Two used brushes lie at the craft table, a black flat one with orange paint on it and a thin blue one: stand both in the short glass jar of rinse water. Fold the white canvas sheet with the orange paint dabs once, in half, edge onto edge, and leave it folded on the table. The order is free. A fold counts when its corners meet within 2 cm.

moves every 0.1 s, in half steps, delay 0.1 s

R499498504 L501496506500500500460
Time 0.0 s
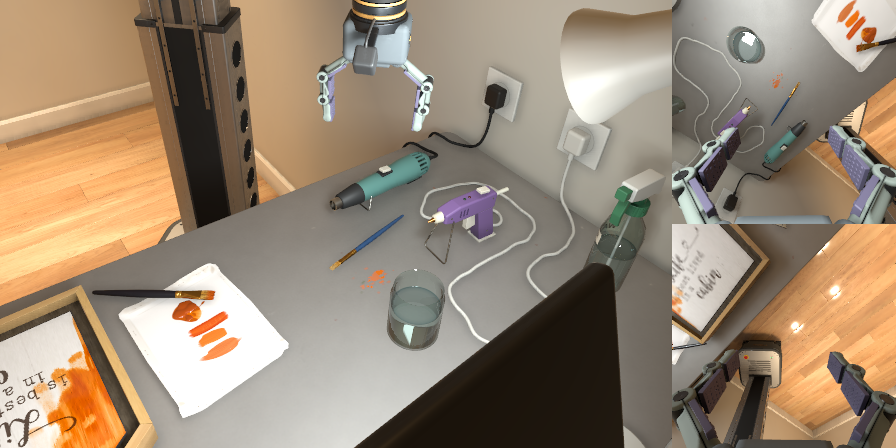C541 R330599384500600500402500520106e346539464 L513600415500600500402500520106e537505484

L501496506500498500460
R499496502498500499500 L498498506500496500460
R499494502497500500500 L495500503498492499500
R498492499 L492502501497488500460
R497490498497500500500 L486508499497482500460
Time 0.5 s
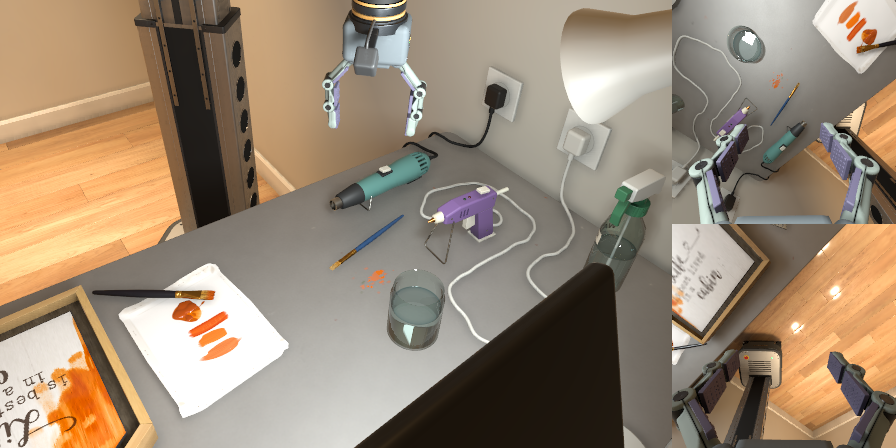C541 R330598383500600499402500520106e346540464 L512600415500600500401500517077e536510486

R498488496496500499500 L483512496498476503460
R497484495494500501500 L477518494498468503472
R497482495494500501500 L471522492498462503500
R496480492493500502500 L463526491496458502500
R495478491493500502500 L458530489496454502500
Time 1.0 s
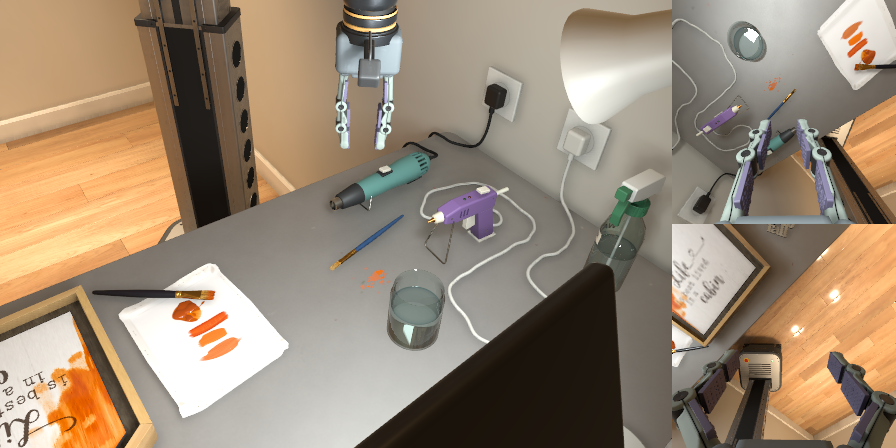C541 R330596382499600496402500520106e346540464 L508604413498600498400498496034e532526490

R496476489492500501500 L453532488498452503500
R496476489492500501500 L449536487499450504500
R496474489492500501500 L443536485499448504500
R496474489492500501500 L439538487501448506500
R494472488492500501500 L432536486501448506500
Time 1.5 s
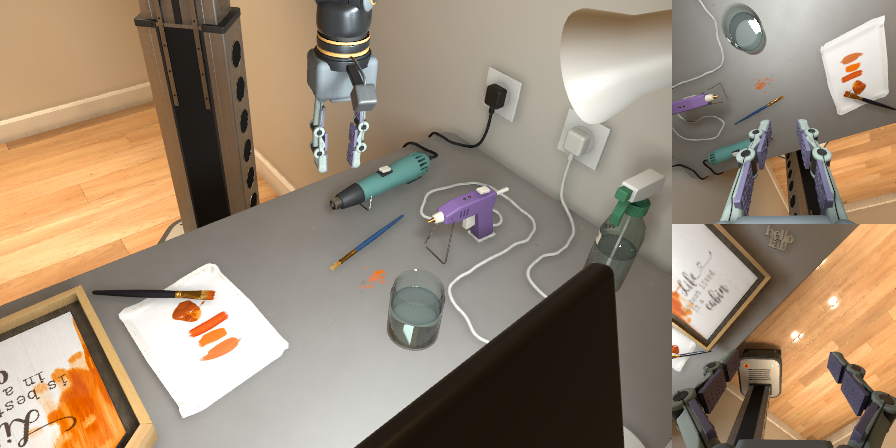C541 R330592379498600491402500520106e346540464 L499611410496600497407495464034e520545491

R494472488492500501500 L429538487501450506500
R494470488492500501500 L422536486501450506500
R496470489490500503500 L417536485503450505500
R496470489490500503500 L410536487505450507500
R496470489490500503500 L404534485505450507500
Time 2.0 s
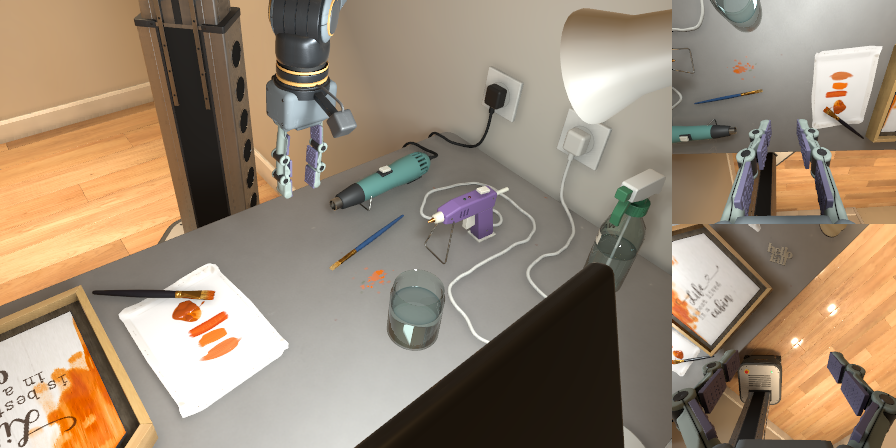C541 R329586376497599485402500520106e346540464 L484619407493600497424493435034e504558489

R496472489492500501500 L399532486505450507500
R497470490492500501500 L393530483505450507500
R497472490492500501500 L386528483507450508500
R496472492492500501500 L378524482507450508500
R498476493493500502500 L370518483507450508500
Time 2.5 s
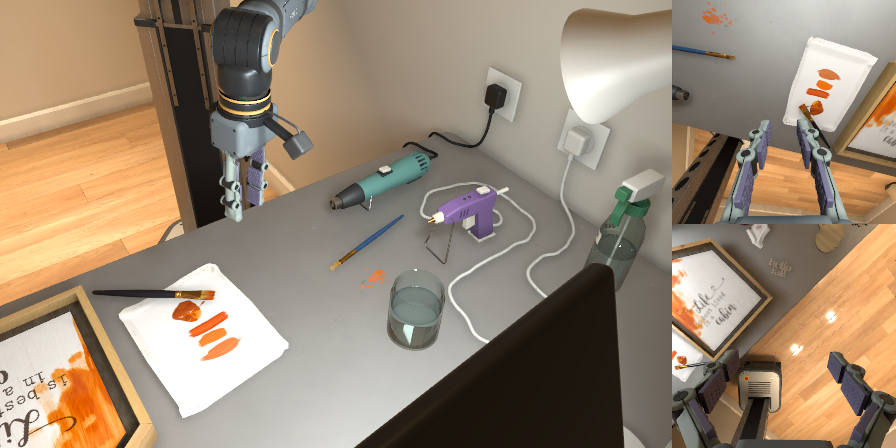C541 R328581374496598480402500520106e346540464 L464625403489599499450494413034e484566485

R498476493493500502500 L364514484507450508500
R498478496494500501500 L359508484508450506500
R498480496494500501500 L356504485508452506500
R497482498494500501500 L362498487508456506500
R498484499 L372494490508460506500
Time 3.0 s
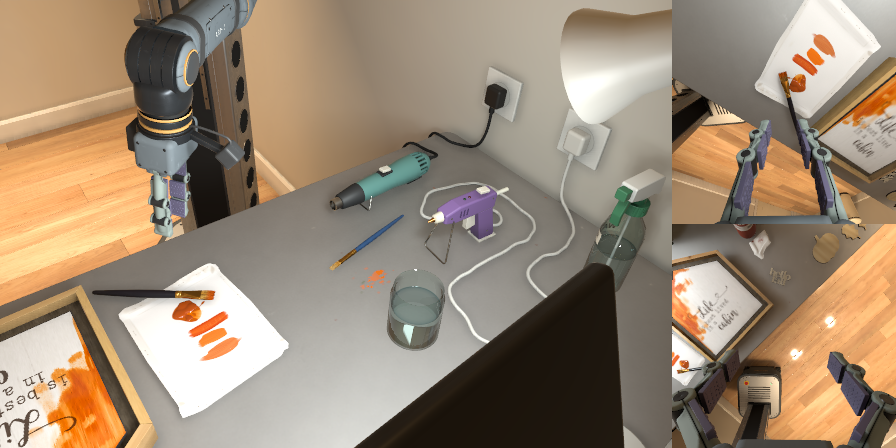C541 R328577372495597476402500520106e346540464 L438628400485599500481497402034e462567480

R500486500 L397492492506468505500
R502490501497500500500 L421492493505476504500
L451494497502484501500
R502496501 L474496500
L489498501499496502500
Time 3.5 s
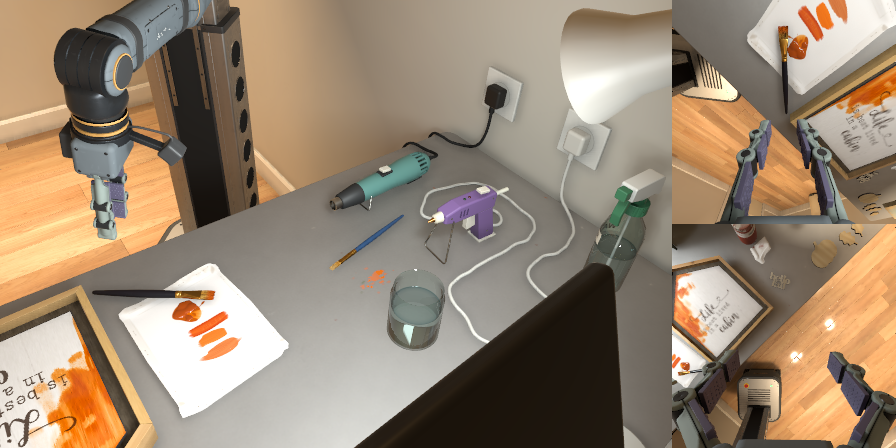C541 R328576371495596474402500520106e346540464 L423627398484599501497500400034e451565477

hold
hold
hold
hold
hold
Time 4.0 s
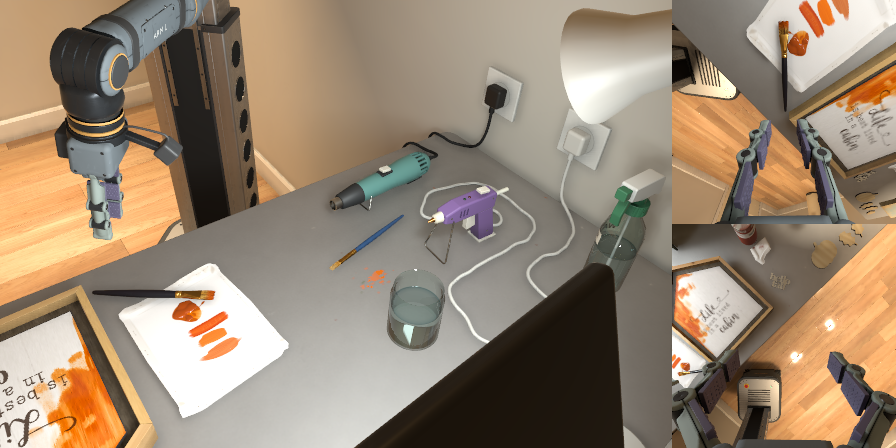C541 R328576371495596474402500520106e346540464 L422627398483599500498500400034e451565478

R502496504 L502496504
R502494507
hold
L502496504
hold
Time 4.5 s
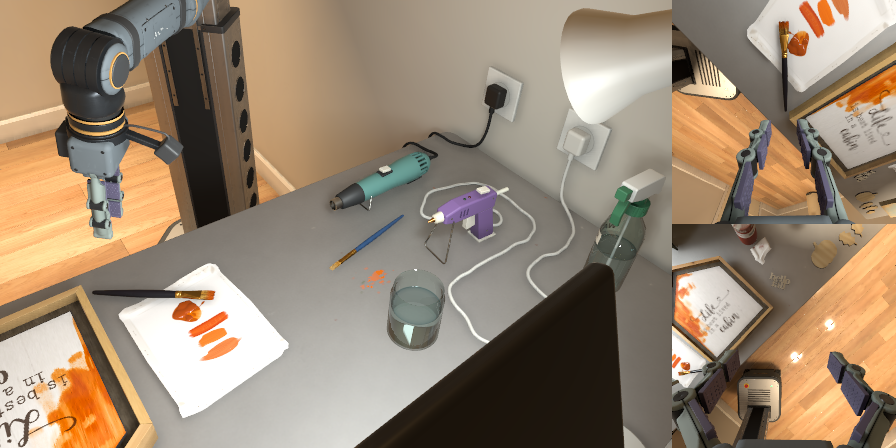C541 R328575372495596474402500520106e346540465 L422627398483599500498500400034e451565478

hold
hold
R502500501 L502500501
R502508501e499502494 L502508501e501508493
R500522503e499518494 L502524501e501522493
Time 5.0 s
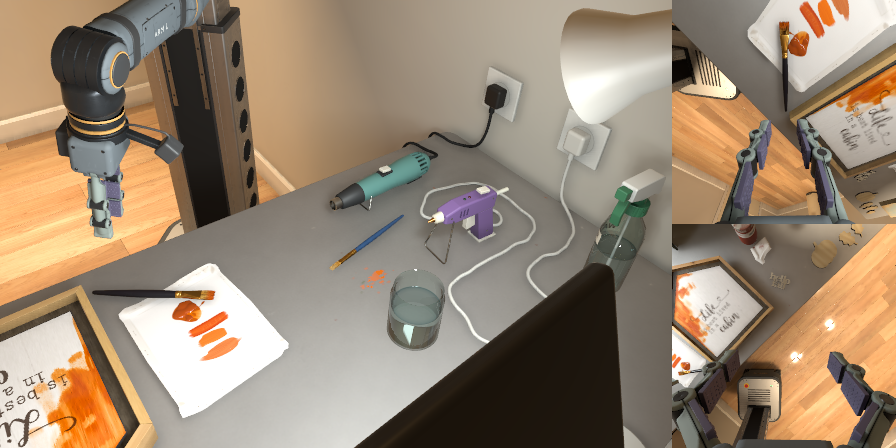C541 R328576372495596474402500520106e346540464 L422627398483599500498500400034e451565478

R500542503e500536497 L500542503e499538494
R500560503e498548499 L500560503e501548493
R500564503e500552497 L500564503e501552493
R500562503e500552497 L500562503e501554493
R502556504e500552497 L502556501e499554494
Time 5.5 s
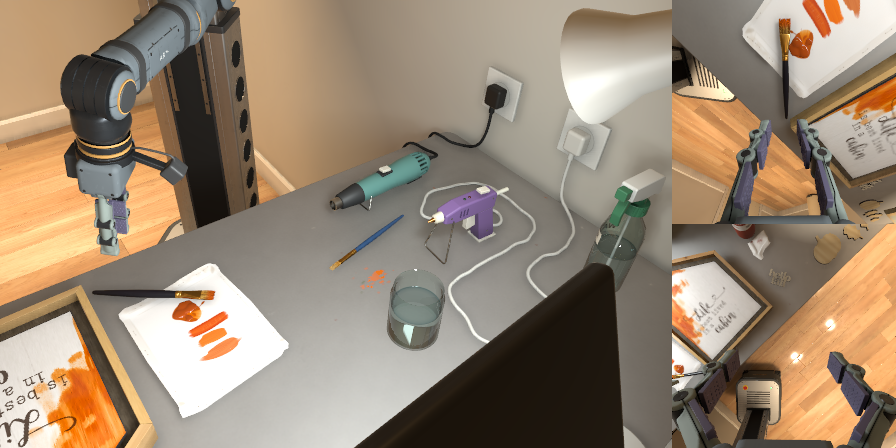C541 R328585372495596474402500520106e346547465 L422636399483599500498500400034e451572478

R502552504e498552496 L502552501e499554494
R502550504e499552494 L500550503e499556494
R500552503e499552494 L500552503e499556494
R502552501e499552494 L499552502e499556494
R500544503e498550493 L500544503e499556494
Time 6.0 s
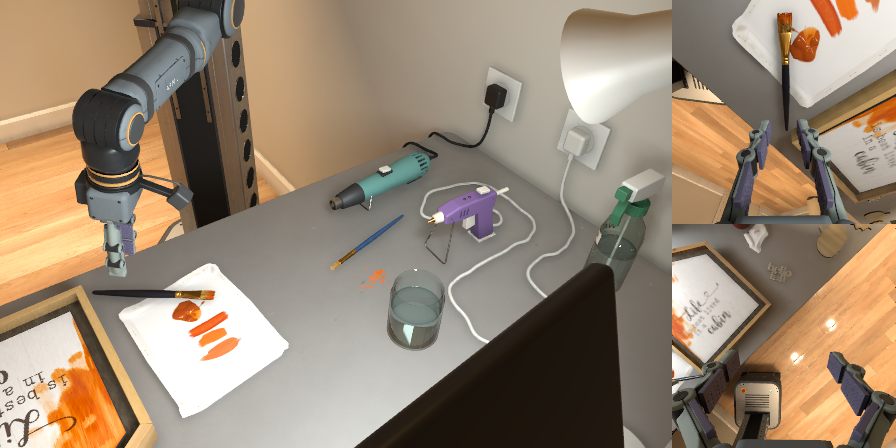C541 R328597372495596474402500520106e347560465 L422648399483599500498500400034e451585478

Re499534494 L502528501e499540494
L502512501e499524494
hold
hold
hold
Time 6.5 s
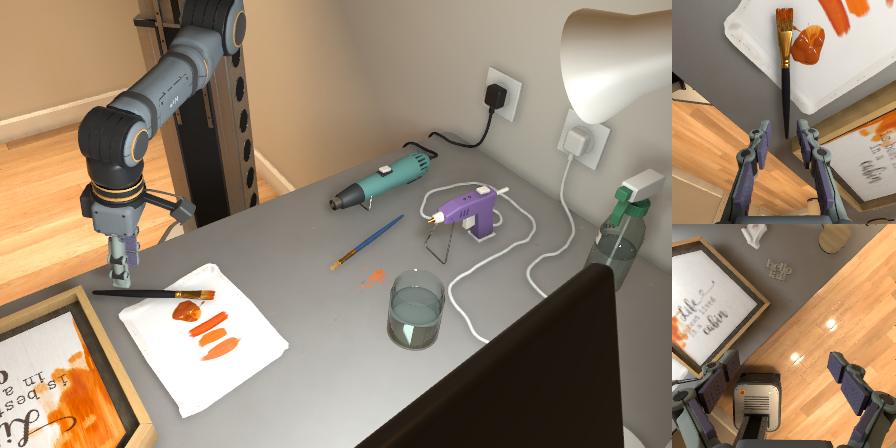C541 R328600372495596474402500520106e346565464 L422651398483599500498500400034e451590478

R502500501
hold
L499500502
L496504502
L490512500
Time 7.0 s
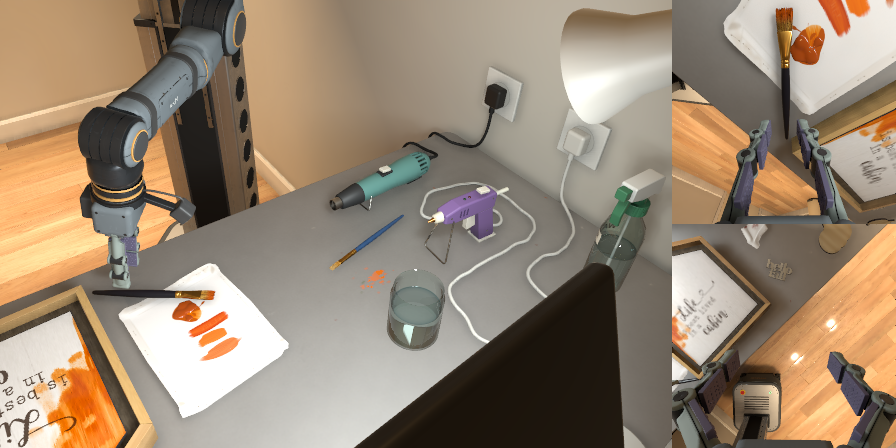C541 R328600372495596474402500520106e346565464 L422652398483599500498500400034e451590478

L484520498
L480528497
L477528497
L480526499500498500500
L486516499
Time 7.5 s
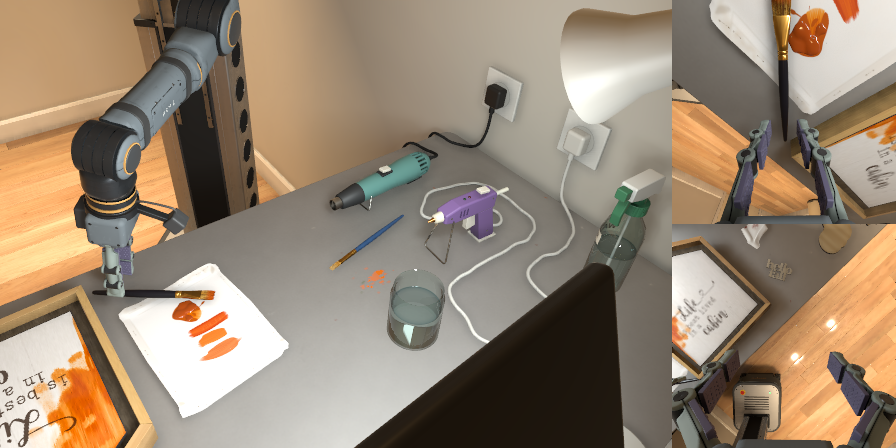C541 R328601372495596474402500520106e347565464 L419657398483599501498500400034e449589476

hold
hold
hold
hold
L500502503
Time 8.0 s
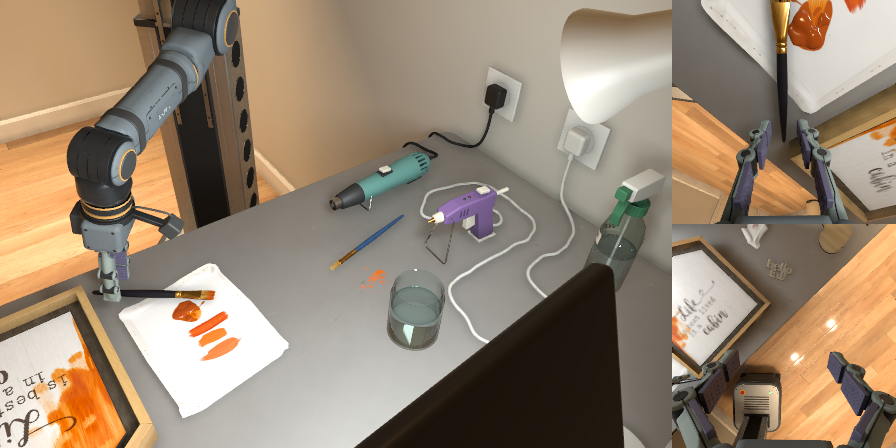C541 R328601372495596474402500520106e347565464 L418658397483599500499500400034e448589475

L500506503
L500510503
L499512502
L499512502
L498514503499502502500
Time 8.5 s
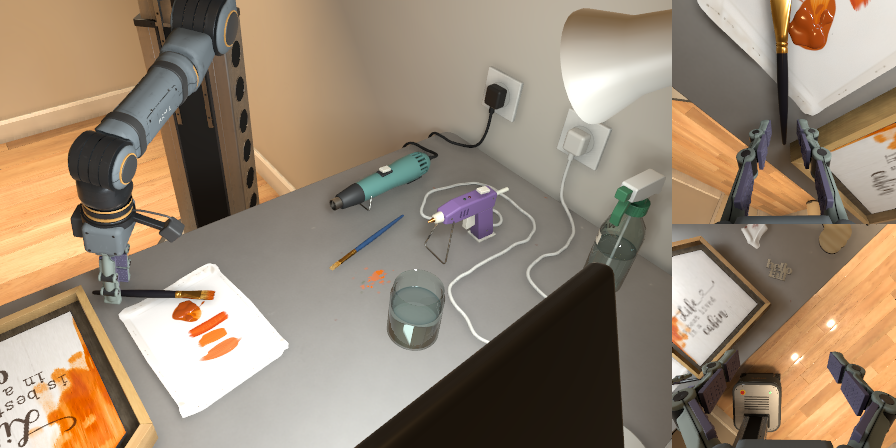C541 R328601372495596474402500520106e346565464 L417660397483599500499500400034e448589475

L498514503
L498514503
L499514502
L499514502
L499514502
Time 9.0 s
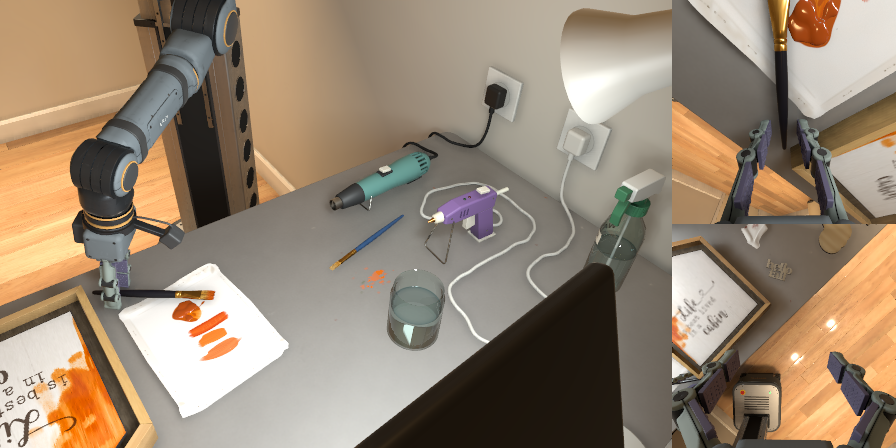C541 R328600372495596474402500520106e346565464 L417662397482598500498500400034e448588474

L502498501
hold
hold
hold
hold
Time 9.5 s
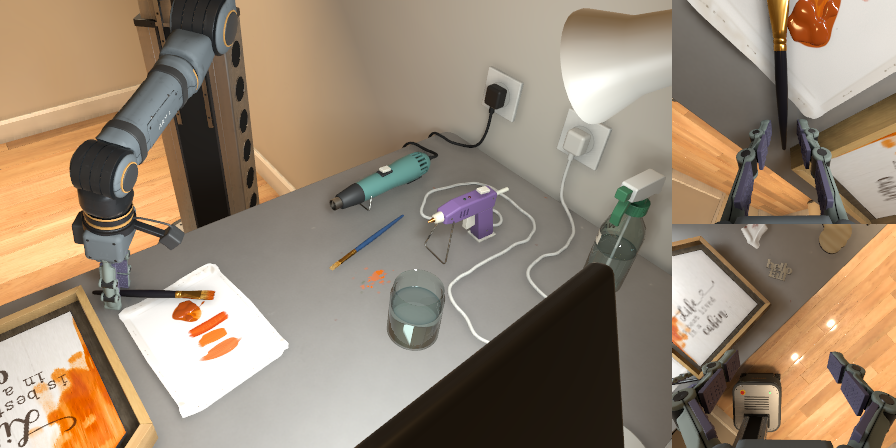C541 R328601372495596474402500520106e346565464 L417662397482598501498500400034e448588474

hold
L502496504500500500466
L502494504
hold
hold
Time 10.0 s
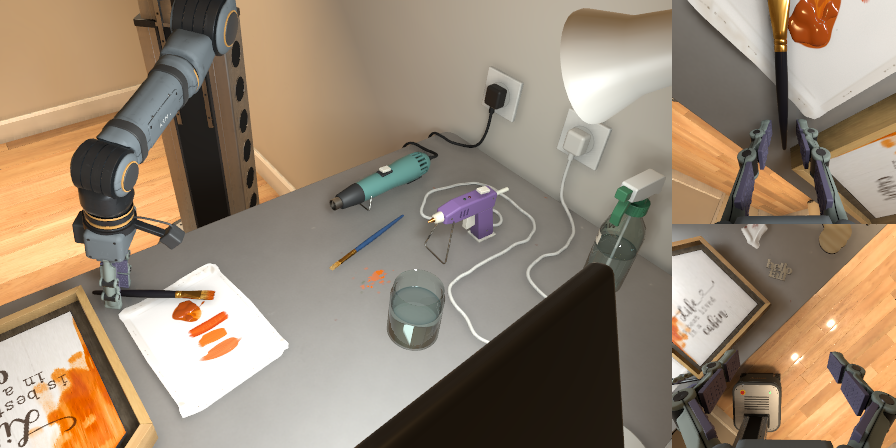C541 R328601372495596474402500520106e346565464 L417662397482598500498500400029e448588474

hold
hold
hold
hold
hold
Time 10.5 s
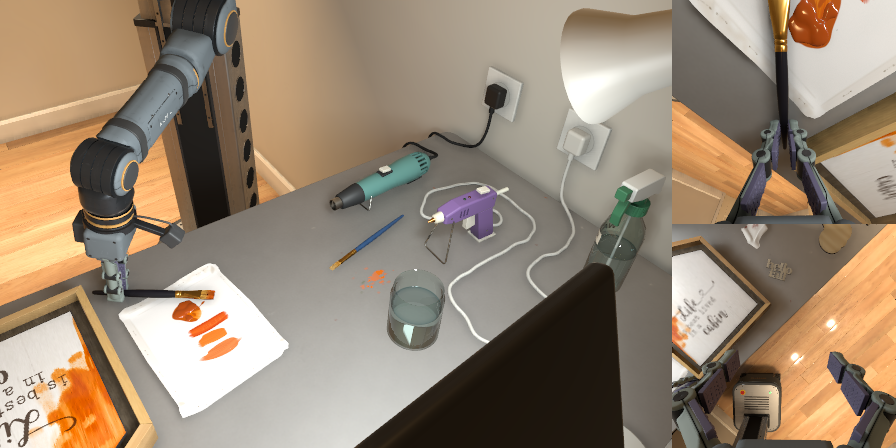C541 R328601372495596474402500520106e347565464 L417662398482598500498500400009e448589474

L500488500
L502478501
L507464501500502500500
L514456501502508497500
L530454501505516494500
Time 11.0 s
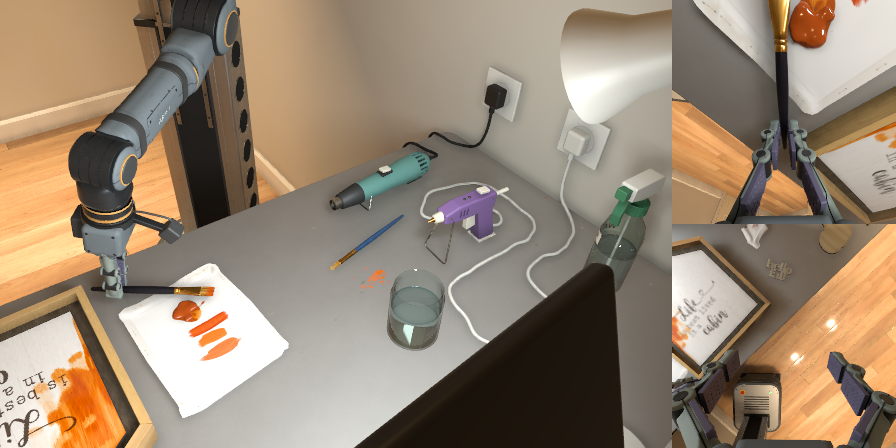C541 R328601372495596474402500520106e347565464 L417659397482598500497500400009e448589475

L545456498507526491500
L561466495508534486500
L572476496510542485500
L579482494512546482500
L583484495514548483500
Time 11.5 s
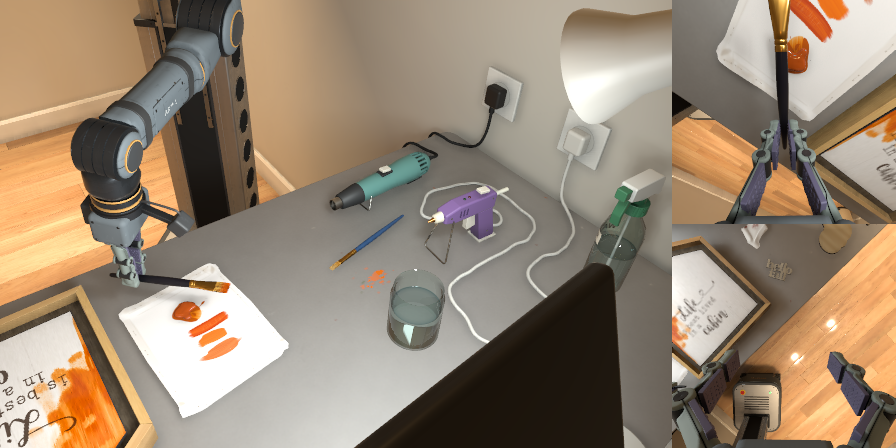C541 R328601372495596474402500520106e346565464 L428652396492599508475506403009e452588471

L583484495515546481500
L583482495517546483500
L582482497518546481500
L582482497518546481500
L579480497518546481500
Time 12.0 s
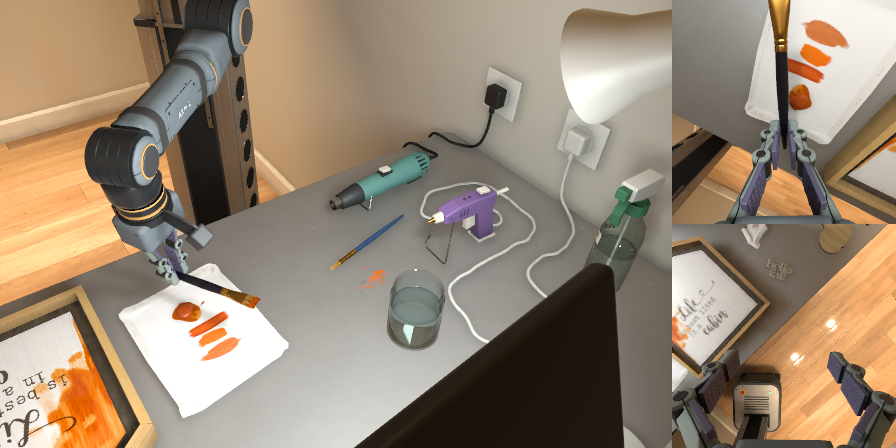C541 R328601372495596474402500520106e346565464 L443649395506598518451519415009e456585465

L581480498518546481500
L579476497519546482500
L578476498522546482500
L578474498522544482500
L577474497523544480500
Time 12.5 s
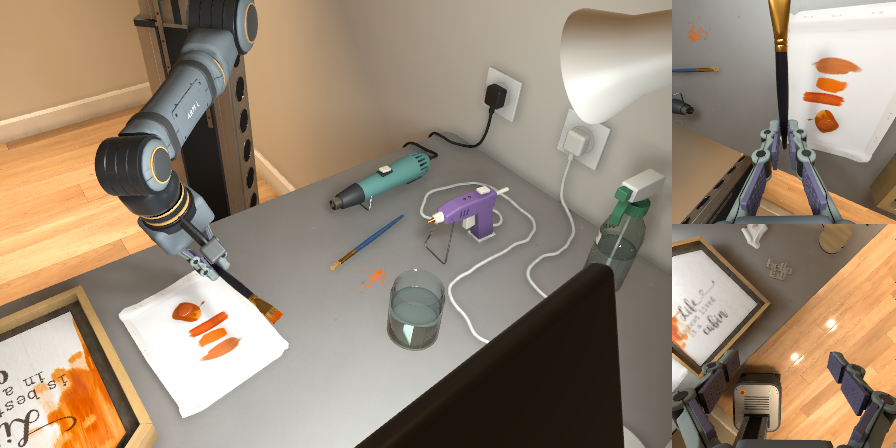C541 R328601372495596474402500520106e347565464 L459645394526593527430537439009e459582459

L577474497523544480500
L577472497525544482500
L575472499525544482500
L574470497525542482500
L572470499526542480500
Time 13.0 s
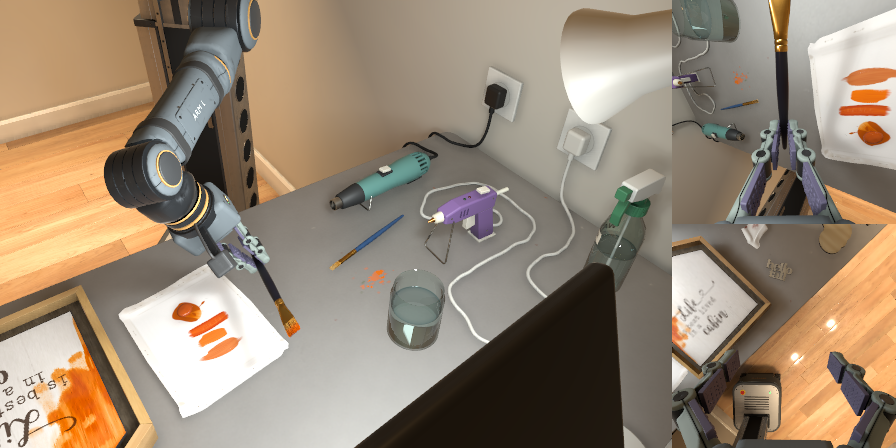C541 R328601372495596474402500520106e347565464 L474641393545584531422553469009e461579456

L572468499528540481500
L572466499528540481500
L572466499529540480500
L570464499531540481500
L570464499531540481500
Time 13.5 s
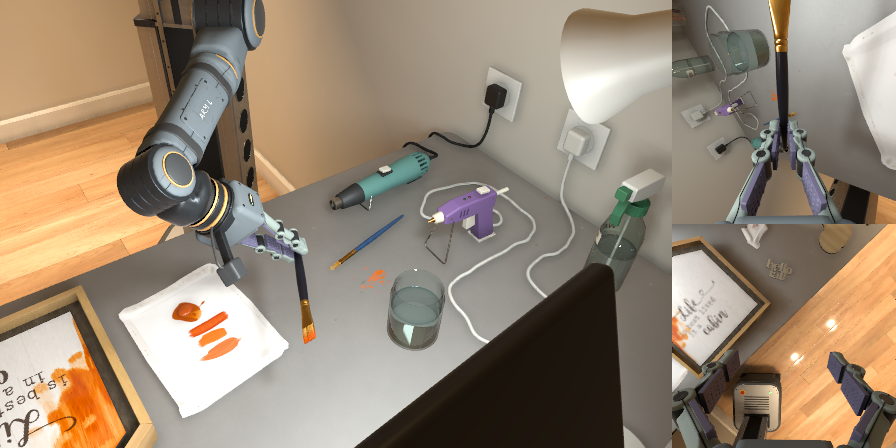C541 R328601372495596474402500520106e347565464 L486636393561573531424565497009e462579455

L568462498531538481500
L570462499532538479500
L568462501533538481500
L568462501533536481500
L567460500533536481500
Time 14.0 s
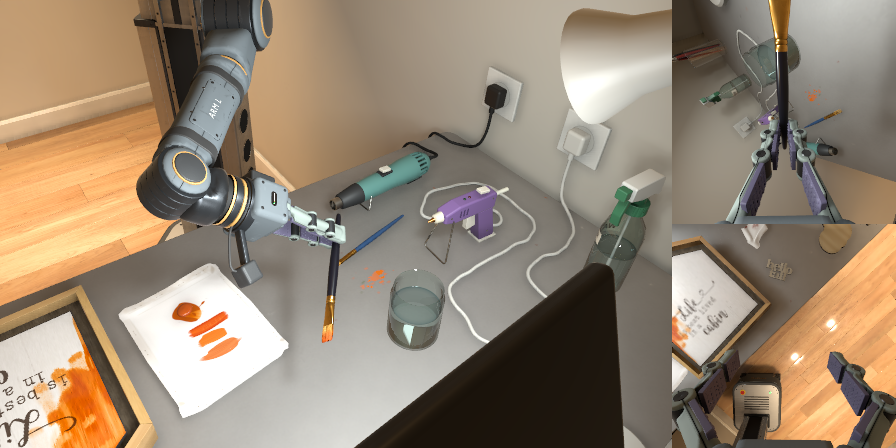C541 R328601372495596474402500520106e347565464 L501628392578557527437570533009e465580457

L567458500535536479500
L564458500536534480500
L564456500536534480500
L564456500536532480500
L564454500536532480500
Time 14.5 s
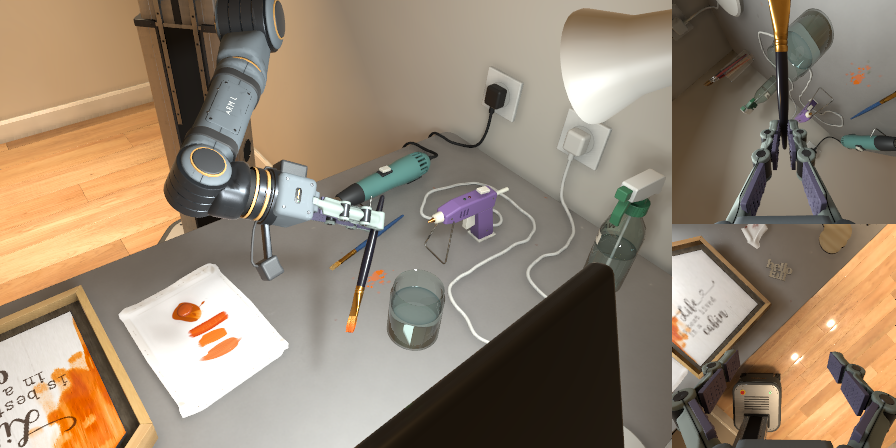C541 R328601372495596474402500520106e346565464 L513621391589541519457565562009e470583461

L564454500537532479500
L561454500539532480500
L561452500539530480500
L560450502539530480500
L560450502540528478500
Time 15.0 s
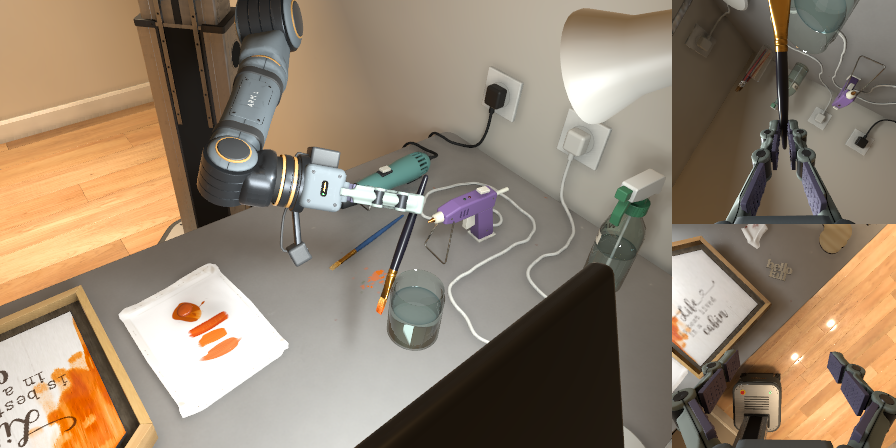C541 R328601372495596474402500520106e346565464 L524613391596527509477553582009e475585466

L558450501540528478500
L554452500538524482500
L547458499534522483500
L537466502526516487500
L526476503519512489500
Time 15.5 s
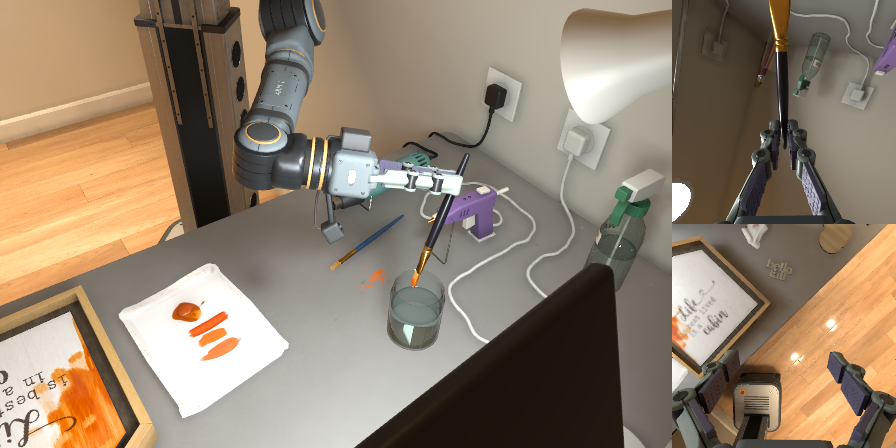C541 R328600372495596474402500520106e346565464 L536604390599513497499530595009e485587473

L513484503
L506490502505504497500
hold
hold
hold
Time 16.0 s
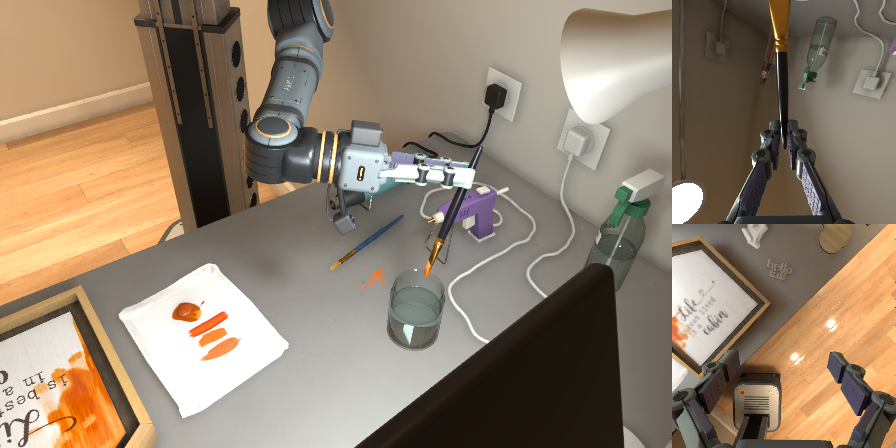C541 R328601372495596474402500520106e346565464 L538603390599511495502525597009e487587475

hold
hold
hold
L498496503
hold
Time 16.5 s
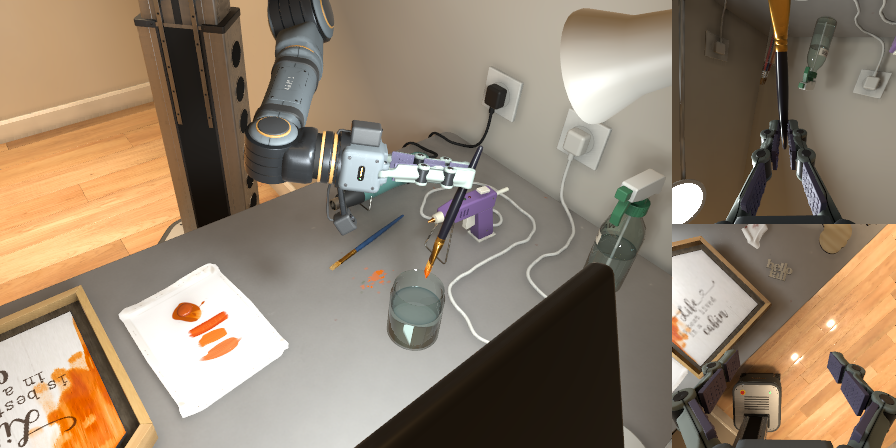C541 R328600372495596474402500520106e346565464 L538603390599511495502525597009e487587475

hold
hold
L498506503
L496514502
L493528499
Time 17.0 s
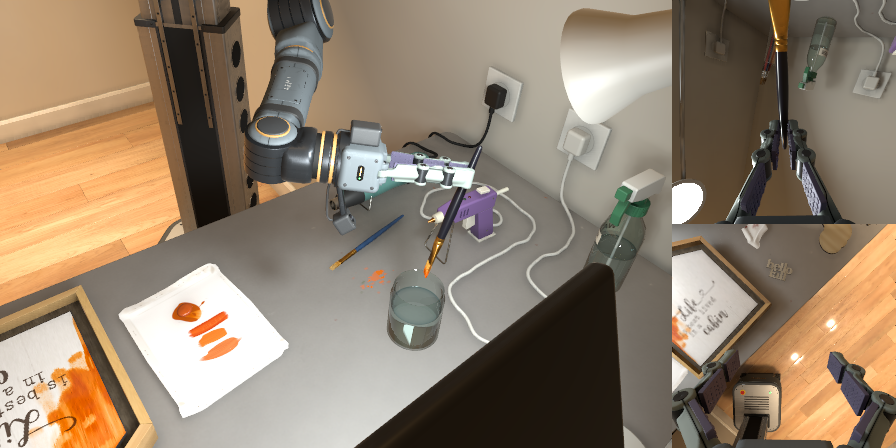C541 R328600372495596474402500520106e346565464 L537603391599511495502525597009e486587475

L493542497
L489556494
L488566493
L487568494
L487566494
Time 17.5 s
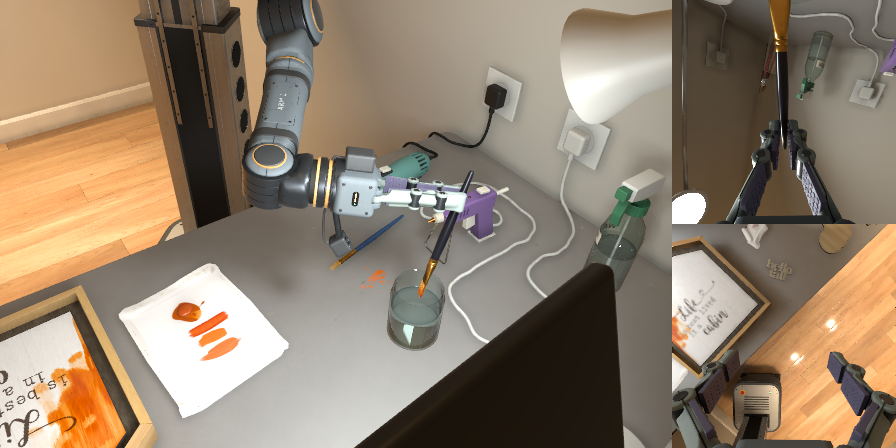C541 R328600372495596474402500520106e347565464 L536614389599510495502525597009e481587471

L488562496
L489558494
L490554497
L491548495
L493540497
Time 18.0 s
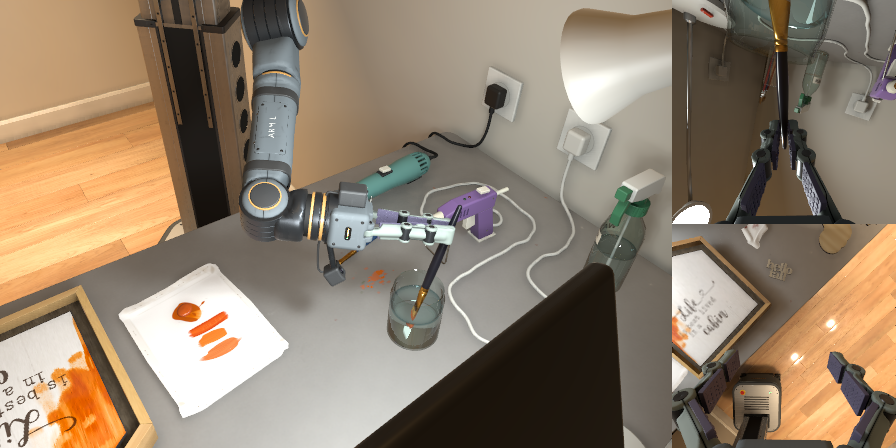C541 R328600372495596474402500520106e347565464 L534625388599510495502525597009e477585466

L493532499
L493522499
L494514501
hold
hold
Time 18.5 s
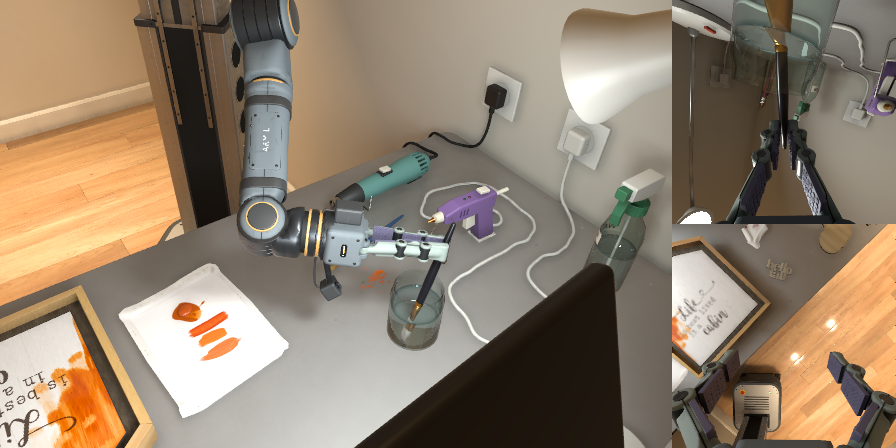C541 R328600372495596474402500520106e347565464 L533630387599511495503525597009e474582461

hold
hold
L500498503500500500500
hold
hold
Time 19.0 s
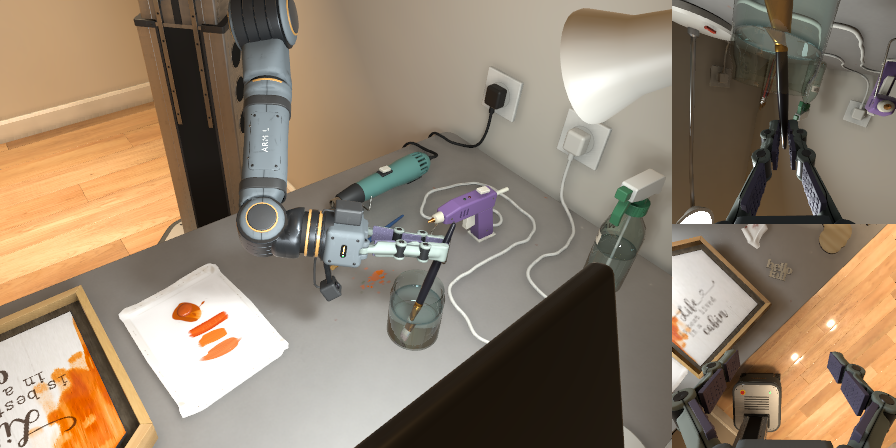C541 R328600372495596474402500520106e347565464 L533630387599510495503525597009e474582460

hold
L500498503500500500525
hold
hold
hold
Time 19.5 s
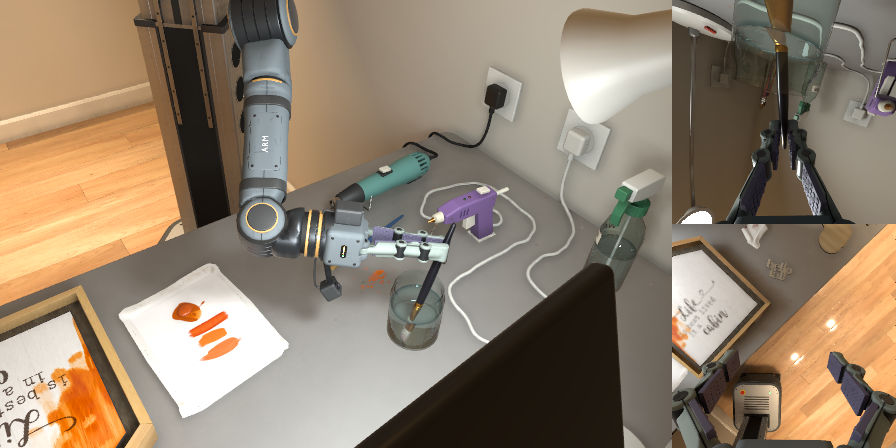C541 R328600372495596474402500520106e346565464 L533630387599510495503525597009e474582460

L499498504
hold
hold
hold
hold
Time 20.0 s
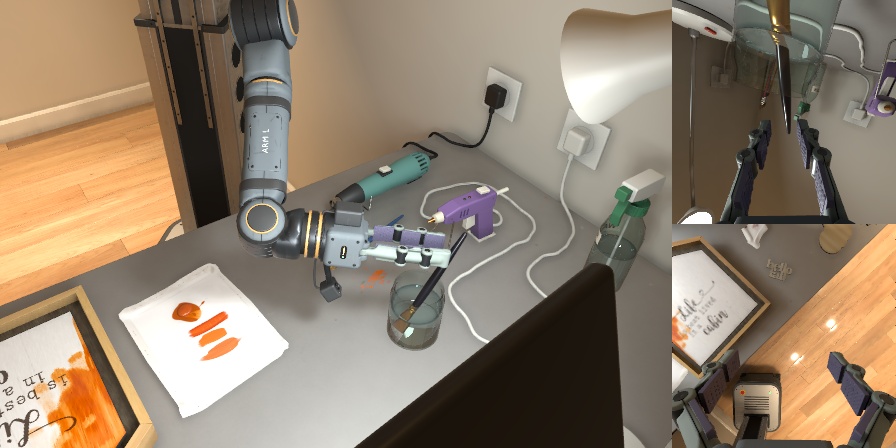C541 R328601372495596474402500520106e346565464 L533631387599510495503525597034e474582460

hold
hold
hold
L495494503500500500492
L489490504
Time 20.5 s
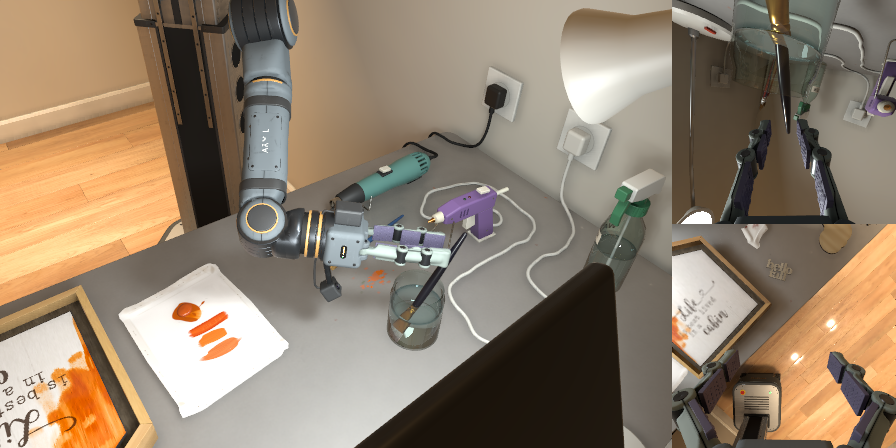C541 R328601372495596474402500520106e347565464 L533631387599510495503525597034e474582460

L476482504500500503500
L467474507
L457468509499500504500
L455470515499498507500
L463476521498494512500
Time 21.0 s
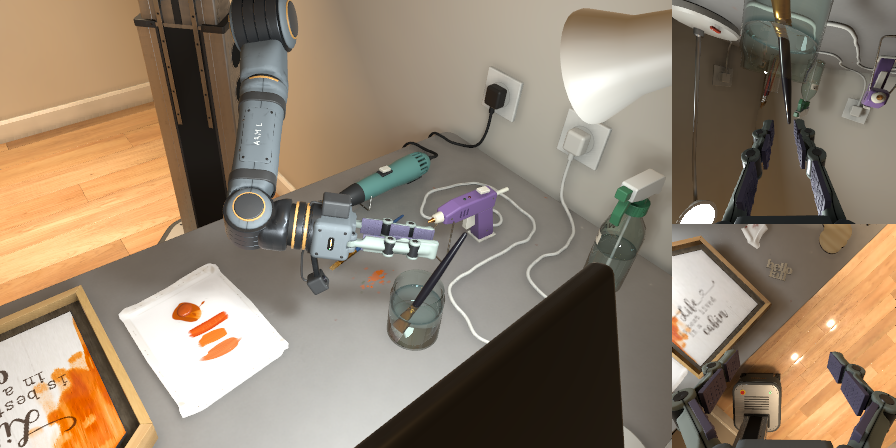C541 R328601372495596474402500520106e347565464 L528627387599512495502525597026e473585464

L472486529496492517500
L483500537496488525500
L491510544493486531500
L498516547493484535500
L500518548494484536500
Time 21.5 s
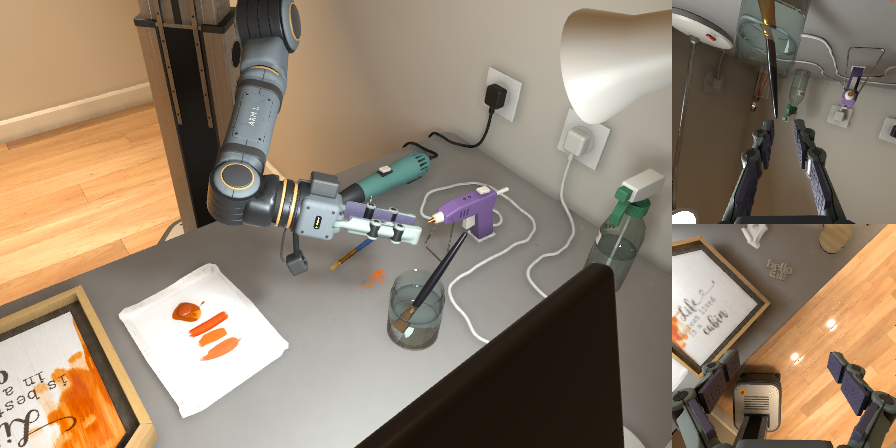C541 R328601372495596474402500520106e346565464 L523627394596529501491528596026e475589472

L500520548494484536500
L499520546494484536500
L501518544494484533500
L499518543494484533500
L498516542495484532500
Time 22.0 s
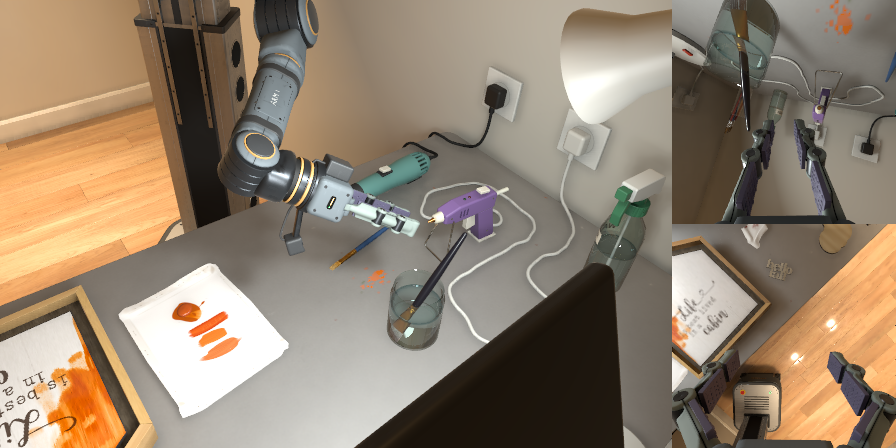C541 R328601372495596474402500520106e346565464 L523630402587549508476528593026e481590477

L498516542495486532500
L499516540496486530500
L500514538495486529500
L498514537495486529500
L498514534495486529500
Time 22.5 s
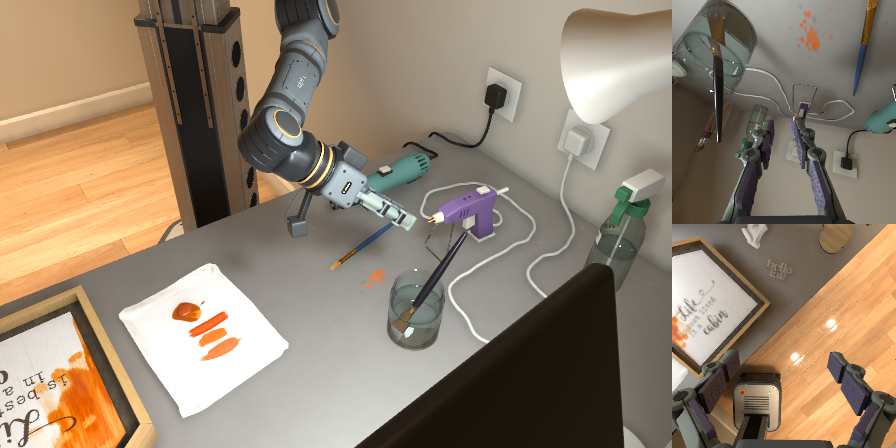C541 R328600372495596474402500520106e346565464 L523634409573567513461524589026e491588483

L500514536496488527500
L499512533496488525500
L498512534496488525500
L498512532496488525500
L499512533496490525500
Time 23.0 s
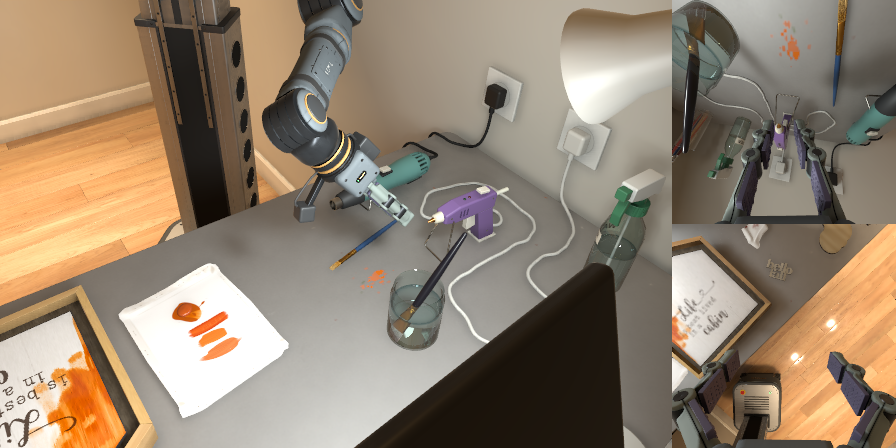C541 R328600372495596474402500520106e346565464 L523637416559579516451520585026e500585487

L501512531496490525500
L501512531496490525500
L498510532496490525500
L498510532497490523500
L496510530497490523500
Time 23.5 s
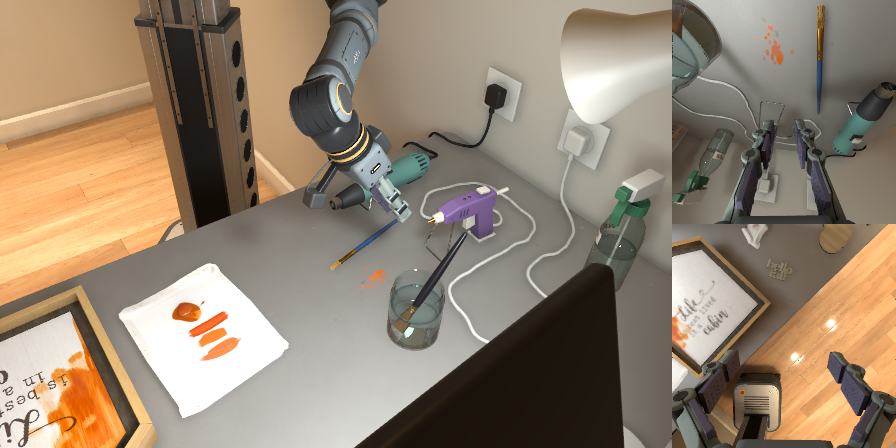C541 R328600372495596474402500520106e346565464 L523640421547587517443514581026e509580490

L498510529497488523500
L499510530497488523500
L499510530497490523500
L499510530496490525500
L496510530496490525500
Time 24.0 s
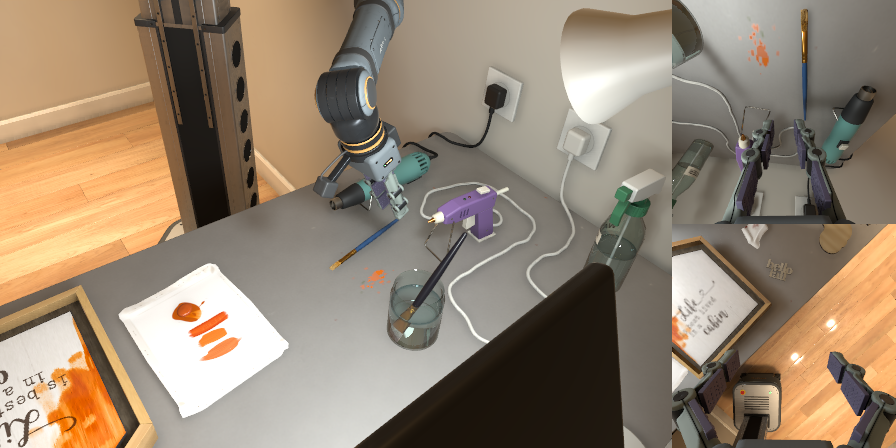C541 R328600372495596474402500520106e346565464 L523643426530594518436506576026e520571495

L496508530496490525500
L496508530497490523500
L498510529495490522500
L499518527497490520500
L502528527496492517500
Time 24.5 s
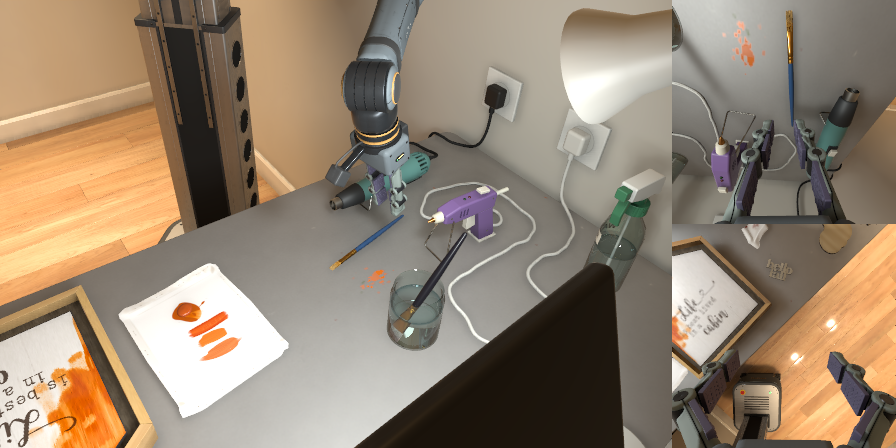C541 R328600372495596474402500520106e346565464 L522645431516597517431499573026e527562496

L501538524497494513500
L502542520498496509500
L500540516
L501532511
L499520507
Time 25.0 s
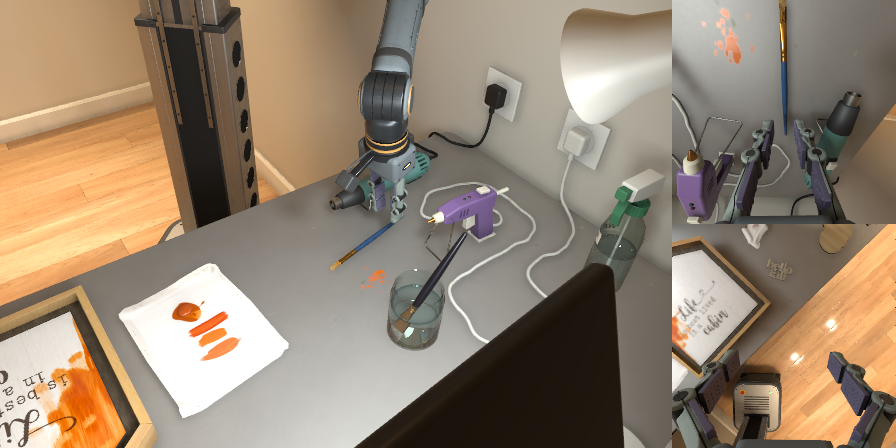C541 R328600372495596474402500520106e346565464 L523653435508598516429495570026e527562499

hold
L499502504
hold
hold
hold
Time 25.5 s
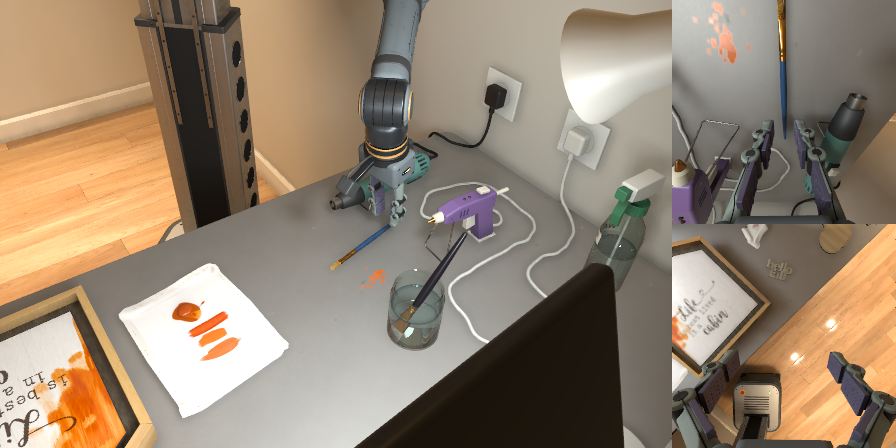C541 R328600372495596474402500520106e346565464 L523655435508598516429495570026e526563499

L499502502
L500510503
L499520504
L499526504
L498530506
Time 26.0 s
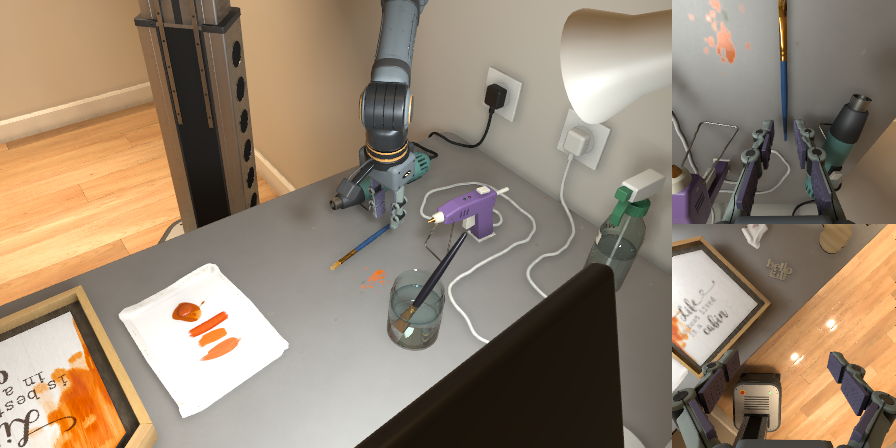C541 R328600372495596474402500520106e346565464 L523657435508598516429495570026e524566500

L499530507
L499524507
L499514504
L499506504
hold
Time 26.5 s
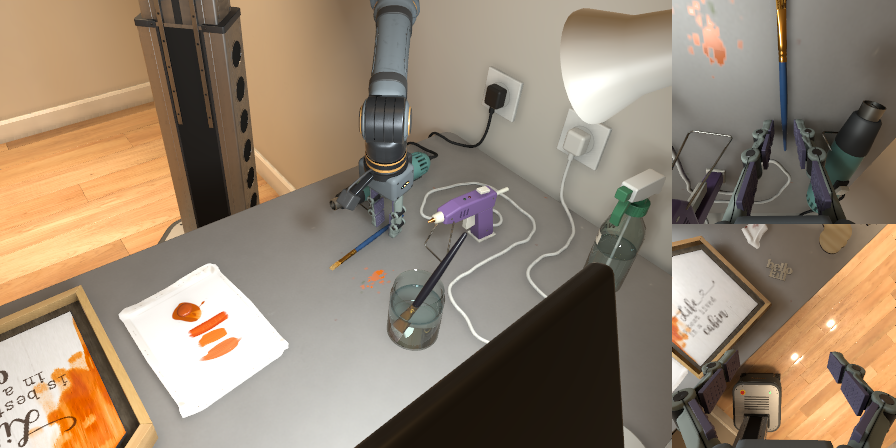C541 R328600372495596474402500520106e346565464 L523662436508598516429495570026e522569500

L498500503500498500500
hold
L499498502
hold
L500498503500500500474
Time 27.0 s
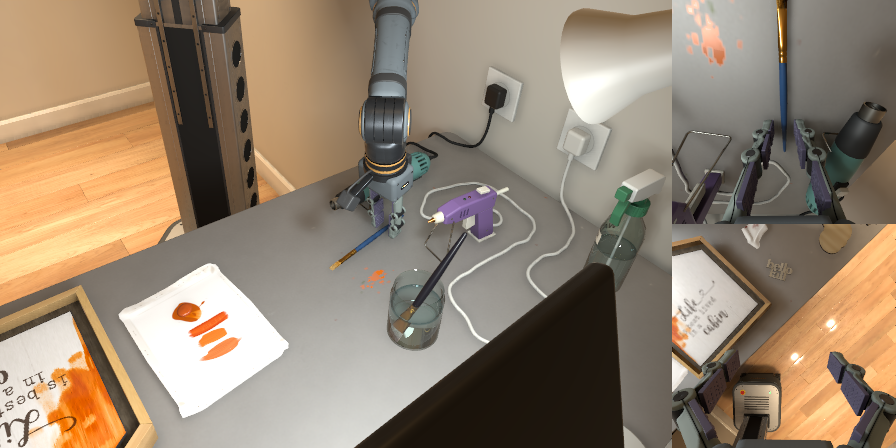C541 R328600372495596474402500520106e346565464 L523662436508598516428495569026e521570500

hold
hold
hold
hold
hold
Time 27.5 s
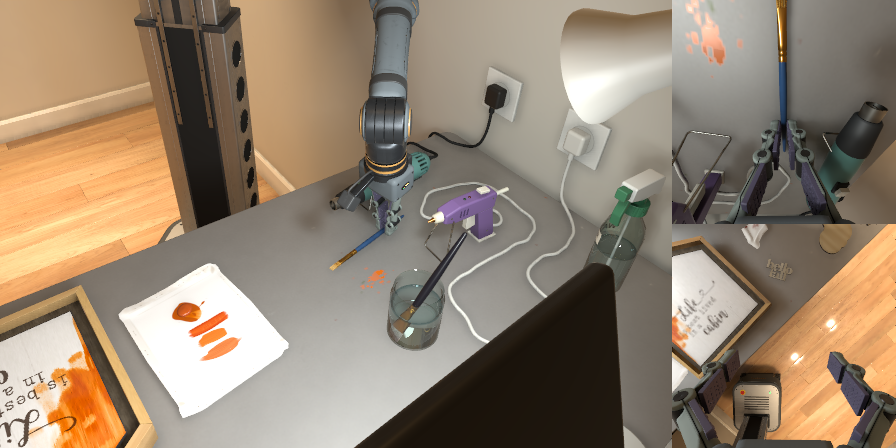C541 R328600372495596474402500520106e346565464 L523662436508598516428495569007e521570500

hold
hold
L499488502
L499478502
L498462499500502497500
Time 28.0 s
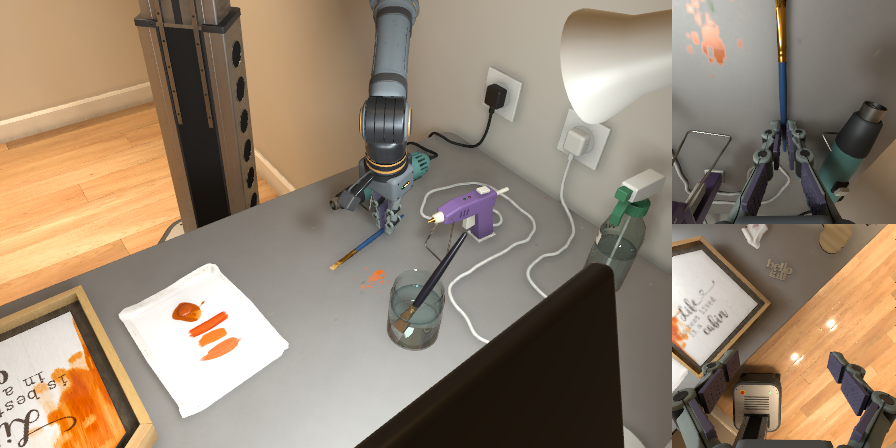C541 R328601372495596474402500520106e346565464 L523661436508598516428495569007e522569500

L500448497499504494500
L502434488502508488500
L505426481501510483500
L507424472502514476500
L511428468504518470500
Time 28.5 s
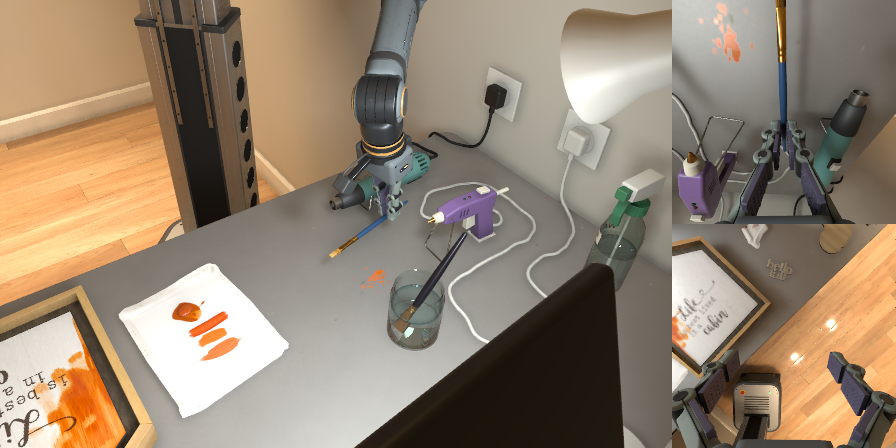C541 R328600372495596474402500520106e346565464 L524650434517597516432500573007e527562499

L510432465503518467500
L510436465505520465500
L509440466503518467500
L509444466503518467500
L508448468502518468500
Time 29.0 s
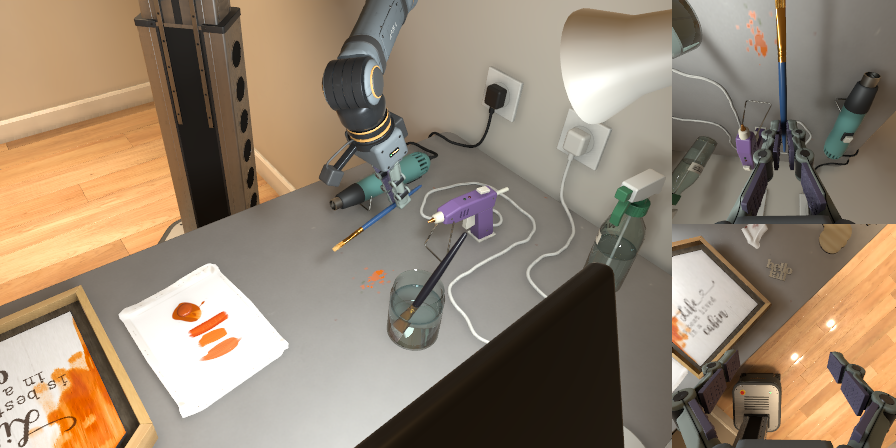C541 R328600372495596474402500520106e346565464 L526638427538591515442511581007e523567495

L507452469502518468500
L508454471502516471500
L507456472502516471500
L507458472502516471500
L507458472502516471500
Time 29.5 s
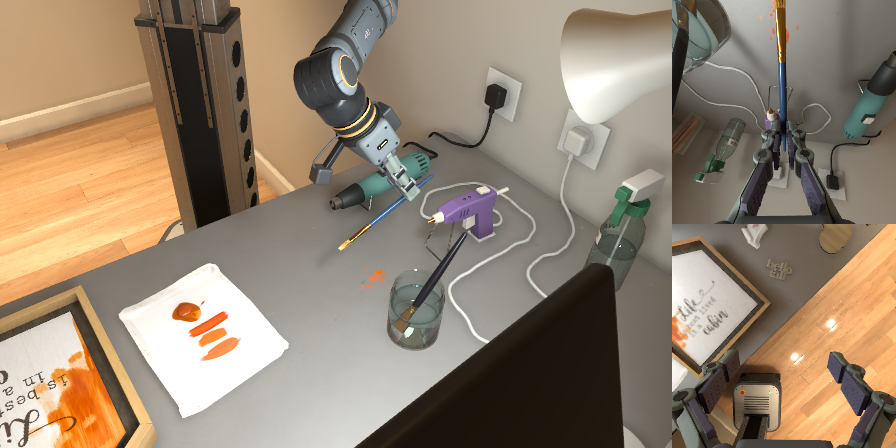C541 R328600372495596474402500520106e346565464 L528630420556582511455519587007e516575493

L507460472502516471500
L507460472502516471500
L507462472502516471500
L507462472502516471500
L507462469502516471500
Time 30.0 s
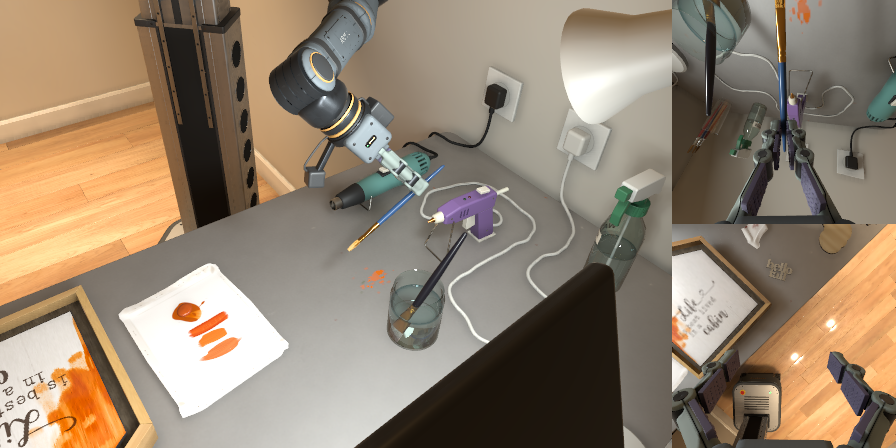C541 R328600372495596474402500520106e346565464 L529624415570571506467524591007e510580491

L507462469502518471500
L508462468501518470500
L508464468502518468500
L507462465501518467500
L506464464502520466500
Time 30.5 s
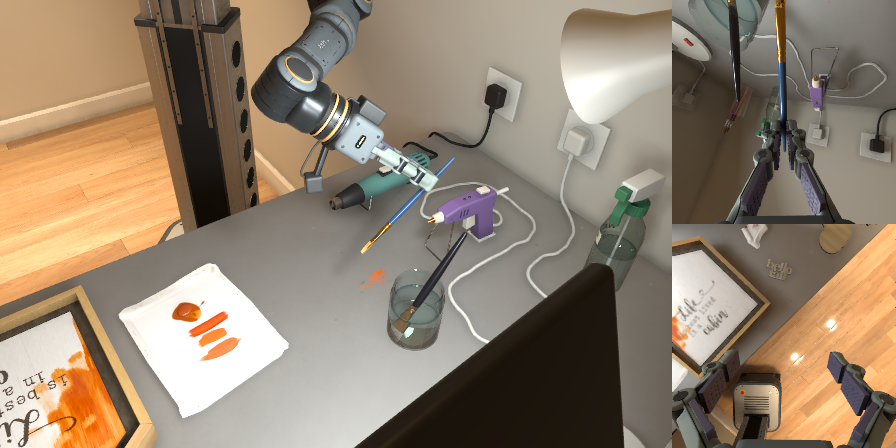C541 R328600372495596474402500520106e346565464 L531616408583555498484528595007e501585489

L507462462503522464500
L507464462503522464500
L508464461503522461500
L508464458503524461500
L509464456502524458500
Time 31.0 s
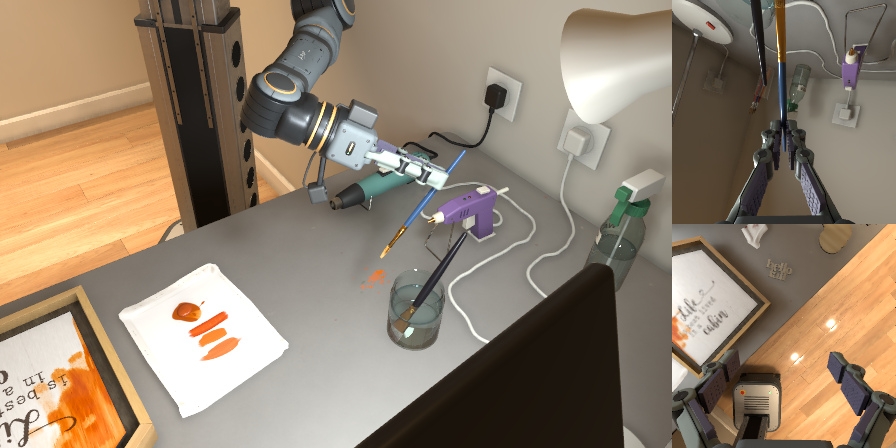C541 R328600372495596474402500520106e347565464 L533610400593534487504527596007e494588488

L509466453502526458500
L508470455504524460500
L506474461503522464500
L504480470502518471500
L502484478502514478500
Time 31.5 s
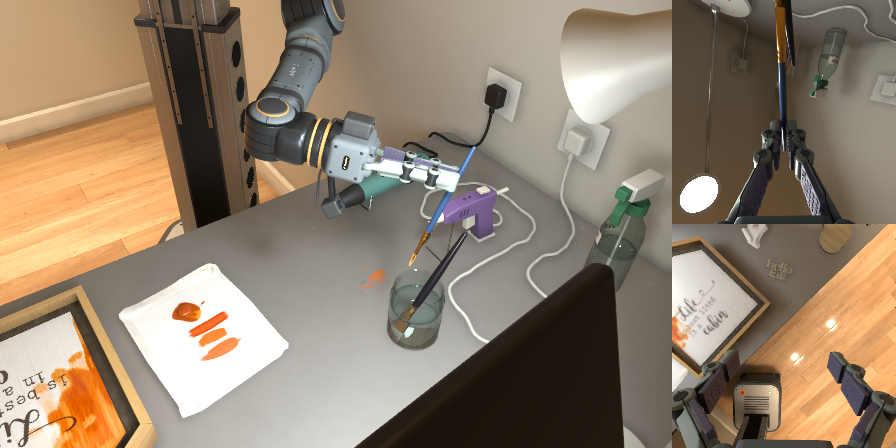C541 R328601372495596474402500520106e347565464 L534605392596512475522522595007e491589487

hold
L501494496
hold
hold
hold
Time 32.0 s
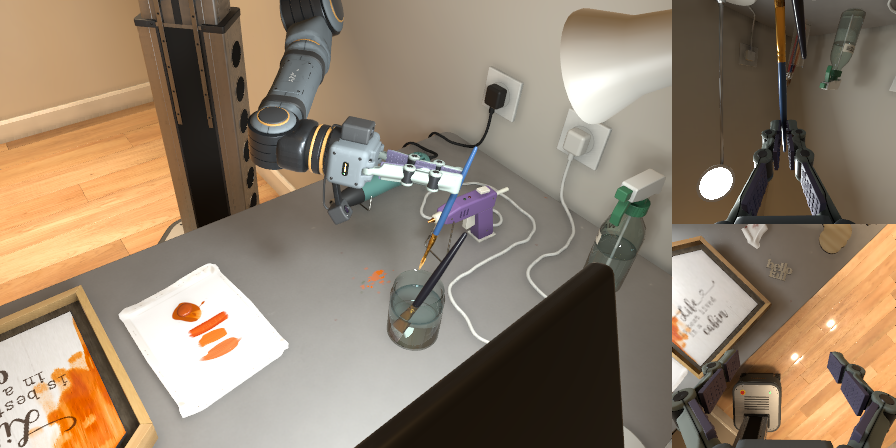C541 R328601372495596474402500520106e346565464 L535604390595506470528519594007e491589487

L499504502
L496514502
L494532501
L491548498
L488564498
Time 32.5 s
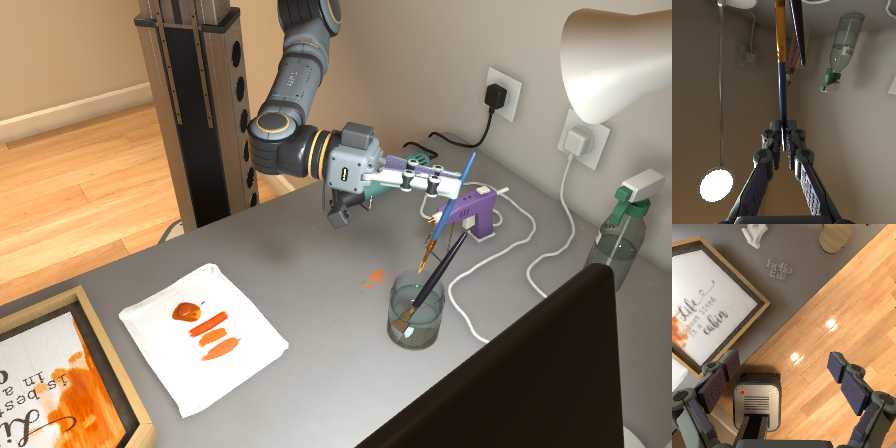C541 R328600372495596474402500520106e346565464 L534606389595505470528519594007e490590487

L487574497500502500500
L487580497
L487580497
L487574497
L488566498
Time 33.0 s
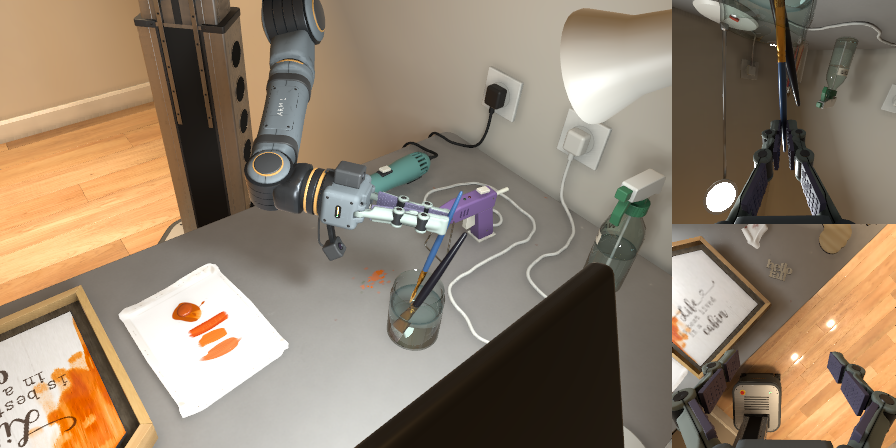C541 R328600372495596474402500520106e347565464 L532622388595505470529519594007e482591482

L490554500499500502500
L492542501
L494528501
L494518501
hold
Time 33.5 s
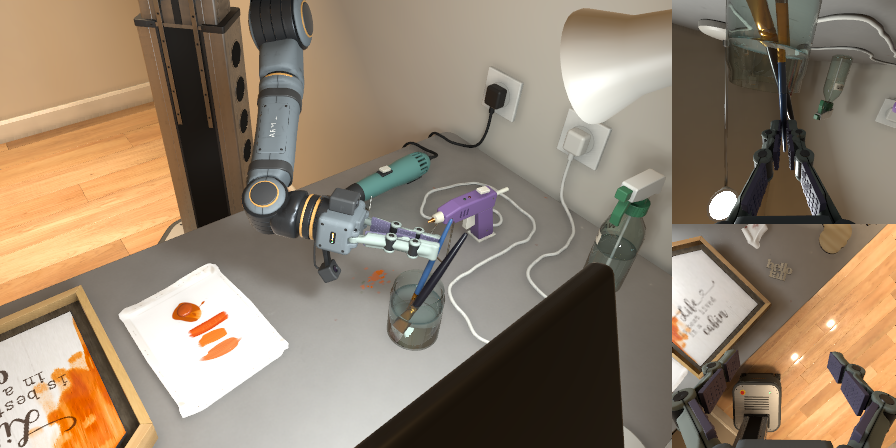C541 R328601372495596474402500520106e347565464 L531631388595505470529520594007e478590478

L498504503
hold
L500498503
hold
hold
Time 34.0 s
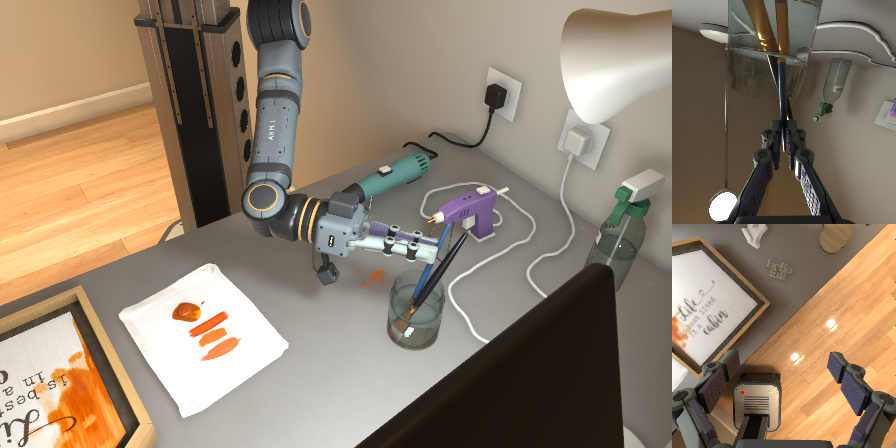C541 R328601372495596474402500520106e346565464 L531632388595505470529520594007e478590477

hold
L500496503500500500527
hold
hold
hold
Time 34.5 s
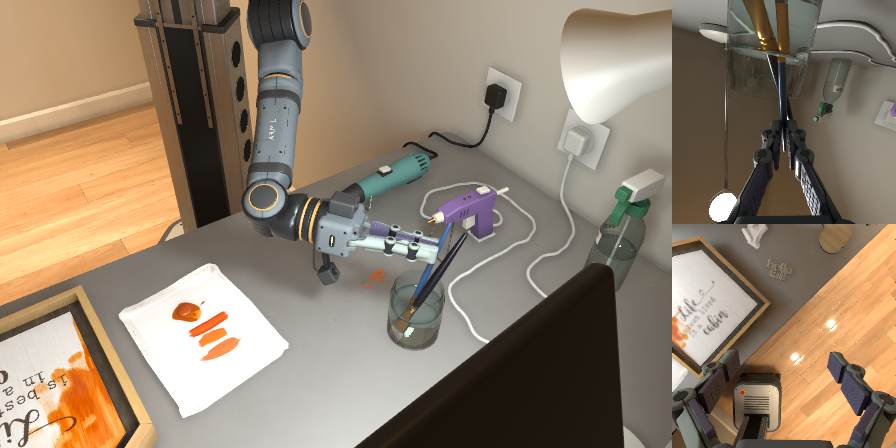C541 R328601372495596474402500520106e346565464 L531632388595505470529519594010e478590477

hold
hold
hold
hold
L493494505500500500536
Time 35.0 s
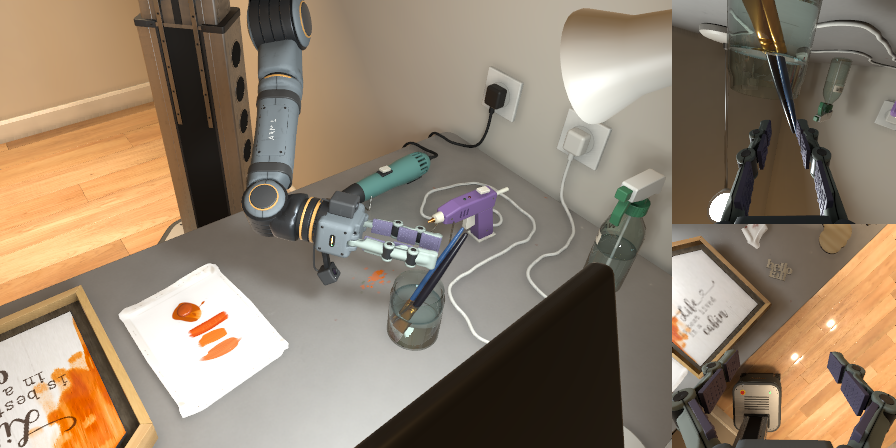C541 R328601372495596474402500520106e347565464 L531632388595505470529519594034e478590477

L485488506
L473480512
L460472514
L449470516499498504500
L439472515498494512500
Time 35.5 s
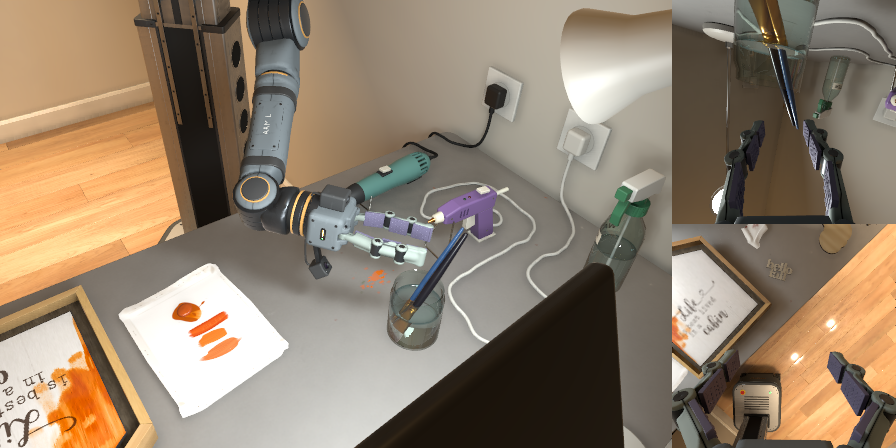C541 R328601372495596474402500520106e347565464 L526629389595506470529519594065e477592481

L434484512497490520500
L431496506498486529500
L432508502496484537500
L432514499496482543500
L433518498494480546500
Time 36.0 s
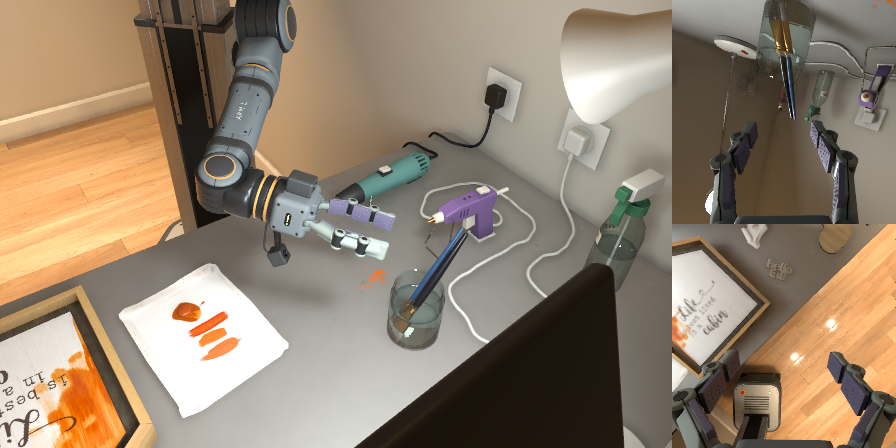C541 R328601372495596474402500520106e346565464 L514628390595521476518525595070e472593482

L433522498495480547500
L433522498495480547500
L431522496497480549500
L431522496495480547500
L431522496495480547500
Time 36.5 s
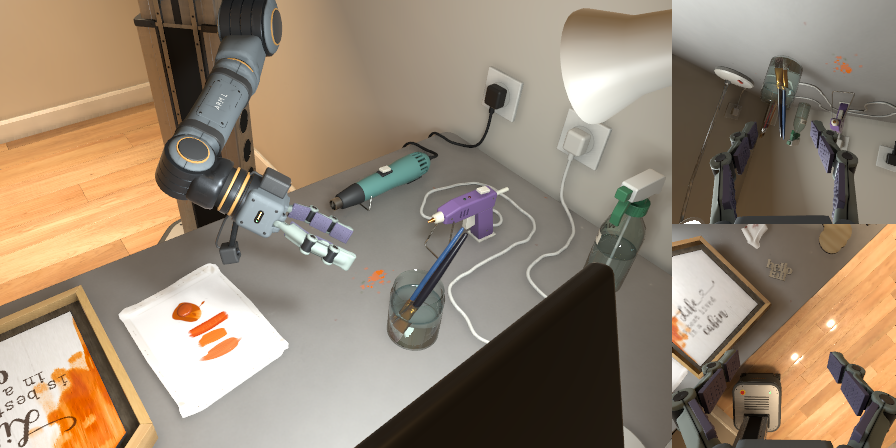C541 R328601372495596474402500520106e347565464 L500633389585551488495530595070e465591476

L431522496495480547500
L431522496497480549500
L430520495497480549500
L431520496495480547500
L431518496495482547500
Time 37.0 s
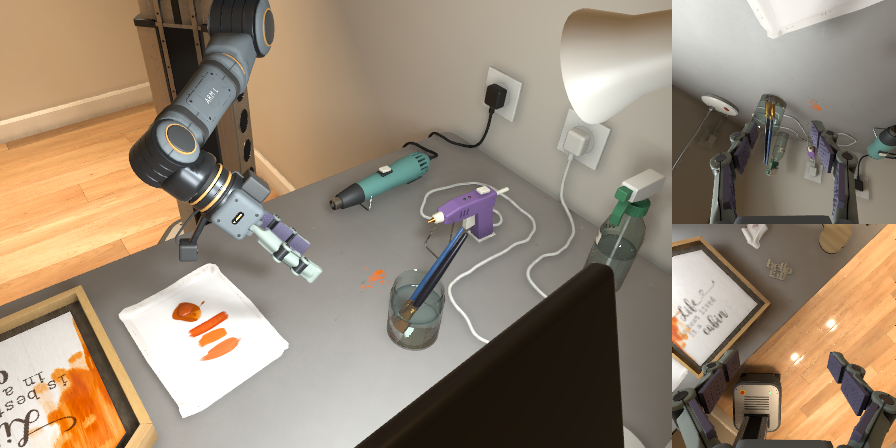C541 R328601372495596474402500520106e346565464 L487637388566575497473528592070e463589471

L433518498495482547500
L434518496495482547500
L436518497495482545500
L437518496495482545500
L438516497496482543500
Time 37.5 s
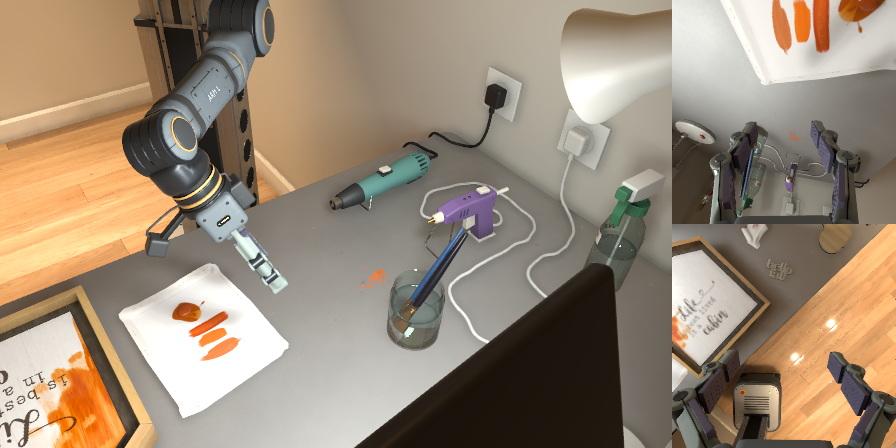C541 R328601372495596474402500520106e346565464 L475641387544590500457521588070e464588468

L438516497495482545500
L438518497496482543500
L440520495496482543500
L443524495496484540500
L451528497497486536500
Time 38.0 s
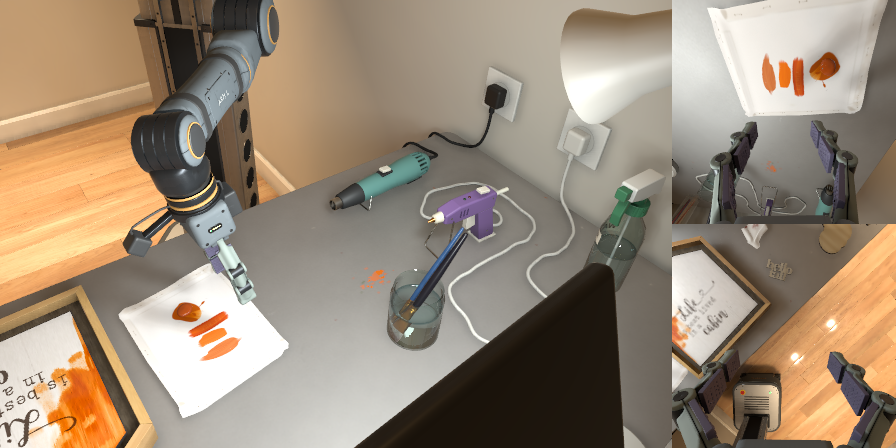C541 R328601372495596474402500520106e346565464 L463645386517599501442509581070e466587466

L460532499498488529500
L474530500497492520500
L484528500
L493518502498498506500
hold
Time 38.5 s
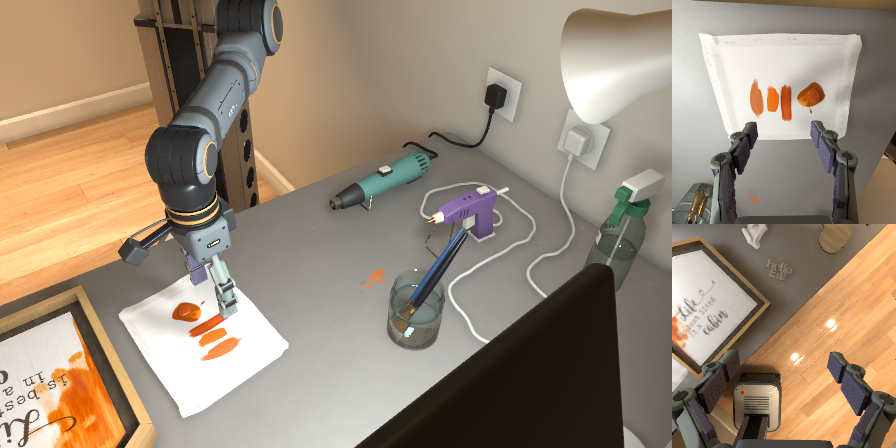C541 R328601372495596474402500520106e346565464 L457651385501600500436501577070e467586466

hold
hold
hold
hold
L498502499
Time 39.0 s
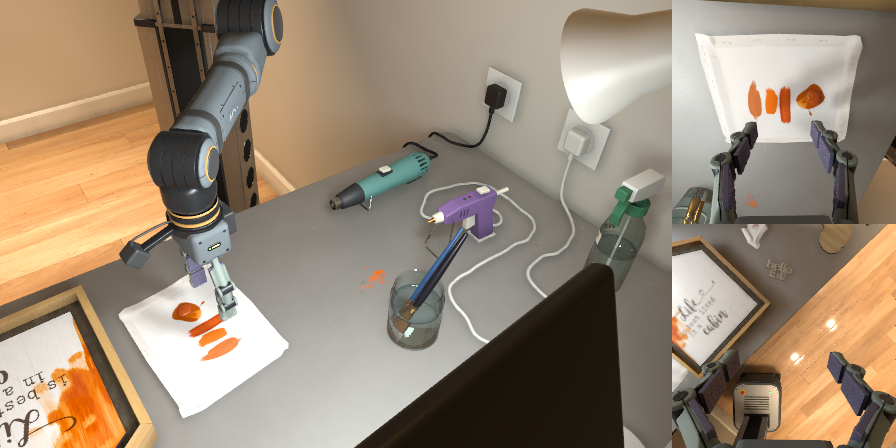C541 R328601372495596474402500520106e346565464 L457652385501600500436500577070e467586466

L495506496
L491514493
L486522489
L481530485
L480536484499502502500
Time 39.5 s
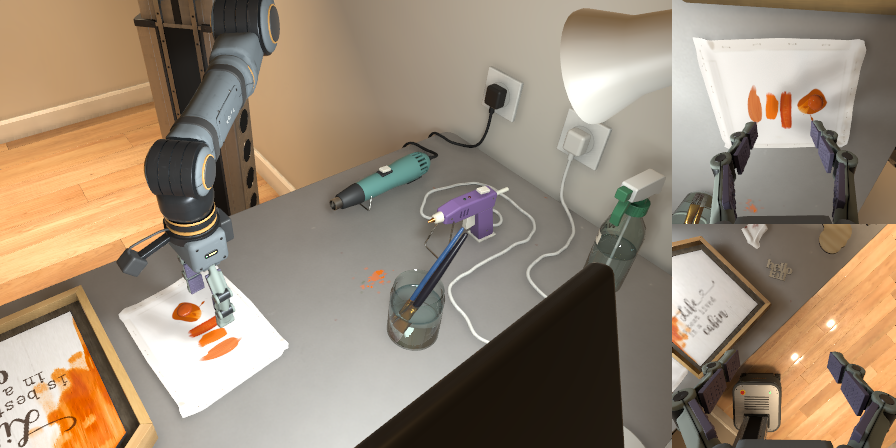C541 R328600372495596474402500520106e347565464 L455655384501600500436500577070e465585463

L483540483
L486540489
L491536493
L494528498
L497520500
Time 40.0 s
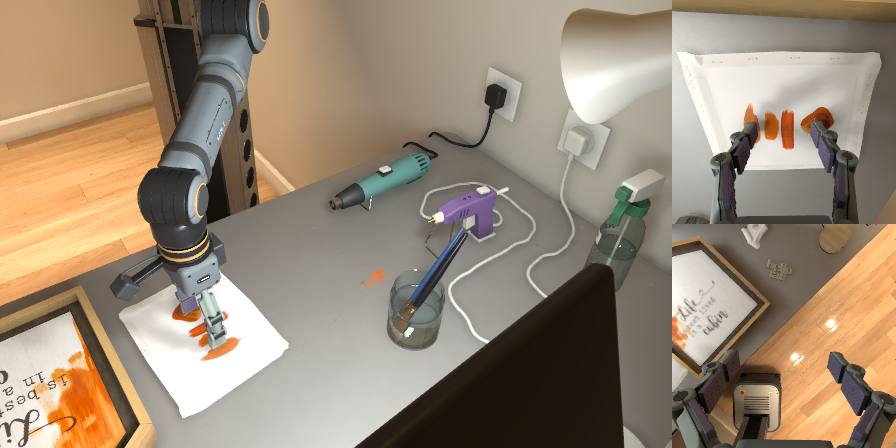C541 R328601372495596474402500520106e347565464 L452662381500600500437500578070e463582459

L499512502
hold
hold
hold
hold
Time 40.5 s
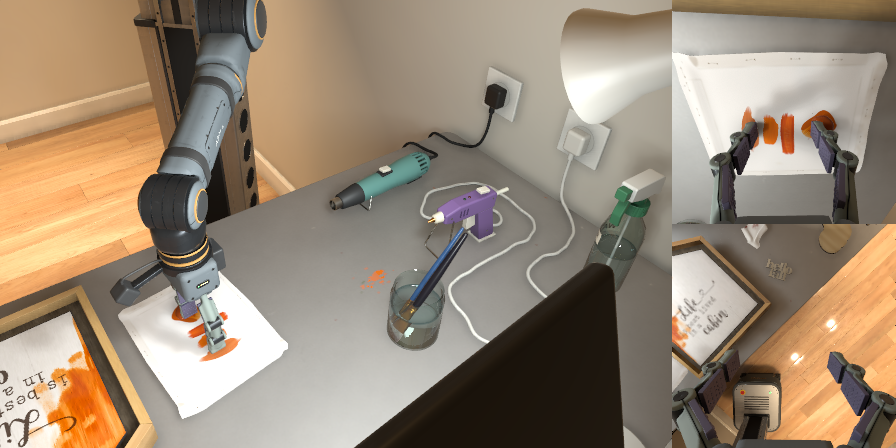C541 R328600372495596474402500520106e347565464 L452664381500600500437500578070e462581458

L502506504500500500490
L502504504500500500490
L502504504500500500490
L502506504500500500490
L503508505500500500490
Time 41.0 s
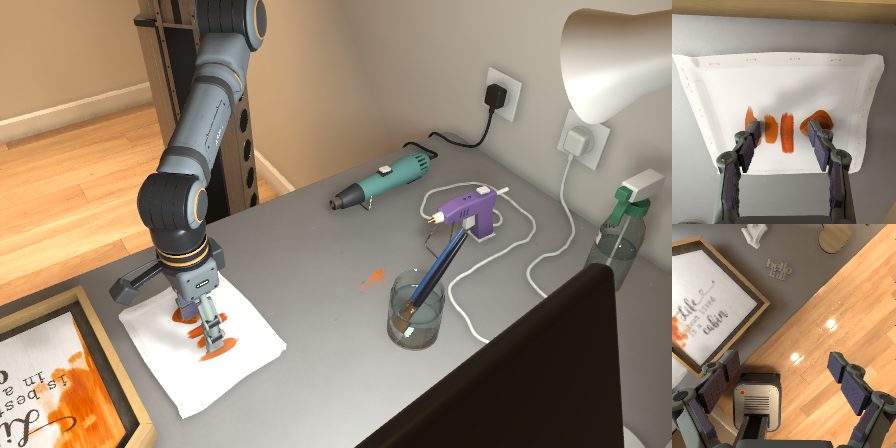C541 R328600372495596474402500520106e346565464 L452663380500600500437500578062e462581457

L502506507500500500490
L502506507501500498490
hold
L502506507501498498490
L503506505500498500490
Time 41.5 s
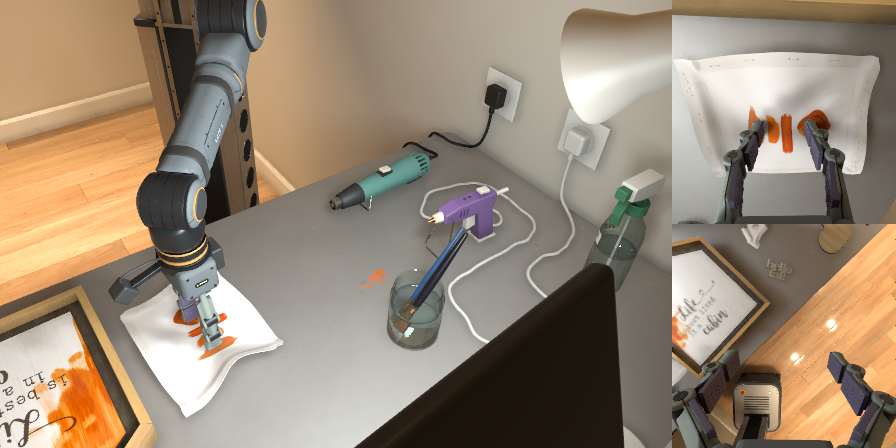C541 R328600372495596474402500520106e346565464 L452663380500600500437500578050e462581457

L503506505500500500490
L503508505500500500490
L503508505500500500490
L502508507500500500490
L502506507500500500490
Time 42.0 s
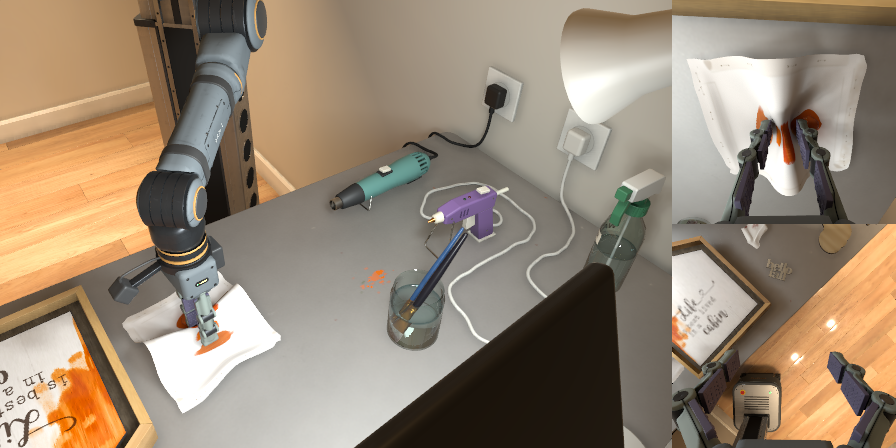C541 R328600372495596474402500520106e346565464 L452662380500600499437500577031e462581458

hold
hold
L503506505501500498497
hold
hold
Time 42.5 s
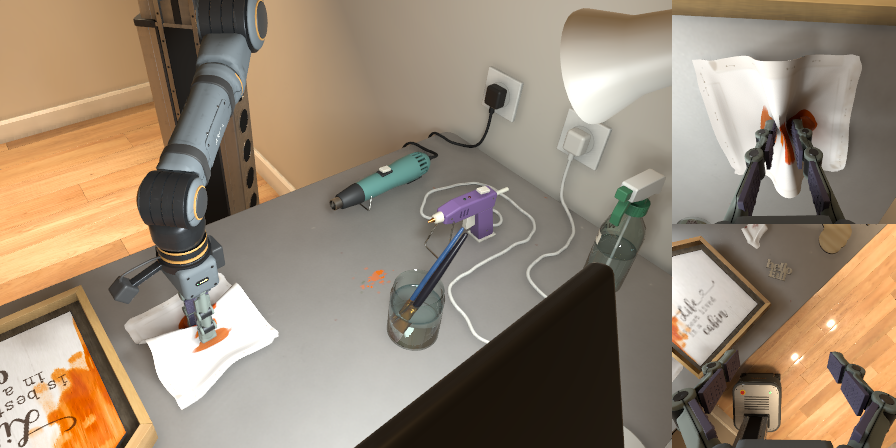C541 R328600372495596474402500520106e346565464 L452662380500600499437500578021e462581458

hold
hold
hold
hold
hold
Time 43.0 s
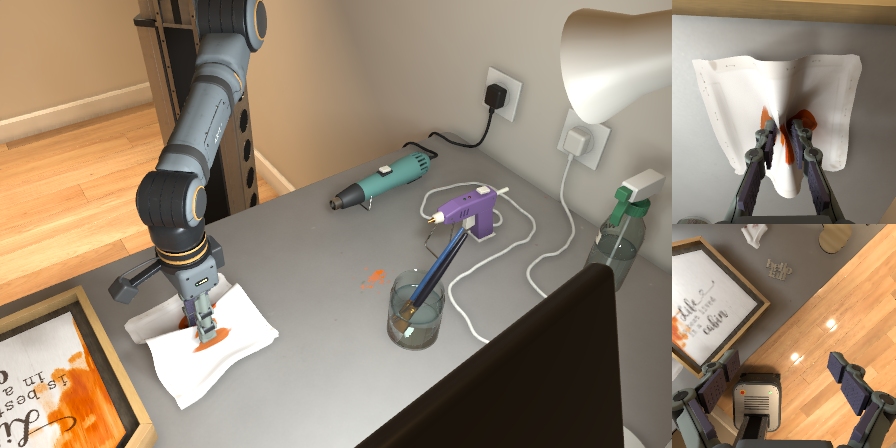C541 R328600372495596474402500520106e346565464 L452662380500600500437500578021e462581458

L503500505502500501490
L502492507502500501490
L502484507500500500490
L504476508
L505464507495502496494
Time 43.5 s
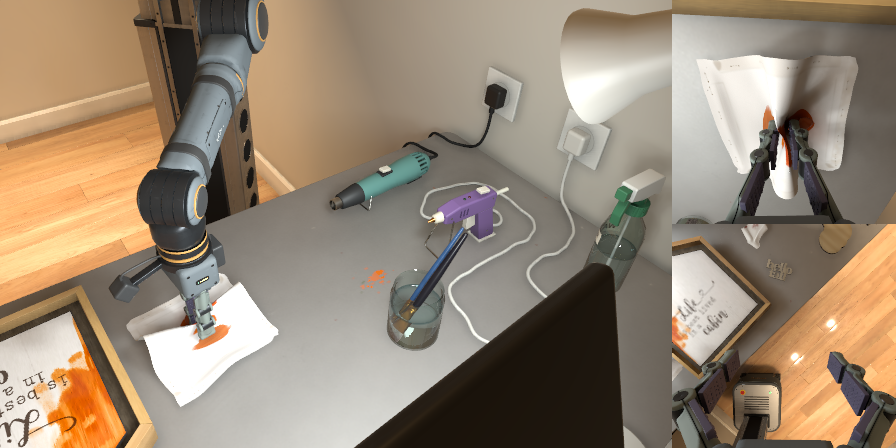C541 R328601371495596474402500520106e347565464 L452661381500600500437500578011e463582459

L505456507494504495495
L506446505491504493500
L506444505489506491500
L509444502484508488500
L512446502480510484495
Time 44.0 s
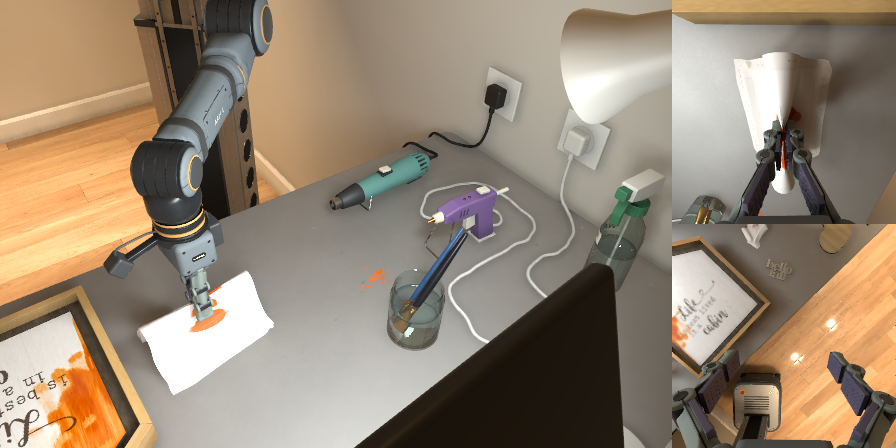C541 R328601372495596474402500520106e346565464 L453653381504600494439507579003e464585464

L514452501474512482500
L516456500469514478500
L517462498465516477500
L518466497463518476500
L520472498460518476500
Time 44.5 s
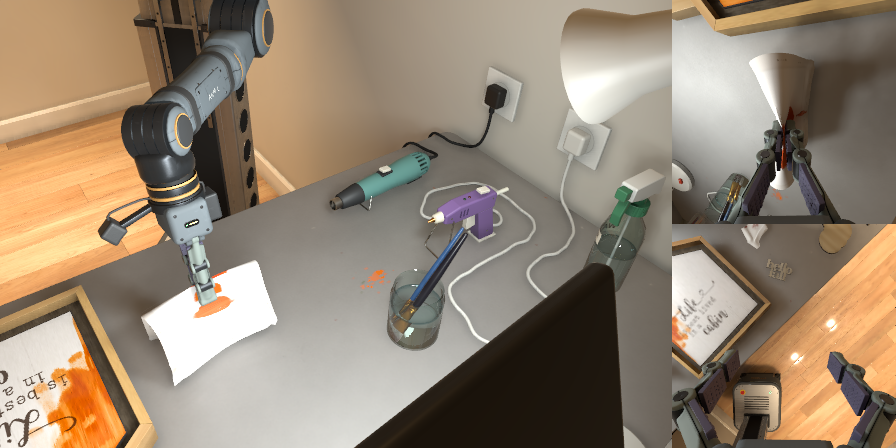C541 R328600372495596474402500520106e346565464 L456644381515596476448528581002e463590474

L518478499459518478500
L516486500459516480500
L516492500460516483500
L514496498461514484500
L514498498461514484500
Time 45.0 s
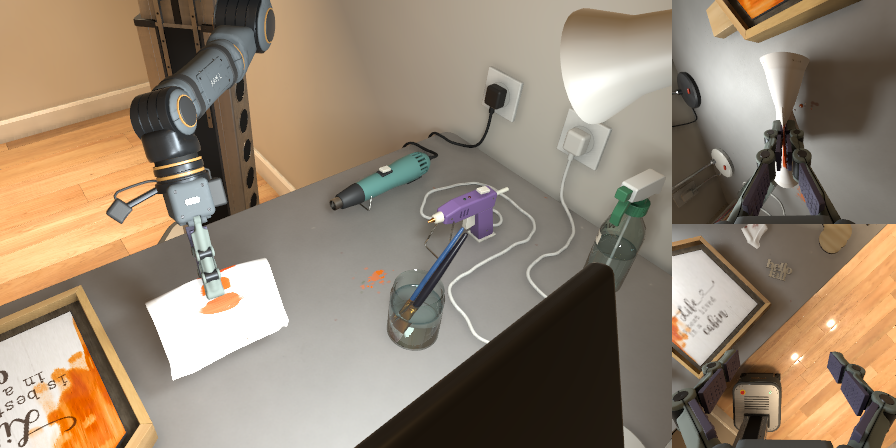C541 R328600372495596474402500520106e346565464 L459641380523584450462555575002e462594487

L513498500464514484500
L513498500464514484500
L512498502466514485500
L510498500464514487500
L510498500466512488500
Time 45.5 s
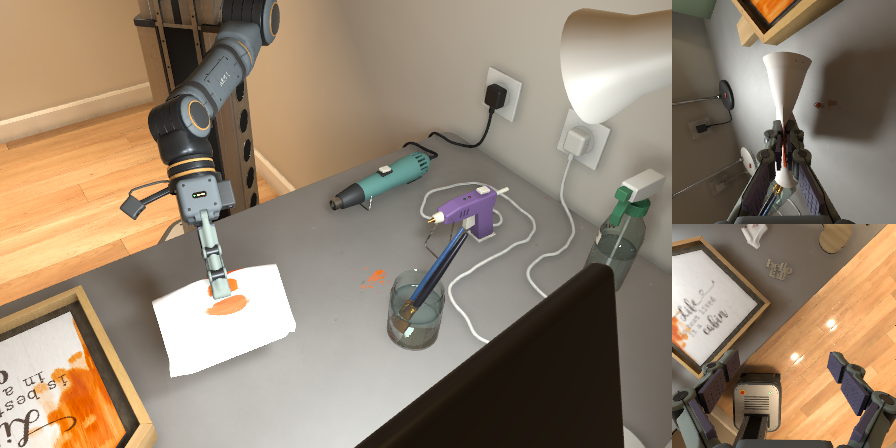C541 R328601372495596474402500520106e346565464 L462641380525566429476575561002e464596500

L510502503469512488500
L507508511473512489500
L501518521478510490500
L495532535485508493500
L490544548493504497500
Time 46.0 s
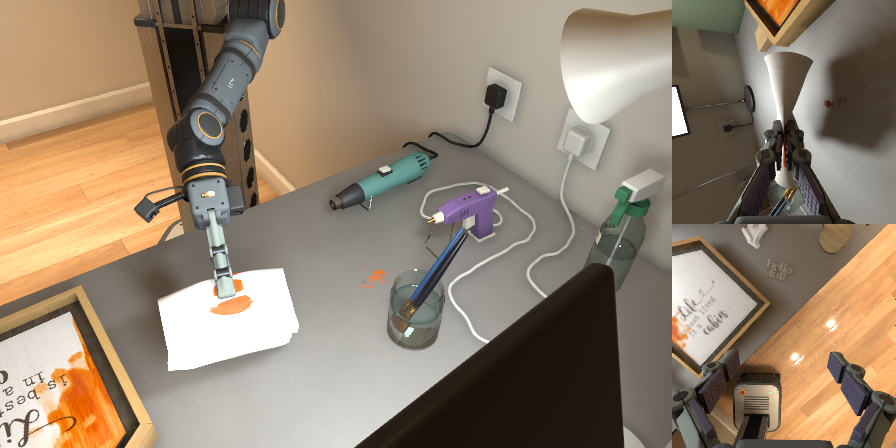C541 R328601372495596474402500520106e346565464 L463644382524551417486586549002e465596507

L487556558503502500500
L484560562510502503500
L485562560519502505500
L486558556522500507500
L488548547525500507500
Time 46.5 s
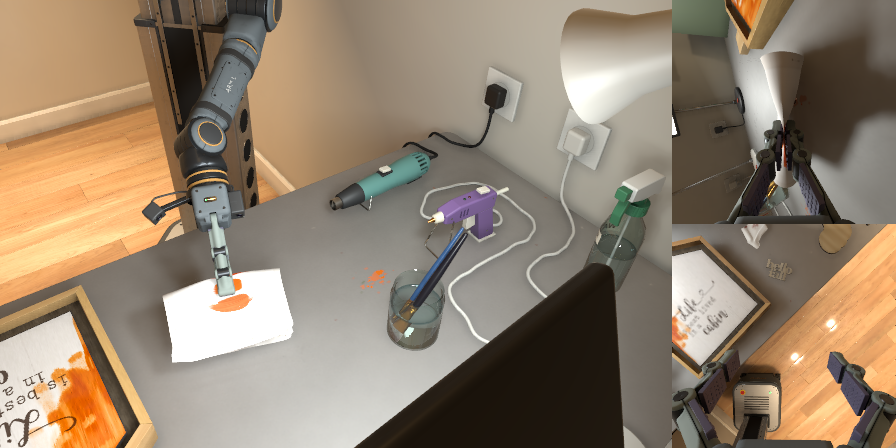C541 R328601372495596474402500520106e346565464 L460655392522556420485583554002e463595513

L491538537527500508500
L495524522528500507500
L498512512528500507500
L500504503528500507500
L500502500529500508500
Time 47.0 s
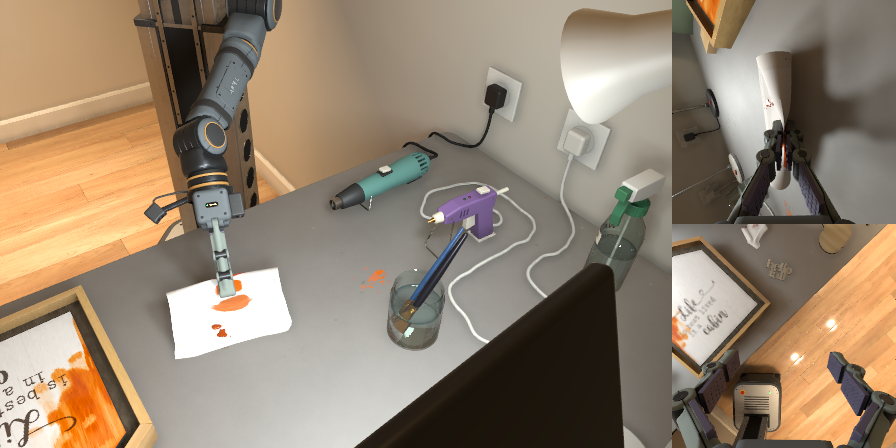C541 R328601372495596474402500520106e346565464 L459660397519570431482572567002e464595512

L500498497531500509500
L500498497534500509500
L500498497535500510500
L502498497538500510500
L501498496540500511500
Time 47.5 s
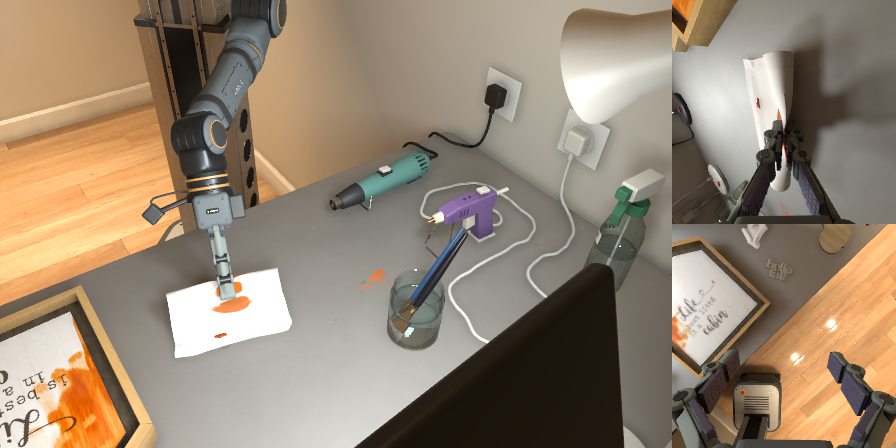C541 R328601372495596474402500520106e346565464 L459660396515582446478557579002e466596506

L501496496540500511500
L501496496544500512500
L502496497544502512500
L502496497547502512500
L502496497547500512500
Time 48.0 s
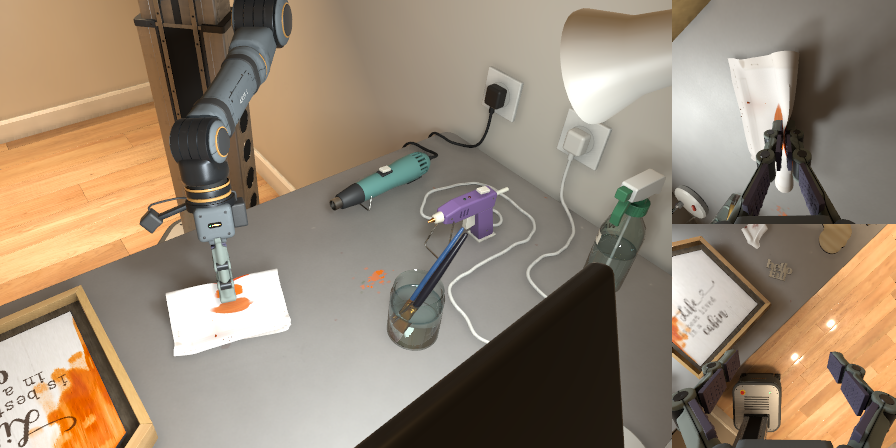C541 R328601372495596474402500520106e346565464 L459660395508595470475531592002e469595493

L500494497544500512500
L500494497540500511500
L501494498531500509500
L500494500523500506500
L502496501515500504500
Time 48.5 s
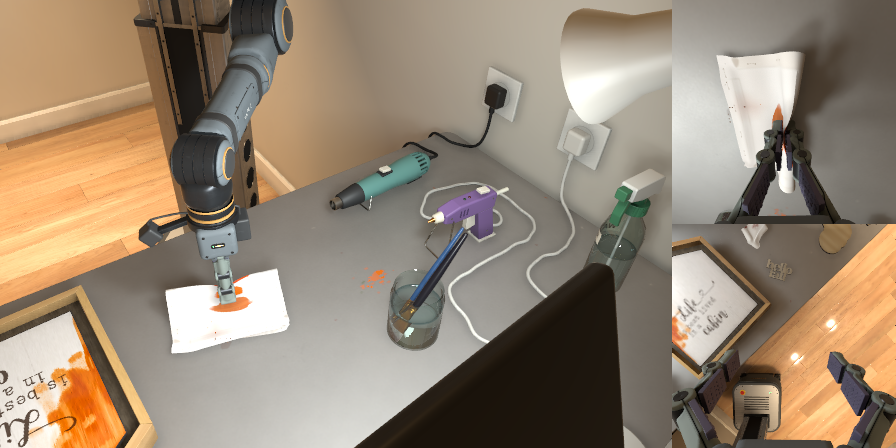C541 R328601372495596474402500520106e346565464 L460660394501600497474503596002e471591476

hold
hold
hold
hold
hold
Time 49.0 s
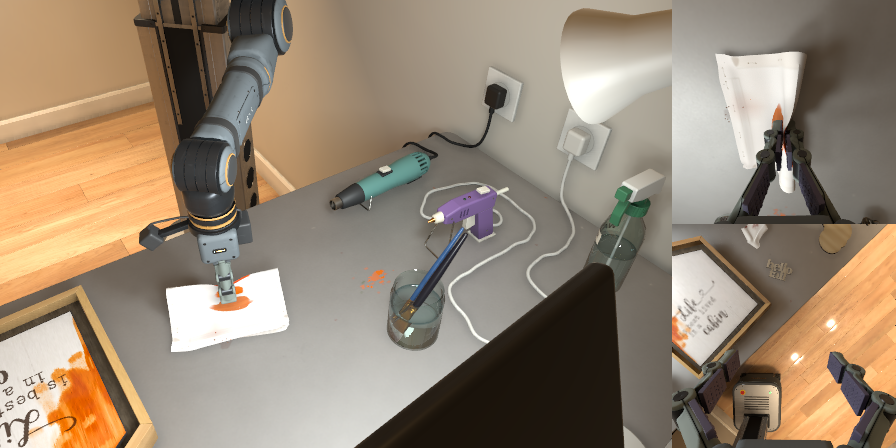C541 R328601372495596474402500520106e346565464 L460660394500600501474499597002e471590474

hold
hold
L500498500
hold
hold
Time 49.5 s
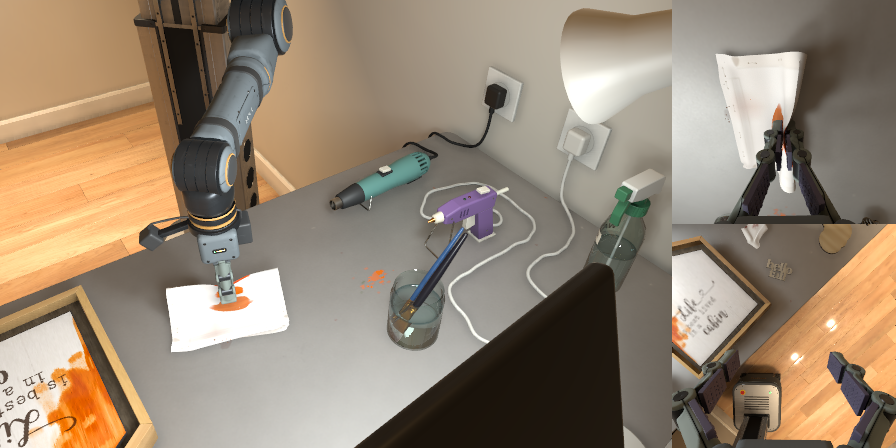C541 R328601372495596474402500520106e346565464 L460660394500600501474499597002e471590474

hold
hold
hold
L501502506499500502540
L498504509497500500540
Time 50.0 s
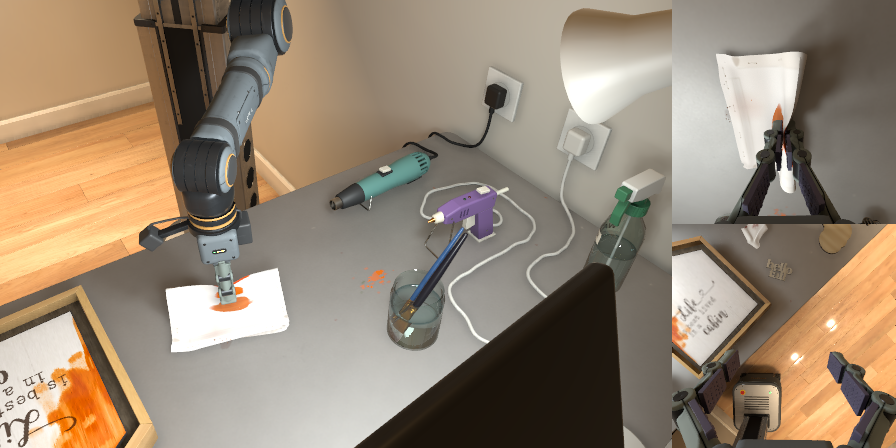C541 R328601372495596474402500520106e346565464 L460660394500600501474499597002e470590474

L498506512497500500540
L498502509500500500540
L499498507500500500538
L498492506
L498484509
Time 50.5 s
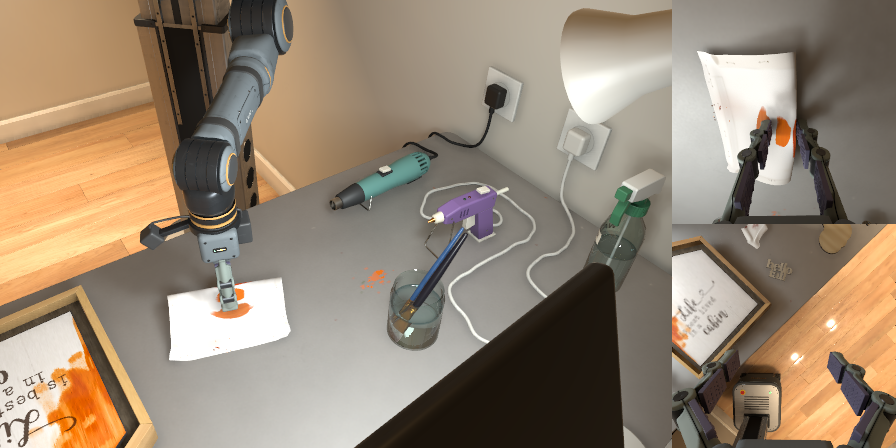C541 R328601372495596474402500520106e346565464 L459660395500600500474500597046e471591475

L498476512
L497470513
L498472516
L497480513
hold
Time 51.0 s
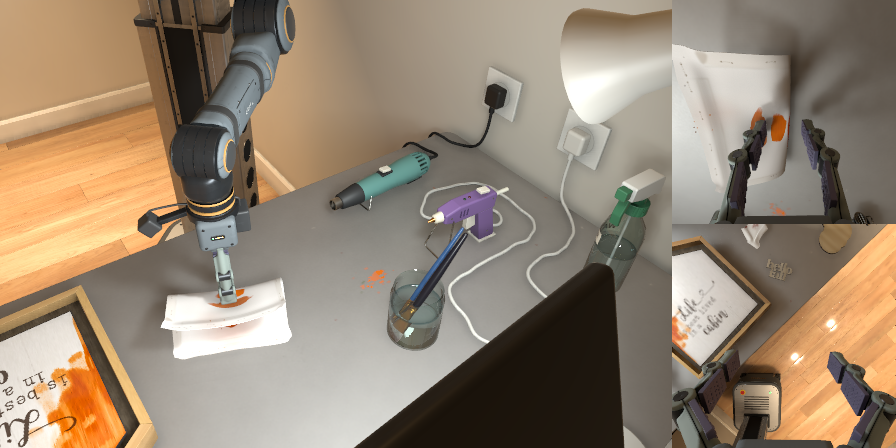C541 R328600372495596474402500520106e346565464 L459656397500600499474501597046e471591478

hold
hold
hold
hold
hold
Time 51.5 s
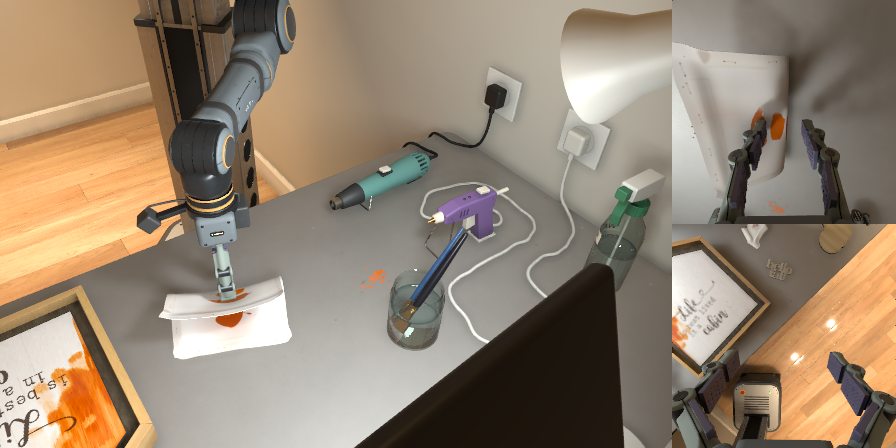C541 R328601372495596474402500520106e346565464 L459656397500600500474500597046e471591478

hold
L502492494500494500466
L506490487500486500500
L505490481500466500500
L501492483502444501500
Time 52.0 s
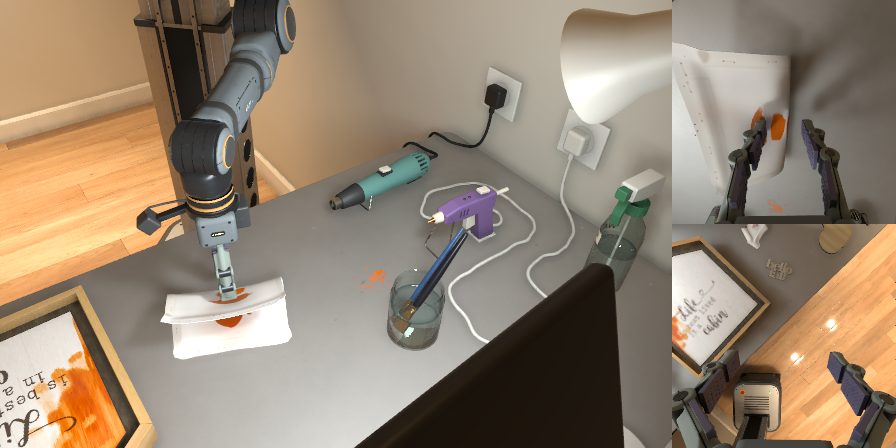C541 R328601372495596474402500520106e346565464 L459655396500600500468500595039e472591477

L497496488500418500500
L493496492500398500500
L491496495500384500500
L490498497500378500500
L488498498500376500500
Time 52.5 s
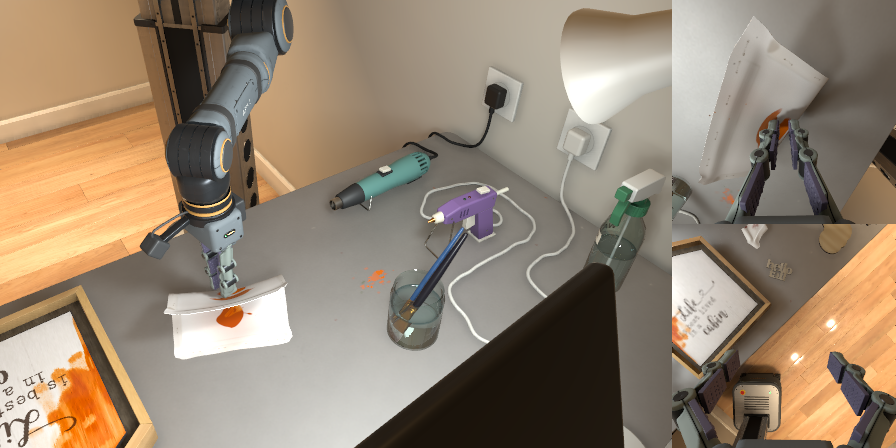C541 R328601372495596474402500520106e346565464 L458654394500600500418500557012e470590474

L490498497500380500500
L490498497500392500500
L491498495500406500500
L493498497500426500500
L496496499500444500500
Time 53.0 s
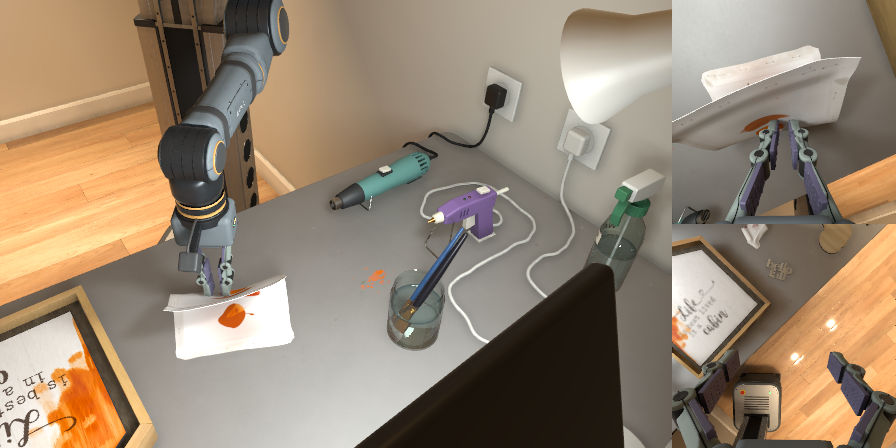C541 R328601372495596474402500520106e347565464 L457655393500600500400500496012e469590473

L496498502500466500500
hold
hold
L500498503
hold
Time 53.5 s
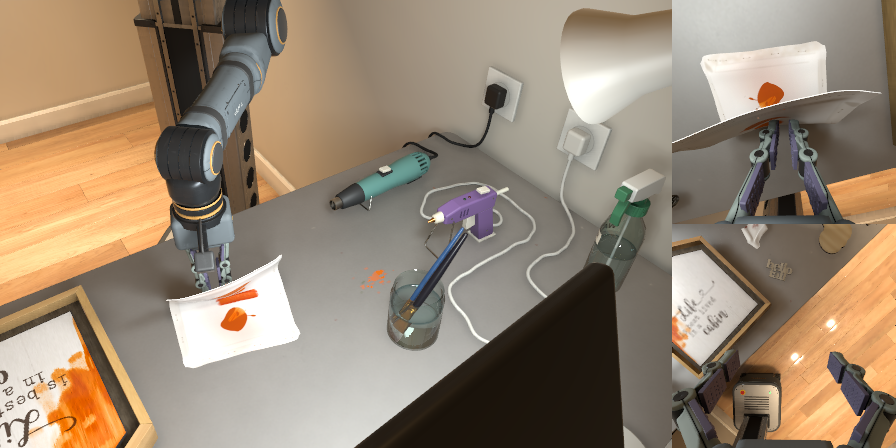C541 R328601372495596474402500520106e347565464 L456654393500600500403500476012e468590473

hold
hold
hold
hold
hold
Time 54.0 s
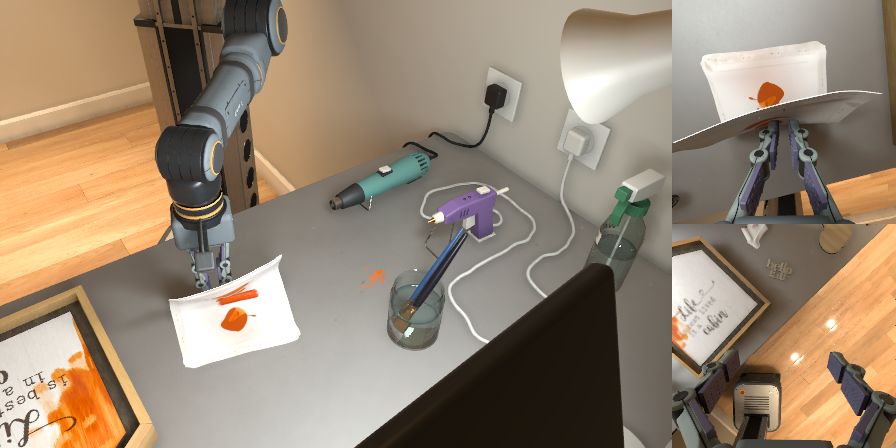C541 R328601372495596474402500520106e346565464 L456654393500600500403500476012e469590473

L497498510500486500500
L494500521498476499500
L490502528498474499500
L489504530
L491510524500492500500
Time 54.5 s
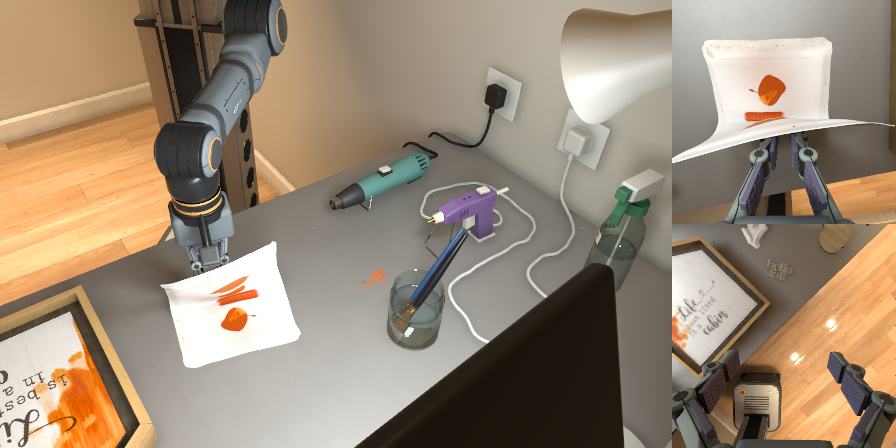C541 R328601372495596474402500520106e346565464 L455655396500600500406500466012e468591476

L496512515
L499512507
hold
hold
hold
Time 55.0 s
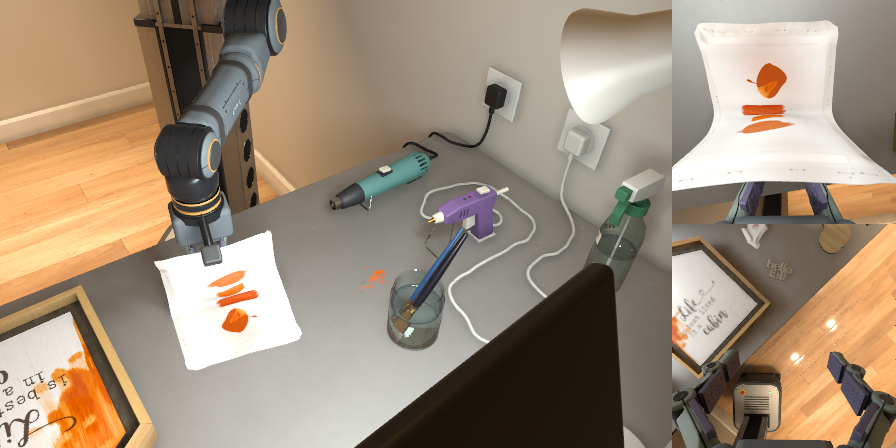C541 R328601372495596474402500520106e346565464 L454657397500600500407500465012e468592478

hold
hold
hold
L500498500
L502504494
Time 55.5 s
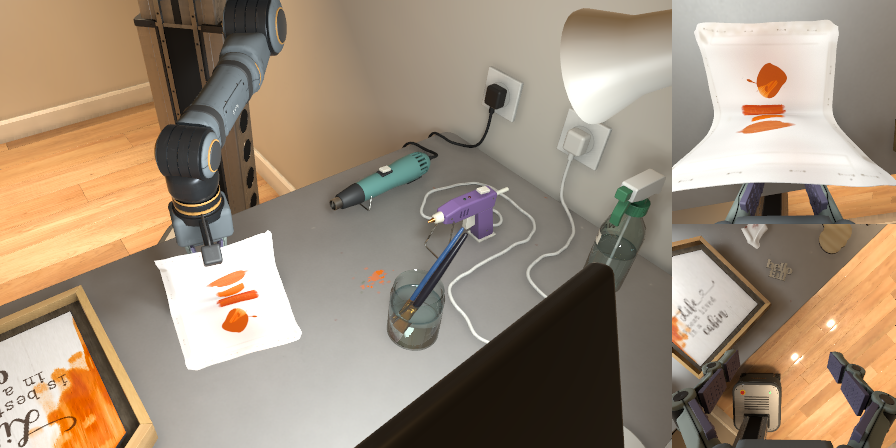C541 R328601372495596474402500520106e346565464 L454657397500600500406500465012e468592478

L504510485
L507516482
L507520482
L506516487
L503514493
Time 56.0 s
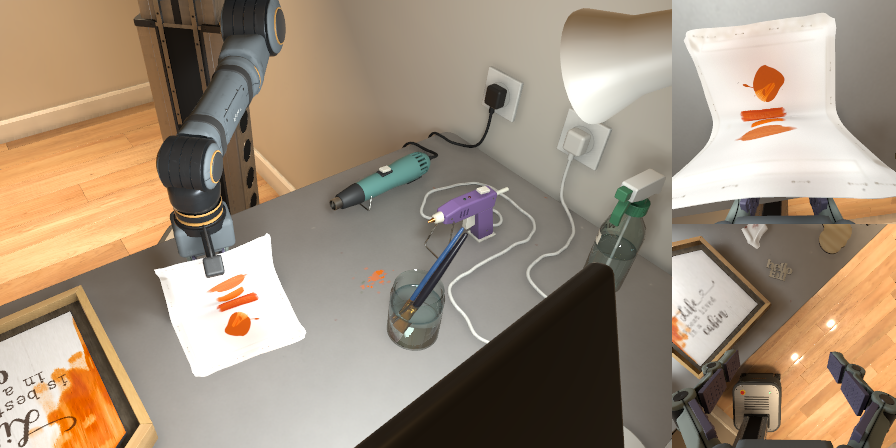C541 R328601372495596474402500520106e347565464 L455660394500600500406500465012e468590474

hold
hold
hold
hold
hold
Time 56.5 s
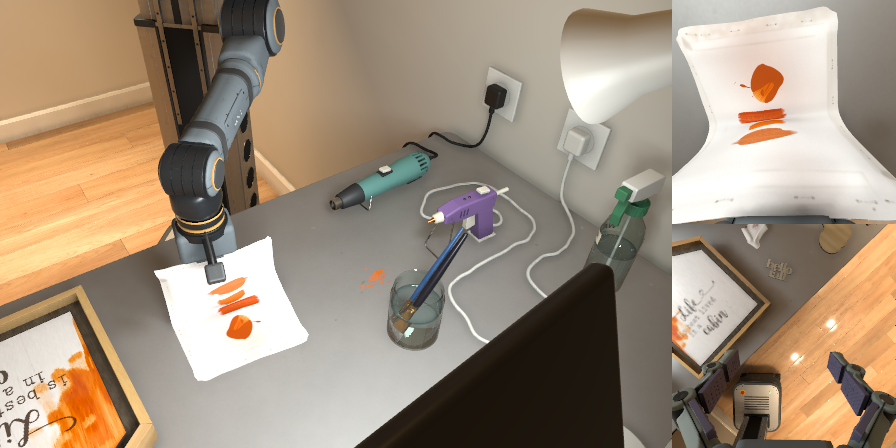C541 R328601372495596474402500520106e346565464 L455661393500600500406500465012e467590473

hold
hold
L485488503500514500540
L470480502500530500540
L462466506500542500540
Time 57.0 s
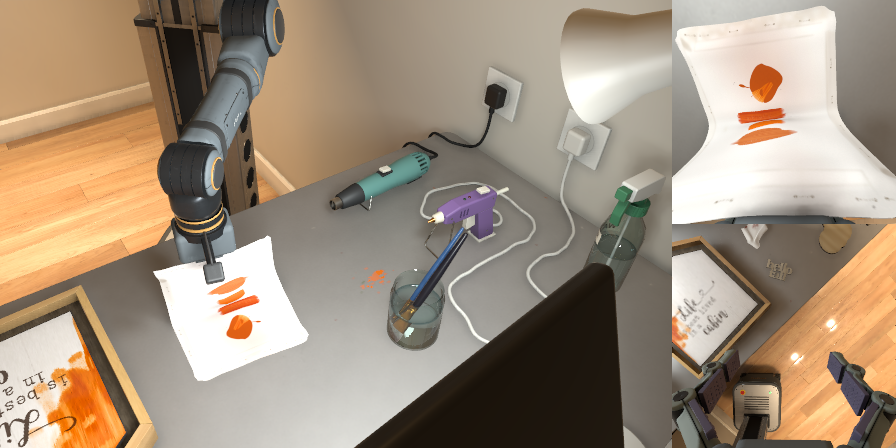C541 R328601372495596474402500520106e346565464 L454660394500600500405500469015e466590474

L465456508500548500540
L477448512500546500535
L488444516500544500500
L496448515500540500500
L499454514500534500500
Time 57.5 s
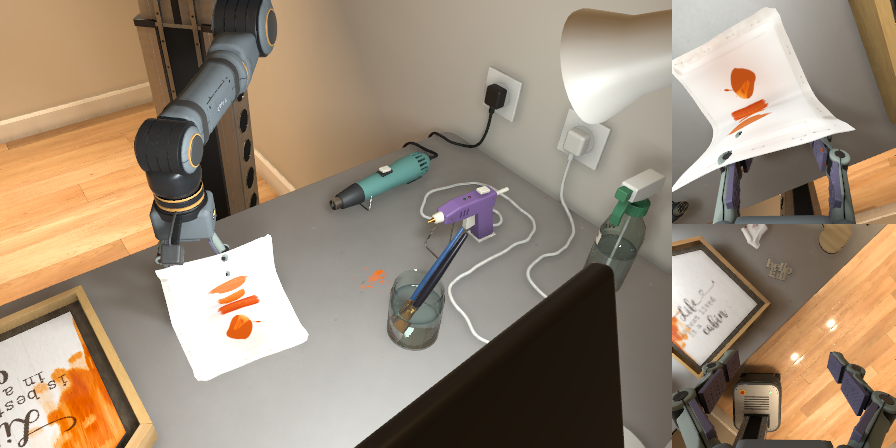C541 R328601372495596474402500520106e346565464 L449652395500600499400500496060e464591475

L500468510500524500500
hold
hold
hold
hold
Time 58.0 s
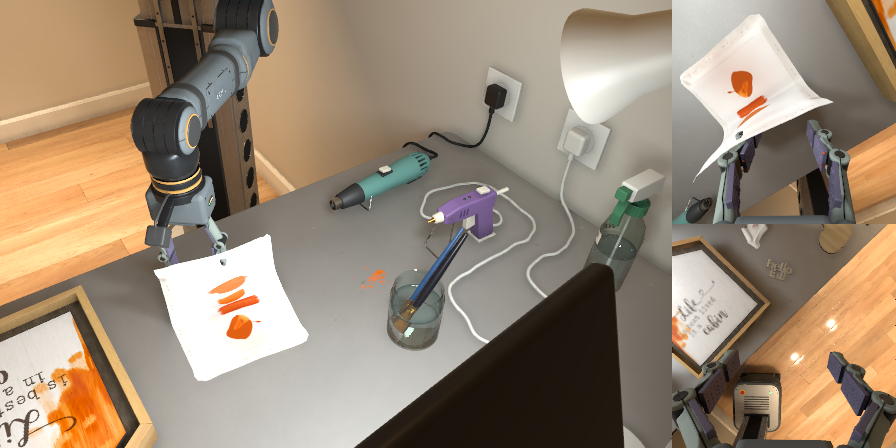C541 R328601372495596474402500520106e346565464 L449648396500600499400500509060e464591477

hold
hold
hold
L506502492503500500500
L512506482
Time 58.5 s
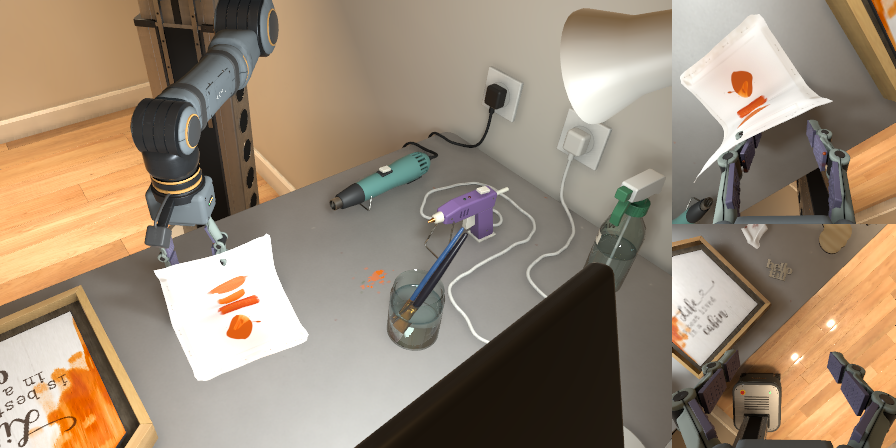C541 R328601372495596474402500520106e346565464 L449648396500600500400500509060e465591477

L518514468
L521520458
L525528453
L525534453
L524538458
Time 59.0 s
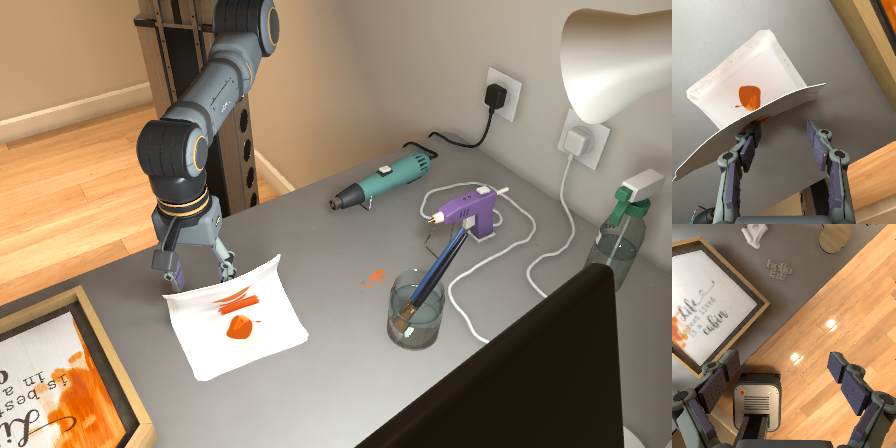C541 R328601372495596474402500520106e346565464 L453652388500600501400500509060e466588468

L520542462
L517540473
L512536479
hold
L504512495
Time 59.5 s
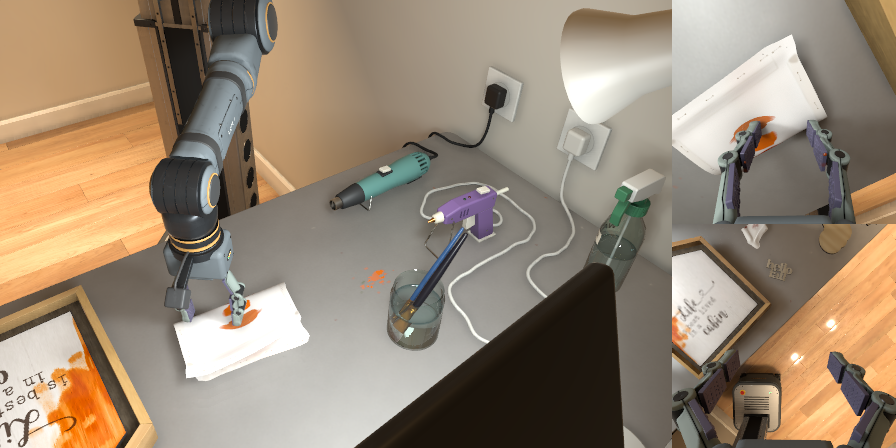C541 R328601372495596474402500520106e347565464 L456660382500600501400500510060e466583461

hold
hold
hold
hold
hold
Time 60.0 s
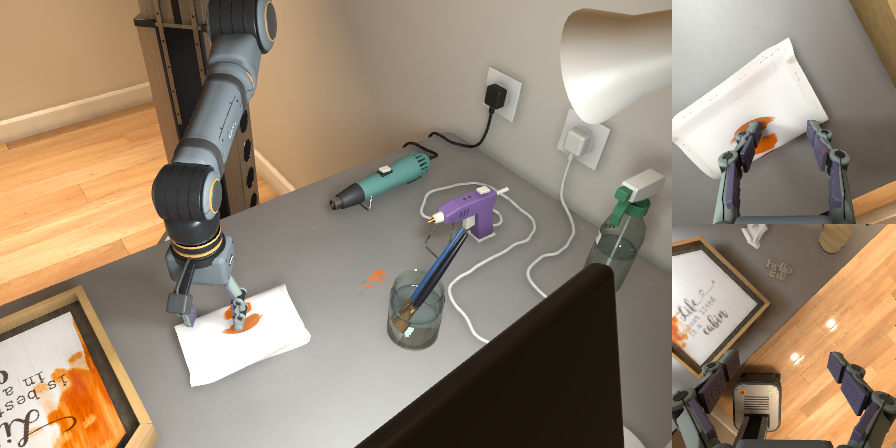C541 R328601372495596474402500520106e347565464 L457661382500600501400500510060e466583460

hold
hold
L499506504
L498516506498500499500
L498524506
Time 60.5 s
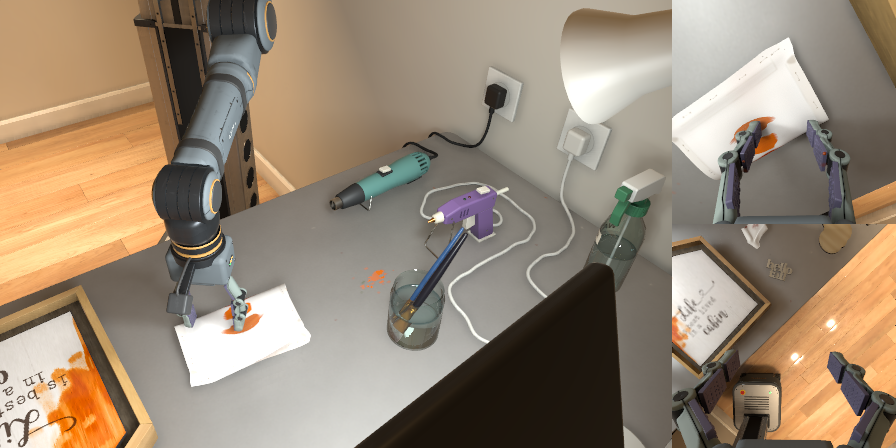C541 R328600372495596474402500520106e346565464 L456662382500600501400500510060e465583460

L498524506
L499520504
L501520506
hold
L502516504
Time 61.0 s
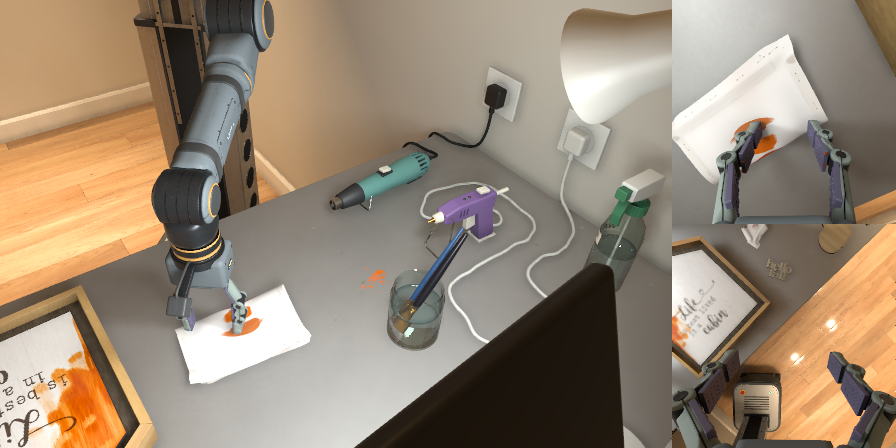C541 R328600372495596474402500520106e346565464 L456663382501600499400501510062e465582460

L502504504
L501488506
L498470512
L496452517500498500500
L489436530499496502500
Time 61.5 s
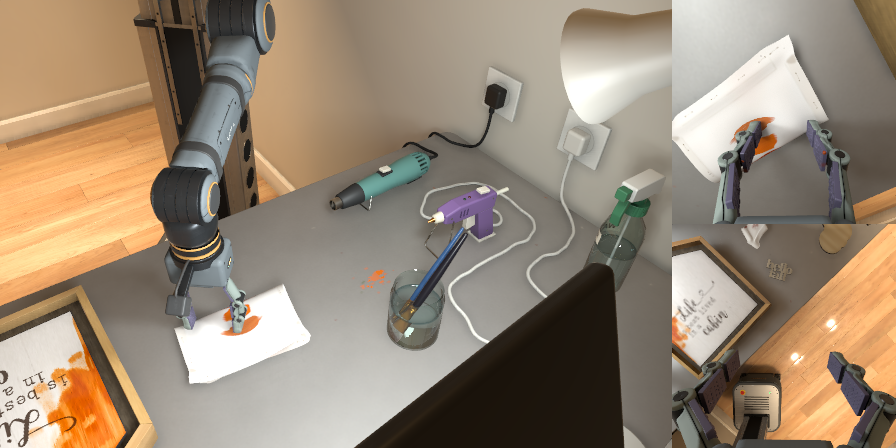C541 R328601371495597474402500520106e346565464 L456661383501600500400501509060e465584462

L480432541499490502500
L473440550502480501500
L469454555502468501500
L468472553503458500500
L469488555502452501500
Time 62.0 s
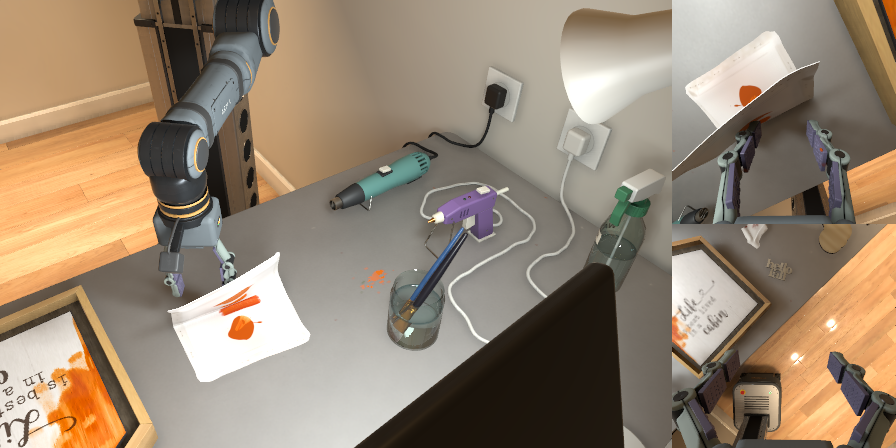C541 R328600372495596474402500520106e346565464 L452651390500600499400500498060e466589470

L480502548500448500500
L495514542500448500500
L516520531500448500500
L535522520500454500500
L534518512502466501500
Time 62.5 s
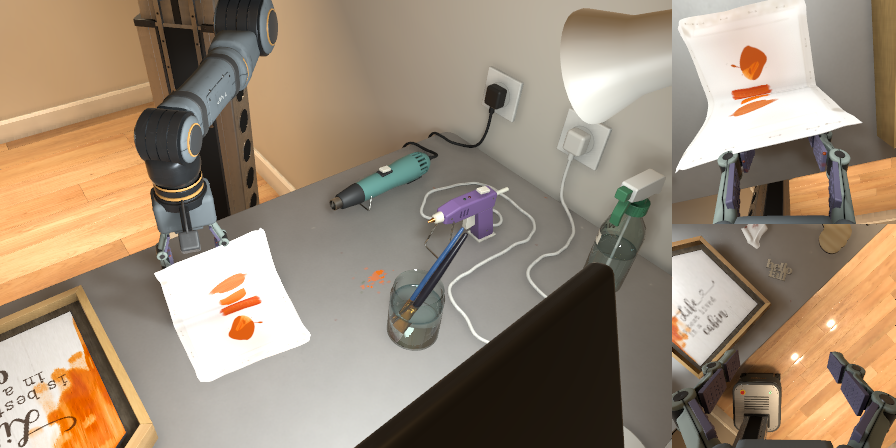C541 R328600372495596474402500520106e347565464 L451653398500600499407500463060e465592479

hold
hold
hold
hold
hold
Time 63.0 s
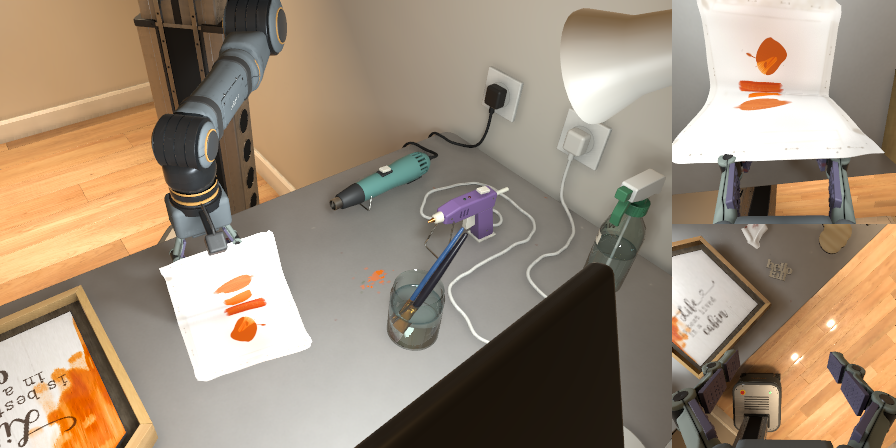C541 R328601372495596474402500520106e346565464 L454654399500600500411500455060e468592479

hold
hold
hold
hold
hold
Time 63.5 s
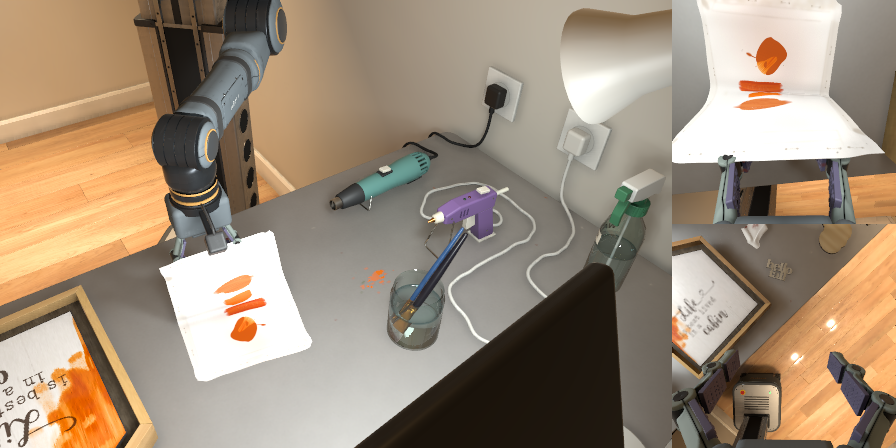C541 R328601372495596474402500520106e346565464 L454654399500600500411500455060e468592479

L517500498498508499500
L532504492498514499500
L539504483
L536502478
L526502474500504500500
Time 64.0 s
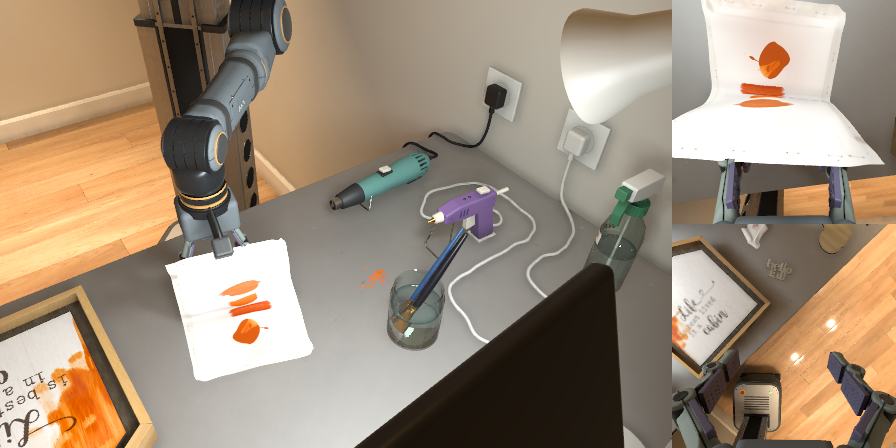C541 R328600372495596474402500520106e346565464 L458655397500600500408500460060e471591478

L517506475
L513512477
L510518478
L511526480
L508532481
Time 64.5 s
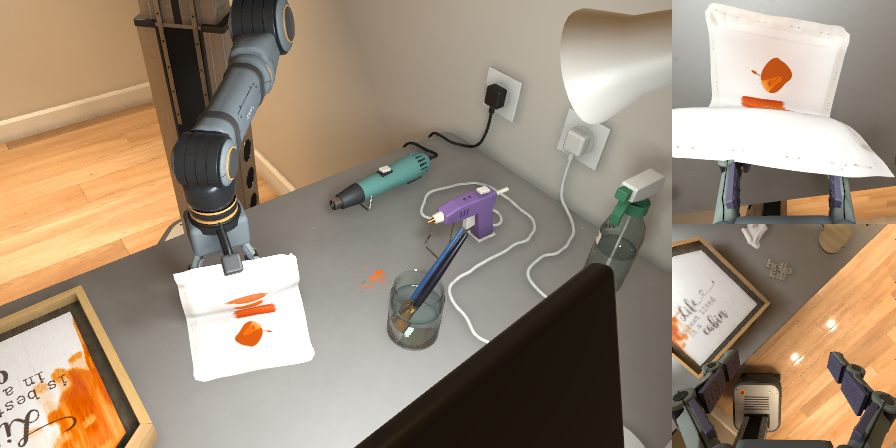C541 R328601372495596474402500520106e346565464 L461657392500600500408500461060e471590473

L506536487
L505536491
L502532497
L502526501
L502520504
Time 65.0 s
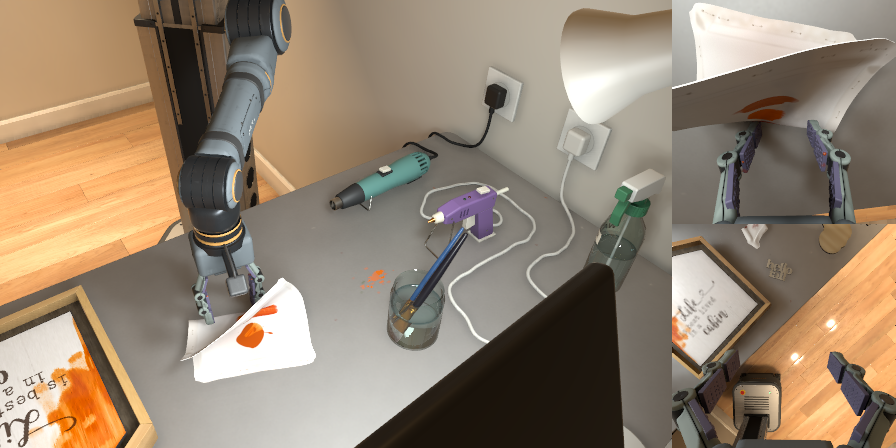C541 R328600372495596474402500520106e347565464 L462663389500600499408500461061e470588469

L502516504
L502504504
L501488506
L499474514
L493460525
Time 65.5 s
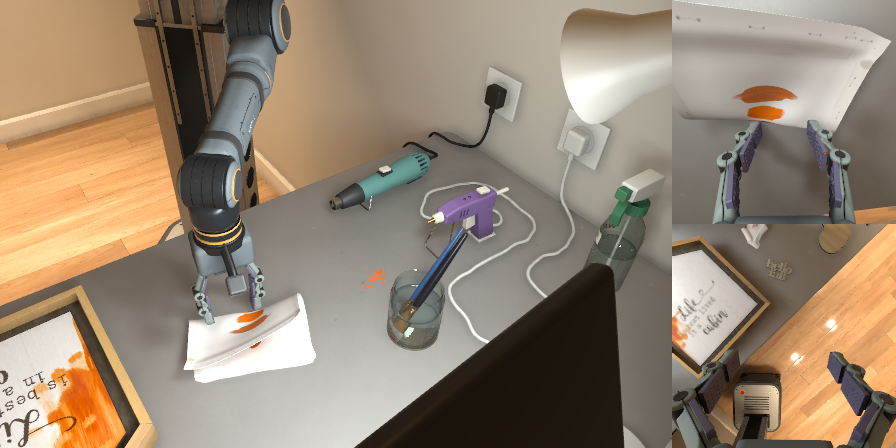C541 R328601372495596474402500520106e346565464 L462663390500600499408500461060e470588469

L487452536
L485456542
L487470533
hold
L495492509
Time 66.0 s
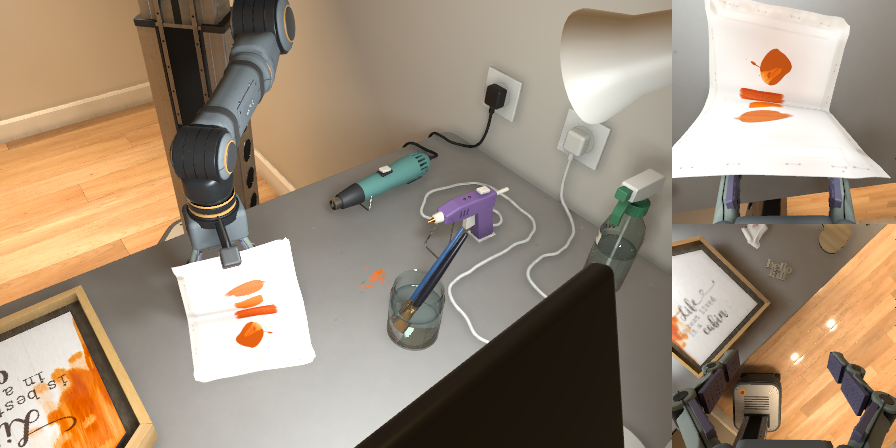C541 R328600372495596474402500520106e346565464 L460656395500600499408500461060e471591476

L499496504
hold
hold
hold
hold
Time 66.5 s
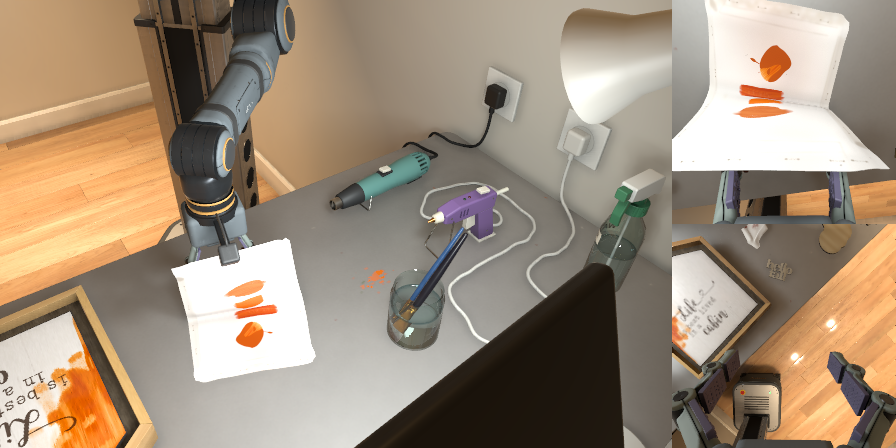C541 R328600372495596474402500520106e346565464 L459655396500600500408500461060e471591477

hold
hold
hold
hold
L502488527500486500500
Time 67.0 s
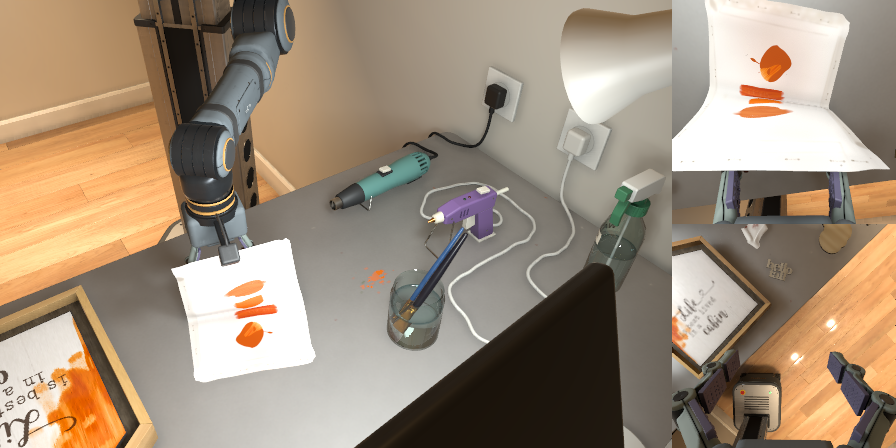C541 R328601372495596474402500520106e346565464 L459655396500600500408500461060e471591476

L507476549500474500500
L526462567500462500500
L547454566500456500500
L561458549502454501500
L564468526502456501500
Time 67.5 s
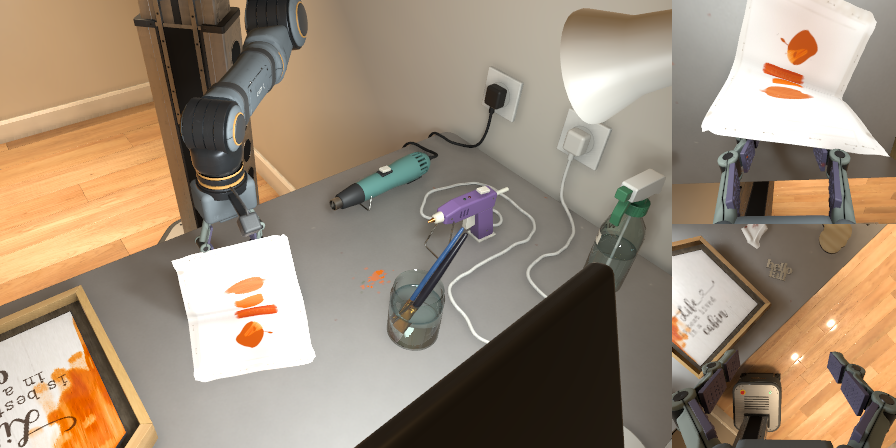C541 R328600372495596474402500520106e346565464 L465649405501600499419500442060e479593486

L552480496502468501500
L539492470
L526500454
L517508447
L514514444
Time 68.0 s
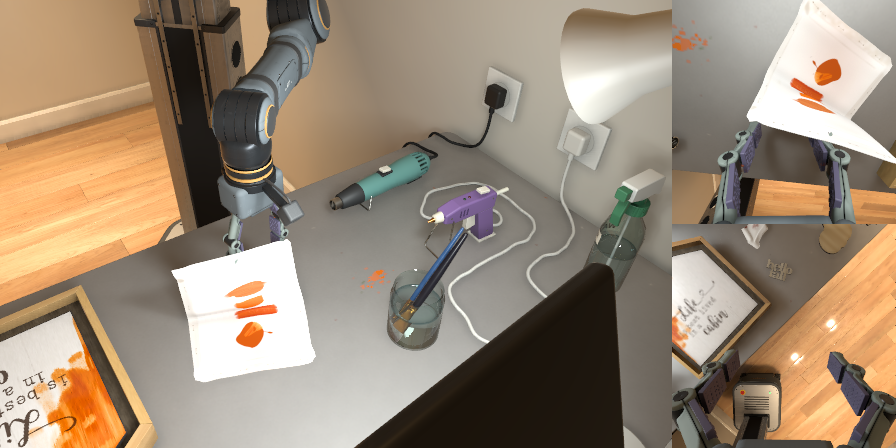C541 R328601372495596474402500520106e346565464 L472648401500600500428500431060e485590481

L514520444
L512526446
L510532449
L509538453
L507542459
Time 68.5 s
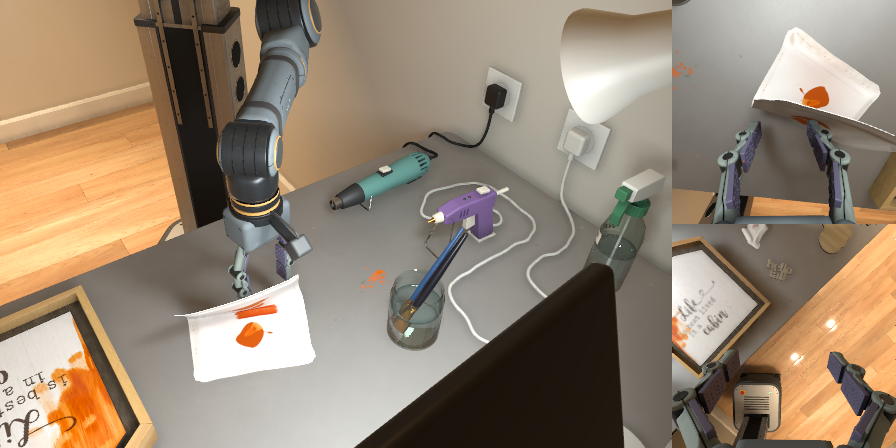C541 R328601372495596474402500520106e347565464 L475654390500600501428500431060e481587471

L507540469
L503536480
L503524490
L500512497
hold
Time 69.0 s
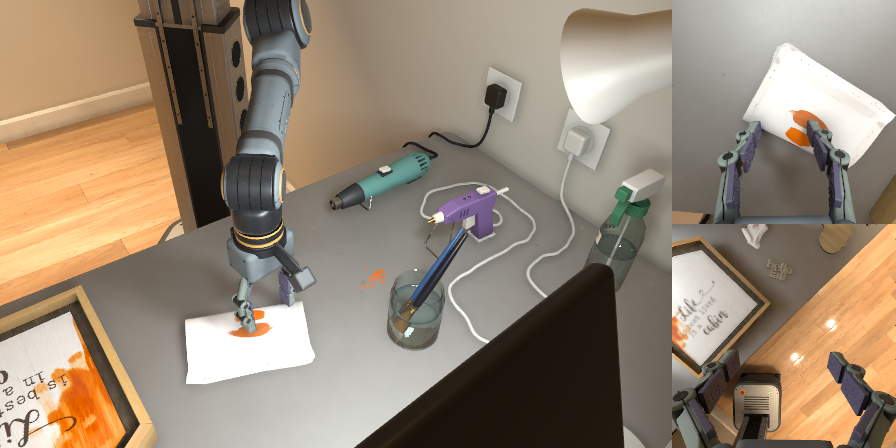C541 R328601372495596474402500520106e347565464 L476660385500600500428500431060e478584465

hold
hold
hold
hold
hold
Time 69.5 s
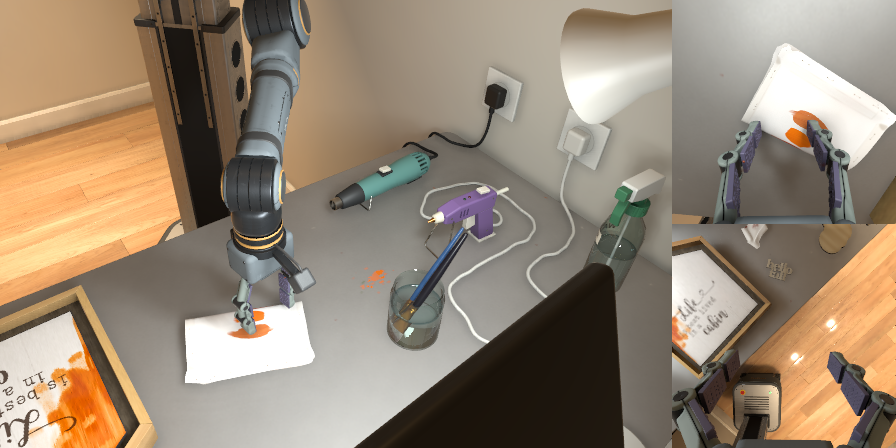C541 R328601372495596474402500520106e346565464 L476661386500600500428500431060e478585465

L500500503
L499508502
L499516502
L499522502
L500524500
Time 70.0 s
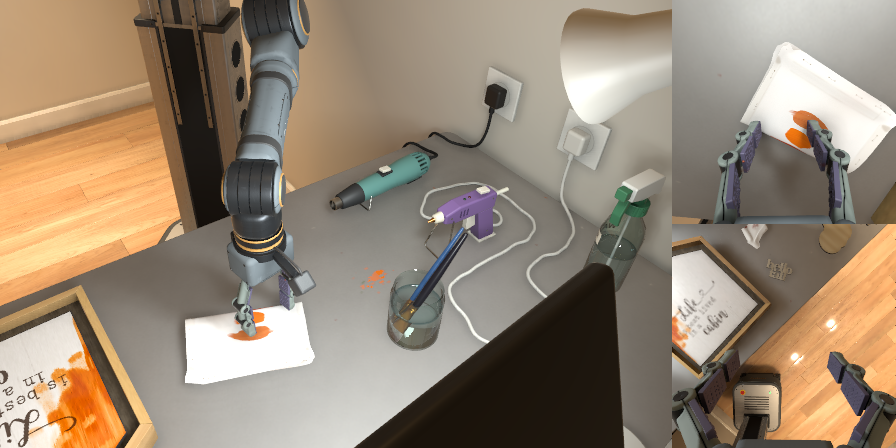C541 R328600372495596474402500520106e346565464 L476662385500600500428500431060e478584465

L500520500
L500520503500498500500
hold
L502518504
L502506504
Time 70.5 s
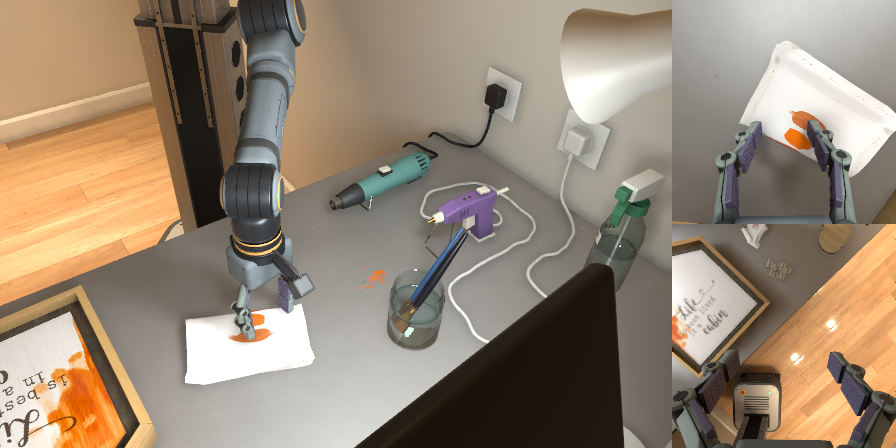C541 R328600372495596474402500520106e346565464 L475663385501600500428500431062e477583463

L502490507
L501470511
L499452520499502502500
L496438530499508502500
L494436546500518500500
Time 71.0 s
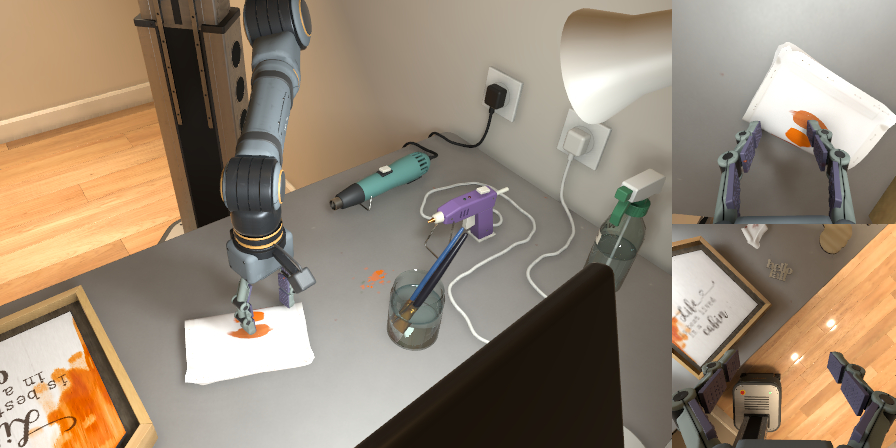C541 R328601371495597474402500520106e346565464 L476658387500600499428500431060e479586468

L492446555500530500500
L488460560502540501500
L481480556502548501500
L471496549503552500500
L465508531503552500500
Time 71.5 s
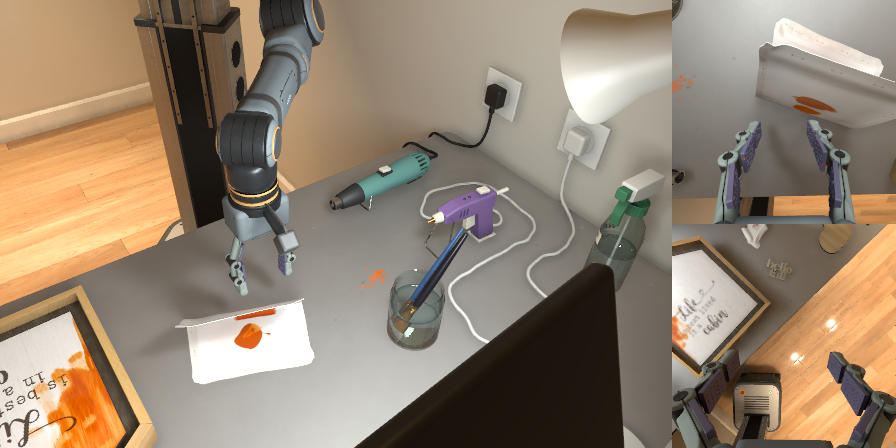C541 R328600372495596474402500520106e346565464 L473651397500600499413499451060e483589478

L462516513501552498500
L465516495500544500500
L469514488500536500500
L480508489500524500500
hold
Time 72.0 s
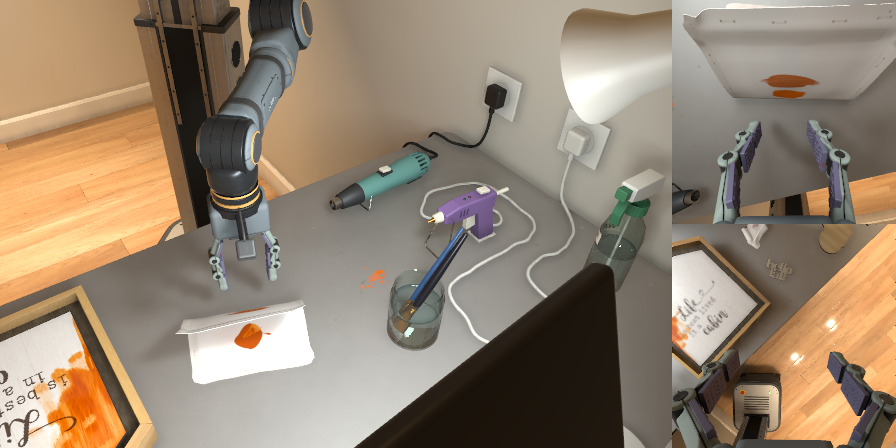C541 R328601372495596474402500520106e346565464 L467654397500600500403500476060e478590478

L496500499
hold
hold
hold
hold
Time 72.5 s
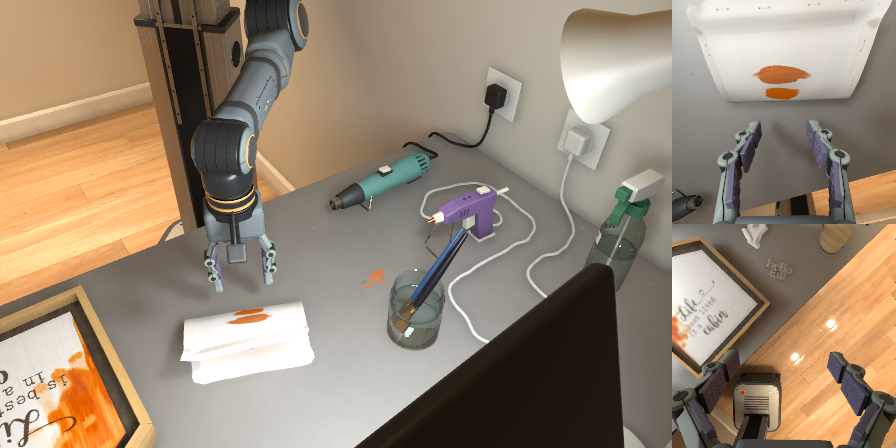C541 R328601372495596474402500520106e347565464 L466655396500600500402500480060e477590477

hold
hold
hold
hold
L510510478500496500500
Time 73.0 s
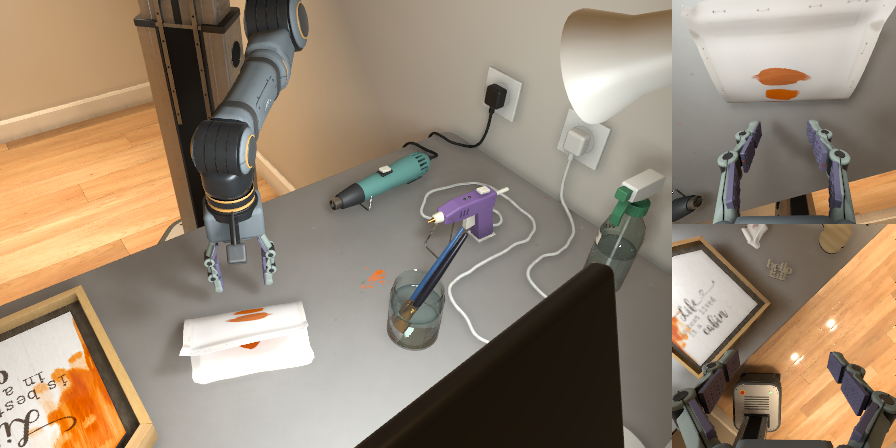C541 R328600372495596474402500520106e346565464 L466655396500600500402500480060e477590477

L517522457499492502500
L518532448
L514538460
L509538476
L503536490
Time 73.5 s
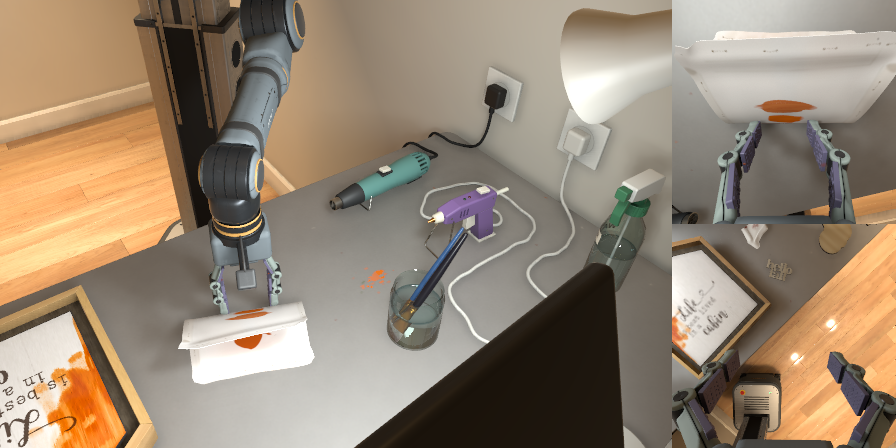C541 R328601371495596474402500520106e347565464 L469661389499600500403499476060e475587469

L501532498
L500526500
L500520503
L500518503
L500504503
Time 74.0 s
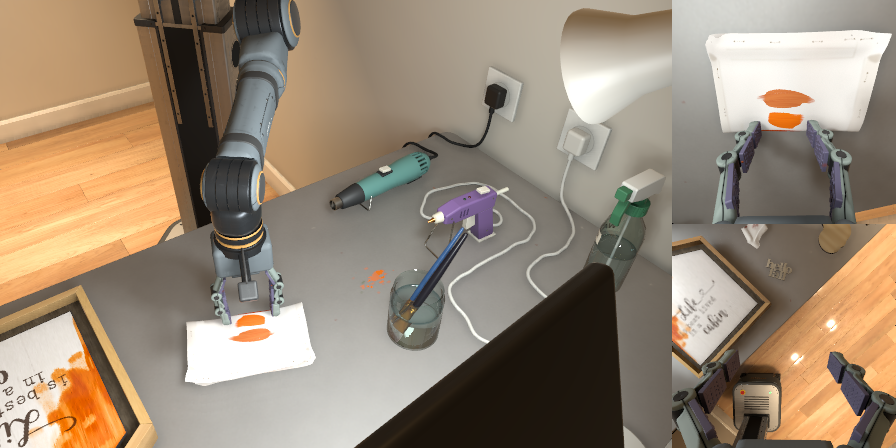C541 R328600372495596474402500520106e347565464 L469663388500600499403500476062e474586467

L501490506
L499474514
L493462522
L476460514
L460472502
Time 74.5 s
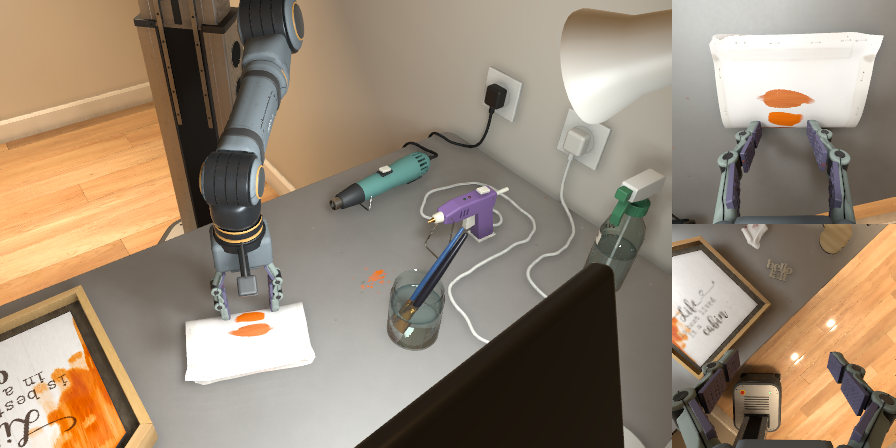C541 R328601371495596474402500520106e346565464 L468659389500600499403499476060e475588470

L462496487
L473520479
L488534483
L496536489
L500530497
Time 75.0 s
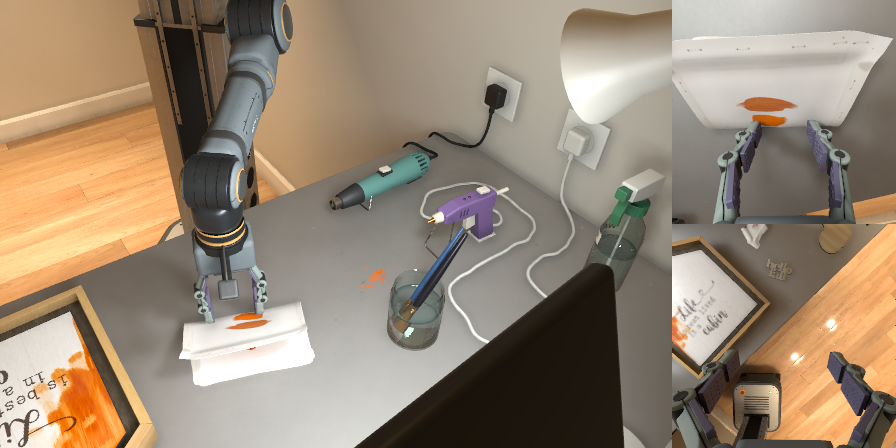C541 R328601371495596474402500520106e347565464 L463662386499600500403499476060e471586466

L500524503
hold
hold
L502504504
L501490506
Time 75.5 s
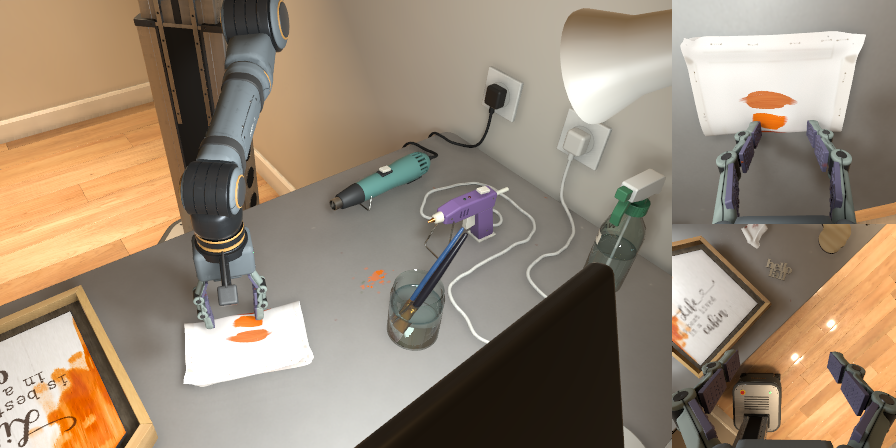C541 R328600372495596474402500520106e347565464 L463663386500600499403500476062e470585465

L499474514
L493462522
L476460514
L459472500
L460498486
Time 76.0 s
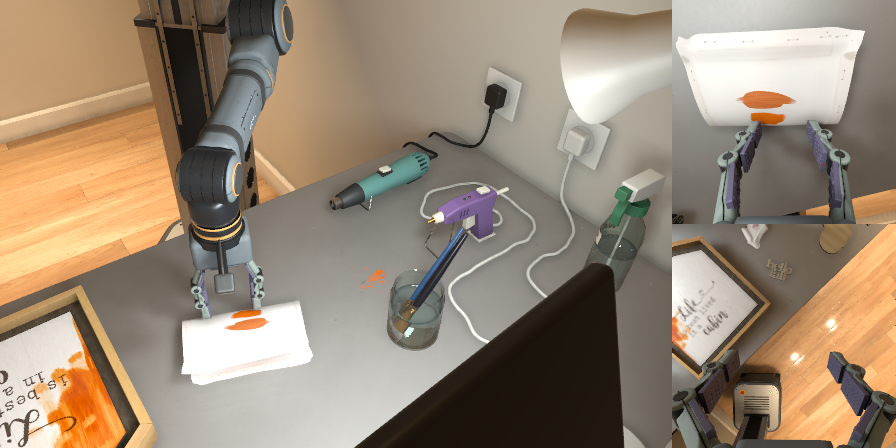C541 R328600372495596474402500520106e346565464 L461659388499600499403499476060e471588469

L471518479
L488532483
L495536491
L500532497
L499526502
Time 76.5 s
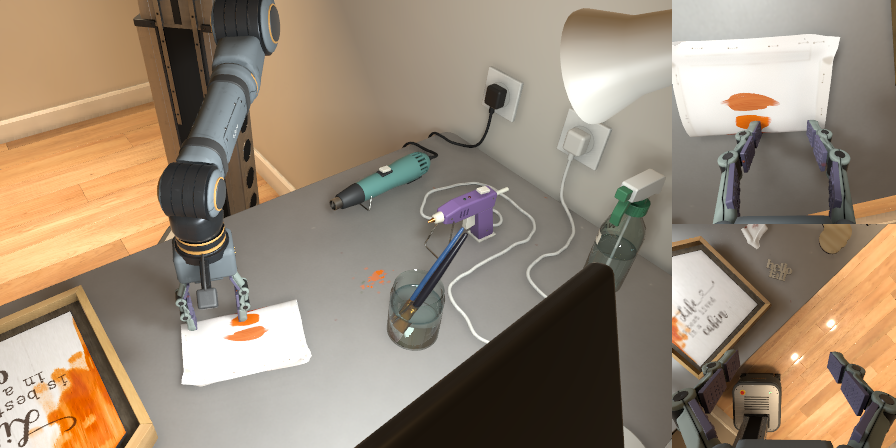C541 R328600372495596474402500520106e347565464 L457663384500600500403500476061e466585463

hold
L499518504
L502504504
L501490506
L500474516
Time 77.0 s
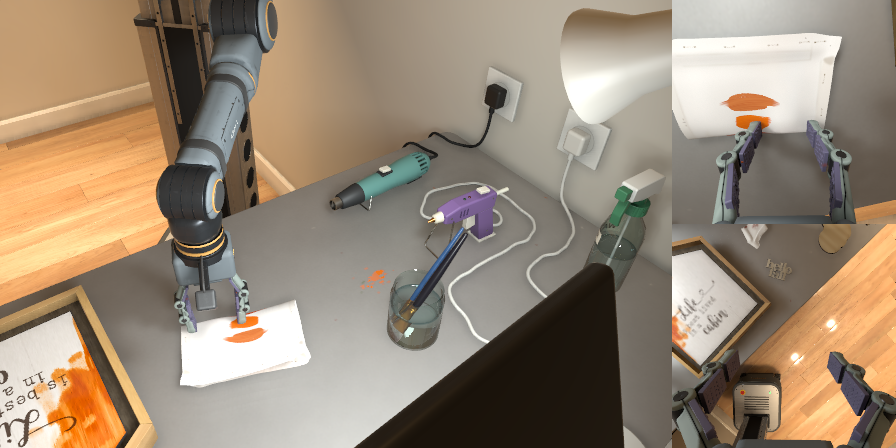C541 R328600372495596474402500520106e346565464 L457663384500600499403500476061e466584462

L498458524
L507444533
L516438538
L528436532
L532440523
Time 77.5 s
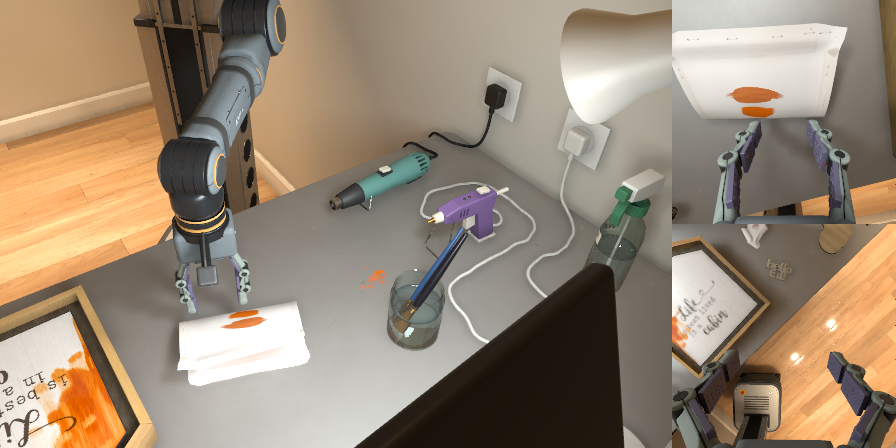C541 R328600372495596474402500520106e346565464 L458654389499600499403499476060e470589470

L526456513
L515472507
hold
hold
hold
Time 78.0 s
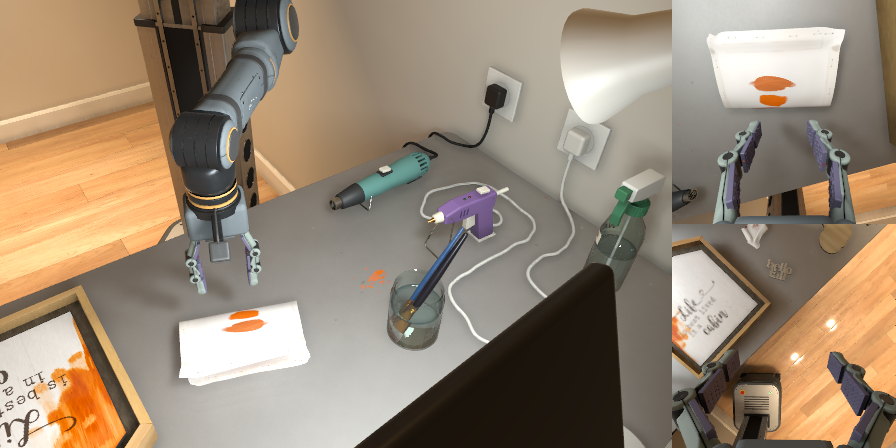C541 R328600372495596474402500520106e346565464 L461649391499600499403499476060e473589472

L500498503
hold
hold
hold
hold
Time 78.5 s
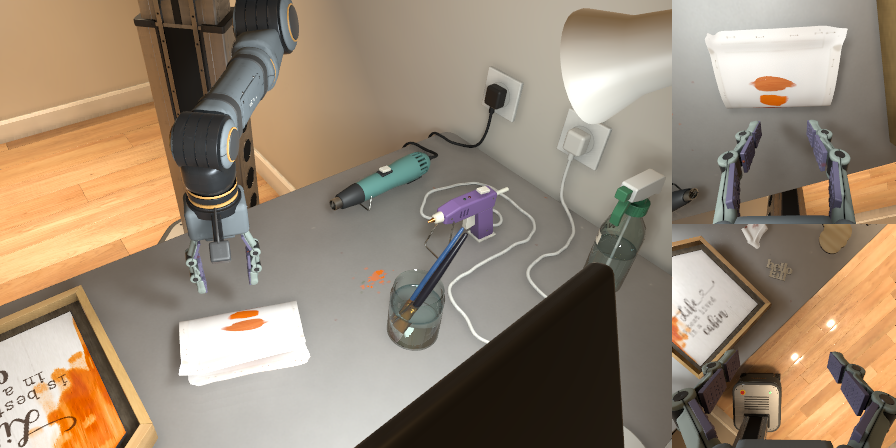C541 R328601372495596474402500520106e347565464 L462649391499600500403499476060e473589472

hold
hold
hold
hold
hold
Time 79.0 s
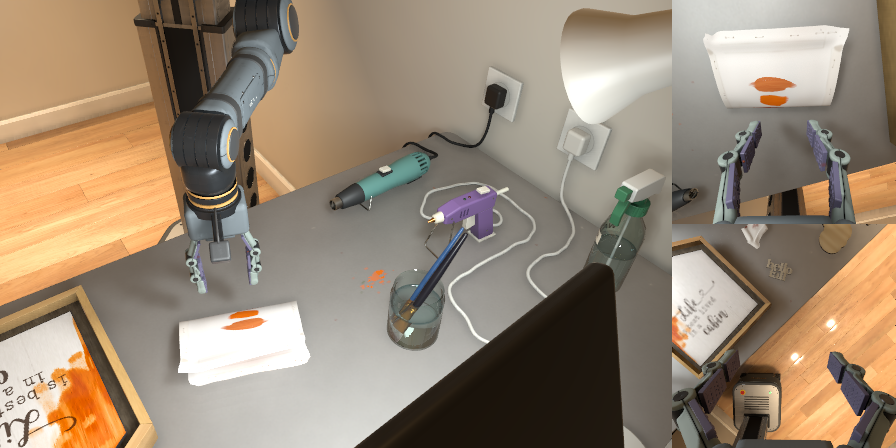C541 R328601372495596474402500520106e347565464 L462649391499600500403499476060e473589472

hold
hold
hold
hold
hold
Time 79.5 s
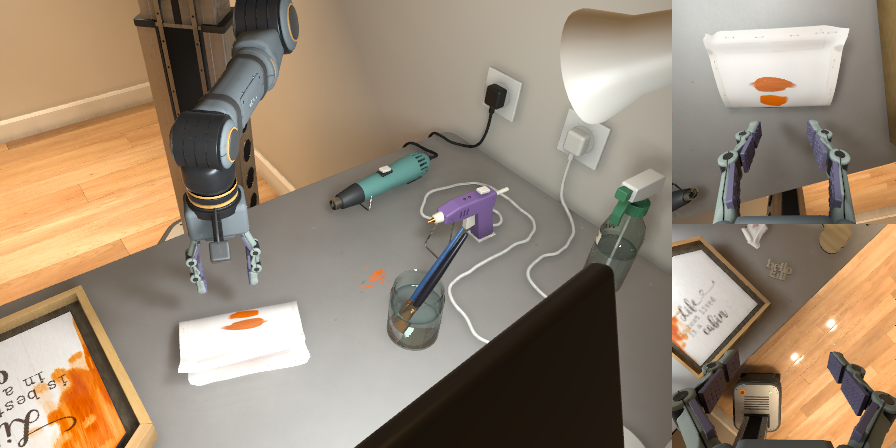C541 R328601372495596474402500520106e347565464 L462649391499600500403499476060e473589472

hold
L491524493501498498500
L484548482
L480566471501496498500
L483568466
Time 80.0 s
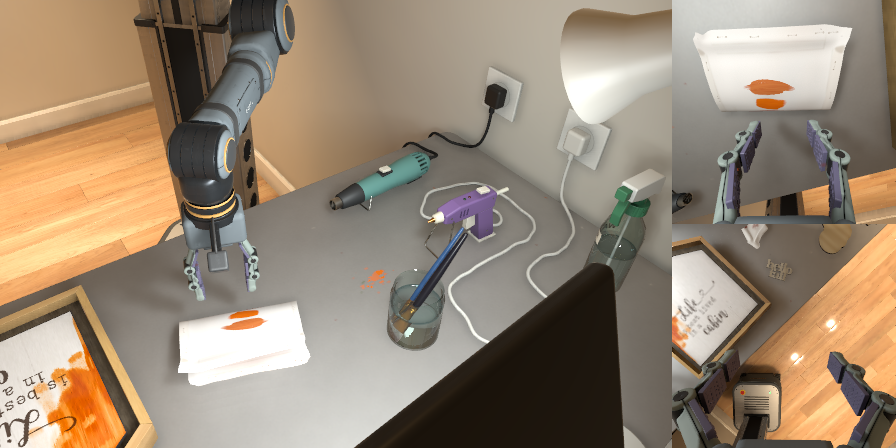C541 R328600372495596474402500520106e346565464 L460654388500600501403500475060e470588469

L488562473
L495552483
L498540493
L500528500
L500520503
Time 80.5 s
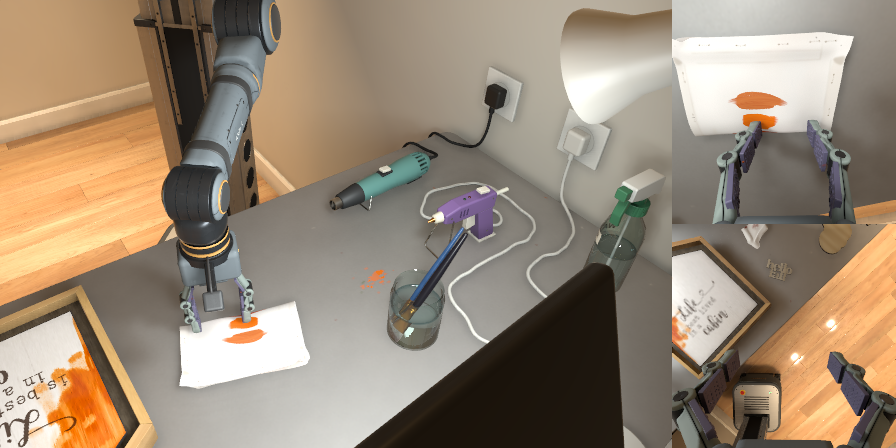C541 R328600372495596474402500520106e347565464 L458663384500600500403500474061e467584462

L502520504
hold
hold
hold
hold
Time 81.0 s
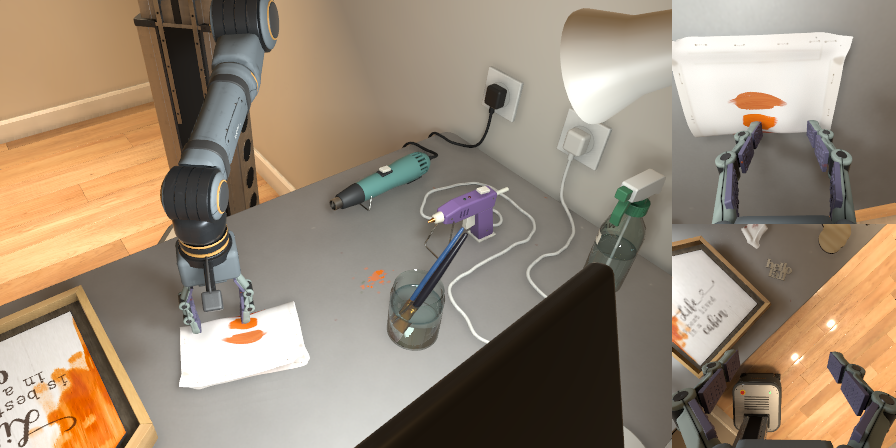C541 R328600372495596474402500520106e346565464 L458663384501600500403501474062e466584462

hold
hold
hold
L502504507502502501500
L504490508
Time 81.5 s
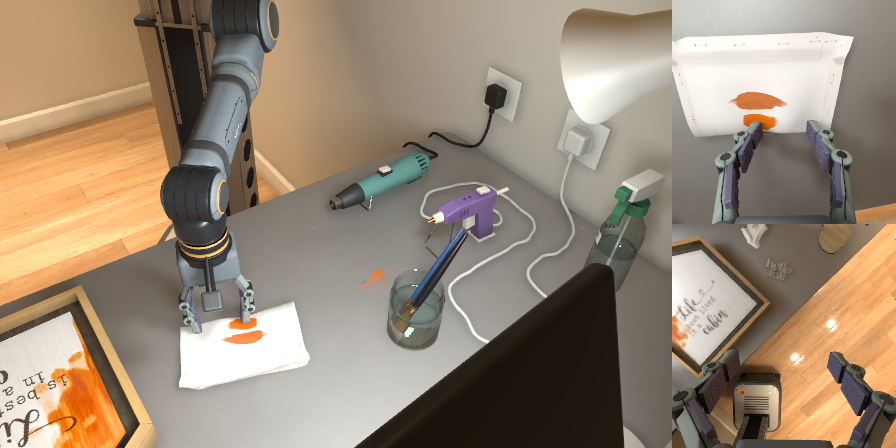C541 R328600372495596474402500520106e346565464 L458663384501600499403501475061e466584462

L503478512503502502500
L506468515
L522466517
L539476518
L542496511
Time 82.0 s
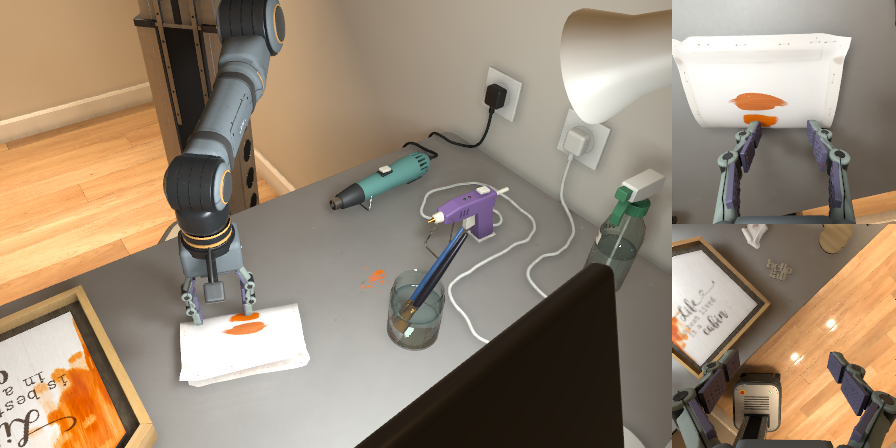C541 R328600372495596474402500520106e347565464 L461659386500600501403500475060e470586466

L532516502
L517528498
L507528498
L502518501
hold
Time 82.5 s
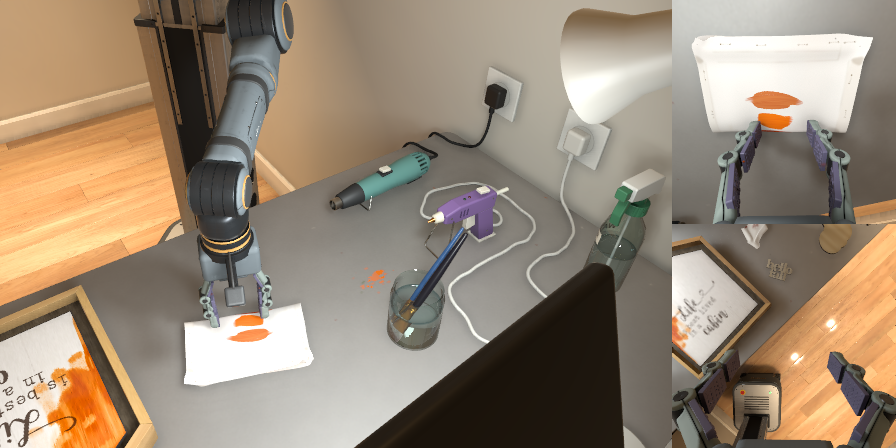C541 R328601372495596474402500520106e346565464 L465663386500600501403500475060e471585465

hold
hold
L502498501
hold
hold
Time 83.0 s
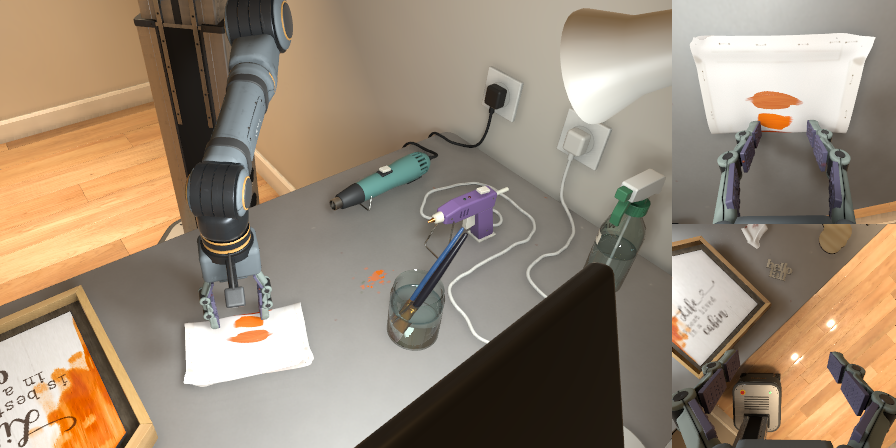C541 R328601372495596474402500520106e347565464 L465663386500600501403500475060e471585465

hold
hold
hold
hold
L498510503
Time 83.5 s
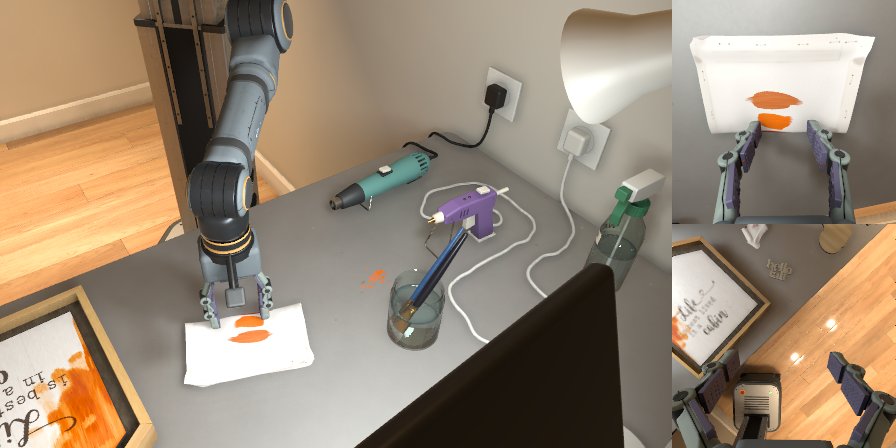C541 R328600372495596474402500520106e347565464 L465663386500600501403500475060e471585465

L496520502497500500500
L496520502
hold
L498520503
L498518503
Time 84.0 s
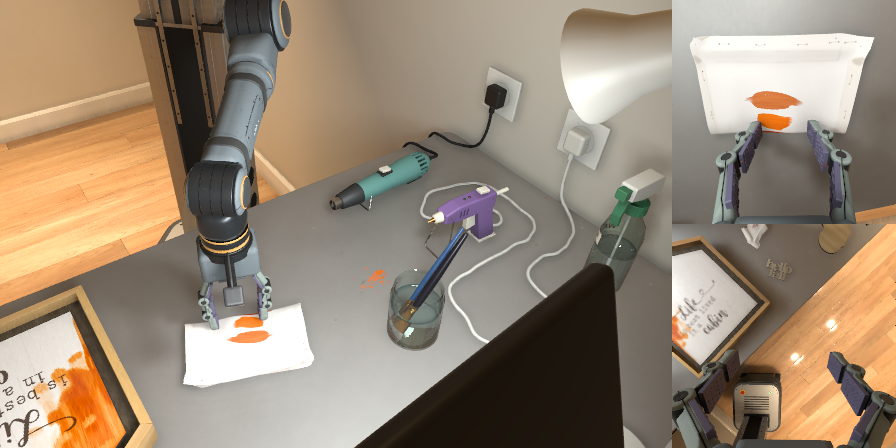C541 R328600372495596474402500520106e347565464 L465663386500600499403500475062e471585464

L499506504
L501490506
L500478510
L502468514
L517466517
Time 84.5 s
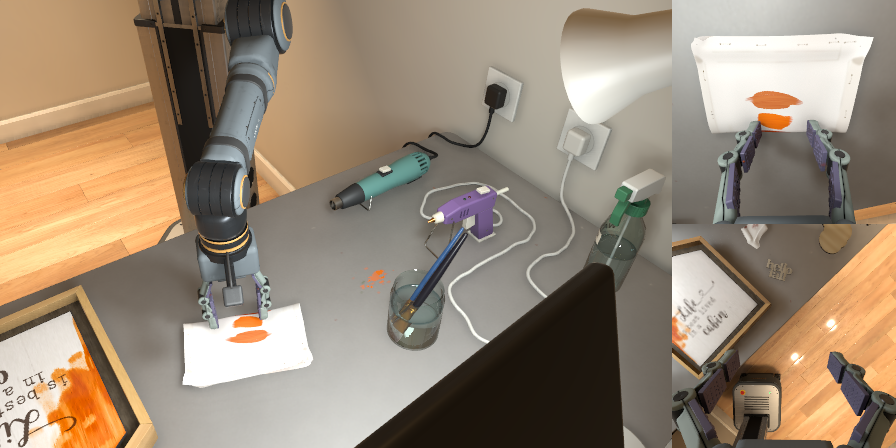C541 R328601371495597474402500520106e346565464 L464661386500600500403500475060e472586466

L535476517500500500500
L538496510
L530516501
L515530497
L507532498
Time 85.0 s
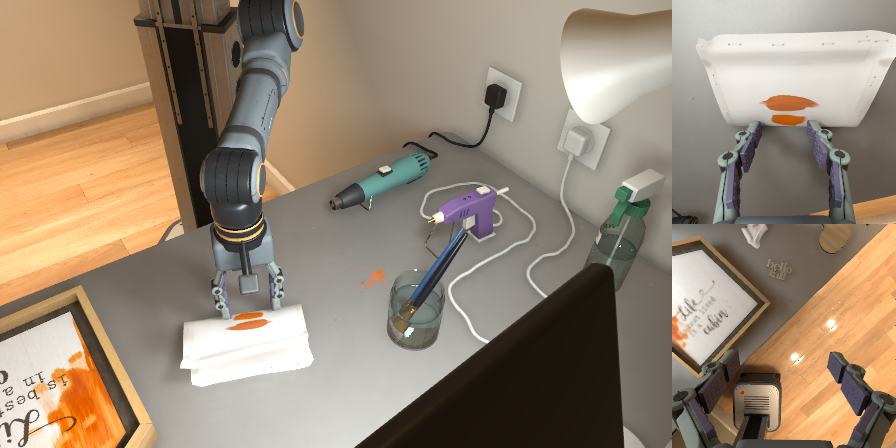C541 R328600372495596474402500520106e346565464 L470660388500600500403500476060e475587468

L502530501
L500524503
hold
hold
hold
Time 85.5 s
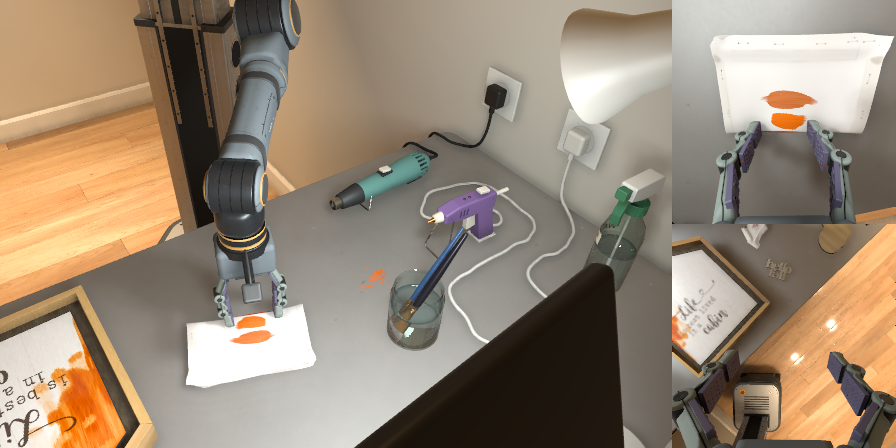C541 R328600372495596474402500520106e347565464 L470663387500600499403500475062e475585466

hold
L501506506
L501490506
L500478510
L502468514
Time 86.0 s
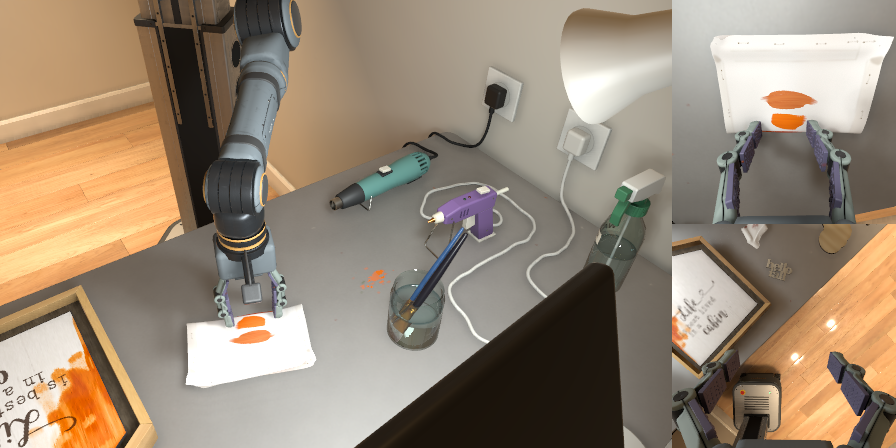C541 R328601371495596474402500520106e346565464 L470663387500600500403500475060e475586467

L513466516
L529476515
L532496508
L526516500
L514530498
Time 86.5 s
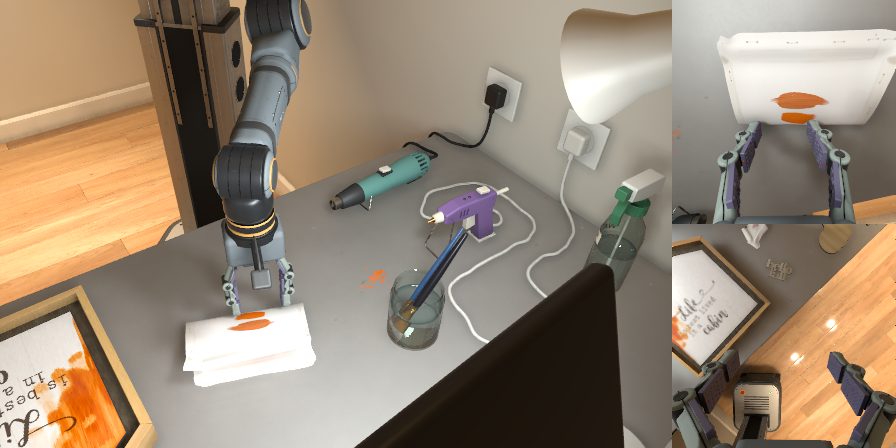C541 R328600372495596474402500520106e346565464 L474660389500600500403500475060e479587469

L506532499
L500528500
L499522502
L499520504
hold
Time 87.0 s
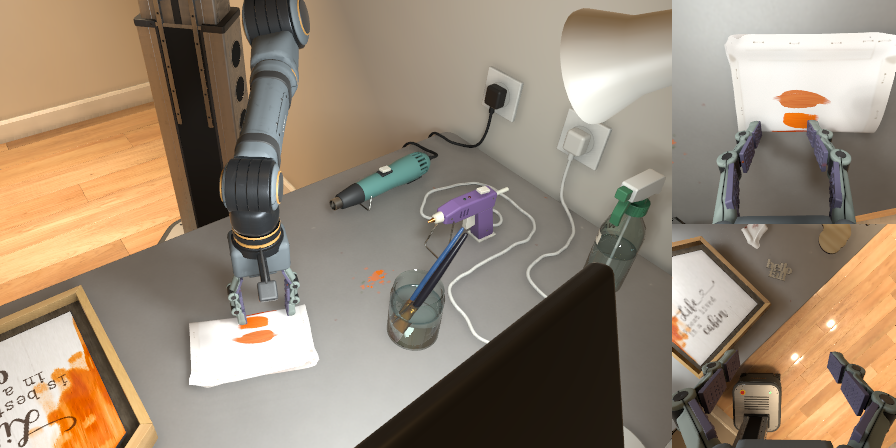C541 R328600372495596474402500520106e347565464 L475663388500600499403500475061e478586467

hold
hold
L501506506
L501490506
L500478510
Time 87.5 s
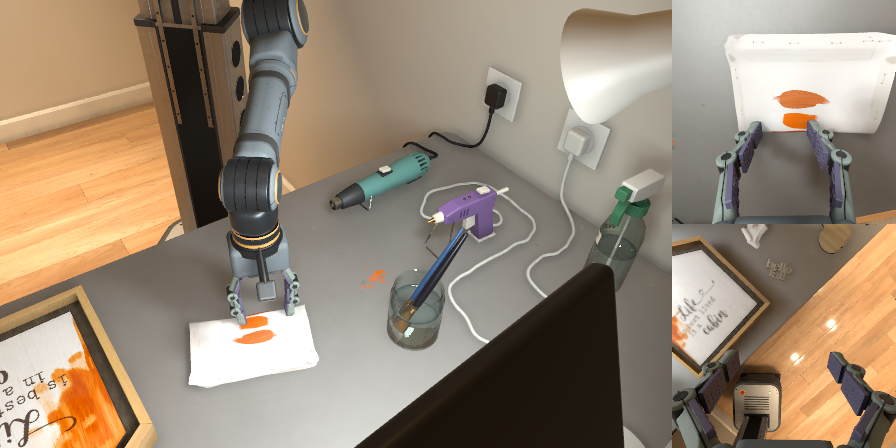C541 R328601372495596474402500520106e346565464 L475663388500600499403500476061e478586467

L496464515
L484446520
L470434525
L457432519
L453436511
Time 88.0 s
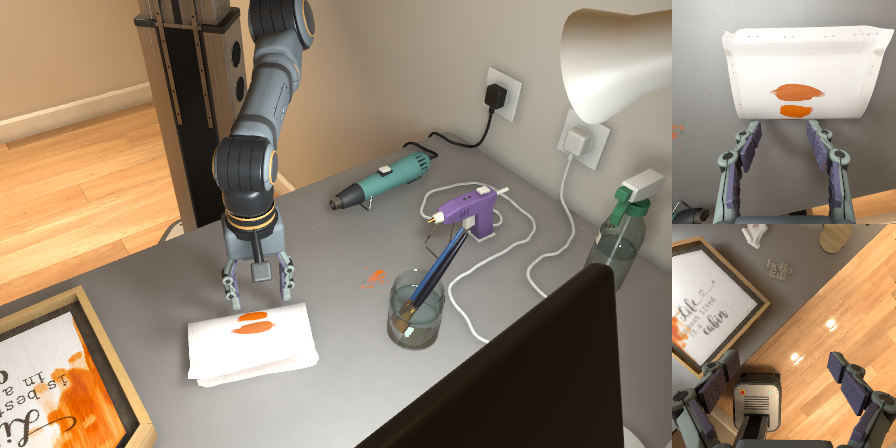C541 R328600372495596474402500520106e346565464 L471654391500600499403500475060e479588472

L463454504
L476472501
hold
hold
hold
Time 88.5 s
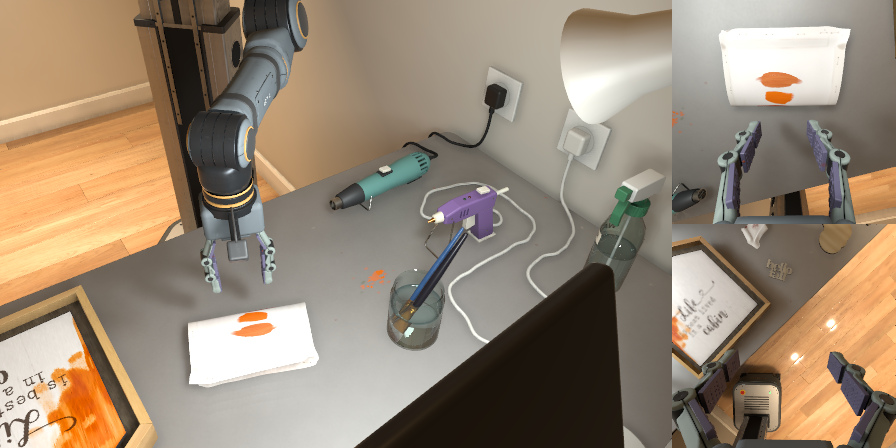C541 R328601372495596474402500520106e346565464 L467649391500600500403500475060e477589473

L500498503
hold
hold
hold
hold
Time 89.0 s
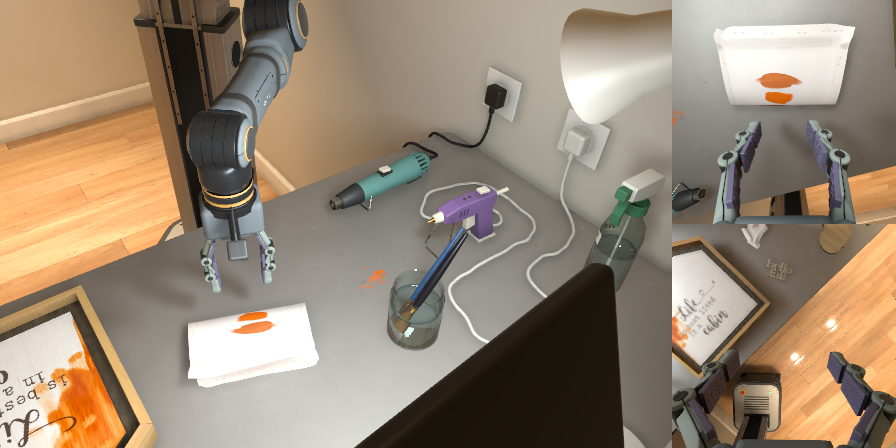C541 R328601372495596474402500520106e347565464 L467649391500600500403500475060e477589473

hold
hold
hold
hold
hold
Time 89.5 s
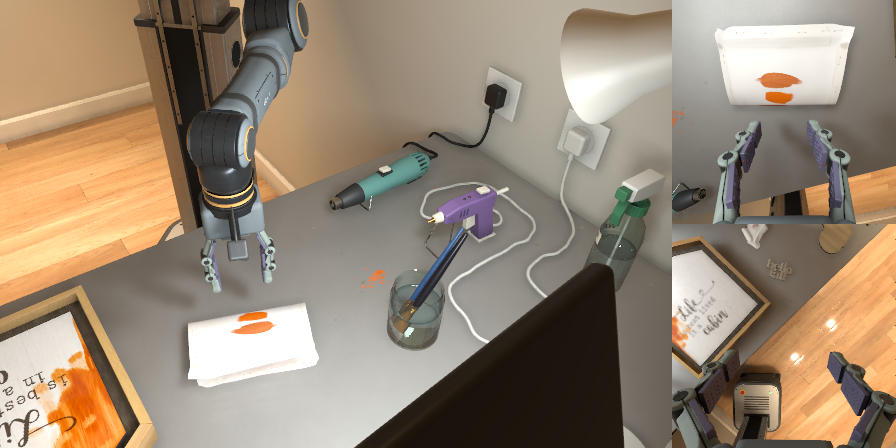C541 R328601372495596474402500520106e346565464 L467649391500600500403500475060e477589473

hold
hold
hold
hold
hold
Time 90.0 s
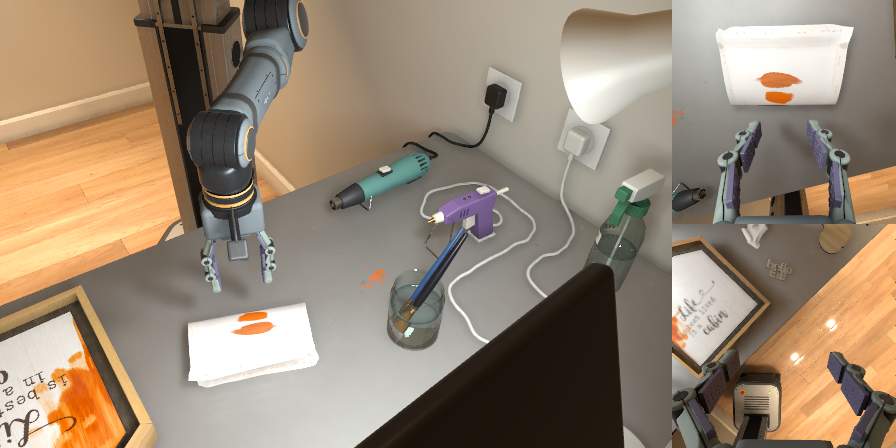C541 R328601372495596474402500520106e346565464 L467649391500600500403500475060e477589473

hold
hold
hold
L527516496
L551536487
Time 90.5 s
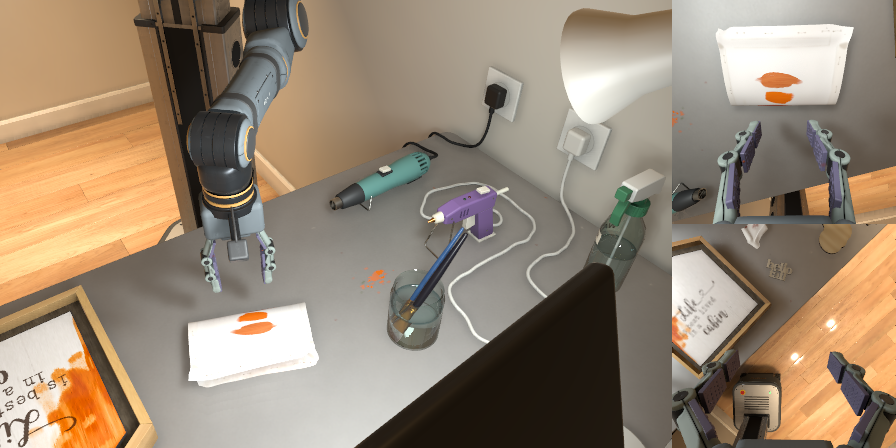C541 R328601372495596474402500520106e346565464 L467649391500600500403500475060e477589473

L565552480
L557556477
L539552483
L519546489
L507540498
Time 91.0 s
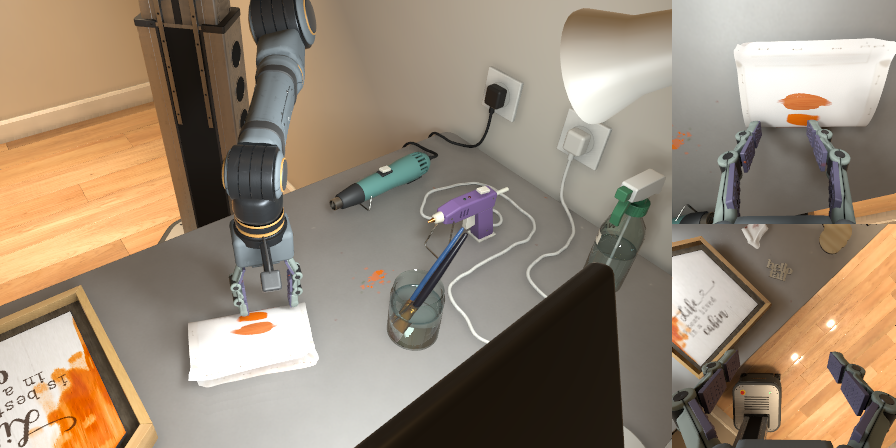C541 R328601372495596474402500520106e346565464 L476659387500600501403500475060e480586468

L500536503
L499530504
L499524502
L499520504
hold
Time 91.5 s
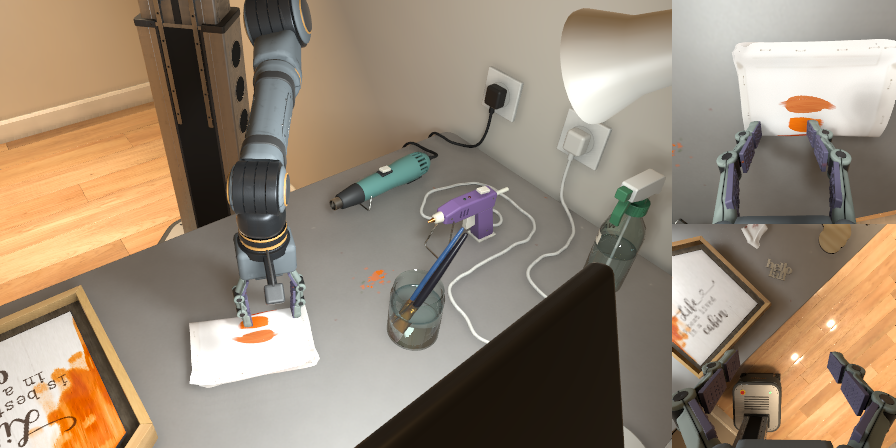C541 R328600372495596474402500520106e346565464 L477663387500600499403500475062e478585466

hold
hold
hold
hold
hold
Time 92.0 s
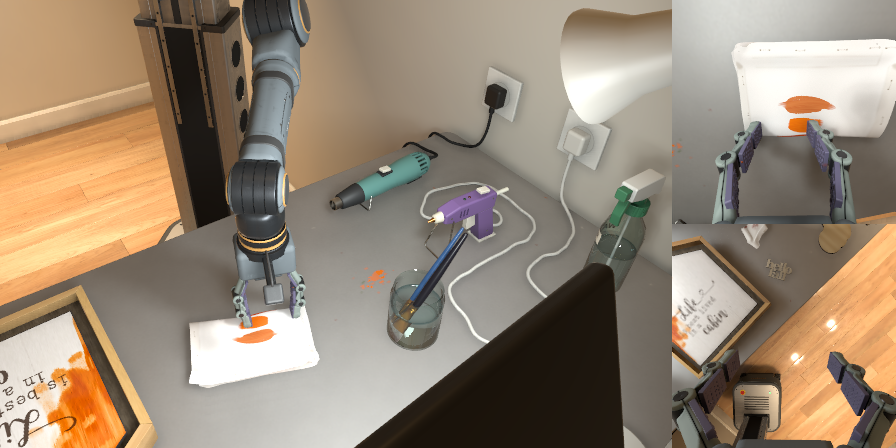C541 R328600372495596474402500520106e346565464 L477663387500600499403500475062e478585465

L501516506
L501504506
L501490506
L499474507
L497460507
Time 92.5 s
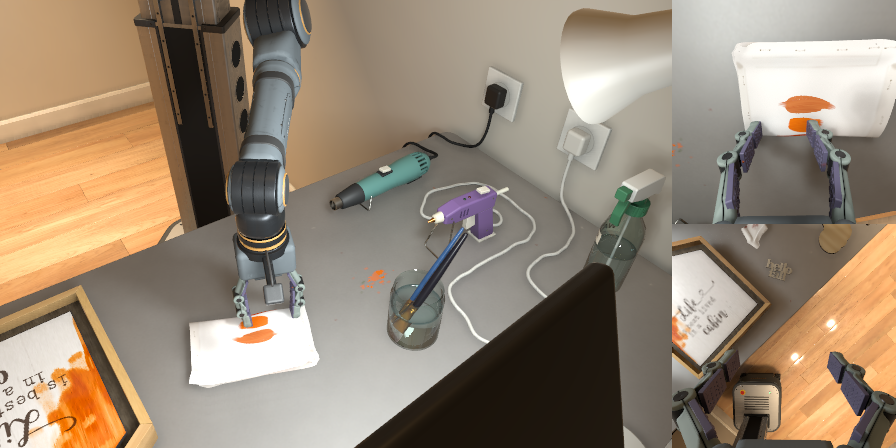C541 R328601371495596474402500520106e346565464 L477663387500600500403500475060e479585466

L485456503
L472464500
L465484493
L466502488
L476520488
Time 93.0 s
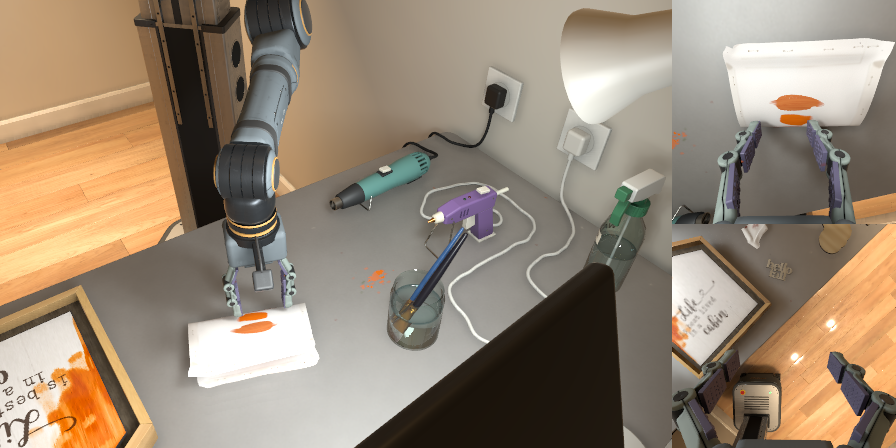C541 R328600372495596474402500520106e346565464 L472657386500600500403500475060e477586467

L487530494
L494534501
L499534504
L499528504
L499522502
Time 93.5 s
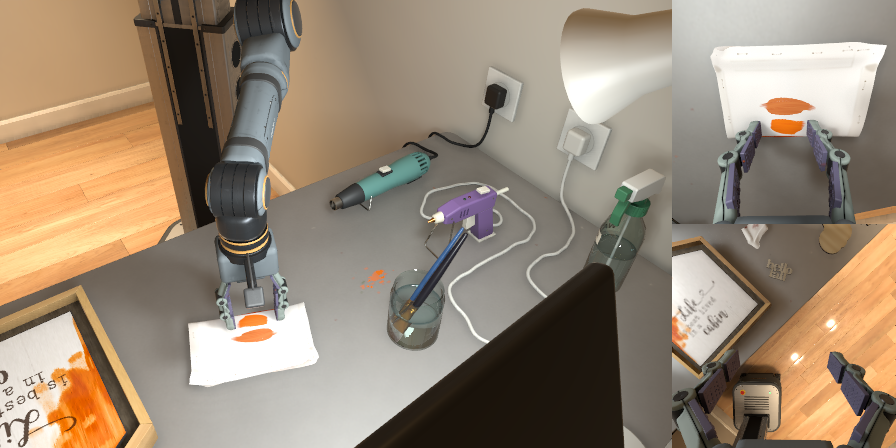C541 R328600372495596474402500520106e347565464 L471663385500600500403500475061e475585464

L499520504
L500520503
hold
hold
hold
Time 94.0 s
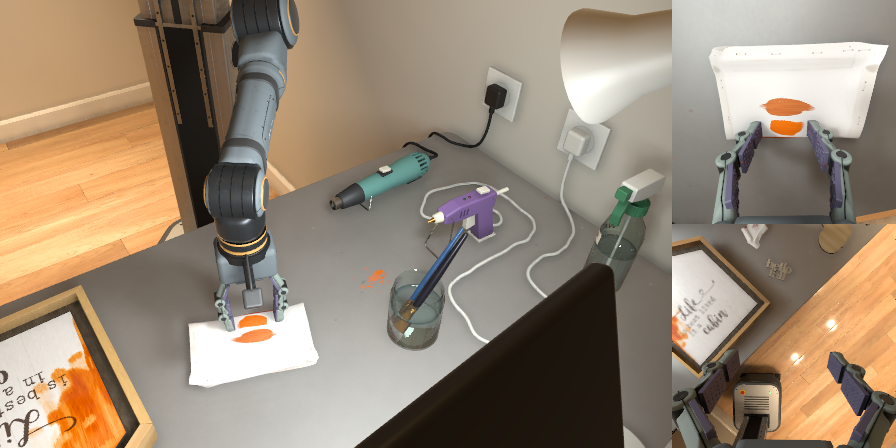C541 R328600372495596474402500520106e346565464 L471663385500600499403500475062e474584463

hold
hold
L501516506
L501504506
L501490506
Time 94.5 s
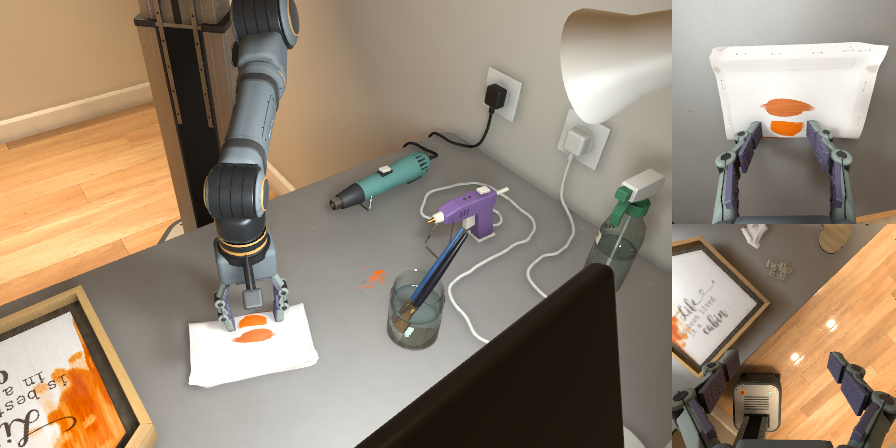C541 R328600372495596474402500520106e346565464 L471663385500600499403500476062e474584463

L501474508
L500458510
L488444516
L475442521
L475456518
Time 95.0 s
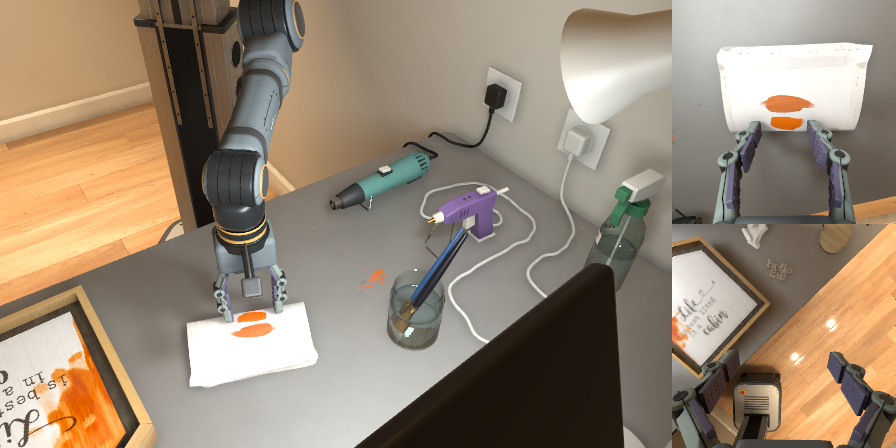C541 R328601372495596474402500520106e346565464 L470658386500600500403500476060e476586466

hold
hold
L498496503
hold
hold
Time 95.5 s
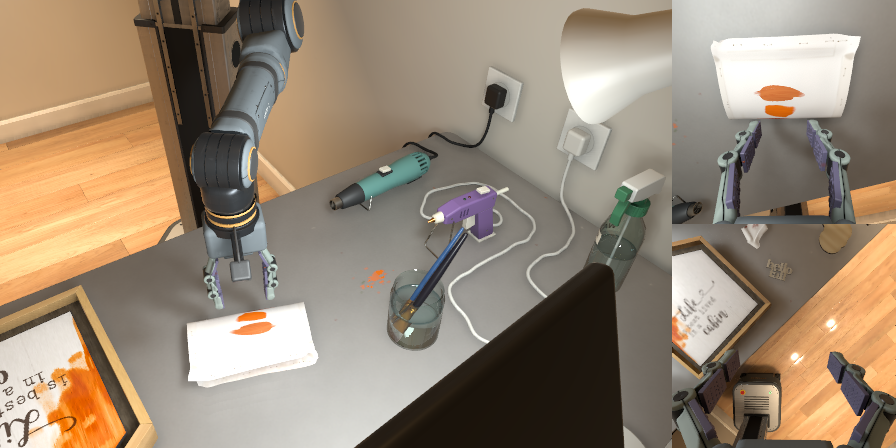C541 R328601372495596474402500520106e346565464 L467654388500600500403500475060e475587469

hold
hold
hold
hold
hold
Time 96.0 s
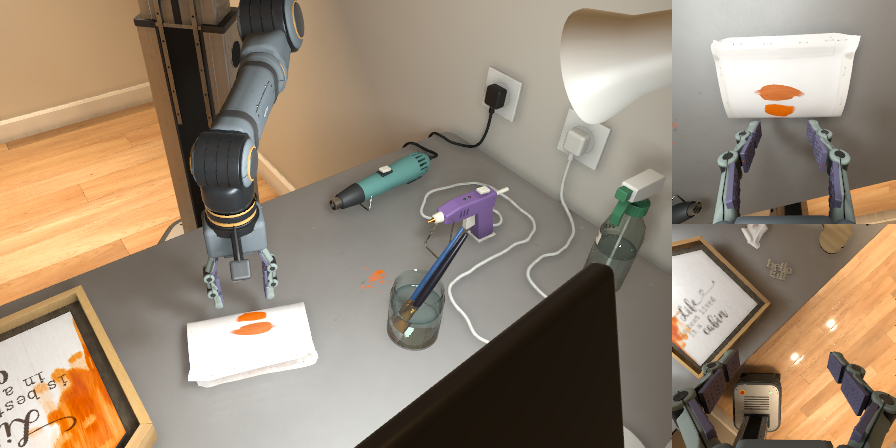C541 R328601372495596474402500520106e347565464 L467654388500600500403500475060e475587469

hold
hold
hold
hold
hold
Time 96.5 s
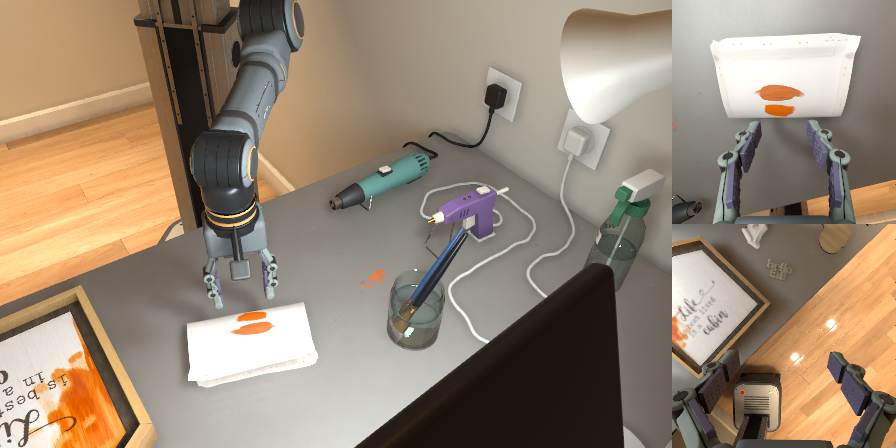C541 R328600372495596474402500520106e347565464 L467654388500600500403500475060e475587469

hold
hold
hold
hold
hold
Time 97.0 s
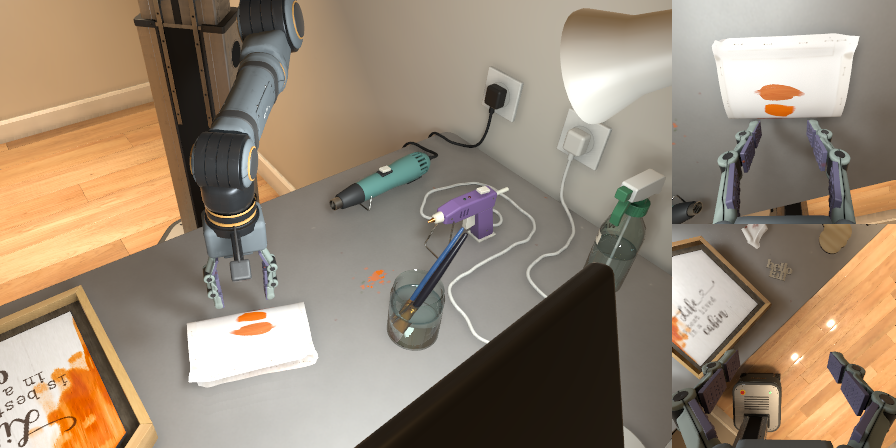C541 R328600372495596474402500520106e347565464 L467654388500600500403500475060e475587469

hold
hold
L528504510501496498500
L556512517
L571522513
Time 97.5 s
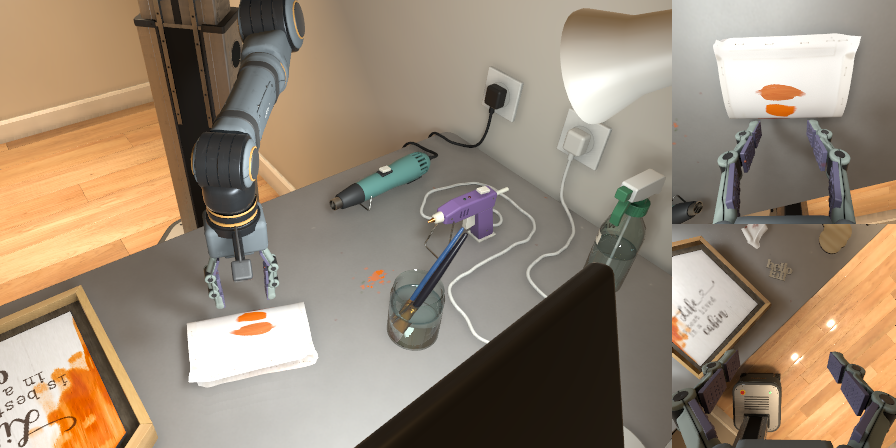C541 R328601372495596474402500520106e347565464 L469654388500600500403500475060e476587469

L566528504500498500500
L542534498
L521538496
L507538501
L500536503
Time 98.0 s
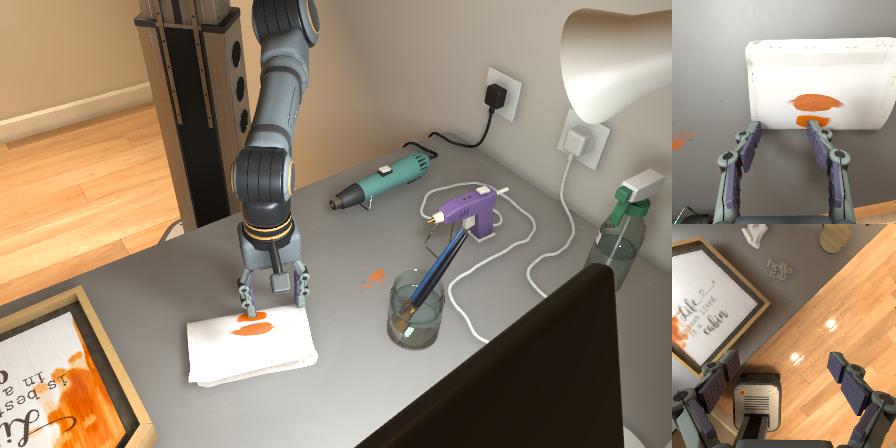C541 R328601372495596474402500520106e346565464 L479661389500600501404500473060e481586468

L500528503
L500522503
hold
L502520504
hold
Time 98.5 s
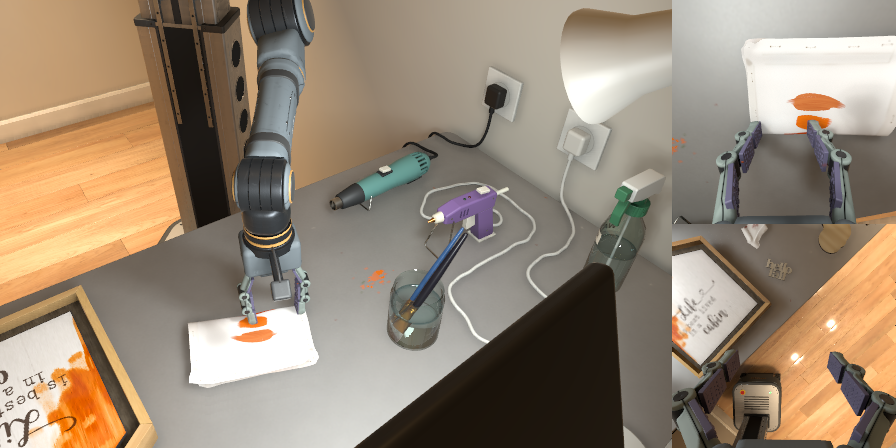C541 R328600372495596474402500520106e346565464 L478663388500600500404500474062e480585467

L502516504
L501504506
L501488506
L501472508
L497456507
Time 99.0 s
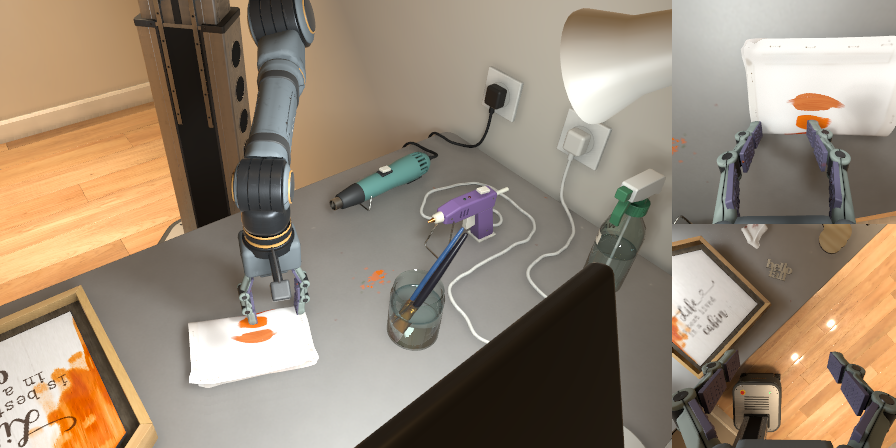C541 R328601371495596474402500520106e346565464 L478663389500600500404500473060e480586468

L469452501
L437460496
L403476484
L388488474
L396502470
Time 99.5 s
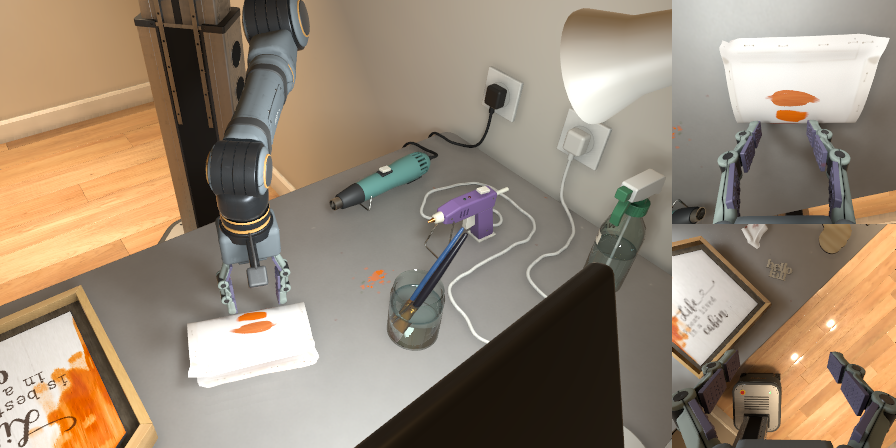C541 R328600372495596474402500520106e346565464 L470656387500600500404500473060e477587468

L416512471
L449524480
L475532490
L491536498
L497536500
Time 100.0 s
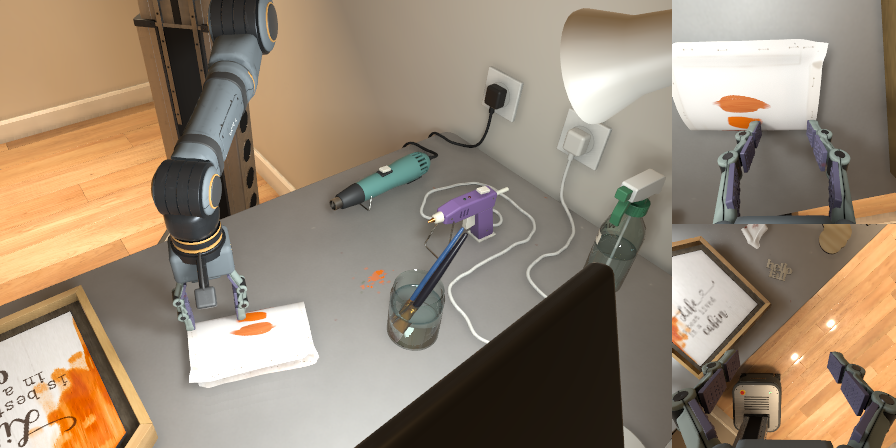C541 R328601372495596474402500520106e347565464 L457660383501600501404501473060e466584462

L499530502
L500524503
hold
hold
hold
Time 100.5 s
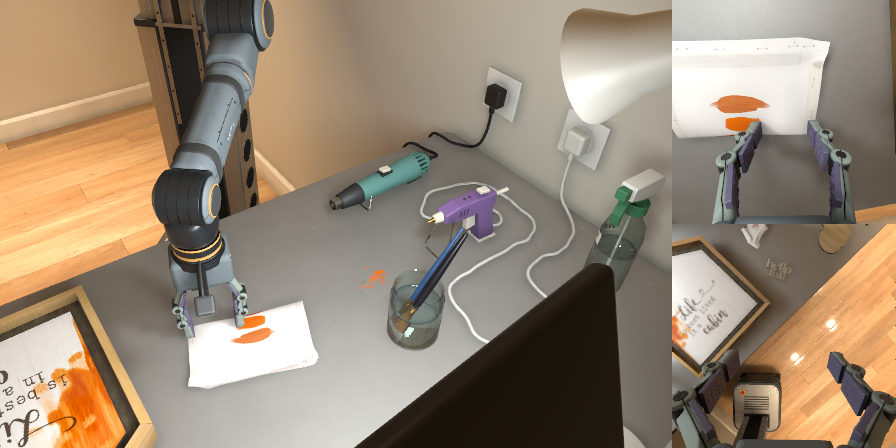C541 R328600372495596474402500520106e346565464 L456663382501600500404501473062e465582459

L501516506
L501504506
L502490507
L501472508
L504454511
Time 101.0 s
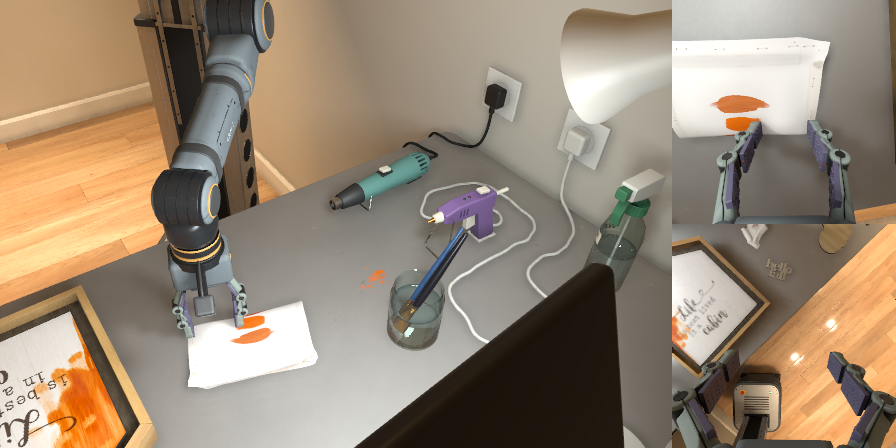C541 R328601372495596474402500520106e346565464 L456663382501600500404501474060e465583460

L512438523
L524434537
L539436544
L546444542
L537460530
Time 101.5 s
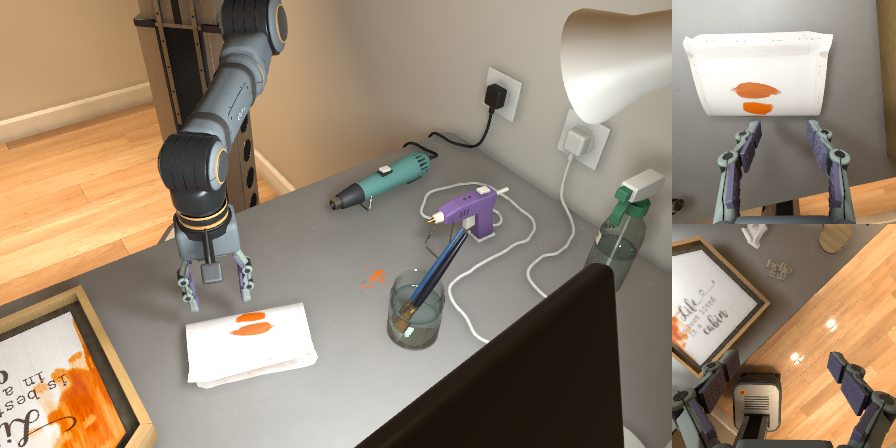C541 R328600372495596474402500520106e346565464 L461651388500600500404500473060e471588469

hold
hold
L503494505
hold
hold
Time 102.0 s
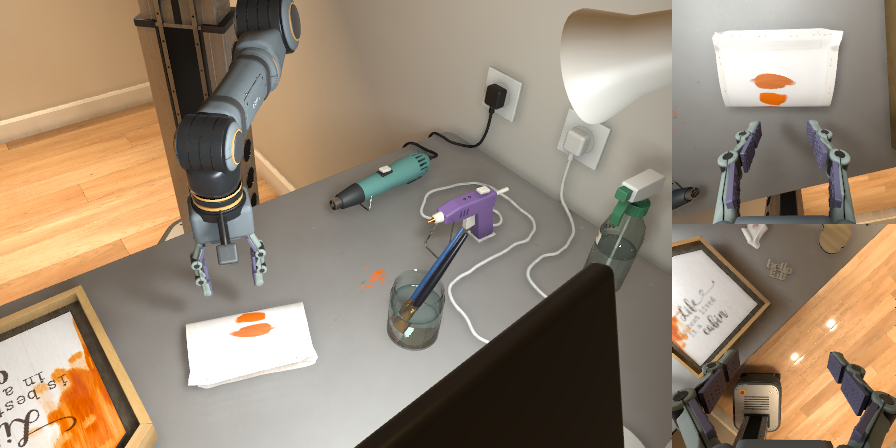C541 R328601372495596474402500520106e346565464 L463649390500600500404500473060e474588471

hold
hold
hold
hold
hold
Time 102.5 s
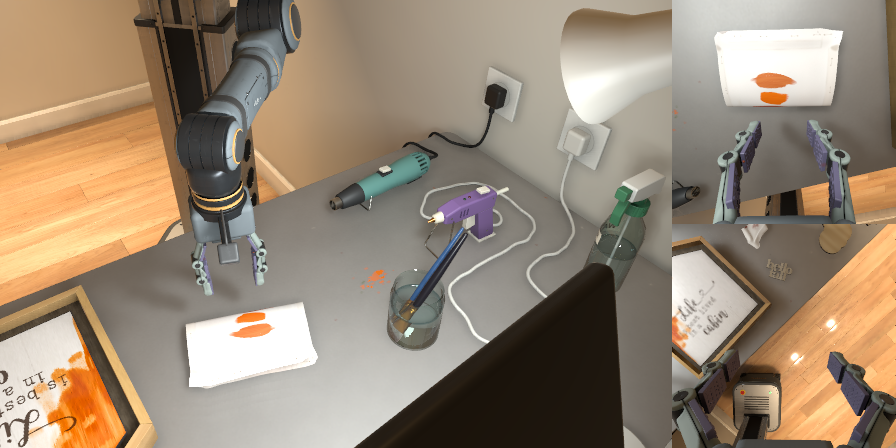C541 R328601372495596474402500520106e347565464 L464649390500600500404500473060e474588471

hold
hold
hold
hold
hold
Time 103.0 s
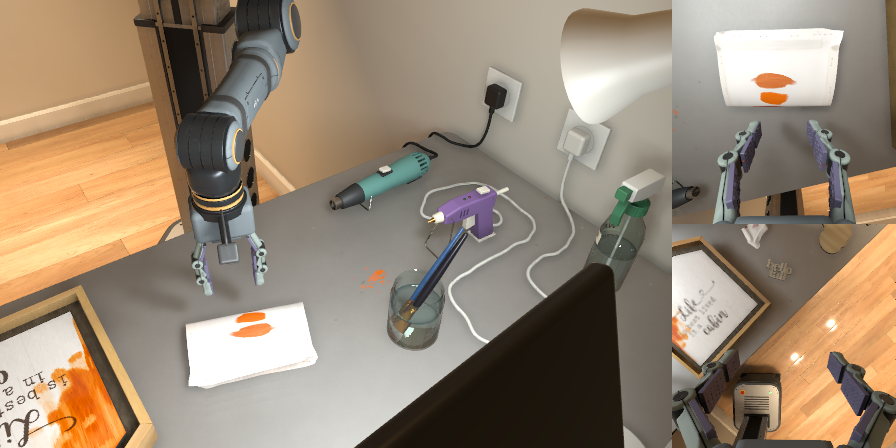C541 R328601372495596474402500520106e347565464 L464649390500600500404500473060e474588471

hold
L502490501500500500540
L503480502500500500540
L506464505500500500540
L508448506500500500540
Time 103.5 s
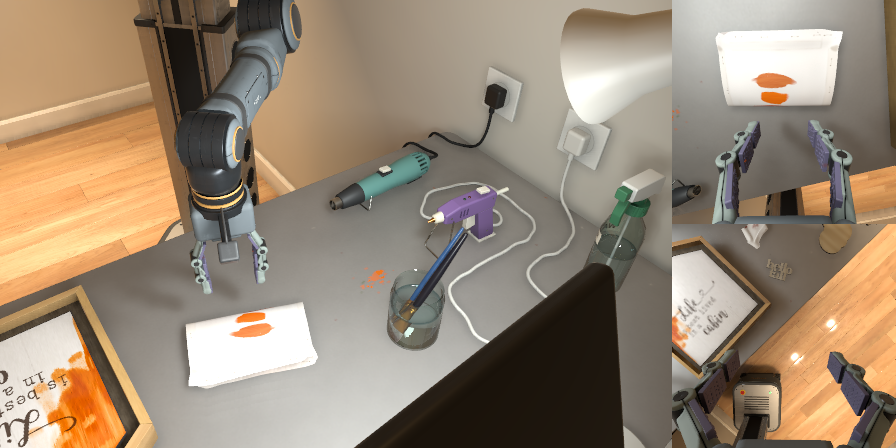C541 R328601372495596474402500520106e347565464 L464647390500600500404500473067e474588471

L511436509500500500533
L511432506
L511442506
L509454505500500500500
L505472504
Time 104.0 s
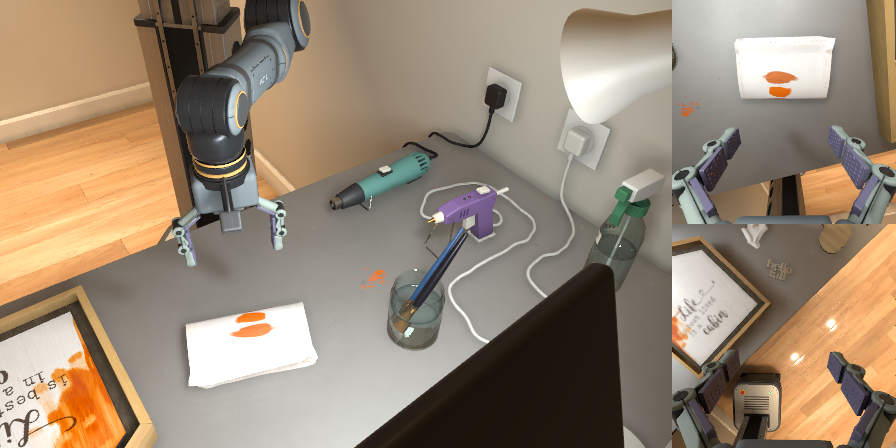C541 R328601372495596474402500520106e346565464 L466635391500600500404500473106e478588471

hold
hold
hold
hold
hold
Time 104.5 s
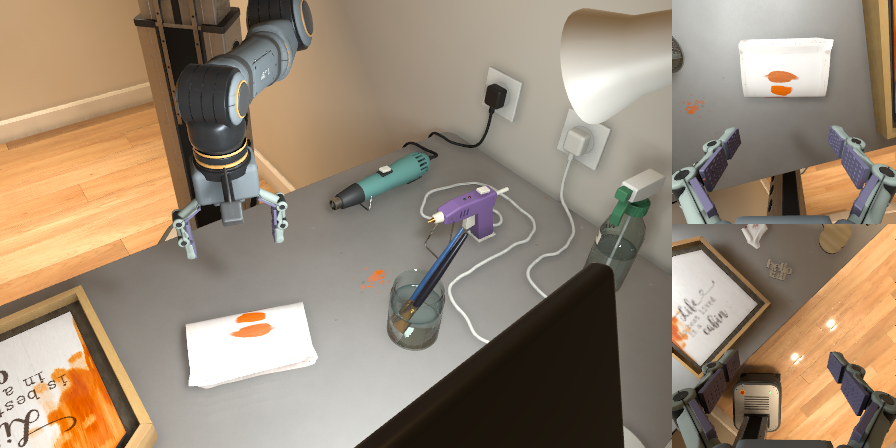C541 R328600372495596474402500520106e346565464 L466634391500600500404500473106e479587471

hold
hold
hold
hold
hold
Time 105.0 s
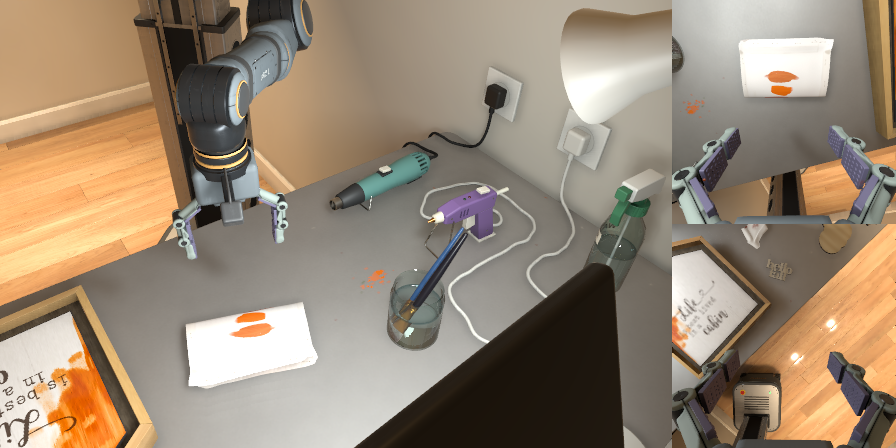C541 R328601372495596474402500520106e347565464 L466634391500600500404500473106e479587471

hold
hold
hold
hold
hold
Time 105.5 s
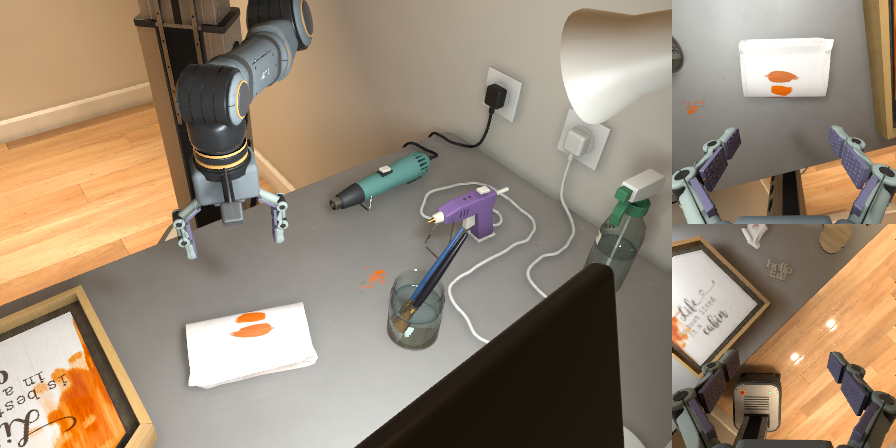C541 R328601372495596474402500520106e347565464 L466634391500600500404500473106e479587471

hold
hold
hold
hold
hold
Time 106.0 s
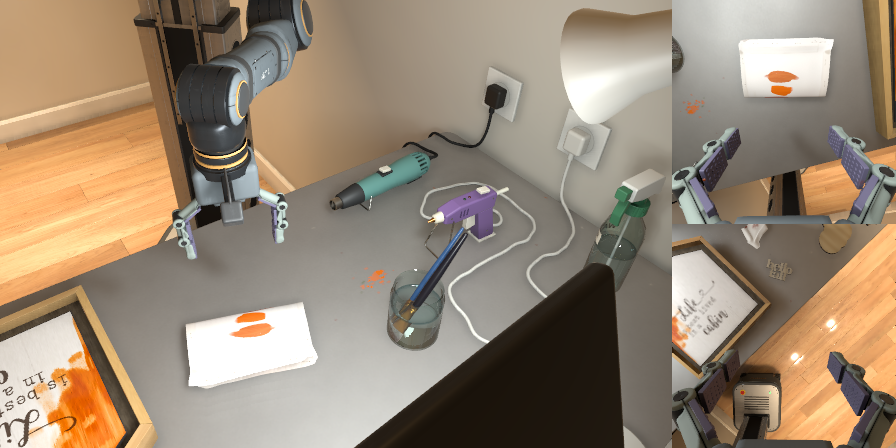C541 R328601372495596474402500520106e347565464 L466634391500600500404500473106e479587471

done
